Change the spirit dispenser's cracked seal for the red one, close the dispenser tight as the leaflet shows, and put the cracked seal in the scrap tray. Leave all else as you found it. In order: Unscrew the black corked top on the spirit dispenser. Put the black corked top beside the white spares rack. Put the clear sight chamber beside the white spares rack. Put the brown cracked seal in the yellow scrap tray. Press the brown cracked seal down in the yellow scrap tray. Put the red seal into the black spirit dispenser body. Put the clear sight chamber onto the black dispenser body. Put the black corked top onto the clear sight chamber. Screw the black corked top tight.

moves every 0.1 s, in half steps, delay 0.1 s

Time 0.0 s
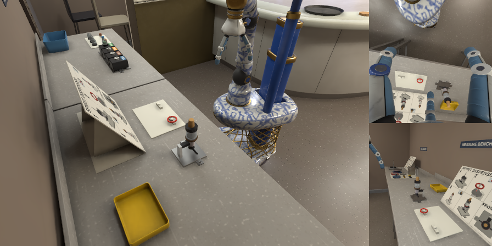C540 R550596470499600500522500402141t500418647i571541647m429541647e579576533

hold
B501503501
B503510505
B507519510
B510529515
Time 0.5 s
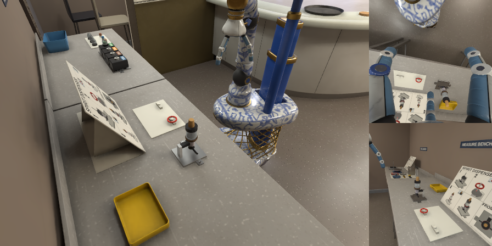C540 R551596467499600500523500403141t500418647i571541647m429541647e579576531

B513538520
B515545525
B517552528
B519557530
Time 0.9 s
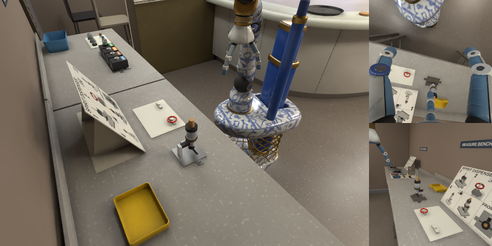C540 R555596442499600500530500405141t500418647i571541647m429541647e578576506

B521561532
B521563533
B521564534
B521563533
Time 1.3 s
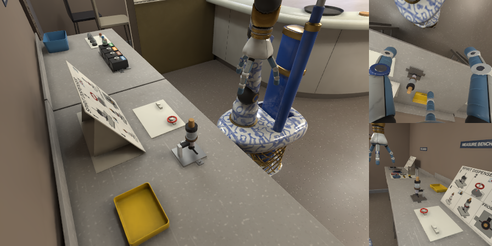C540 R563596409499600500540500408141t500418647i571541647m429541647e580576476

B520560531
B518556529
B517551527
B515543523
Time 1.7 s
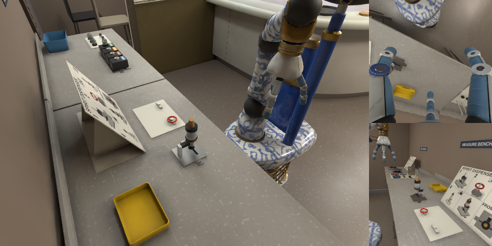C540 R574596380499600500548500412141t500418647i571541647m429541647e584576448

B512535518
B509526514
B506516509
B502507504
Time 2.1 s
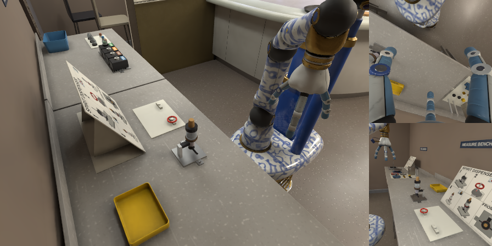C540 R580596366499600500552500414141t500418647i571541647m429541647e587576435

hold
hold
hold
hold
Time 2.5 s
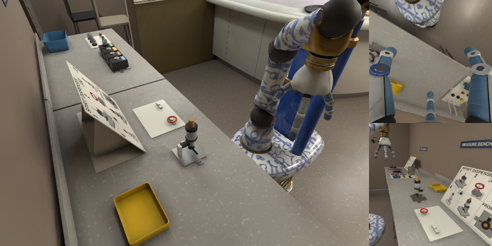C540 R580596366499600500552500414141t500418647i571541647m429541647e588576435

hold
R481506513500530500500t500505500i495497500m505497500
R463512526500564500500t500511500i491495500m509495500
R451516538500586500500t500512500i490494500m510494500
R446518541500598500500t500510500i491495500m509495500
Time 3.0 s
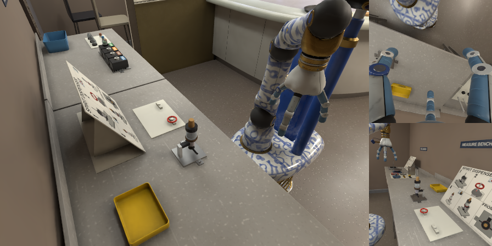C540 R575598370500600500523500403131t500426647i564537647m436537647e591576440

R442518543500604500500t500507500i491495500m509495500
R442518543500604500500t500505500i491495500m509495500
R442520543502604501500t500505500i491495500m509495500
R442520543502606501500t500506500i491495500m509495500
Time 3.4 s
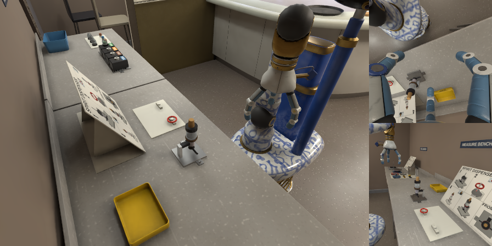C540 R562602379500600499447500415109t500435647i553531647m447531647e595576445

R442520543500606500500t500507500i491494500m509494500
R442520543500604500500t500508500i491494500m509494500
R440518542503604500500t500508500i490494500m510494500
R440518539503604500500t500508500i491495500m509495500
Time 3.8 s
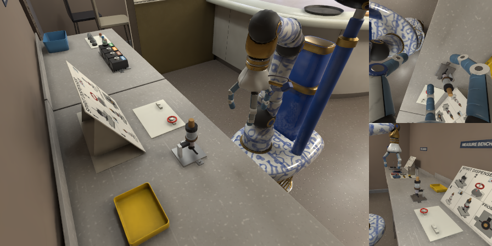C540 R549607388500600499402500480087t500444647i543524647m457524647e597576445

R439518533502604501500t500508500i496498500m504498500
R442514527502604501500t500508500i497498500m503498500
R440510520502604501500i499500500m501500500
R437510513502604501500t500506499i489494498m511494498
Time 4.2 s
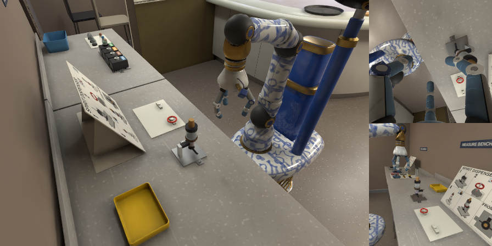C540 R536610395501600500417501556071t500453647i537521647m463521647e593576444

R437508505502604501500t500502500i499500500m501500500
R433504500502604501500t500504499i496497499m504497499
R436502497502604501500t500502500i504502500m496502500
R436504497502604501500
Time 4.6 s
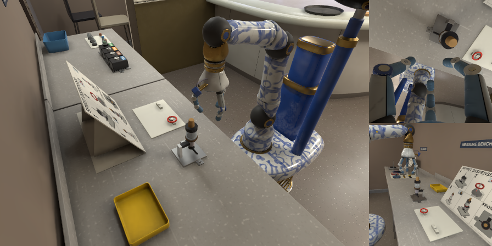C540 R522612396501600500482500598062t500458646i533519646m467519646e581576440

R435512494502604501500
R440522495502596501500
R461534497500566503500
R483542499499532502500
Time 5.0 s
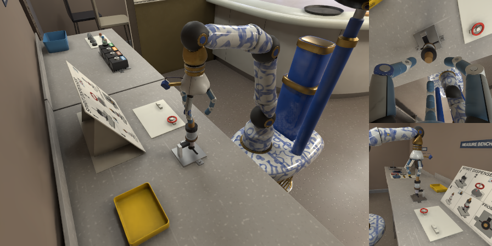C540 R508615395501600500552499585065t500459646i535520646m465520646e572578438

R494528501499512502500
hold
R501500498
hold
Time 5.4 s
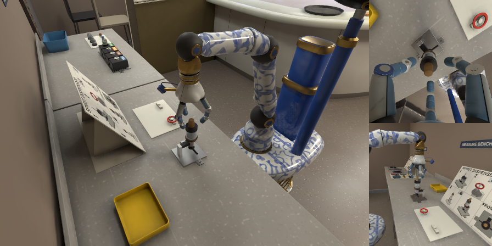C540 R507620395500600500560500580065t500459646i535520646m465520646e572578438

hold
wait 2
R500498500
hold
hold
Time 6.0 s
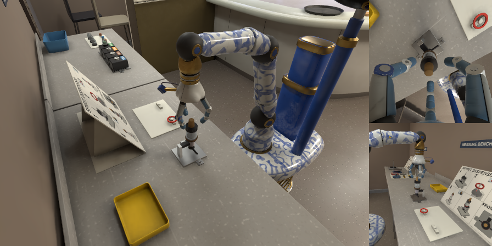C540 R507620395500600500559500580065t500459646i535520646m465520646e572578438

hold
R502514494500510500500i499500500m501500500
R505526491500520500500t500507499i492495499m508495499
R505530494500516500500t500502500i498499500m502499500
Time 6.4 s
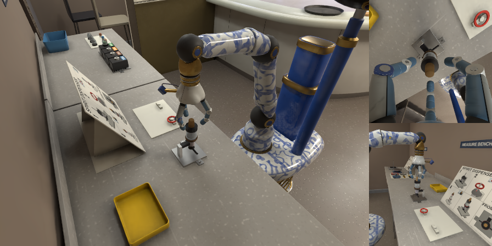C540 R507623393500600500565500576062t500460646i534519646m466519646e573578438

R503526497500508500500t500505500i496498500m504498500
R501516498t500504499i495497499m505497499
R500506500t500515496i482490494m518490494
R500502500t500501500i498499500m502499500
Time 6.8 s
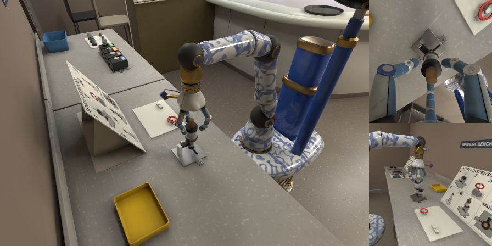C540 R508627393500600500568500573045t500468645i526515645m474515645e574578438

Ri504502502m496502502
Ri506504503m492505503
Rt500501501i503502501m500500501
Rt500508500i500501500m504498500
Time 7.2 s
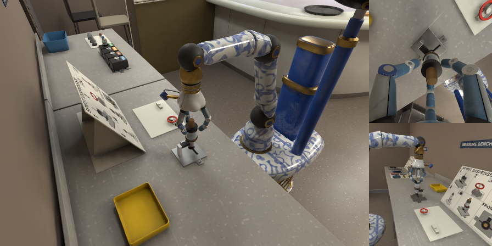C540 R508627393500600500568500574052t500466646i530517647m470517647e574578438

Rt500510501i499499500
Rt500504500m504498500
Rt500503500m504498500
Ri499499500m501500500
Rt500510497i489494496m509495496
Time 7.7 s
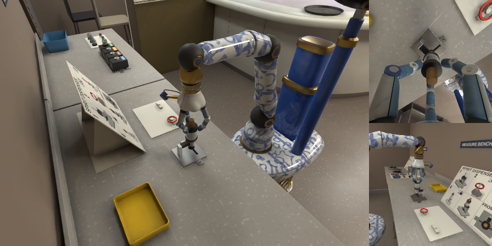C540 R508627393500600500568500574042t500473647i529517647m476514647e574578438

Rt500520492i476486489m522487489
Rt500524489i472484485m527484484
Rt500518492i480488491m521488489
Rt500516493i482489492m519489491
Rt500515493i483490492m517489491
Ri484491493m517490492
R502498501500498500500t500514494i485491494m516490493
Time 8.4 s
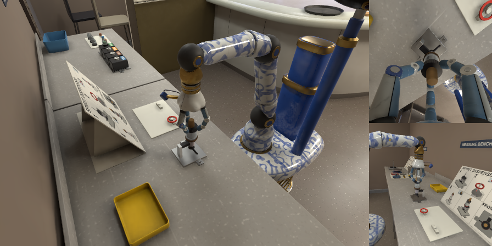C540 R508627393500600500568500574036t500476646i525514646m478513646e574578438

R500498500500482500500
R500496500500462500500t500516493i483490492m517490491
R502496501500428500500t500514494i485490493m517491492
R502496501500400500500
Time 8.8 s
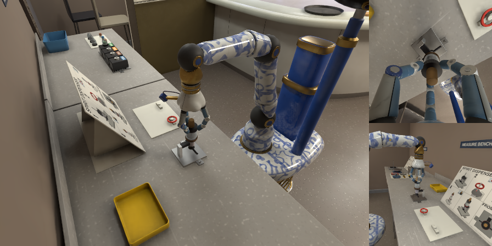C540 R508627393500600500551500586036t500476646i525515646m477513646e574578438

R499496502500388500500t500515494i484489493m518490492
R499496502499384502500t500517492i482488491m520488489
R497496500497384500500t500519491i480487490m523487488
R497496500498384499500t500520491m524487487
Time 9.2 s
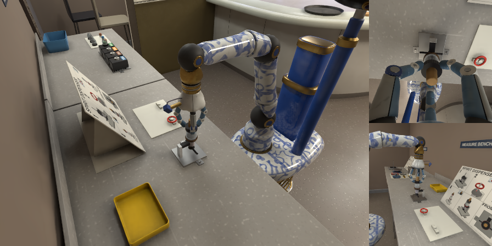C540 R508627393500600500469500595036t500476646i524515646m477512646e573578438

R497496500500384500500i480486490
R498496499499386502500i481486490m524488487
R497496497497386500500t500519491i482486490m523489488
R497496497497384500500
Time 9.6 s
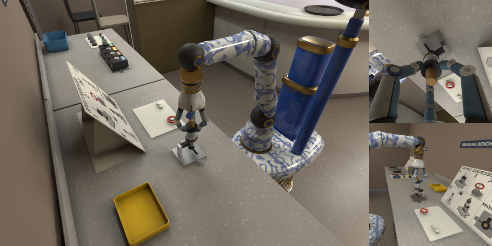C540 R508627393500600500407500538036t500476646i523515646m476512646e573578439

R497496497499384502500i483487491m523490488e494500508
R498496496499384502500
R498496496497384500500m524490488
R499496494498384499500t500521490i481487490
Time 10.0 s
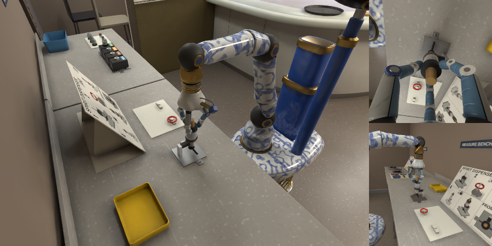C540 R508627394500600500412500453036t500475646i524514646m477512646e573578440

R499496494498384499500m525489487
R499496494497384500500
R499494494497386500500
R502494494499386502500
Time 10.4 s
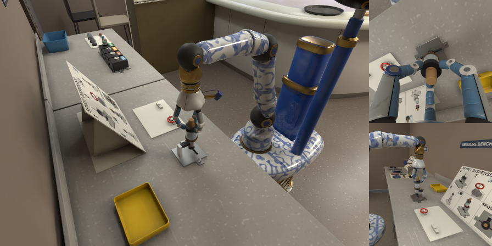C540 R507627394500600500479500402036t500475646i524513646m477512646e572578440

R502496494499384502500
R504496495498384499500m523489488
R504494495498384499500
R503494497499384502500
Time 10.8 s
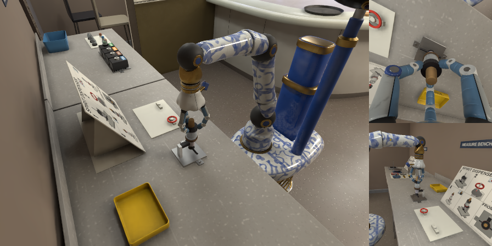C540 R507627393500600500561500421036t500475646i525513646m478512646e571578441

R504496498499384502500
R504496498500384500500
R504496498498384499500t499521490m522488488
R503496500498392499500
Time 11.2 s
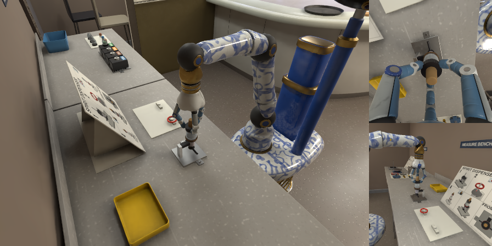C540 R507627393500600500600500497036t500475646i525513646m478513646e571578441

R503496500500434500500
R503496500500476500500
Rt499521490i478487489m522487488
hold
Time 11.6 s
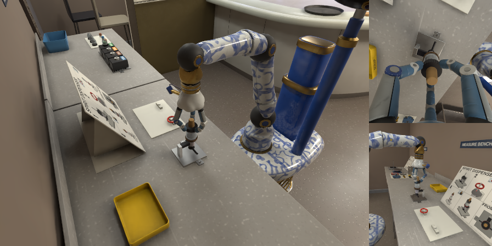C540 R508627393500600500593500537036t500475646i525513646m478513646e571578441

Rt499516493i483490492m517490491
R502496501500500500500t500506498i494497498m506496498
Rt500499500i501500500m500501500
R502496501500506500500t500499500i501501500m499501500
R502496501500520500500t500499500i501501500m499501500
R502498501500558500500t500499500i502501500m498501500
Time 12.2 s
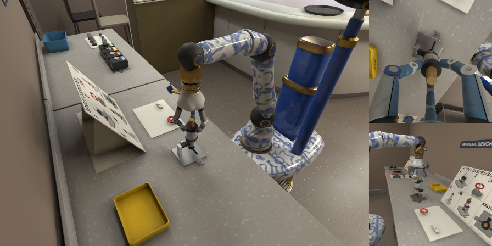C540 R508627393500600500594500534040t500473647i527514646m476514646e571578441

R500502503500596500500t500494500i504503500m495503500
R499502502501614498500t500493499i504503500
R499500502501616498500t500493499m496502500
R500500500500616500500t500497500i500501500m498501500
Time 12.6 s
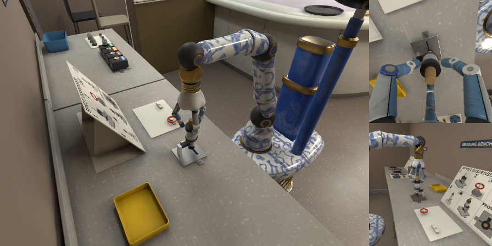C540 R508627393500600500589500454052t500465646i531517646m472516646e572578441

R500500500500616500500t500500501
R500500500501616498500m499501500
R500500500501616498500t500501500
R500498500501616498500
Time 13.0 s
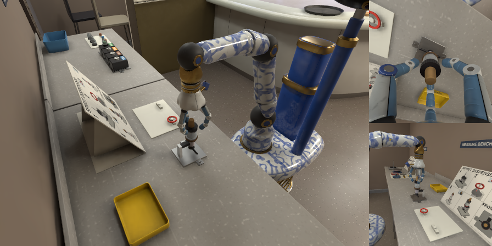C540 R508627393500600500521500402053t500465647i530518646m471517646e573578440

R500498500501616498500
R500500500503618500500
R500500500502618501500
R500500500500616500500e499500504
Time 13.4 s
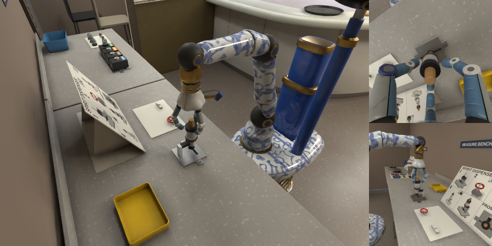C540 R508627393500600500438500422053t500465647i530518646m470517646e573578439

R500500500500616500500
R499500502500616500500
R501498498500616500500
R500498500500616500500
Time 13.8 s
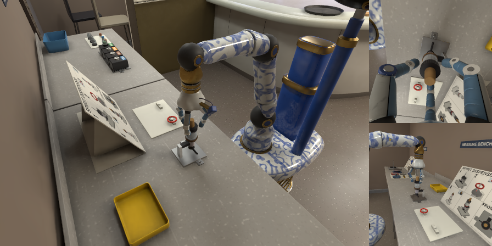C540 R508627393500600500400500498053t500465647i530518646m470517646e573578439

R500500500501616498500
R500500500501616498500
R500500500502616501500
R500500500502616501500
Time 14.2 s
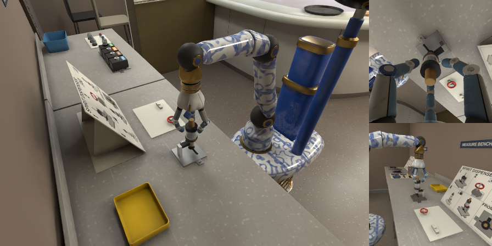C540 R508627393500600500435500576053t500465647i530518646m470517646e573578439

R500500500500616500500t500502500i498499500m501499500
R500500500500616500500t500504499i496498499m504497499
R502498501500616500500t500502500i499499500m501499500
R500498500500616500500t500505500i497498500m504498500
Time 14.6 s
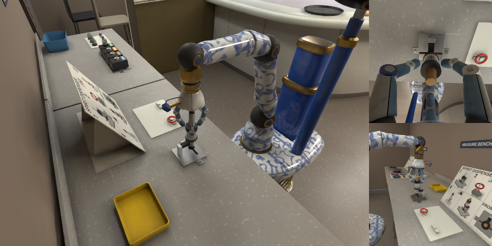C540 R508627393500600500506500600048t500468646i528516646m472516646e573578438

R500500500503608500500i497498501
R500500500503564500500t500504500m503498500
R500500500500508500500t500503500i496498500m504498500
R500498500497448500500t500505498i493496497m506496498
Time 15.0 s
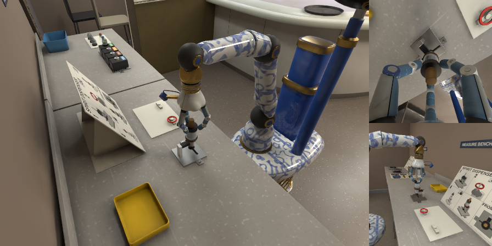C540 R508627393500600500562500578041t500472646i526515647m475514646e573578438

R500498500500404500500t500515494i481489491m518490492
R500498500500384500500t500523489i472483483m528485484
R500498500499382502500t500521491i475484486m526486486
R500496500497382500500t500519492i477484487m525487487
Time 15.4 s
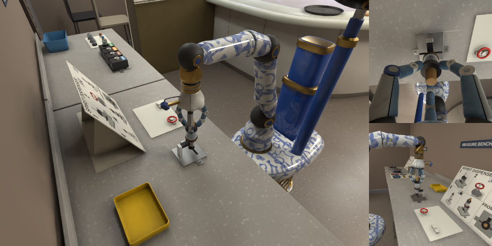C540 R508627393500600500485500599036t500475645i523514646m477513646e574578438

R500496500500382500500t500518492i479485488m523488488
R500496500500382500500t500517493i480486489m522489489
R500496500497382500500t500516493i481486490
R498496499497382500500i481487490m521489489
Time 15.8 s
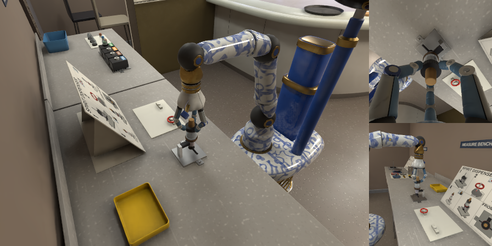C540 R508627393500600500414500550036t500474646i523514646m477513646e573578439

R498496499500382500500m521490490e492502506
R498496499500382500500t500516494i482487491
R498496499497382500500
R498496499497382500500
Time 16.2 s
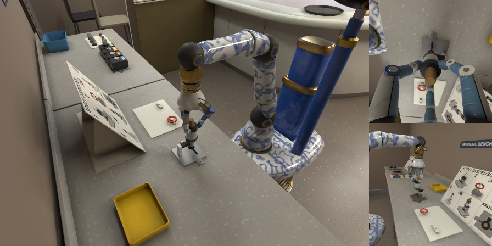C540 R508627393500600500407500464036t500474646i523513646m477512646e573578440

R500496497500382500500t500515494i483489492m519491491
R501496498500382500500m518492492
R501496498497382500500t500514494i484490492m517492492
R501496498497382500500
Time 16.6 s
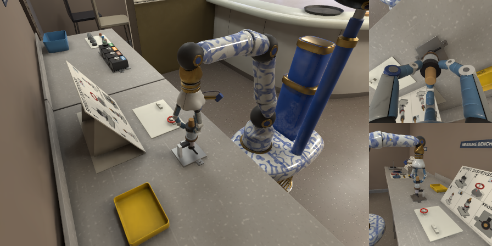C540 R508627393500600500469500405036t500474646i523513646m477512646e572578440

R501496498500382500500i485490493m516493493
R501496498500382500500
R501496498497382500500
R501496498497382500500
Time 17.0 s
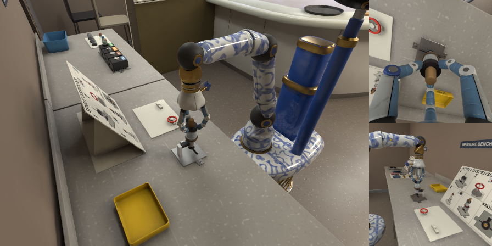C540 R508627393500600500555500416036t500474646i524513646m477513646e572578440

R501496498500382500500i483490492m516492492
R501496498500382500500
R500496500499382502500
R500496500497382500500e495500509
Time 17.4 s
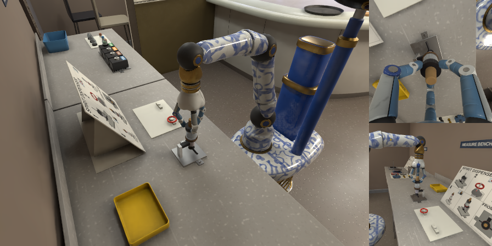C540 R508627393500600500600500490036t500474646i524513646m477513646e572578441

R502496501500390500500
R500496500500432500500
Ri483488492m518491492
hold
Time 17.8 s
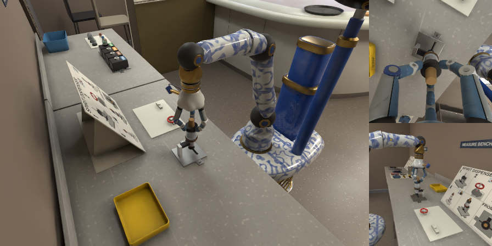C540 R508627393500600500591500542036t500474646i524514646m477513646e571578442

hold
R502496501500498500500t500507497i491494496m509495496
Rt500501500i499500500m500499500
R500496500500504500500t500499500i501501500m499501500
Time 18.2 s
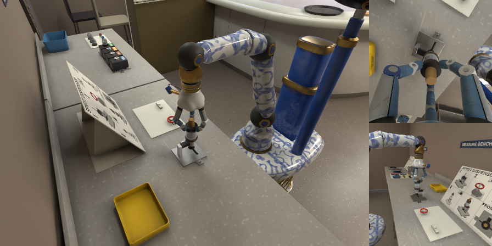C540 R508626393500600500591500542038t500473646i524514646m477513646e571578442

R500498500500520500500t500499500i501501500m499501500
R500500500500560500500t500498500i501501500m498501500
R500502500500596500500t500498500i502501500m498501500
R500502500500612500500t500494500i504503500m495502500
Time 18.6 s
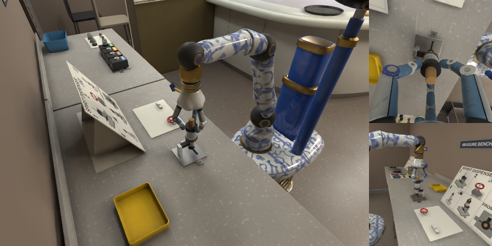C540 R508626393500600500600500502043t500471646i527515647m475515646e571578441

R500500500500616500500
R500500500501618498500
R500500500501618498500
R500500500501618498500
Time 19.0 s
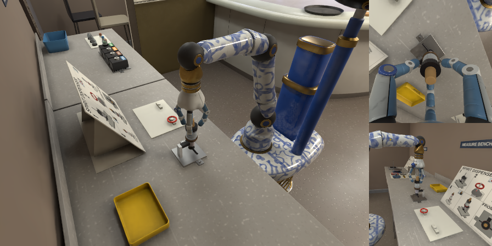C540 R508627393500600500564500423052t500466646i530517647m471517646e572578441

R502500501500618500500
R500500500500616500500
R500498500501616498500
R500498500501618498500
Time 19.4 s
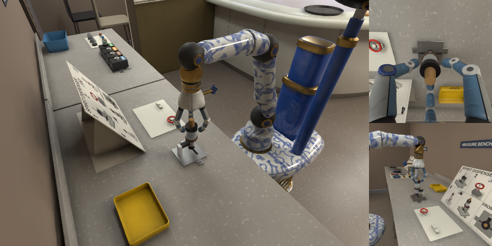C540 R508626393500600500481500402052t500466646i530517647m470517646e572578440

R500500500500618500500
R500500500500616500500
R500500500501616498500
R500500500501616498500
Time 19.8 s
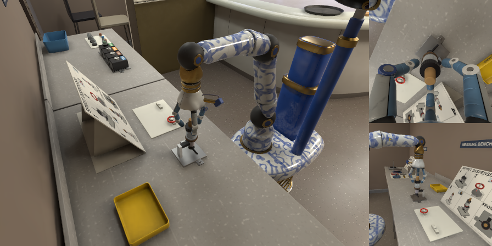C540 R508627393500600500412500453052t500466646i530517647m470517646e573578439

R500500500502618501500
R500498500502618501500
R500498500500616500500
R499500502500616500500
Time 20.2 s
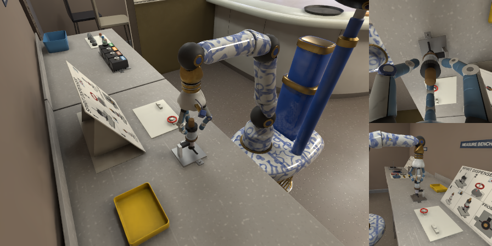C540 R508626393500600500408500539052t500466646i530517647m470517646e573578439

R500500500500618500500
R500500500500618500500
R500500500500616500500t500501501i499499500m501500501
R500500500501616498500t500503499i495497498m504498499
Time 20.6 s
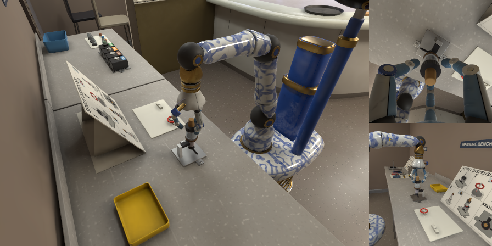C540 R508627393500600500472500596052t500466646i530517647m470517646e574578438

R500498500501618498500t500501500i498499500m501500500
R500498500502618501500t500505500i496498500m504498500
R502500501502608501500i497498501m503498501e499500504
R500500500500562500500i496498500
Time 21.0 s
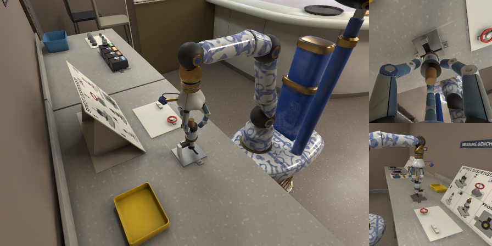C540 R508626393500600500555500584044t500470647i526515647m474515646e574578438

R500500500500508500500t500502500i499499500
R501498498500448500500t500509497i489494496m511493496
R500498500500404500500t500517494i479488490m521488490
R500498500500386500500t500518492i476485487m523487487
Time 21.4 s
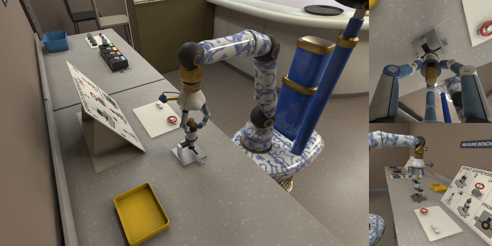C540 R508626393500600500528500596037t500474646i523515646m476513646e573578439

R500498500498382499500t500516493i480486489m521489489
R500498500498382499500t500514494i482487491m519490491
R500496500499382502500t500513495i483488492m518491492
R500496500499382502500t500512495i484488492m517492492
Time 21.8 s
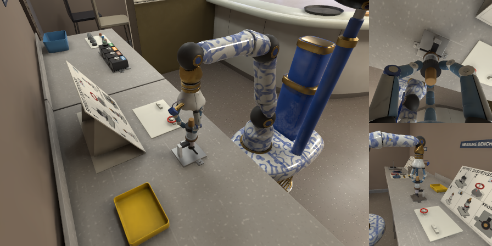C540 R508626393500600500443500582036t500474646i523515646m477513646e573578439

R498498499498382499500
R498498499498382499500
R498496499499382502500i485489492
R500496500499382502500
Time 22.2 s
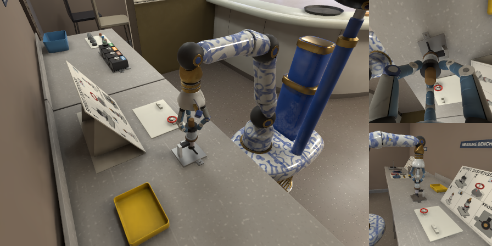C540 R508626393500600500402500518037t500473646i523514646m477512646e573578439

R501496498500382500500
R500496497500382500500t500514495i484488492m518492492
R500496500498382499500
R500496500498382499500
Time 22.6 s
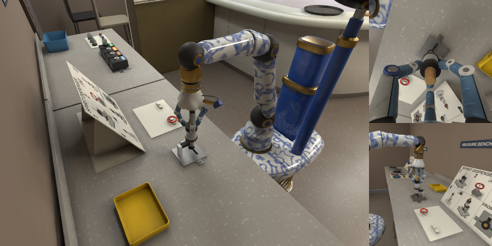C540 R508626393500600500432500427037t500473646i523514646m477513646e573578439

R501496498500382500500
R501496498499382502500
R501496498497382500500t500513495i484489492m516493493
R501496498498382499500e494502508
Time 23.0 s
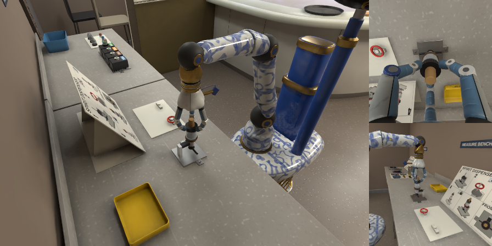C540 R508626393500600500515500401037t500473646i523513646m477513646e572578440

R500496500500382500500
R500496500499382502500i485490493m515494494
R500496500499382502500t500512495
R500496500500384500500
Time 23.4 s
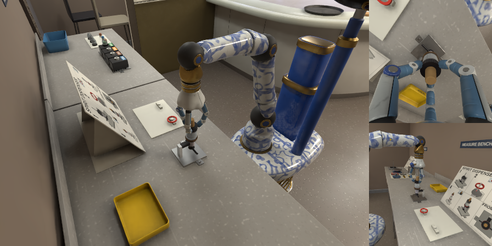C540 R508626393500600500586500450037t500473646i524513646m478513646e572578441

R500496500500382500500m514493494
R500496500498382499500
R502498501497390500500
R500498500499432502500
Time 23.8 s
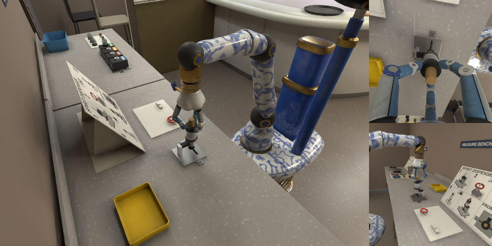C540 R508626393500600500594500533037t500474646i524514646m477513646e571578441

R500496500500476500500i483489492m515492493
Rt500510496i486491493m513493494
Rt500509497i487492494m511494495
Rt500507498i490493496m509495497
R500498500500498500500t500502499i496498499m503498499
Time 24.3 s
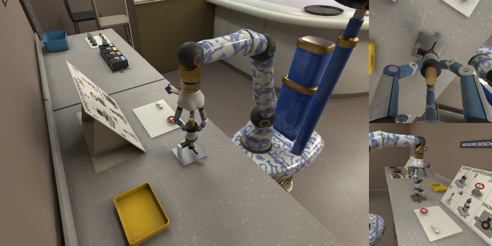C540 R508626393500600500590500543037t500473646i524514646m477513646e571578442

Rt500499500i501500500m499500500
R500498500500506500500i501500500m499501500
R500498500500520500500t500498500i501501500m499501500
R500500500500558500500t500498500i502501500m498501500
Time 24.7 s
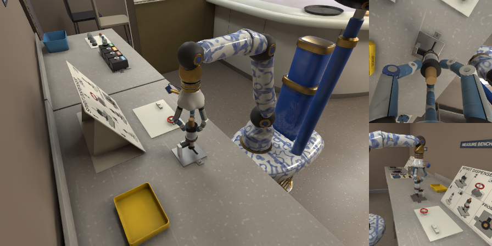C540 R508626393500600500593500538041t500472646i526515647m475515647e571578441

R500502500500598500500t500495500i504503500m495502500
R500502500500614500500
R502500501501616498500t500496500m496502500
R502498501501618498500
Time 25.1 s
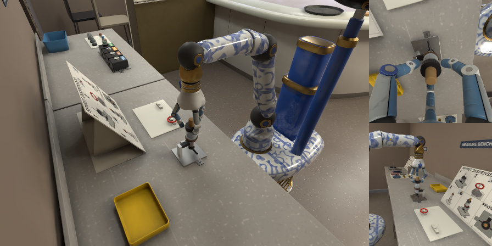C540 R508626393500600500592500460050t500467646i529517647m471516647e572578441

R500500500503618500500
R500500500501618498500
R500500500500618500500
R500498500500618500500
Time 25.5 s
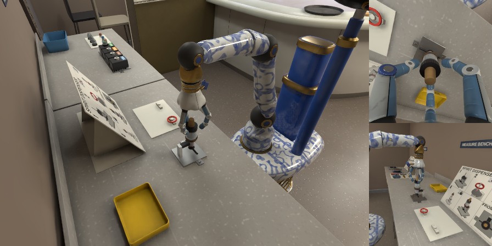C540 R508626393500600500536500407052t500466646i530518647m470517647e572578440

R500498500501618498500
R499500502501618498500
R500500500501618498500
R500500500500616500500
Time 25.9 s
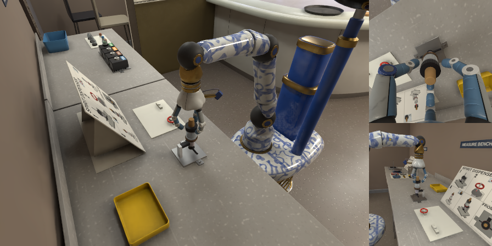C540 R508626393500600500441500420052t500466646i530518647m470517647e573578439

R500500500502616501500
R500500500501618498500
R500500500500618500500
R500500500500618500500
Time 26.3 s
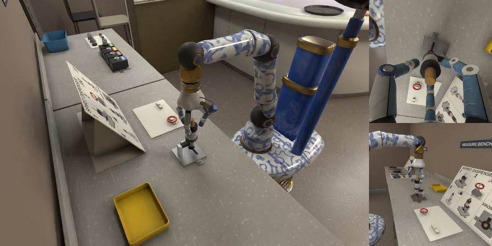C540 R508626393500600500400500495052t500466646i530518647m470517647e573578439

R500498500500618500500
R498500499501616498500e495500503
R500500500501618498500
R500498503502618501500
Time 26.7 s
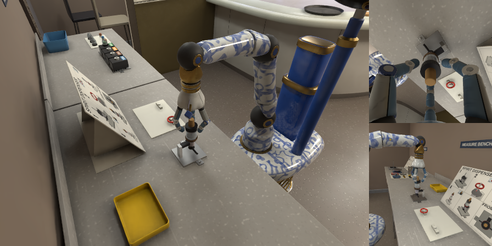C540 R508626393501600500434500575052t500466646i530518647m470517647e573578439

R500498500502618501500t500501501i499499500m501499500
R500500500500618500500t500503500i495497499m505497499
R500500500500616500500t500501500i497498500m502499500
R501498498502616501500t500505500i495497500m505498500
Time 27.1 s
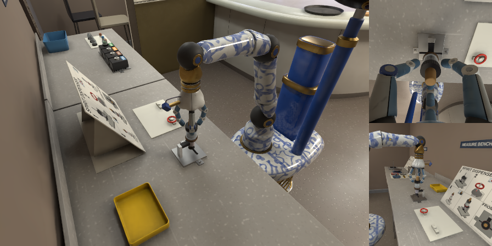C540 R508626393500600500516500599047t500468647i527516647m473515646e573578439

R500500500501608498500t500505500i496497500m504498500
R500500500500564500500m504498500
R500500500500508500500t500503499i495497498m504498499
R500498500500448500500t500509496i486493494m513492494
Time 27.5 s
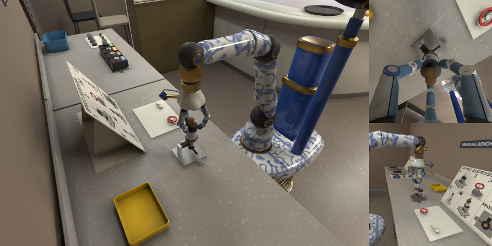C540 R508626393500600500560500580040t500472647i525514647m476514647e573578438

R500498500500404500500t500515493i478488489m520488490
R501498498499386502500t500515494m521489490
R501496498497382500500t500515494i479487489m522489489
R500496500498382499500t500515494i478486488m523488488
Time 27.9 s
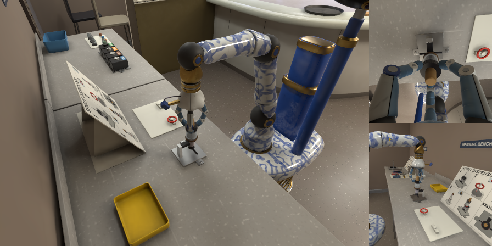C540 R508626393500600500484500599036t500474645i523513646m477513646e573578438

R500496500500382500500
R500496500499382502500i479486489m522488489
R500496500499382502500i479487489m522489489
R500496500500382500500
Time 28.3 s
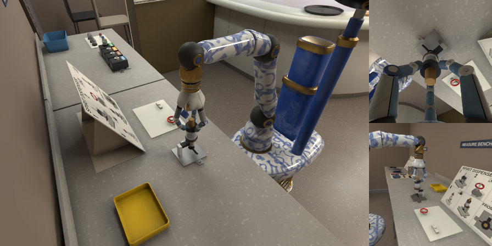C540 R508626393500600500413500550036t500474646i523513646m477513646e573578439

R500496500498382499500
R500496500498382499500t500514494i480487489
R500496500500382500500i481487490m521490490
R500496500499382502500e494502508
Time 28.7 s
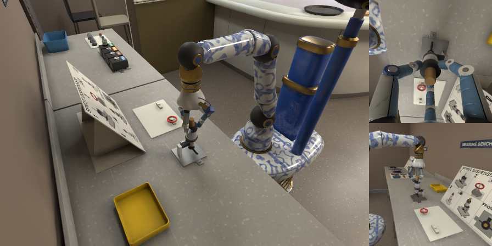C540 R508626393500600500407500464036t500473646i523512646m477513646e573578439

R500496500497382500500
R500496500498382499500
R501496498500382500500t500515494i479488489
R500496500500382500500
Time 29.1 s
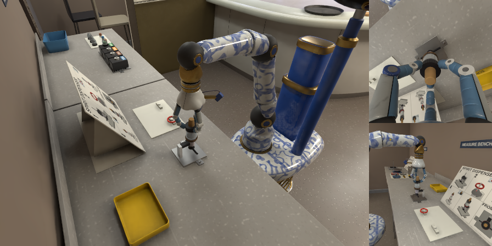C540 R508626393500600500470500405036t500473646i523512646m477513646e572578440

R500496500500382500500
R500496500499382502500
R500496500497384500500
R500496500500384500500
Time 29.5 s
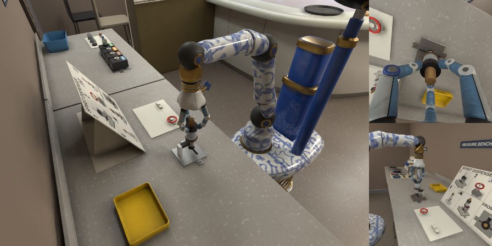C540 R508626393500600500546500411036t500473646i524512646m477513646e572578441

R500496500500382500500
R500496500500382500500
R500496500497382500500
R500496500497382500500
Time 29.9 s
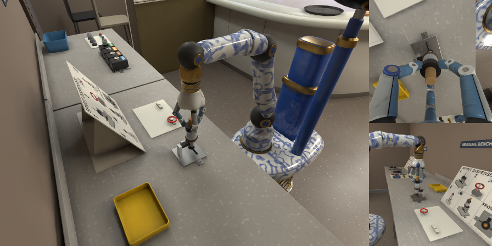C540 R508626393500600500600500490036t500473646i524512646m478513646e571578441

R500496500499390502500
R500496500500432500500
R500496500500476500500
Ri480488490m519490491
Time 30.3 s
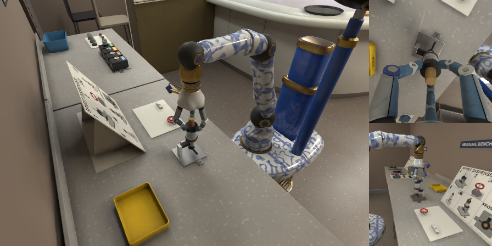C540 R508626393500600500591500542036t500474646i523512646m477513646e571578442

Rt500514495
R500496500500500500500t500510496i485491493m515492493
R500496500500498500500t500504499i495497498m505497498
Rt500499500i501500500m499500500
R500496500500504500500t500499500i501500500m499501500
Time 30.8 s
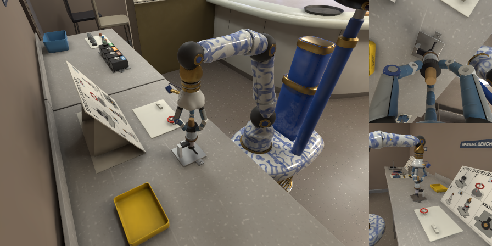C540 R508626393500600500590500543038t500473646i524513646m477514646e571578442

R500498500500520500500t500498500i501501500m499501500
R500500500500558500500t500498500i501501500m499501500
R500502500501594498500t500495500i504503500m496502500
R500502500501608498500i504503500m495502500
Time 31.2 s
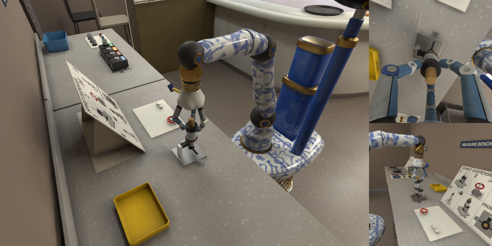C540 R508626393500600500599500513043t500470646i526514647m475515646e571578441

R500500500500612500500i503503500
R502500501500612500500t500498500
R500500500501612498500
R500500500501612498500
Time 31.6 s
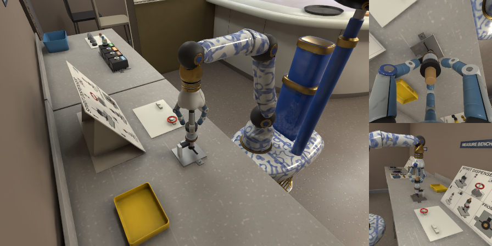C540 R508626393500600500576500435051t500466646i530517647m471517646e572578440

R500498500501612498500
R500498500501612498500
R500500500501614498500t500501501i499499500m501499500
R500500500502614501500t500503500i495497499m505497499
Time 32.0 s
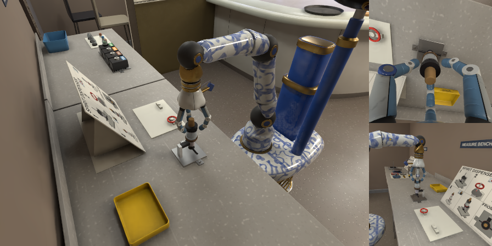C540 R508626393500600500501500400052t500466646i530517647m470517646e572578440

R500500500502612501500t500501500i498499500m502499500
R500500500500612500500t500505500i495498500m504498500
R500500500500604500500i496498500m503498500
R500498500500560500500t500504500i496497500m504498500
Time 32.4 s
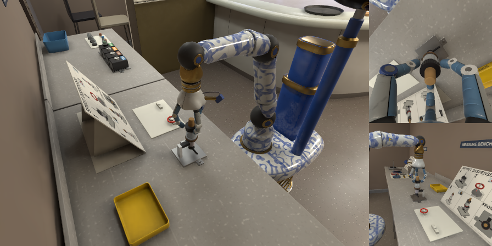C540 R508626393500600500425500434044t500469646i526515647m474515646e573578439

R500498500500506500500i498498499m502499499
R500498500500450500500t500511496i486492494m514492494
R500498500500408500500t500520491i476486486m524485487e494500508
R500498500500390500500t500523489i472484483m528484484
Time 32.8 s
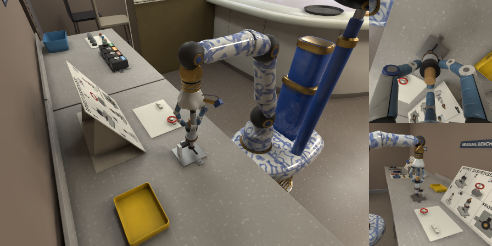C540 R508626393500600500432500427038t500472646i523513646m476514646e572578440

R499496502498388499500t500522490i475485485m526485485
R499496502498386499500t500521491i475486486m525485486
R500496500499386502500
R500496500499388502500t500520491
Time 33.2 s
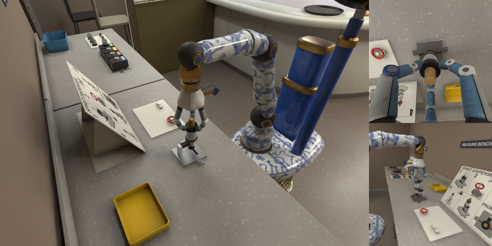C540 R508626393500600500511500401037t500473646i522513646m477514645e572578440

R500496500500388500500
R500496500500386500500
R498496499497386500500
R498494499497388500500
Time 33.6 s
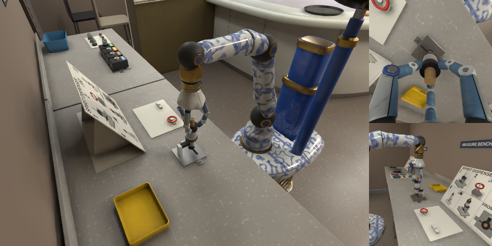C540 R508626393500600500582500443037t500473646i522513646m477514645e572578441

R498494499499386502500
R500496500500386500500
R500496500500396500500
R500498500499436502500
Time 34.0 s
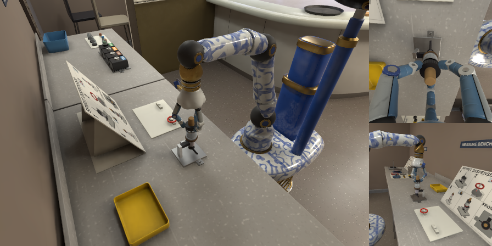C540 R508625393500600500597500524037t500473646i523513646m477514645e571578441

R500498500499476502500m524484486
R500498500500496500500
hold
hold
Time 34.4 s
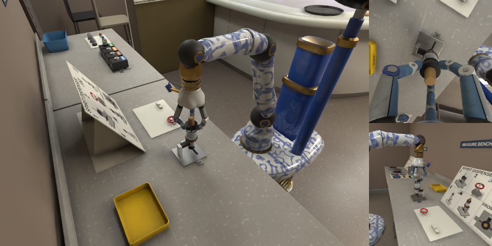C540 R508625393500600500591500542037t500473646i523513646m477514645e571578441

R500494500
R500486500
R500476500
R497470500
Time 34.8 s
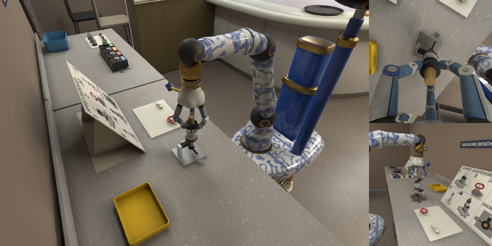C540 R508623393500600500591500542037t500473646i523513646m477514645e570578441

R487472510500506500500
R471480523500514500500
R451498540500524500500m524483486
R434516552500530500500e458512517
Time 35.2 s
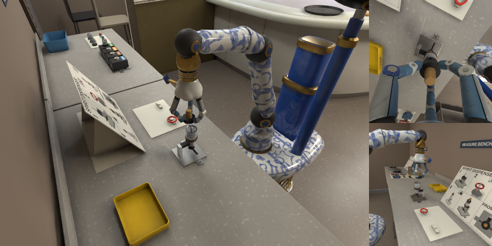C540 R503618397500600500594500535037t500473646i522513646m477514645e566579442

R425534560501534498500
R425544560500536500500
R429554558502534501500
R432558558502532501500
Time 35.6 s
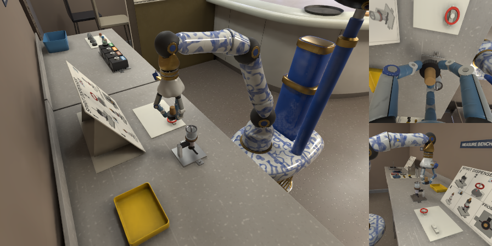C540 R487625409500600500600500510036t500473646i522513646m477513645e556583446

R432560555500532500500
R435562551500530500500
R447568542500526503500
R461572532500520503500
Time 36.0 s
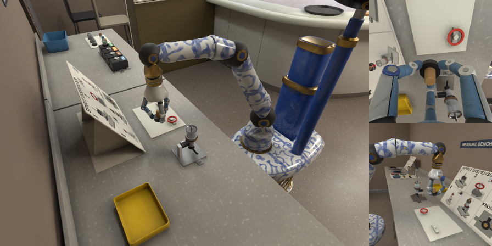C540 R473639421501600500599499487036t500473646i522513646m477513645e547588449

R479570516
R492566506502502501500
R502546501
R501526498t500515494i480490491m519488491
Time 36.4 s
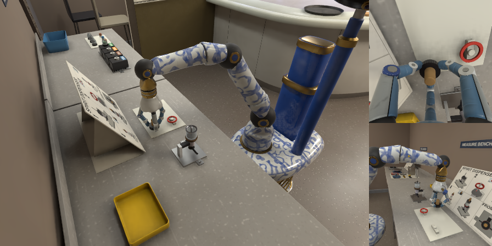C540 R469654424501600500598499480036t500473646i522513646m477513645e545589451

R501510498t500505499i493496498m507496498
Rt500499500i501500500m499500500
Rt500499500i501501500m499500500
R500502500t500499500i501501500m499500500
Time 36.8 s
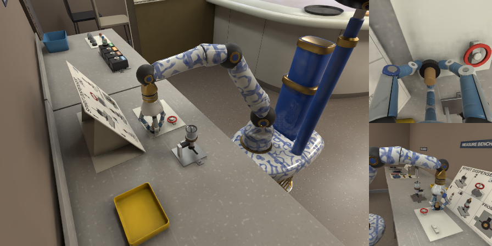C540 R469656424500600500598500480040t500471646i524513646m475514646e545589451

Rt500498500i502501500m498501500
Rt500495500i506503500m495502500
Rt500493500i507504500m494503500
Rt500496500
hold
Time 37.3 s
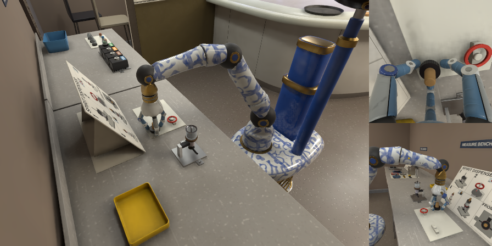C540 R469656424500600500598500480052t500465646i529517646m470517646e545589451

hold
hold
R500492500t500498501i502501501m499501501
R500482500
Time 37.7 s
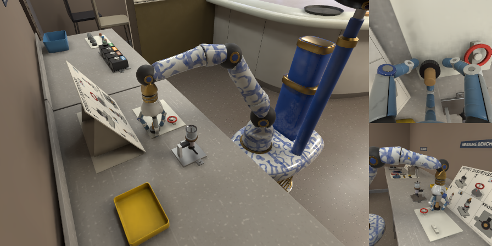C540 R469656424500600500598500480056t500464646i532518646m468518646e545589451

R500470500t500498500
R501458498
R507442495
R513430490
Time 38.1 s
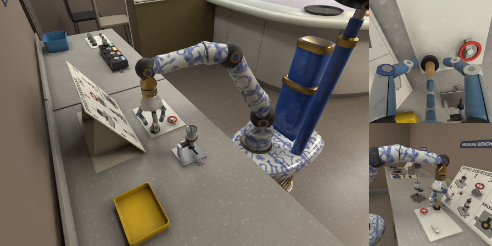C540 R469646424500600500598500480059t500462646i533519647m467519647e546588450

R527432476500498500500
R543438463500496500500
R559440453500494500500
R567440446500494500500
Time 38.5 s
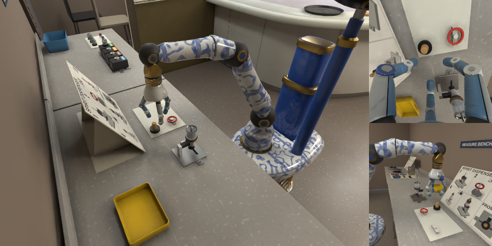C540 R478632416499600500599501483059t500462646i533519647m467519647e552585447

R571440442500494497500
R574444441500494497500
R577462437500494497500
R582480435500494500500
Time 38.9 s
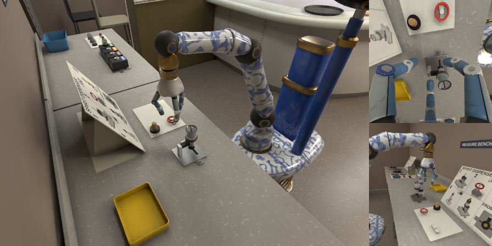C540 R495621403500600500599500487059t500462646i533519647m467519647e562580443

R570496443498494499500
R557510456
R533532473
R514548489t500502500i497498499m503498499
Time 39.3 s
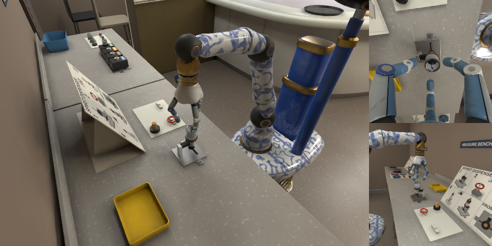C540 R507624394500600500600500490059t500462646i533519647m467519647e571578441

R504550498t500501500
R500540500500500500500t500505499i492496498m507496498
R500522500t500503500i498499500m502499500
R500508500i497498500m503498500
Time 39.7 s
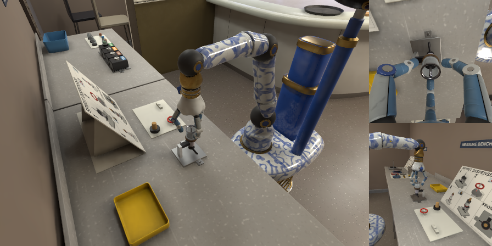C540 R508632393500600500600500490049t500466646i528516646m472516646e572578441

Ri500500501m500500501
R499500502500498500500t500504501i497498501m503498501
Ri496498500m503498500
R500500500500500500500t500505500i496498500m504498500
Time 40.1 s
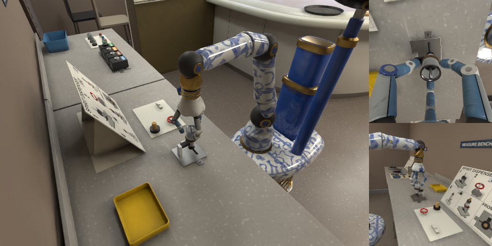C540 R508633393500600500600500491044t500469647i526515647m474515647e572578441

Rt500506500i496498500m504498500
Rt500503499i497498499m504498499
Rt500506498i492496497m508496497
Rt500509496i488493495m511494495
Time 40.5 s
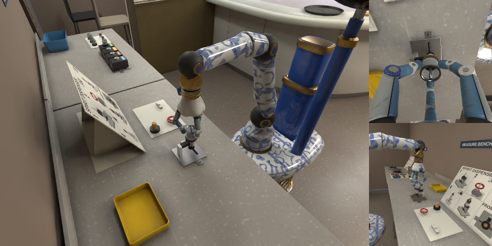C540 R508633393500600500600500491037t500473646i523513646m477513646e572578441

R500498500i489494496m510494496
R500492500
R500486500
R500474500t500507498
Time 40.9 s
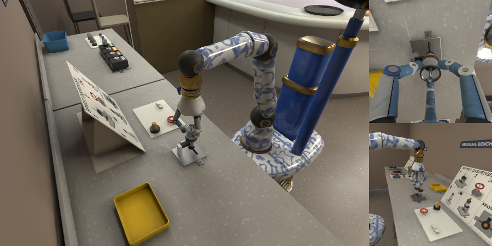C540 R508631393500600500600500491035t500474646i522513646m478513646e572578441

R500462500
R500448500
R497440503
R487450515500502500500
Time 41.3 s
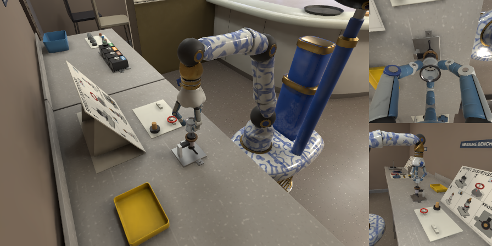C540 R508620394500600500600500491035t500474646i522513646m478512646e570578441

R473470530500506500500
R454490553501508498500
R440504570501510498500
R431518578500512500500
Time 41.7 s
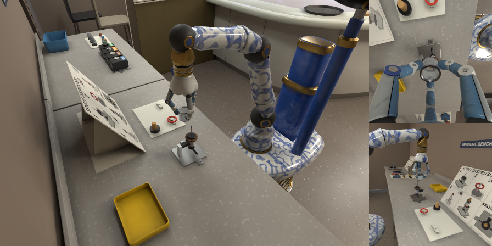C540 R498617404500600500599500485035t500474646i522513646m478512646e565580442

R433530579500512500500
R433538579502512501500
R434542578502512501500e464516528
R435544576502512501500
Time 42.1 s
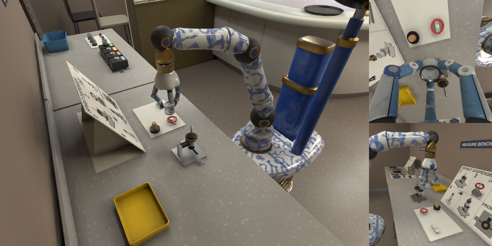C540 R485623419501600500597499477035t500474646i522513646m478512646e559582446

R435546576502512501500
R435544573500512503500
R438546573499510502500
R445554564502508501500
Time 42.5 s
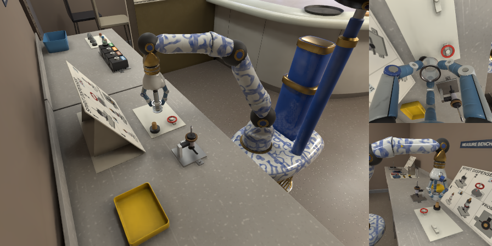C540 R469635438501600499595499468035t500474646i522513646m478512646e547588453

R458564548502508501500
R476568527
R492566509
R500548500
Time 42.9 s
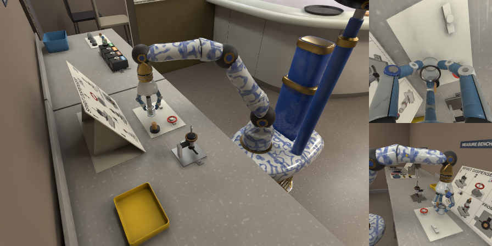C540 R463649444501600500593499464035t500474646i522513646m478512646e542591456

R502526501t500506498i493496497m507496497
R500512500t500502499i497498499m502499499
Rt500499500i501500500m499500500
R501500498t500498500i501501500m499501500
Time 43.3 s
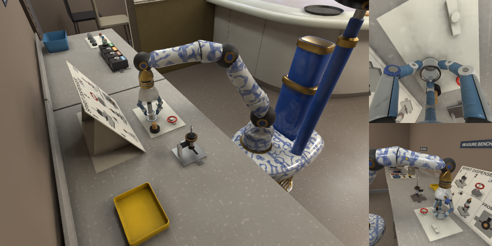C540 R463653444500600500593500464038t500472646i524513646m477513646e543591456

Rt500498500i502501500m498501500
Rt500498500i502501500m498501500
Rt500495500i505503500m495503500
Rt500494500i506504500m494503500
Rm495503500
hold
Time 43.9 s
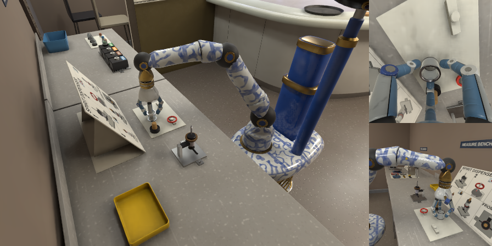C540 R463653444500600500593500464049t500466646i528516646m472516646e543591456

hold
hold
R500492500t500496500i503502500m497502500
R500482500
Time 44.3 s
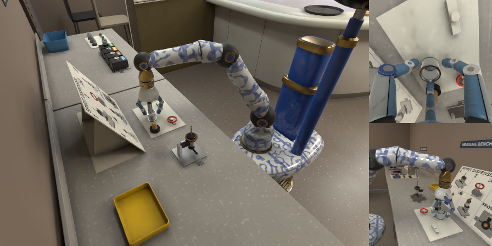C540 R463652444500600500593500464054t500464646i531518646m469517646e543591456

R500468500i503502500
R501458498500502500500
R510448488500508500500
R522440474500514500500
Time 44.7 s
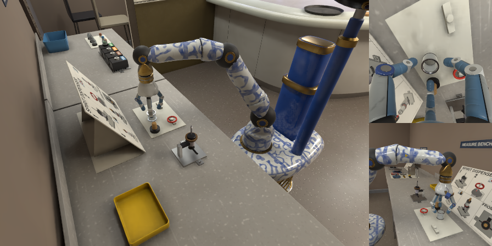C540 R464644443500600500592500462060t500461646i533520646m467519646e544590455

R538446456500528500500
R551456441501540498500
R560458430501548498500
R564456425498550499500
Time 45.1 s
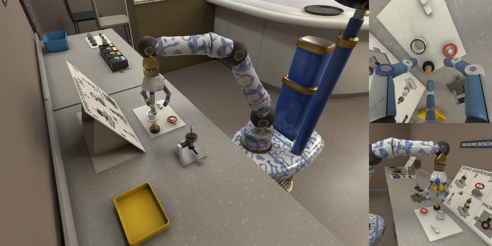C540 R474633431499600501578501438061t500461646i534520646m467519646e552585449

R566456425498552499500
R565458424498552499500
R565458424500552497500
R566462422500552497500
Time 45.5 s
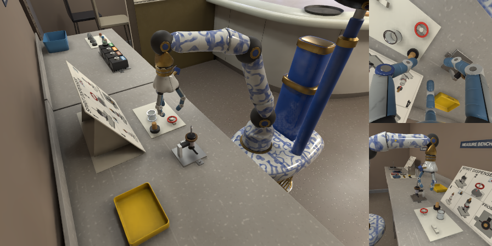C540 R489624415499600500549500413061t500461646i534520646m467519646e562580444

R567474421500548497500
R567486421498542499500
R560498430500534500500
R550510442500526500500
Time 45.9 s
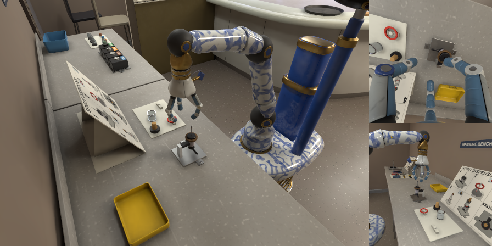C540 R503620398499600500518501402061t500461646i534520646m467519646e570578440

R530530463498516499500
R514548483498508499500
R504560495
R503564500t500502500i498499500m502499500
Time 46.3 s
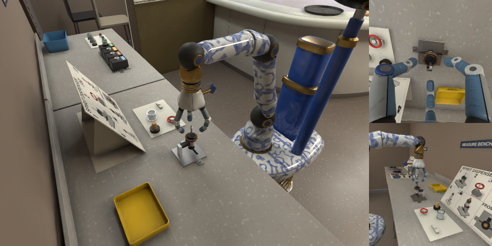C540 R508630393500600500510500401061t500461646i534520646m467519646e573578440

R502554501i497498500
R499536502t500505499i493496499m507496499
R499520502t500499500i500500501m500500501
R500508500t500503500i496498500m504498500
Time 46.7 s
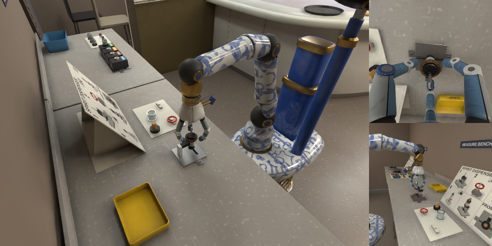C540 R508639393500600500510500401052t500464646i529517646m471517646e574577440

Rt500500501i499499501m500500501
Rt500507501i496497500m504498500
Rt500504500i496497500m504498500
Rt500505500i495497500m504498500
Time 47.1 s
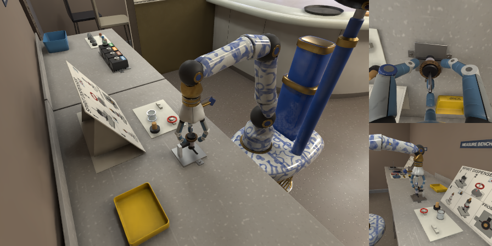C540 R508639393500600500510500401046t500468647i527515647m473516646e574577440

Rt500501500i499500500m501500500
Rt500505499i495498498m504498499
Rt500508498i491495497m508495497
Rt500509497i489494496m511494496
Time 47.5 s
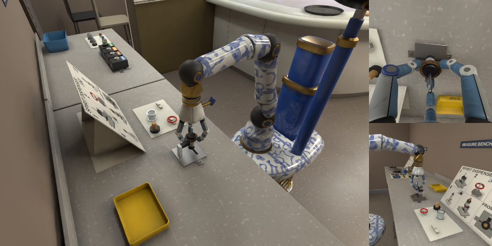C540 R508639393500600500510500401041t500471646i524514646m475515646e574577440

hold
Ri491494496
hold
hold
R500492500
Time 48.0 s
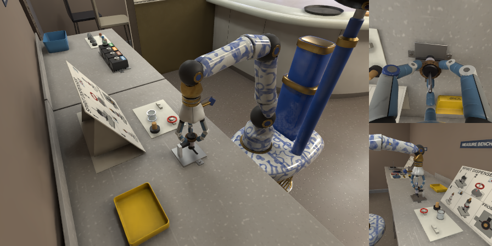C540 R508639393500600500510500401040t500472646i523514646m475514646e574577440

R500484500
R500474500
R500464500
R500446500
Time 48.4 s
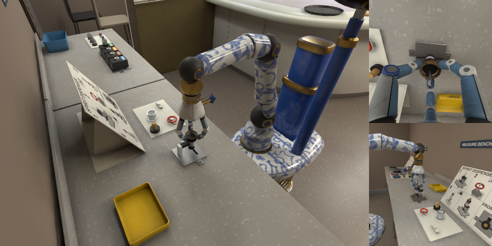C540 R508635393499600500510500401040t500471646i524514646m475514646e574577440

R498432499
R494440492
R486456479
R474478456501502498500
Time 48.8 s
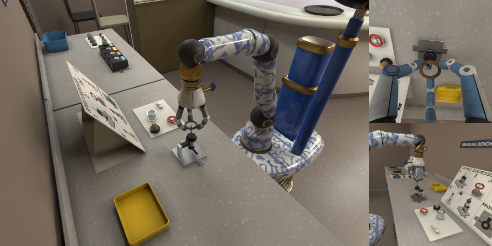C540 R507622392499600500510500401040t500471646i524514646m475514646e569579438

R462496436500504500500
R451514421496504502500e424534464
R449524414492504506500e432536460
R449536414490504512500e452532464
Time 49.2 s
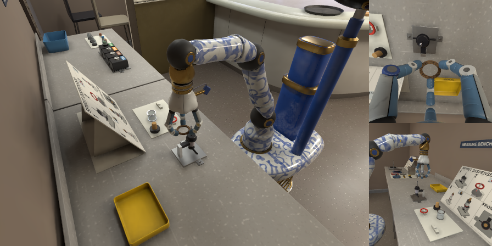C540 R498622378499600498508499400040t500471646i524514646m475514646e554586430

R453542415487504515500
R453546418485504516500
R452548417483504517500
R452546420483504517500
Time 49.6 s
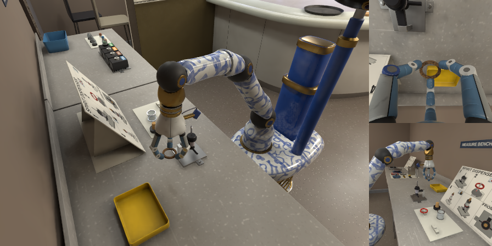C540 R489629362490599491506492401040t500471646i524514646m475514646e548590424

R454544421485504516500
R455544425487502513500
R457542429490502510500
R464534440
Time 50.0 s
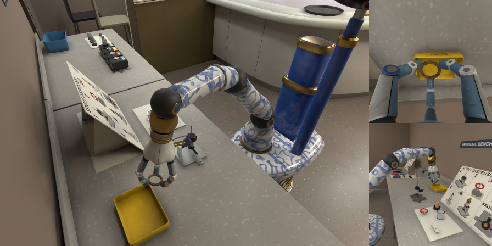C540 R478640343480596481505482402040t500471646i524514646m475514646e541600413

R473526454
R486516473
hold
hold
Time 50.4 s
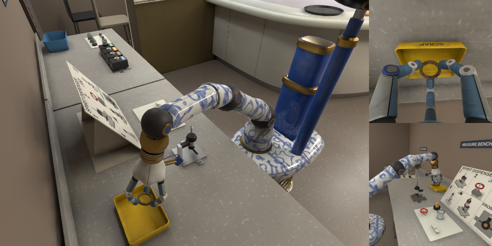C540 R473645334478595479504480402040t500471646i524514646m475514646e538607406

hold
R486510491499502502500
R476522485497504500500
R479536488
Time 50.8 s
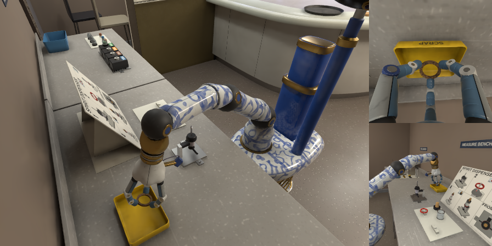C540 R472645334478595479504479402040t500471646i524514646m475514646e537608405

R491540495499502502500
R497534497
R499524502t500506498i494496498m508496497
R499512502t500502499i498499499m503499499
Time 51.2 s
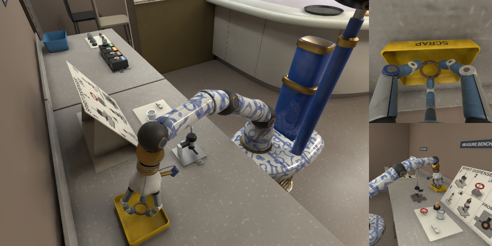C540 R469654332477595479502479402040t500471646i524514646m475514646e536610406

R500502500t500499500i501500500m499500500
Rt500499500i501500500m499501500
Rt500498500i501501500m498501500
Rt500497500i502501500m498501500
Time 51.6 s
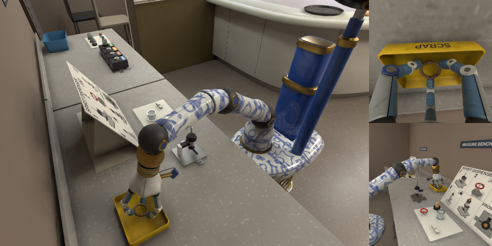C540 R469655332477595479502478402043t500470646i525515646m474515646e536610406

Rt500495500i503502500m497502500
hold
Rt500496500m498501500
Rt500497501
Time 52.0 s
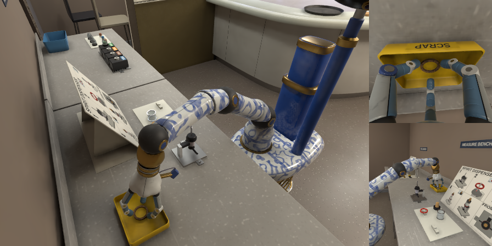C540 R469655332477595479502478402051t500466646i528517646m471517646e536610406

Rt500497501
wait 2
R500494500t500492501i505502500m496502500
R500484500t500491501
R500466500t500495500
R499454504t500501499i502501500
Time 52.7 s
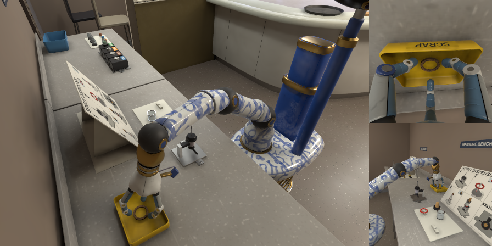C540 R469652332477595479502478402060t500459647i532518646m468519646e536611404

R504452529i501501500
R510454557t500502500
R512458580503500497500
R513472591505498494500
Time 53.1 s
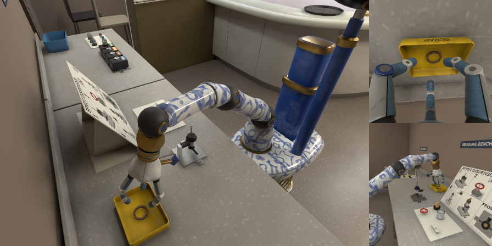C540 R470642341477595479502478402061t500461646i533519646m467519646e539602413

R516486601505498494500
R519492609506500492500
R518494610508500491500
R517496612509498489500
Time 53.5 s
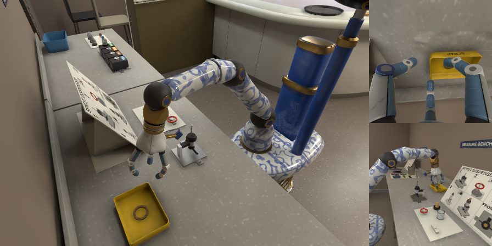C540 R474640363481597482502482402061t500461647i533519646m467519646e546590429

R517496612509498489500
R518496610508500491500
R518496610509500492500
R518494610509498492500
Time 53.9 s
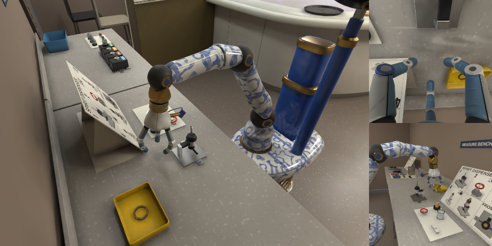C540 R478639387487598487502488401061t500461647i533519646m467519646e555584440

R515494611509498489500
R515496611509500489500
R515498611509500492500
R518496610509500492500
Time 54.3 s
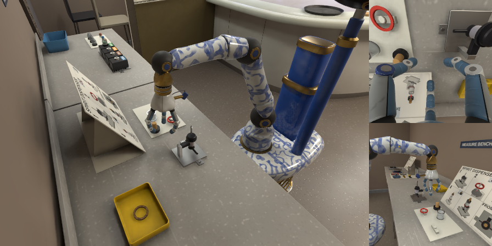C540 R482639411493600493502493400061t500461647i533519646m467519646e562580446

R517496609508498491500
R515502602508498491500
R512518577508500494500
R508530548
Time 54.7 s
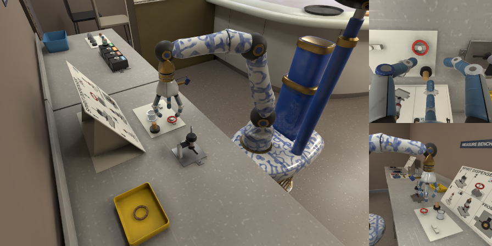C540 R485639434499600498502498400061t500461647i533519646m467519646e566579449

R504522521503500497500
hold
hold
hold
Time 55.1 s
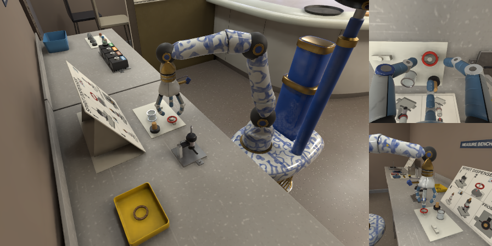C540 R486643438500600500502500400061t500461647i533519646m467519646e566579449

R500516503
R503532505t500502500i499499500m501499500
R505542504t500504499i496498499m504498499
R502544501t500502500i499499500m502499500
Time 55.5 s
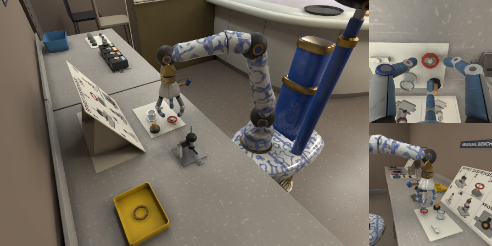C540 R486647439500600500502500400060t500462647i533519646m467519646e566579449

R500538500t500502500i498499500m502499500
R500528500t500505499i494497499m506497499
R501516498t500501500i499499500m501499500
R500506500m499500501
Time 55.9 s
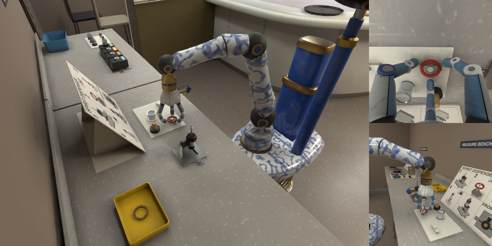C540 R486655439500600500502500400051t500466646i529517646m471517646e565579450

Ri502501501
R500500500t500502501i499499501m502499501
Rt500504501i497498501m505498500
Rt500505500i496498500m505497500
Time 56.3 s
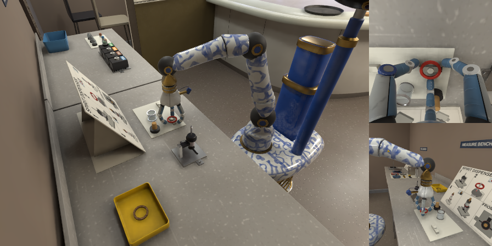C540 R486655439500600500502500400049t500467647i529516647m472516647e565579450

Rt500506500i495498500m505497500
Rt500503499i497499499m503498499
Rt500505499i493496498m507496498
Rt500508497i490493496m511494496
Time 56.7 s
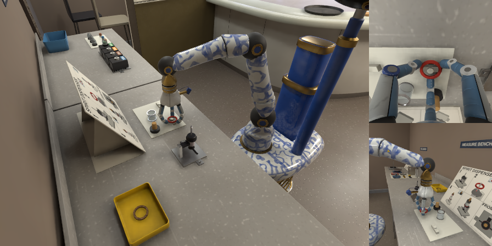C540 R486655439500600500502500400042t500471647i526515647m475514647e565579450

Rt500509497i489493496m511494496
hold
hold
R500492500
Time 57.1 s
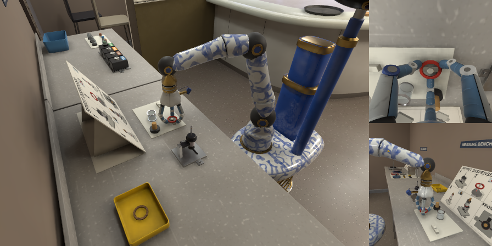C540 R486655439500600500502500400040t500472646i525514646m476514647e565579450

R500482500
R500470500
R500458500
R504442493
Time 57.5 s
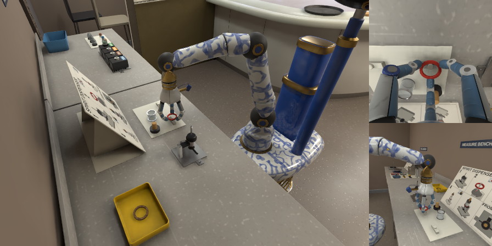C540 R487649439500600500502500400040t500472646i525514646m476514647e566579449

R508432481
R516432461
R524438442
R532440426
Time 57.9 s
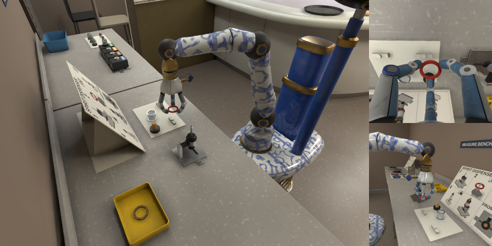C540 R490635431500600500502500400040t500472646i525514646m476514647e569578447

R536442418
R538444415
R539448411
R542464405
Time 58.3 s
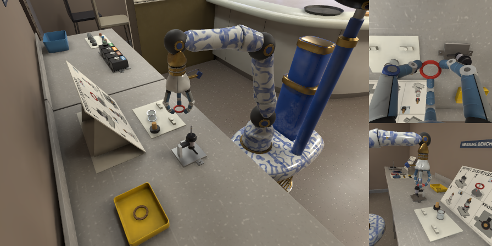C540 R499622412500600500502500400040t500472646i525514646m476514647e571578443

R542484405
R536502421
R527516439
R515536466
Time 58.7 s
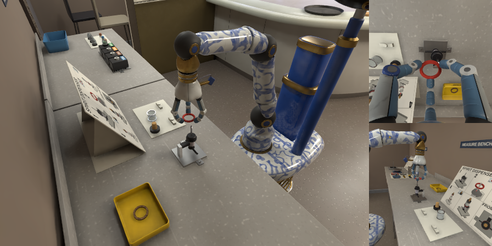C540 R507622395500600500502500400040t500472646i525514646m476514647e571578440

R506554487
R501558498
R502550501
R502528501
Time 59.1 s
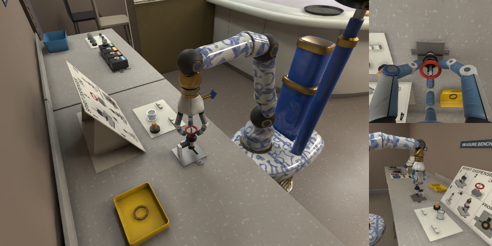C540 R507634393500600500502500400040t500472646i525514646m476514647e573578440

R500508500
hold
hold
R500502500500492500500
R500504500500484500500
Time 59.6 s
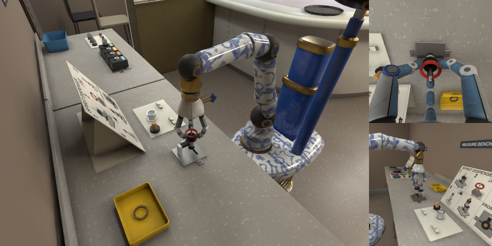C540 R507635393500600500503500400040t500472646i525514646m476514647e573578440

R500508500500472500500
R500512500500462500500
R500512500500460500500e496500507
R500512500500460500500
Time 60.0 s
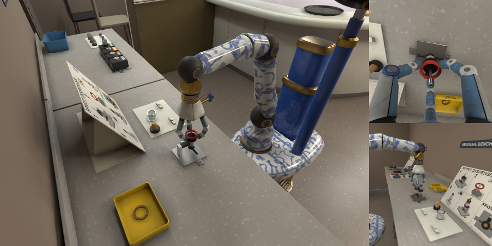C540 R507637393500600500526500403040t500472646i525514646m476514647e573578441

R500512500499464502500
R500510500499470502500
R500506500500482500500
Rt500506498i493495497m508496497
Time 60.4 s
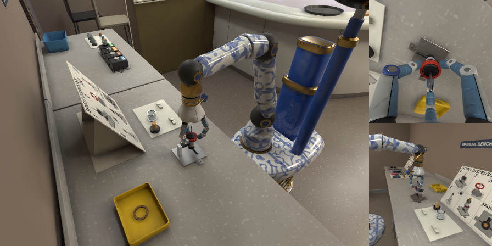C540 R507639393500600500549500413040t500472646i525514646m476514646e573578441

R500500500t500502499i497498499m503499499
R500500500500500500500t500499500i501500500m499500500
Rt500499500i501501500m499501500
Rt500498500i502501500m498501500
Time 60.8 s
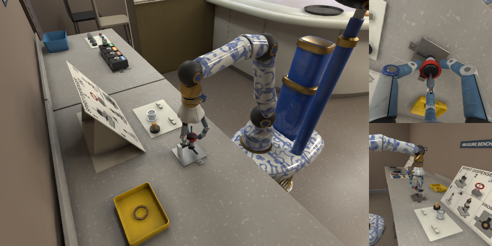C540 R507640393500600500550500413042t500470646i526515646m475514647e572578441

Rt500498500i502501500m498501500
Rt500494500i505503500m494503500
Rt500495500m495503500
Ri503502500
hold
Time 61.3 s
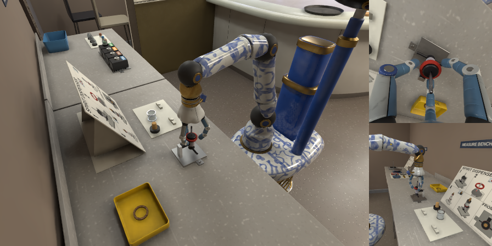C540 R507640393500600500550500413054t500464647i531518646m470517647e572578441

hold
hold
R500490500t500499500m499501500
R500480500
R502468501
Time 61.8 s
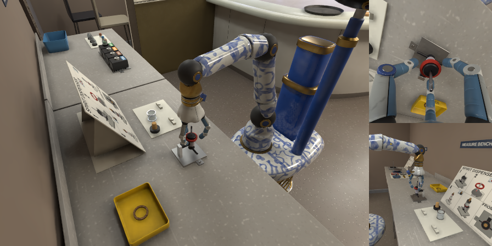C540 R507638393500600500550500413056t500463647i531518646m468518647e572578441

R500456500
R500442500
R497434503
R491444508i501500500
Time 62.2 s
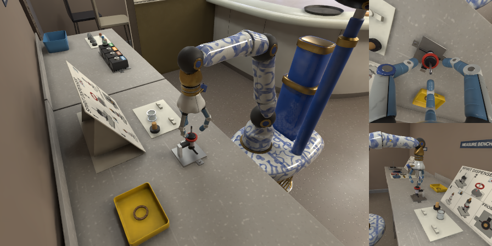C540 R507625393500600500550500413057t500463647i531518646m468519647e572578441

R482460519
R466480539
R450496558
R440510570
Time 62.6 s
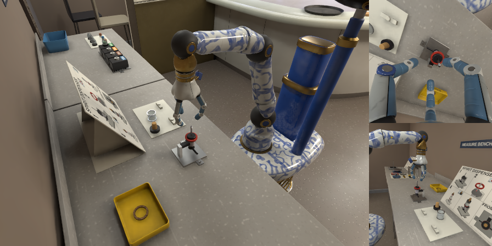C540 R500620401500600500550500413057t500463647i532518647m468519647e567579442

R436518575
R435524576
R435530576
R438534573
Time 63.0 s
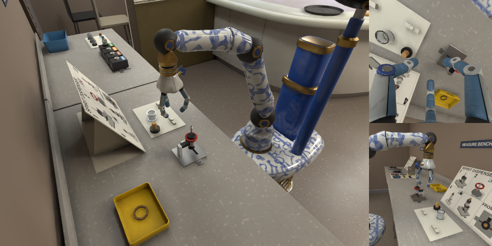C540 R486625418501600500550499413057t500463647i532518647m468519647e559581446

R436534575
R436534575
R436536572e452528530
R440536570
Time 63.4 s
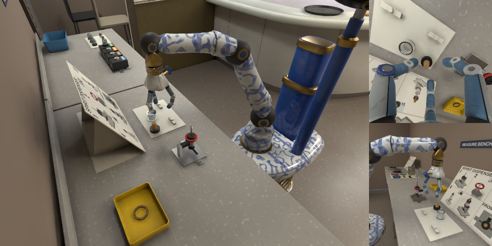C540 R472633434501600500550499413057t500463647i532518647m468519647e549587451

R445538564
R462542544
R478542526
R491526511
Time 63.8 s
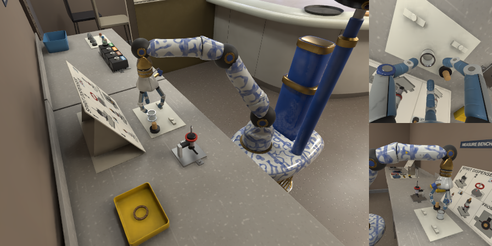C540 R463642444501600500550499413057t500463647i532518647m468519647e542592456

hold
hold
hold
R503512500
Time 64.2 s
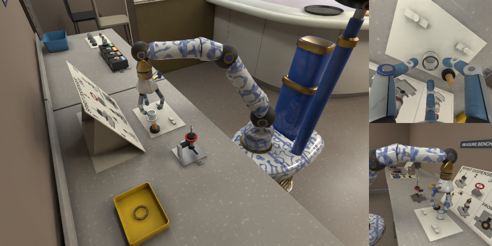C540 R463643444500600500550500413057t500463647i532518647m468519647e542592456

R503526500t500502500i498499500m502499500
R502532501t500503499i495498499m505497499
R502534501t500502500i498499500m502499500
R500528500t500502500i498499500m502498500
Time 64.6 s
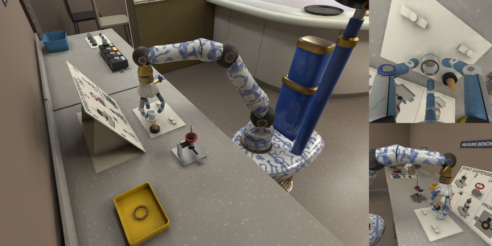C540 R463649444500600500550500413051t500465646i529517646m471517646e543591456

R500522500t500505499i494497498m506497498
R500514500t500501500i499500500m501499500
Rt500503499i495497499m505497499
Rt500500501i501500501m500500501
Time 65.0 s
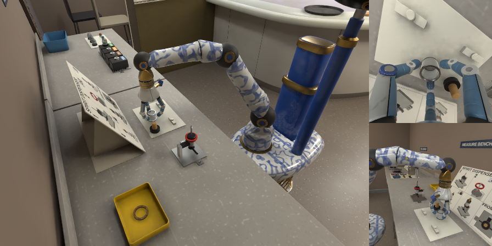C540 R463653444500600500550500413044t500468646i526515646m474515646e543591457

Rt500503501i498498501m503498501
R500500500t500503501i498499501m503499501
Rt500504500i497498500m504498500
Ri499500500m501500500
Rt500504499i495498499m505497498
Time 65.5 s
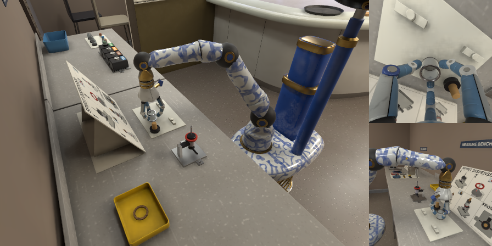C540 R463653444500600500550500413038t500472647i524514646m477513647e543591457

Rt500507498i491495497m509495497
Rt500508497i491495496m510494496
hold
R500492500i492495497
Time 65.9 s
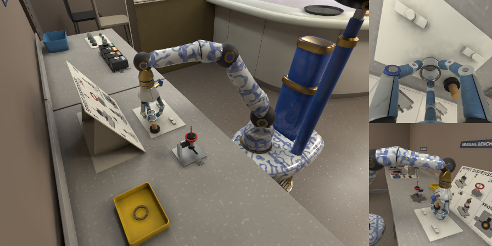C540 R463653444500600500550500413035t500474646i522513646m479513646e543591457

R500482500
R501470498
R501458498i491495497
R504444495m509494496
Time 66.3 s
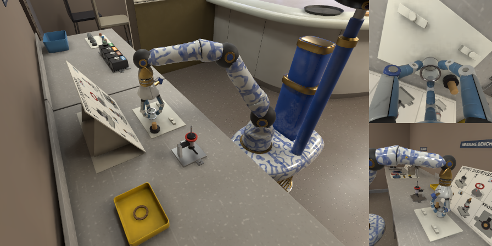C540 R463648444500600500550500413035t500474646i522513646m479513646e543591456

R509436489t500507498i490494496m510494496
R522442474
R537450458
R548454444
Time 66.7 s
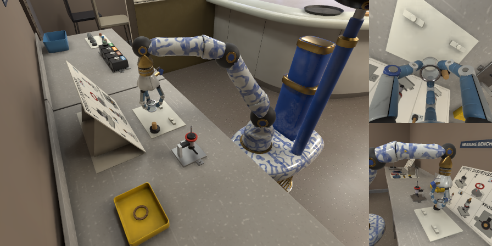C540 R467635440500600500550500413034t500473646i522513646m479512646e546589453

R556458435
R560460430
R561460428
R561460428
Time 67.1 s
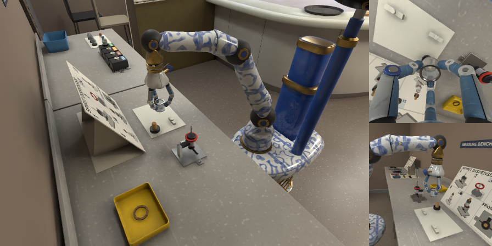C540 R479626426500600500550500413034t500473646i522512646m479512646e556583448

R560460430
R561462428
R562468427
R564482425
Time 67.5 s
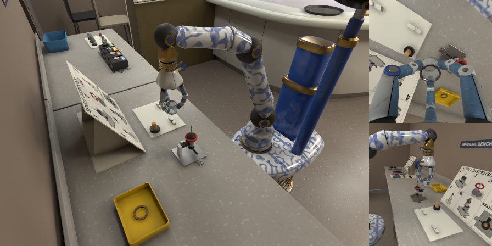C540 R493618410500600500550500413034t500473646i522512646m479512646e563580443

R562494427
R553504438
R541514453
R522530474
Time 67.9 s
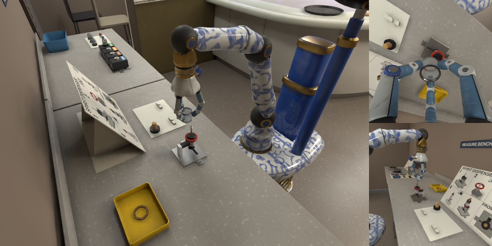C540 R506618396500600500550500413034t500473646i522512646m479512646e569578440

R509546489
R503550497
R502544501
R499526502
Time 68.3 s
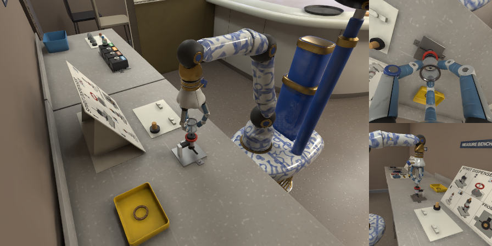C540 R508626393500600500550500413034t500473646i522512646m479512646e571578440

R500508500
hold
hold
R500502500500494500500
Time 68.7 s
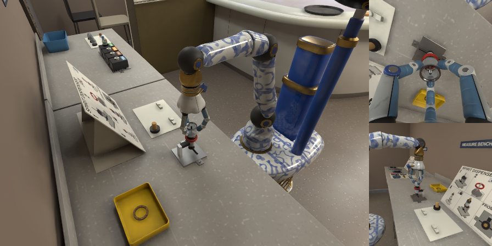C540 R508629393500600500550500413034t500473646i522512646m479512646e572578441

R500504500500488500500
R500506500500478500500
R500508500500470500500
R500508500499468502500
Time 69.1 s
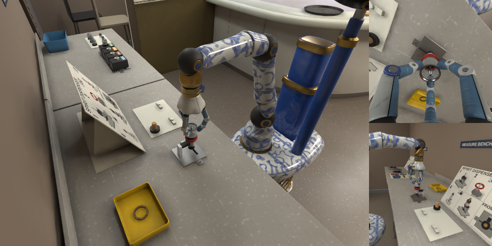C540 R508631393500600500563500422034t500473646i522512646m479512646e572578441

R500508500499468502500
R500508500500470500500
R500508500500474500500t500508497i491495496m509494496
R500506500500486500500
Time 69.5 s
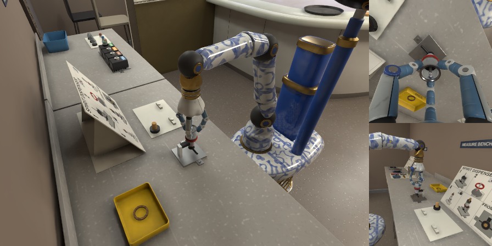C540 R508633393500600500579500438034t500473646i522512646m479512646e573578441

R500502500500496500500t500506498i493496497m507495497
Rt500502499i498498499m502499499
Rt500499500i501500500m500501500
Rt500498500m499501500
Rt500498500i502501500m499501500
Rt500497500i502501500m498501500
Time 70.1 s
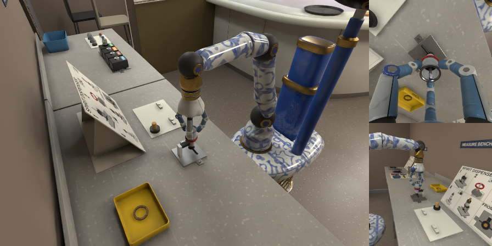C540 R508633393500600500580500440039t500471646i524514646m477513646e573578441

Rt500495500i505503500m494503500
Rt500495500i506503500m493504500
hold
Rt500498500
hold
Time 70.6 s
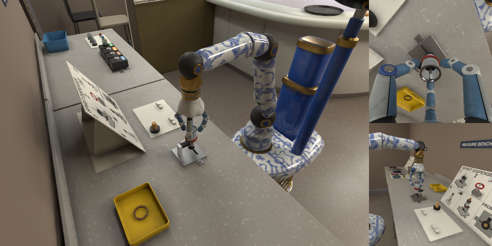C540 R508633393500600500580500440052t500466646i530517646m471517646e573578441

Ri500501500
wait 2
R500490500t500497500i503502500m497502500
R500480500
R500468500
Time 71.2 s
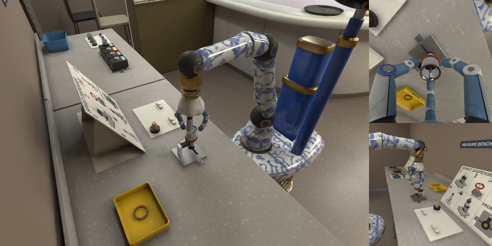C540 R508631393500600500580500440057t500463646i532518646m468519646e572578441

R499458502
R496452505500498500500
R488456508500496500500
R471472523500490500500
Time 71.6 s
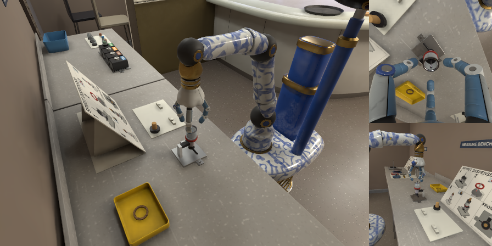C540 R507621394500600500581500441059t500462646i533519646m467519646e570578441

R454492537501484498500e461510512
R437506549501480498500
R426516559500478500500
R426530559499476502500
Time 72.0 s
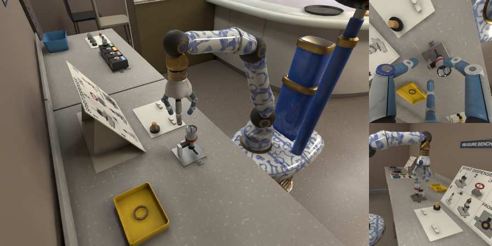C540 R494622404501600500588499453059t500462646i533519646m467519646e561581443

R428540557499476502500
R430546557502476501500
R432548555502478501500
R435550551502480501500
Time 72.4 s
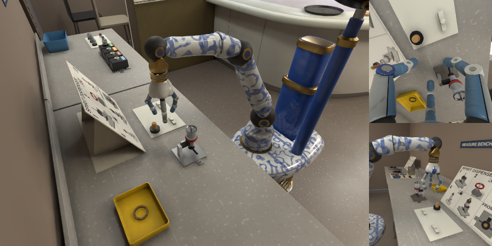C540 R478631416501600500595499470059t500462646i533519646m467519646e550586448

R441550547500480503500
R461548532499486502500
R479542519499494502500
R492526506502498501500
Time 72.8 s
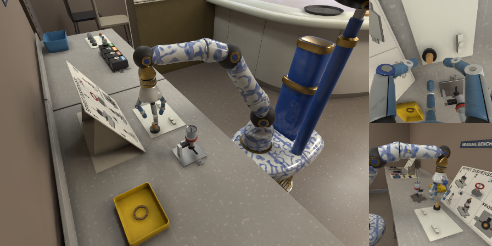C540 R469642424501600499598499480059t500462646i533519646m467519646e544590451

hold
R501500498
hold
R500502500
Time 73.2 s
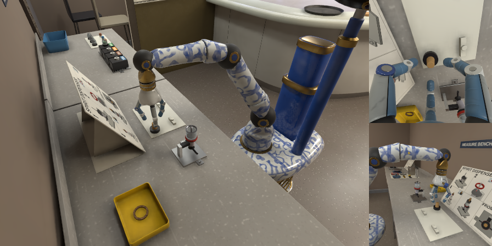C540 R468643424500600500598500480059t500462646i533519646m467519646e544590451

R500516500
R500532500t500502500i498499500m502499500
R502542501t500503499i496498499m504497499
R502544501t500501500i499499500m501499500
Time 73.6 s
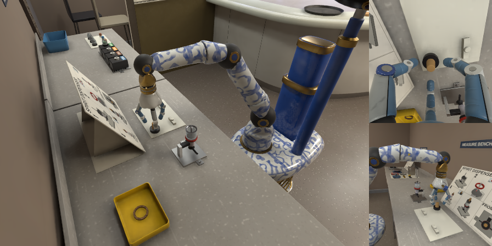C540 R468649424500600500598500480056t500464646i532518646m468519646e544589452

R502538501t500501500i498499500m502499500
R500528500t500507499i492495498m508495498
R500516500t500501500i499499500m501499500
R500506500t500505499i493496499m507496498
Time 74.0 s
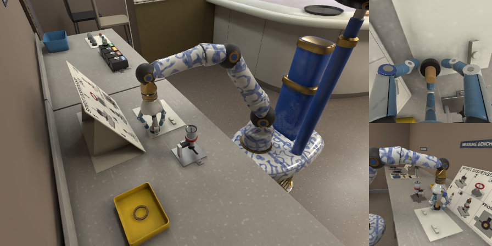C540 R468655424500600500598500480045t500468645i526515645m474515645e544590452

Rt500500501i501501501m499501501
Rt500503501i498499501m502499501
Rt500502501i498499501m501499501
Rt500504501m503498501
Rt500502500i499499500m501499500
Rt500506498i493496498m507496498
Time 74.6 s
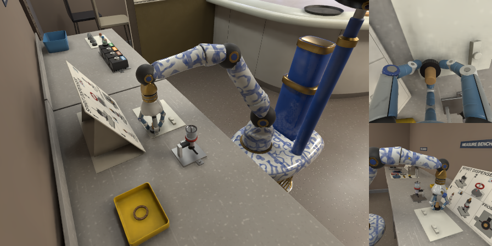C540 R468655424500600500598500480041t500471647i525514646m475514647e544590452

Rt500511495i486492494m514492494
Rt500515494i482489491m519489491
hold
R500492500t500513495i483490492m517490492
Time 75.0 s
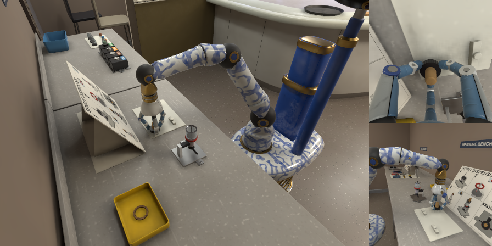C540 R468656424500600500598500480037t500473646i523513645m477513646e544590452

R500482500
R500470500i483491492
R500458500
R504444495500498500500
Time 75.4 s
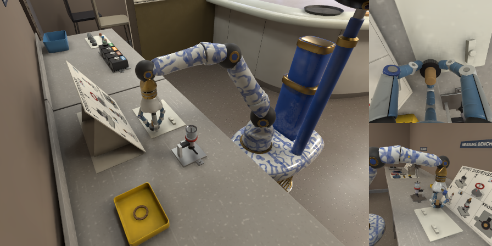C540 R468649424500600500598500480037t500473646i523513645m477513646e544589452

R510436490500496500500
R524436481500486500500
R537440471500476500500
R551442459500466500500
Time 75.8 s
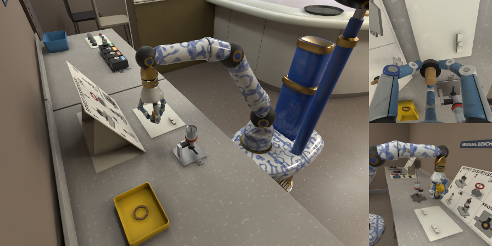C540 R473636420499600500599501490037t500473646i523513645m477513646e548587449

R560444451498460499500
R566446448500456497500
R567446446500456497500
R571452445500458500500
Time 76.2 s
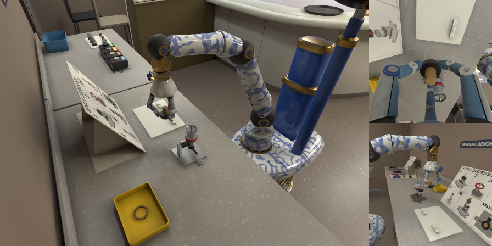C540 R488624409500600500598500522037t500473646i523513645m477513646e556583446

R572462443500460500500
R572480443498464499500
R566496448500470497500
R551506459498480499500
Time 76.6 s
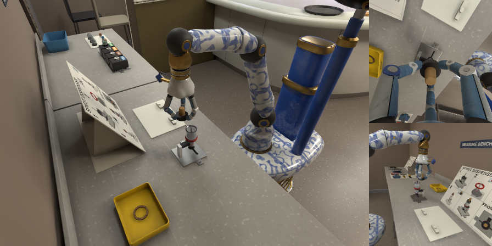C540 R503619397500600500588500548037t500473646i523513645m477513646e566579443

R532514474498488499500
R514510489
hold
R500500500
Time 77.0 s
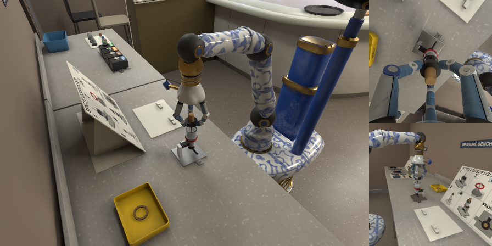C540 R508621393500600500585500552037t500473646i523513645m477513646e569578443

Ri483492493
hold
R499502502500504500500
R500504503500508500500
R502508501500516500500
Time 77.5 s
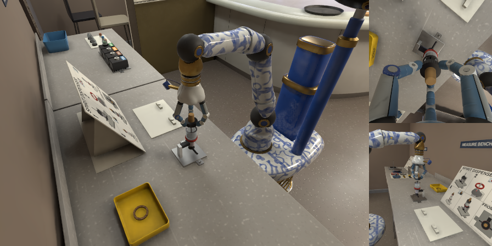C540 R508621393500600500586500551037t500473646i523513645m477513646e569578443

R502512501500522500500
R500514500500524500500
R500514500500524500500
R500514500500522500500
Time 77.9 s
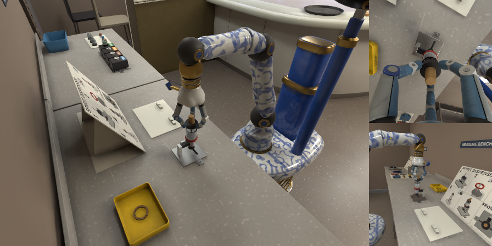C540 R508624394500600500593500536037t500473646i523513645m477513646e570578443

R500512500500518500500
R500506500500512500500
hold
hold
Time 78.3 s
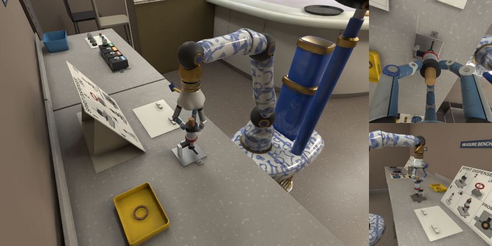C540 R508626393500600500597500525037t500473646i523513645m477513646e571578442

R500500500500516500500t500515494i480490491m520488490
R500500500500540500500t500518492i477488488m523486487
R500500500500570500500i476488488
R500502500501598498500
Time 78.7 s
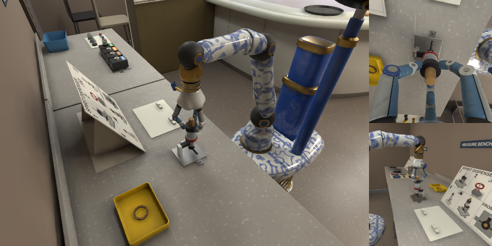C540 R508626393500600500600500504036t500473646i523513645m477513646e571578442

R500500500501610498500t500518492i476488487
R500500500501610498500t500519492i475488487m524485486
R502500501502610501500
R500500500503612500500
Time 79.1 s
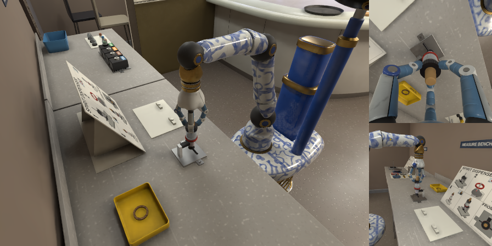C540 R508626393500600500571500430036t500473646i523513645m477513645e572578441

R500500500501612498500
R500500500500612500500
R502500501500612500500
R502500501501610498500
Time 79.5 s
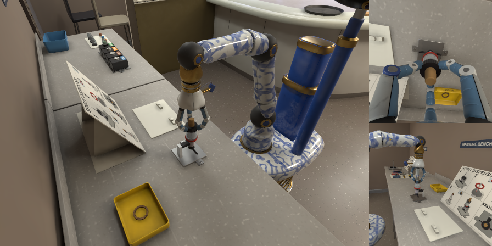C540 R508626393500600500505500400036t500473646i522513645m477513645e572578440

R500500500501610498500
R500500500500612500500
R502500501500612500500
R502500501501612498500
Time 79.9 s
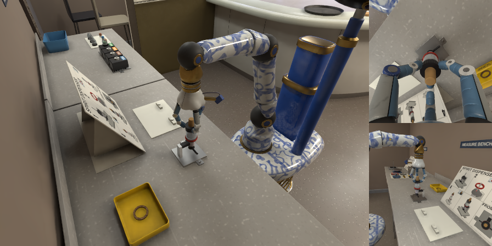C540 R508626393500600500422500437036t500474646i522514645m477513645e573578440

R500500500501610498500e496502505
R500500500500610500500t500518492i476487487
R502500501500612500500
R502500501501612498500m524486487
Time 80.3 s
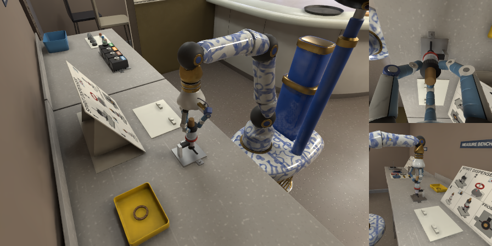C540 R508626393500600500401500516036t500474646i523513645m477513645e573578440

R500500500501612498500
R500500500500612500500
R500500500500610500500
R500500500501610498500
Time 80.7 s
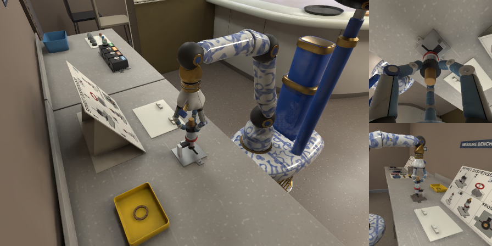C540 R508626394500600500447500585036t500473646i523513645m477513645e573578439

R500500500501612498500
R500500500502612501500
R500500500502612501500
R500500500500604500500
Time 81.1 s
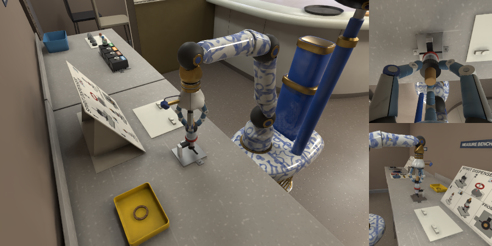C540 R508626394500600500528500596036t500473646i523513645m477513645e573578439

R500500500500564500500
R500500500500522500500
hold
hold
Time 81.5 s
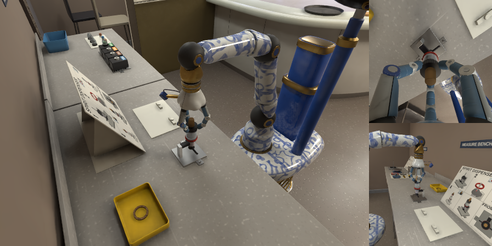C540 R508626394500600500563500578036t500473646i523513645m477513645e574578439

R500500500500502500500t500510497i487494495m513492495
R500500500500504500500t500501500i499500500m501500500
R500500500500496500500t500499500i501500500m499500500
R500502500500480500500t500499500i501501500m499501500
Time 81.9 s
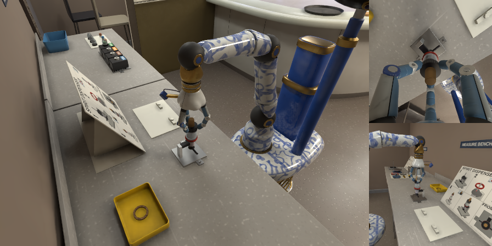C540 R508626393500600500562500578039t500472646i524514646m476514646e574578439

R500500500498442499500t500498500i501501500m499501500
R500498500498404499500t500498500i502501500m498501500
R498498499500386500500t500496500i503501500m497502500
R498498499499384502500t500498500
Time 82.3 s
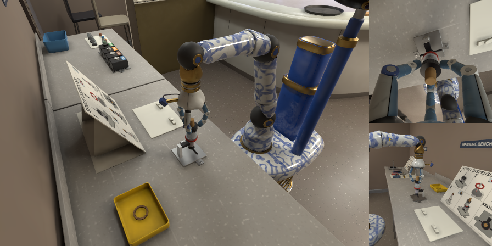C540 R508626393500600500505500600044t500469646i526515646m474515646e573578439

R500498500499384502500t500498500i503501500m497502500
R502498501500384500500t500498500
R500500500500384500500
R500500500498384499500
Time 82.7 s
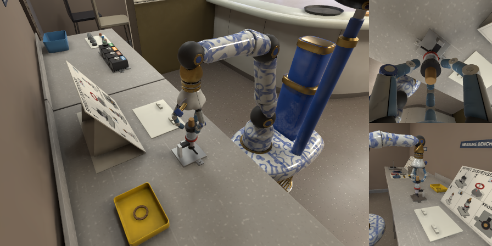C540 R508626393500600500426500568050t500466646i529516646m471517646e573578439

R500500500498384499500i501501501m499500501e494500508
R500500500500384500500
R499500502499384502500
R500500500497384500500
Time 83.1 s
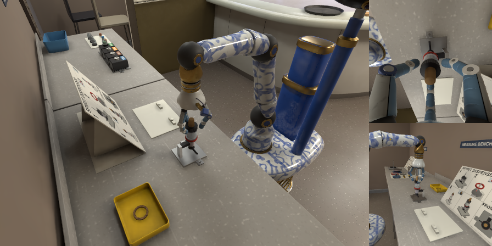C540 R508626393500600500401500486052t500466646i530517647m470517647e572578440

R500500500500384500500
R500500500500384500500
R500498500500384500500
R500498500500384500500
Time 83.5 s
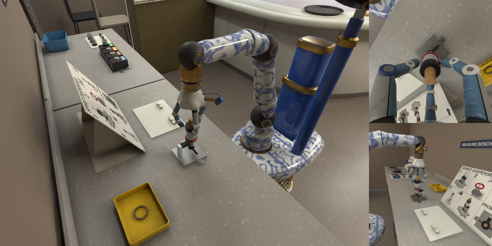C540 R508626393500600500439500421052t500466646i530517647m470517647e572578440

R501500498500384500500
R500500500500384500500
R500500500500384500500
R500500500497384500500
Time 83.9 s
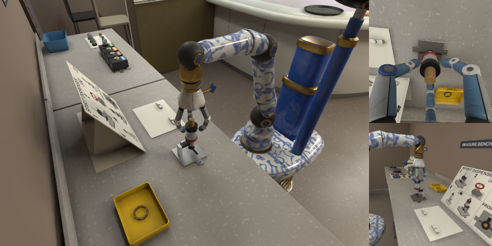C540 R508626393500600500532500405052t500466646i530517647m470517647e571578441

R499500502497384500500e495502509
R500500500499384502500i499499500m501500500
R500500500500384500500t500503499i495497498m506497498
R502498501500384500500t500501501i498499500m503499500
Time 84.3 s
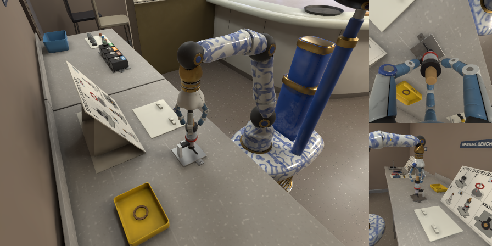C540 R508626393500600500589500455051t500466646i530517647m470517647e571578442

R500498500499384502500t500504501i496498500m505497500
R500500500499392502500t500503501i497498501
R500500500500438500500t500505500i496498500m504498500
R499500502500492500500t500505499i496497499m505497499
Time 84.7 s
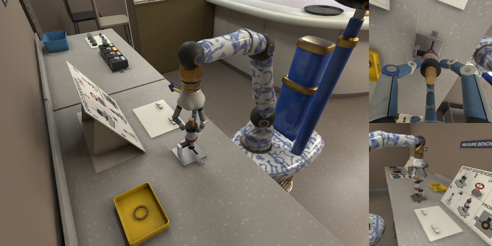C540 R508626393500600500594500534041t500471647i525515647m476514647e570578443

R500500500500552500500t500513495i485491493m515491493
R500500500500596500500t500517493i479488490m521488489
R500500500500614500500t500515494i481490491m518489491
R500498500500618500500t500513495
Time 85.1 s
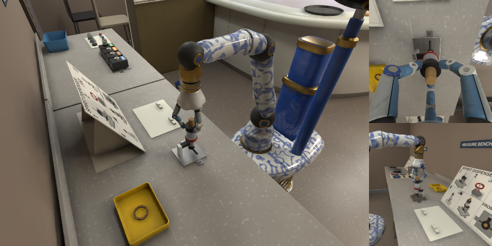C540 R508626393500600500597500476036t500473646i524513646m478513646e571578442

R500498500501618498500
R500500500501618498500i482491492
R500500500501618498500
R500498500501618498500
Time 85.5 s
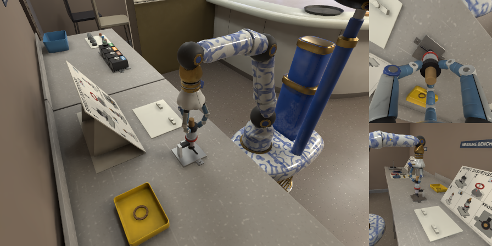C540 R508626393500600500542500409036t500473646i524513646m478513646e572578441

R500498500501618498500
R500500500500618500500
R501500498500618500500
R501498498501618498500
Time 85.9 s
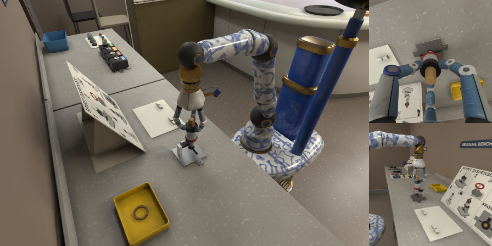C540 R508626393500600500456499410036t500473646i523513646m477513646e572578440

R501498498501618498500
R501500498501618498500
R501500498500618500500
R501498498500616500500e499500504
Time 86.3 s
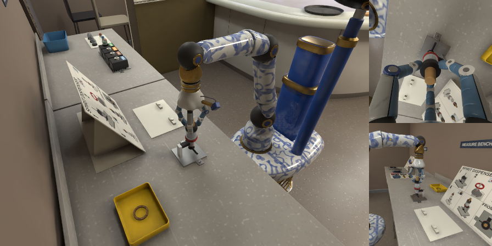C540 R508626393500600500402500479036t500473646i523513646m477513646e573578439

R501498498500618500500
R500500500501618498500
R501500498501618498500
R501500498500618500500
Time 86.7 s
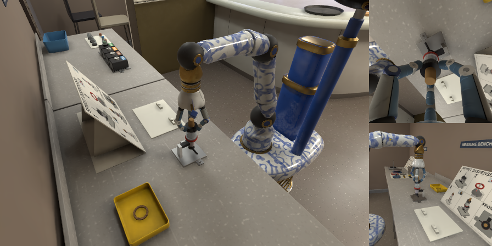C540 R508626393501600500422500563036t500473646i523513646m477513646e572578440

R501498498502618501500i483492493m517489492
R500498500500618500500
R500500500500618500500
R501500498500618500500
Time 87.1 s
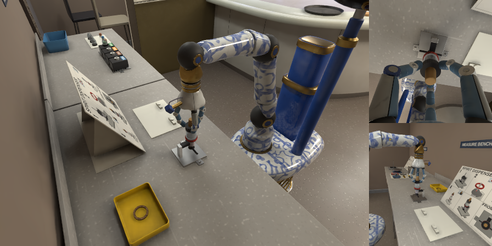C540 R508626393500600500500500600036t500474646i523514646m477513646e573578439

R498498499501618498500
R500498500501608498500
R500500500502568501500
hold
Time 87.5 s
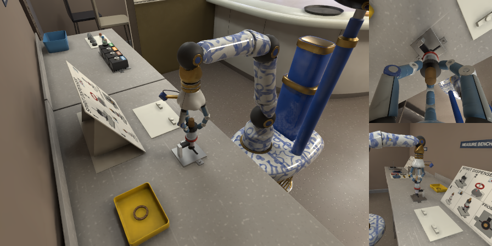C540 R508626393500600500567500574036t500474646i523514646m477513646e573578439

R500498500500504500500t500510496i487493494m514491494
Rt500508497i489494495m511493495
hold
Rt500506498i492496497m509495497
R500500500500502500500t500502499i497498499m503498499
Rt500499500i501500500m499500500
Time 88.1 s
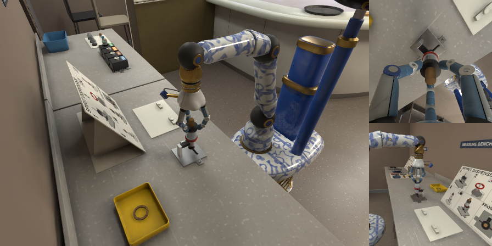C540 R508626393500600500568500573037t500473646i523514646m477513646e573578439

R500500500500494500500t500499500i501501500m499500500
R500500500500480500500t500498500i501501500m498501500
R500500500500442500500t500498500i502501500m498501500
R500500500500402500500t500495500i504502500m496503500
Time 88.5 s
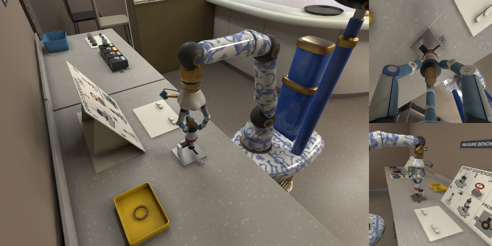C540 R508626393500600500559500581042t500471646i525515646m475514646e573578439

R500498500498386499500i504502500m496503500
R500498500498382499500
R500500500499382502500t500498500
R500500500499382502500i501500500
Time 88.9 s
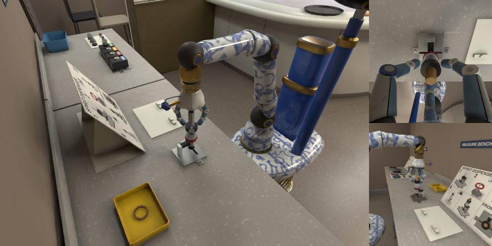C540 R508626393500600500478500597051t500467646i529517646m471517646e573578439

R500500500498382499500
R500500500498382499500
R500500500499384502500
R500498500499384502500e495500509
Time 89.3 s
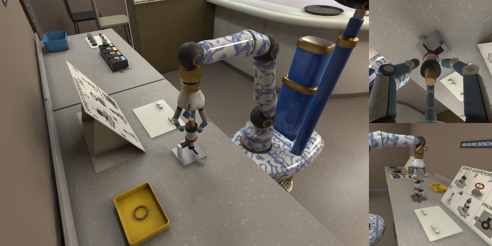C540 R508626393500600500410500544052t500466646i529517646m471517647e573578439

R500498500500382500500
R499500502500382500500
R500500500500382500500
R500500500498382499500
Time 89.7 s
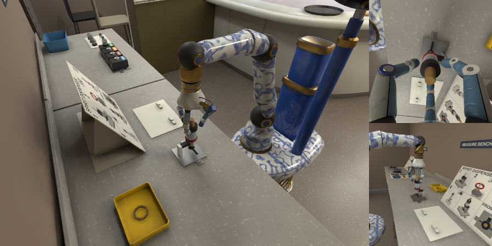C540 R508626393500600500409500458052t500466646i529517646m471517647e572578440

R500500500498382499500
R500500500500384500500
R500500500499384502500
R499500502499382502500
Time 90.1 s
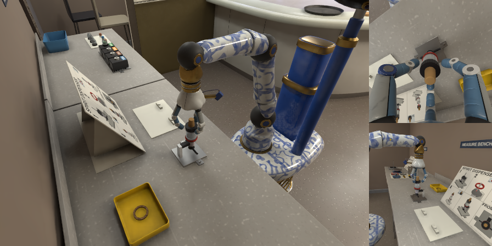C540 R508626393500600500476500403052t500466646i529517646m471517647e572578441

R500498500500382500500
R500500500500382500500
R500500500499382502500
R500500500499382502500t500501500i499499500m501499500
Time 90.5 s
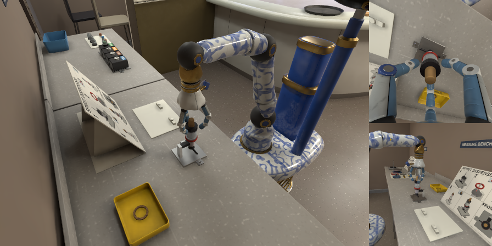C540 R508626393500600500561500420052t500466646i529517646m471517647e571578441

R500500500500384500500t500503499i496497499m505497499
R500500500500384500500t500501500i499499500m502499500
R502498501499382502500t500504500i496498500m504498500e495500509
R502498501499390502500t500503501m503498501
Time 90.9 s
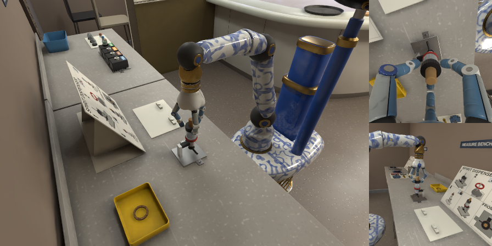C540 R508626393500600500600500497047t500467646i527516646m473515646e570578443

R500500500500436500500t500504500i497498500m504498500
R501500498500492500500t500504500i496498500m503498500
R500500500500552500500t500505498i494497498m507496497
R500500500500598500500t500513495i483490493m517490492
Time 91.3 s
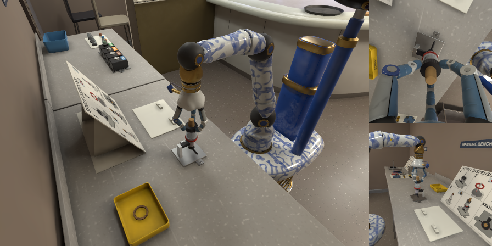C540 R508626393500600500596500528040t500471646i525514646m476514647e570578443

R500500500500616500500t500521491i474486486m526484485
R500498500500618500500i473486485m526484485
R500498500501618498500i475487486m525485486
R500498500501618498500t500518492i476487487m523486487
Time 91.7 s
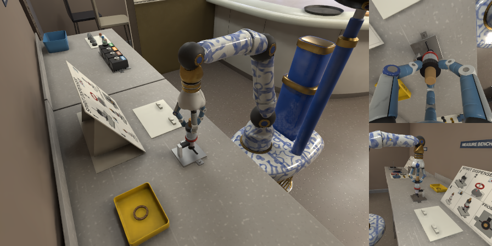C540 R508626393500600500589500455036t500473646i523513646m478513646e571578442

R500498500501618498500i477488488m522486488
R500500500500616500500t500517493i478489489
R500500500500616500500m521487489
R500498500501618498500
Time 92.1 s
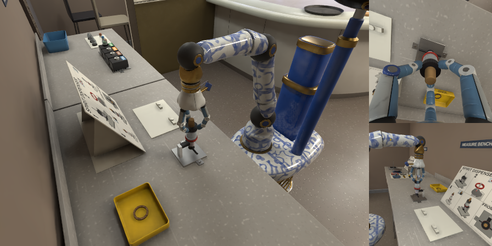C540 R508627393500600500511500401036t500473646i523513646m478513646e572578441

R500498500501618498500
R500500500500618500500t500516493i479489489
R503500500500618500500
R501498498501618498500m520488489
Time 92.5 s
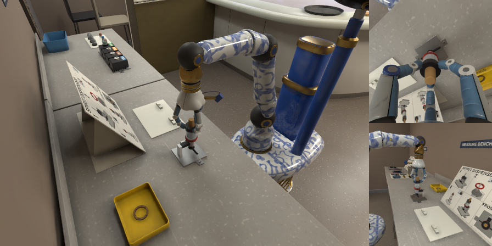C540 R508627393500600500429500430036t500473646i523513646m478513646e573578440

R501498498501618498500m521487489
R501500498500618500500
R501498498500618500500
R501498498500618500500
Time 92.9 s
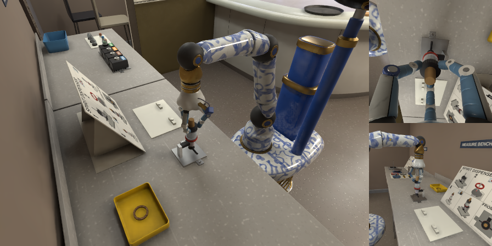C540 R508627394500600500401500511036t500473646i523513645m478513646e573578439

R501500498500618500500
R501498498500616500500
R501498498500618500500t500516493i479488489m522487488
R501498498500618500500
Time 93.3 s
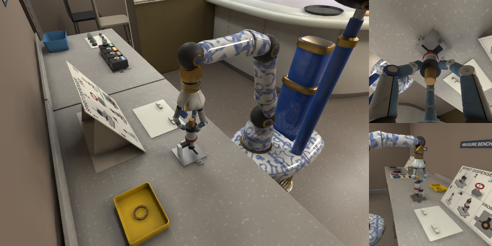C540 R508627394500600500446500584036t500473645i523513645m478513646e573578439

R500498497501618498500
R500498497501618498500
R500498497502618501500e499500504
R501498498502608501500t500517493i478487488m522486487
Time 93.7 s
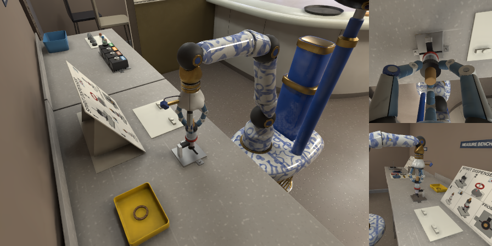C540 R508627393500600500532500595036t500474645i523513646m478513646e573578439

R500498500500568500500
Ri477487488m523485487
Ri476488488
R498498499500500500500
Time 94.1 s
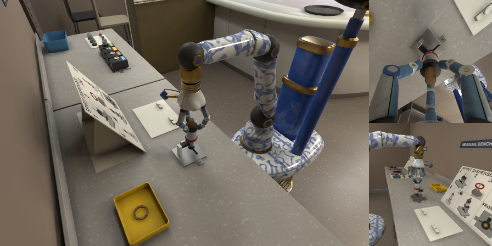C540 R508627393500600500567500574036t500474645i523513646m478513646e573578439

hold
hold
R500498500500502500500t500513495i482490492m517489492
Rt500504499i494496498m506496498
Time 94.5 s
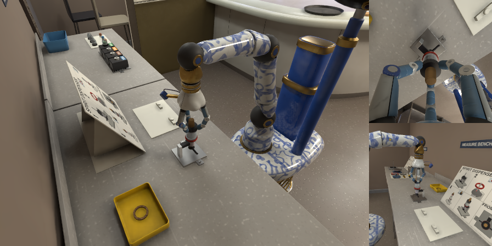C540 R508627393500600500568500574036t500474645i523513646m478513646e573578439

R498498499500496500500t500499500i501500500m499500500
R498500499500480500500t500499500i501501500m499501500
R500500500499440502500t500498500i501501500m499501500
R500500500499402502500t500498500i502500500m499501500
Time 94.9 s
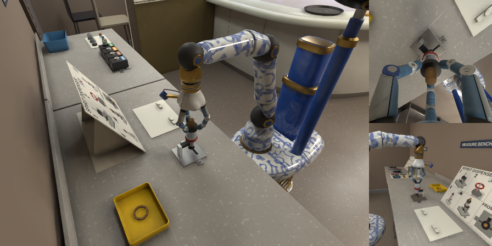C540 R508627393500600500558500581040t500472646i525515646m476514646e573578439

R500500500500386500500t500496500i503501500m498502500
R500500500500382500500i503501499m498502499
R500498500498382499500t500499500
R500498500498384499500t500499500i502501500m497501500
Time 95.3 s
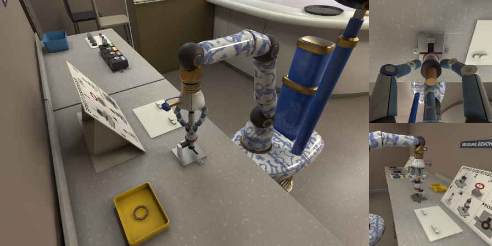C540 R508626393500600500477500597046t500468646i528516646m474516646e573578439

R500500500500382500500t500499501
R502500501499382502500t500498501
R499500502497382500500m498501501
R499500502498384499500t500499500
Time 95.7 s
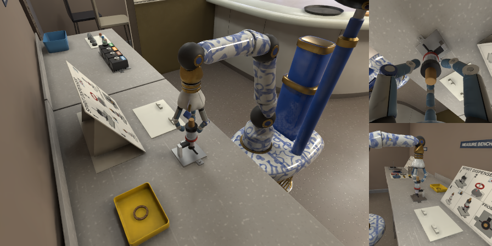C540 R508626393500600500410500543050t500467647i529517646m471517646e573578440

R500500500500384500500t500499500i501500501
R500500500500382500500
R500498500500382500500
R500500500500382500500
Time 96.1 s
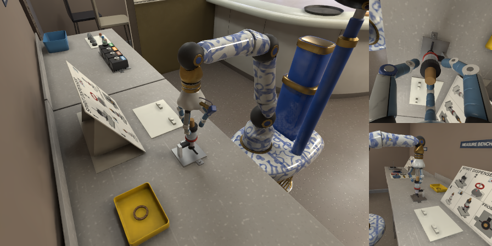C540 R508627393500600500410500457052t500466647i530517647m470517647e572578440

R500500500499382502500
R500500500498384499500e494500508
R500498500500384500500
R500500500500382500500
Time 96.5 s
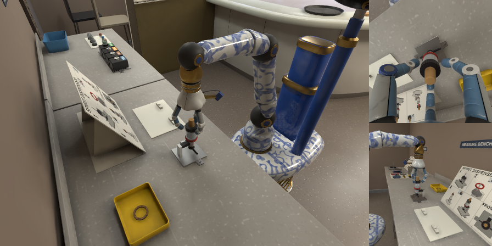C540 R508626393500600500476500403052t500466647i530517647m470517647e572578441

R501500498500382500500
R500500500499384502500
R499500502497382500500
R500498500500382500500t500501500i498499500m502499500
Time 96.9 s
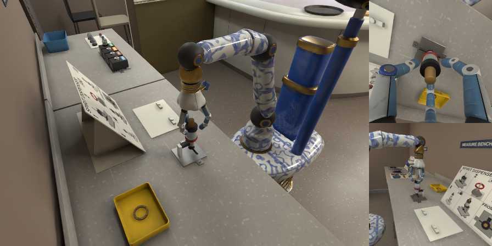C540 R508626393500600500561500421052t500466647i530517647m470517647e571578441

R500500500500384500500m501499500
R502500501499384502500t500503500i497499500m503498500
R500500500499382502500t500505500i495497500m505497500e495502509
R500498500500390500500t500505500i495497500
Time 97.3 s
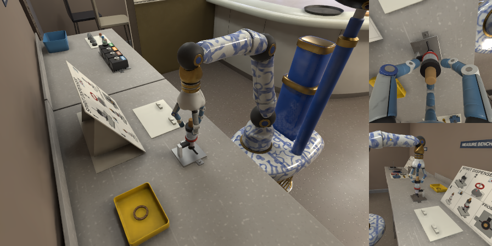C540 R508627393500600500600500497048t500468647i528516647m472516647e571578442

R499498502500436500500t500505500i495497500m505497500
R500500500500492500500t500506498i492495497m508495497
R500500500500552500500t500512495i484490492m517491492
R500500500500598500500t500515493i480489489m520489489
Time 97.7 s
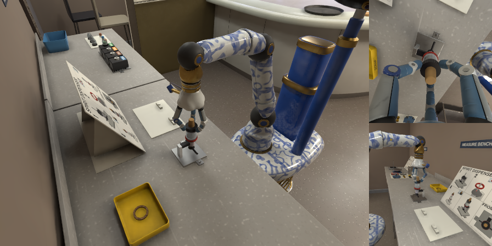C540 R508627393500600500596500528038t500473646i524513647m476514647e570578443

R500500500500616500500t500513495i482491492m517490492
R500498500500618500500
R500498500501618498500t500514495i480490491m518489491
R500500500501618498500
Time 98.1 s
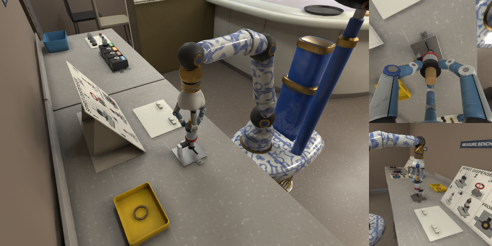C540 R508627393500600500584500446037t500473646i523513646m477513646e571578442

R500500500501618498500
R500498500500618500500
R500498500500616500500t500513495i482491491m517490492
R501500498501616498500
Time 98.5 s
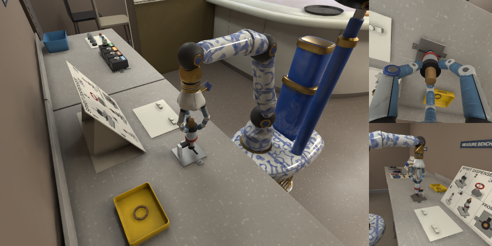C540 R508627393500600500521500402036t500473646i523513646m477513646e572578441

R500500500501618498500
R500498500501618498500
R500498500500618500500
R500500500500618500500
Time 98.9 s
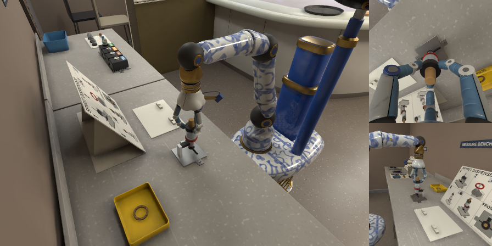C540 R508627393500600500429500429036t500473646i523513646m477513646e572578440

R501500498500618500500
R500498500501618498500
R500498500501618498500
R500500500500618500500
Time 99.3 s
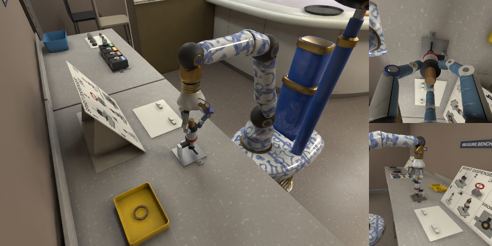C540 R508627393500600500401500511036t500473646i523513646m477513646e573578439

R500500500502618501500
R501498498502618501500
R501498498500618500500
R500498500500618500500t500514494i482490491m519490491
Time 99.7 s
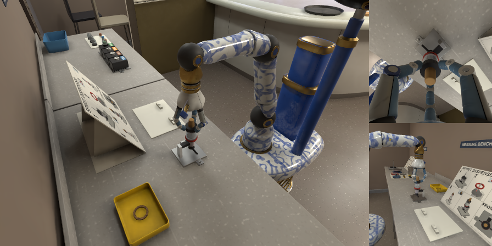C540 R508627393500600500446500584036t500474646i523513646m477513646e573578439

R500498500500618500500
R500498500500618500500e496500505
R501498498501618498500
R500498500501610498500
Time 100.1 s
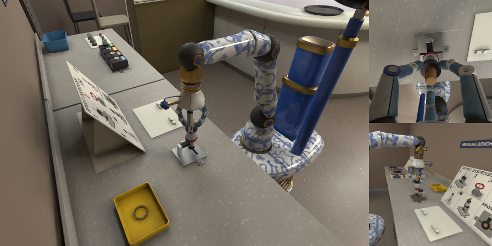C540 R508627393500600500532500595036t500474646i523513646m477514646e573578439

R500498500502568501500i480489491m519488491
Rt500514494m519488490
R500498500500504500500i480489490
hold
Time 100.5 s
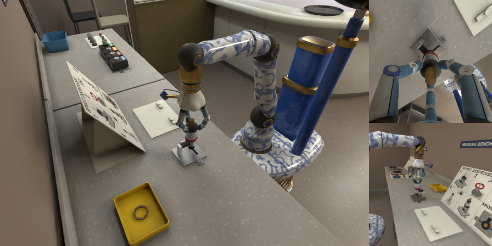C540 R508627393500600500567500574036t500474646i523513646m477513646e573578439

hold
R500498500500502500500t500511496i485492493m515491493
Rt500504499i495497498m505497498
R500498500500494500500t500499500i501500500m499500500
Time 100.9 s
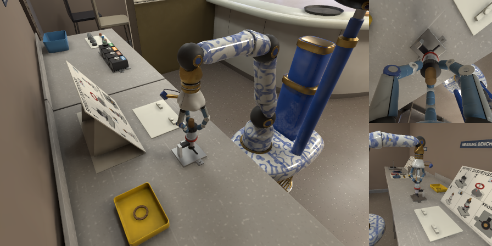C540 R508627393500600500568500573037t500474646i523513646m477514646e573578439

R500498500500480500500t500499500i501501500m499501500
R500500500500442500500t500498500i501501500m499501500
R500500500500404500500t500498500i502501500m499501500
R500500500497388500500t500495500i504502500m496503500
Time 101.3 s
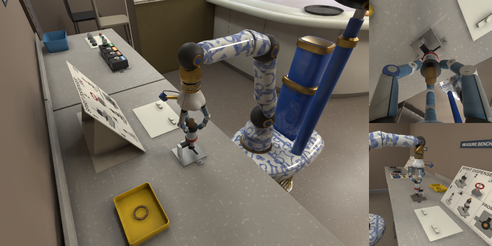C540 R508627393500600500542500591041t500471646i525515646m475514646e573578439

R500500500497384500500t500495500i505502500m495503500
R500500500500384500500m496502500
R500500500500384500500i502501500m498501500
R500498500500384500500
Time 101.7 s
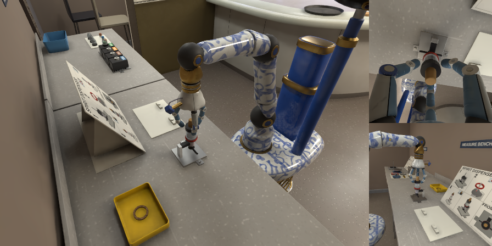C540 R508627393500600500458500591052t500466646i530517646m470517646e573578439

R502498501499384502500
R500500500498384499500
R500500500498384499500
R499500502500384500500
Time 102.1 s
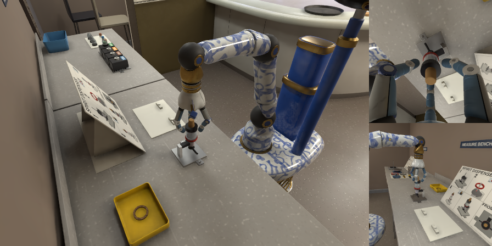C540 R508627393500600500403500525052t500466646i530517646m470517646e573578440

R502498501499384502500
R500500500500384500500
R500500500500386500500
R498500499498386499500
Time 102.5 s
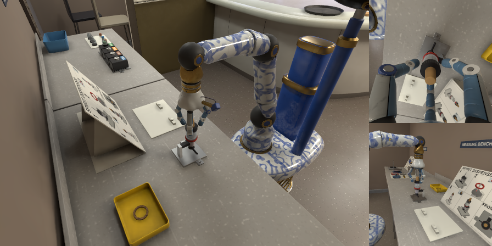C540 R508627393500600500419500441052t500466646i530517646m470517646e573578440

R500500500498384499500
R500500500500384500500e494500508
R500500500499384502500t500501500i499499500m501499500
R499500502499384502500t500503500i495497499m505497499
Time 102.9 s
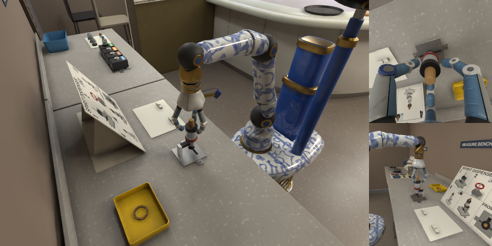C540 R508627393500600500493500400052t500466646i530517646m470517646e572578441

R500500500500384500500t500501500i499499500m502499500
R501498498500384500500t500504500i496498500m504498500
R500500500499394502500t500504501i497498501m503498501
R502500501499438502500m504498500
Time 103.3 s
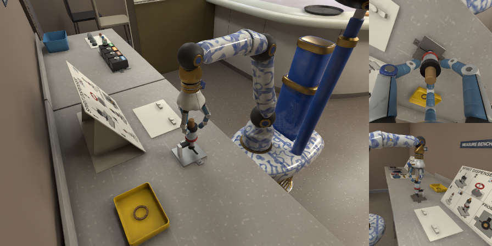C540 R508627393500600500572500431045t500469646i527516646m473515646e571578442

R500500500500492500500t500504500i496498500m504498500
R500500500501548498500t500504498i495497498m505497498
R500500500501590498500t500513495i484491493m516491493
R500498500500608500500t500521490i474485485m525484485
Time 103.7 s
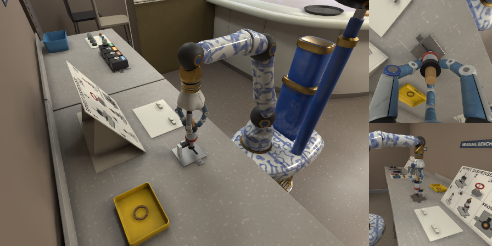C540 R508627393500600500566500425039t500472646i524513647m477514646e571578441

R500498500500610500500t500523489i471484483m528483483
R500498500501610498500t500523489i471485483
R500498500501610498500
R500498500502610501500
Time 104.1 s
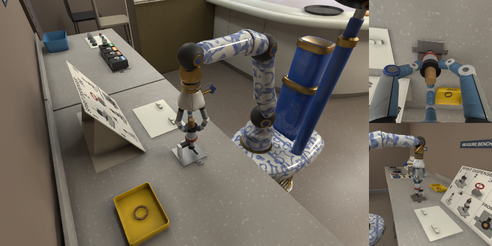C540 R508627393500600500489500401035t500474646i523512646m478513646e572578440

R501498498502610501500
R501498498500610500500
R500498500500610500500
R501498498501610498500
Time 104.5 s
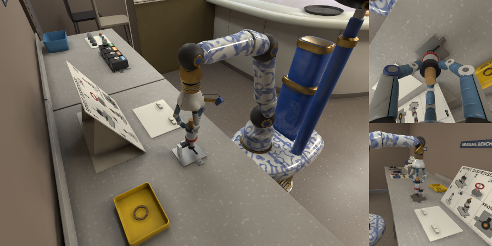C540 R508627393500600500419500441035t500474646i523513646m478513646e573578440

R501498498501610498500
R501498498500610500500
R501498498500610500500
R501498498500610500500
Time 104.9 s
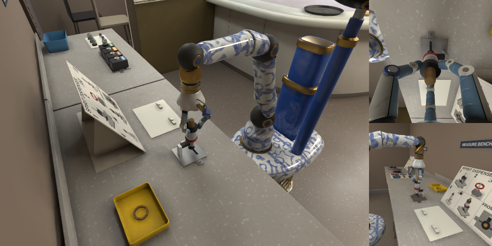C540 R508627393500600500402500521035t500474646i523513646m478513646e573578439

R501498498500608500500
R501498498500598500500
R500498497500586500500m526482484
R500496497500580500500
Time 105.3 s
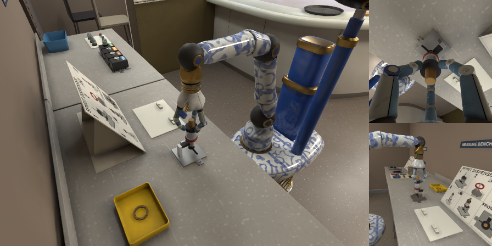C540 R508627394500600500444500583035t500474646i524512646m479514646e574578439

R498496499500580500500t500522490i470487484m525480484
R498498499500580500500
R498498499500576500500i469489484m523479484e493502505
R498498499500548500500
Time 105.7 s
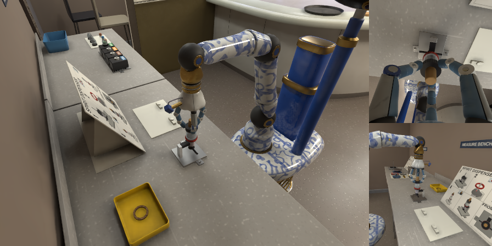C540 R508627393500600500499500600036t500474646i526510646m481516645e574578439

R496498499500518500500t500521491i467492484m519476485
R496498499500506500500
Rt500520491i467495484m517474486
hold
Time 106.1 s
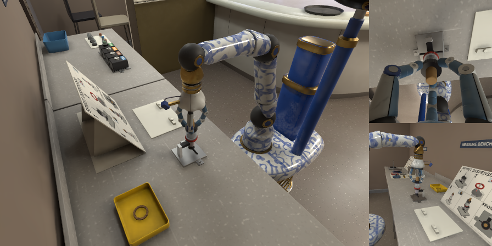C540 R508627393500600500512500599036t500474646i526509646m482517645e573578439

R497498500500508500500t500519491i468496485m515474486
R497498500500528500500
R497498500500546500500t501518492i468497485m515473486
R497498500500538500500t501518492
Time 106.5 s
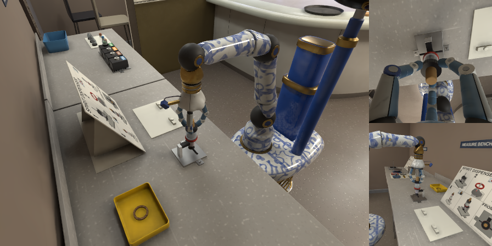C540 R508627393500600500524500597036t500474646i526510646m481517646e573578439

Rt501519492i467498485m514472486
Rt501519492
Rt501519492i466499485m514471486
Rt501514494i473496489m514478489
R497498500500500500500t500505499i491499498m505493498
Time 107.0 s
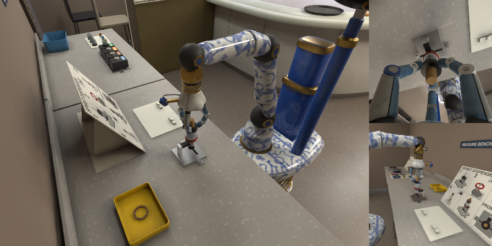C540 R508627393500600500534500594036t500474646i526510646m481517646e573578439

R497498500500496500500t500499500i501500500m499500500
R497498500500496500500t500499500i501501500m499500500
R497498500500498500500t500498500i501501500m498500500
R499492502t500498500i502502500
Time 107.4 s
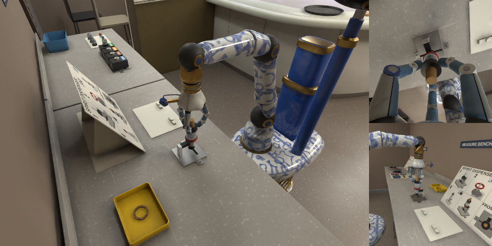C540 R508627393500600500530500595040t500472646i528510646m479519646e573578439

R500480500t500494500i504504500m494501500
R500460500t500489500i508508500m486503499
R500442500t500484500i512510500m482505500
R502428501t500482500i514511500m482507500
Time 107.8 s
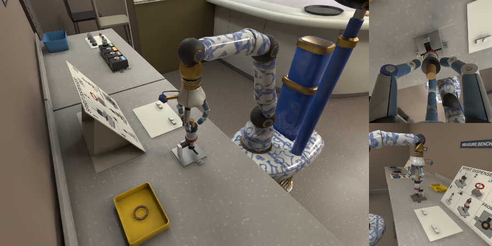C540 R508620393499600500530500595055t500464646i533516647m471520646e571578439

R506424505t500486500i512509500m487506500
R524434515i507506500
R541446526501498498500
R546458530
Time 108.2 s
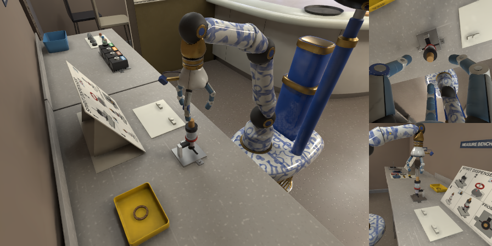C540 R511605396499600500530500595087t500448647i545526647m456526646e572578438

R540468527
R523482516
R509494505
R500500500
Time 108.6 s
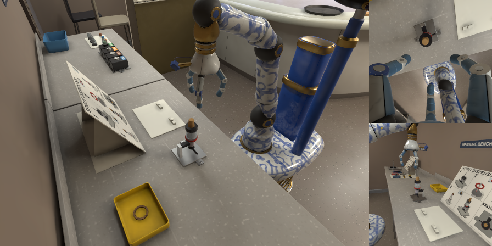C540 R518600400500600500530500595088t500447647i545526647m455527646e577577440

hold
hold
hold
hold
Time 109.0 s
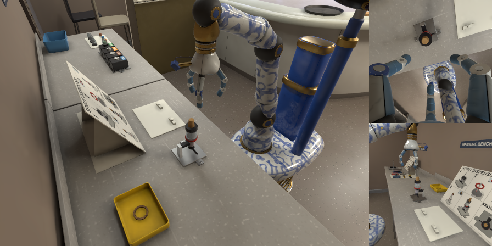C540 R518600400500600500530500595088t500447647i545526647m455527646e576577440

hold
hold
hold
hold
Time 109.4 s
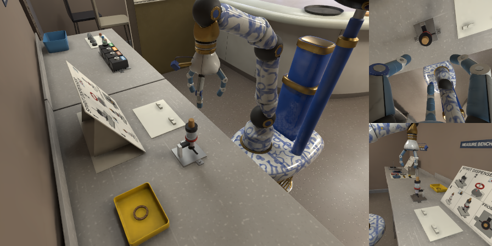C540 R518600400500600500530500595088t500447647i545526647m455527646e576577440

hold
hold
hold
R500500500
done
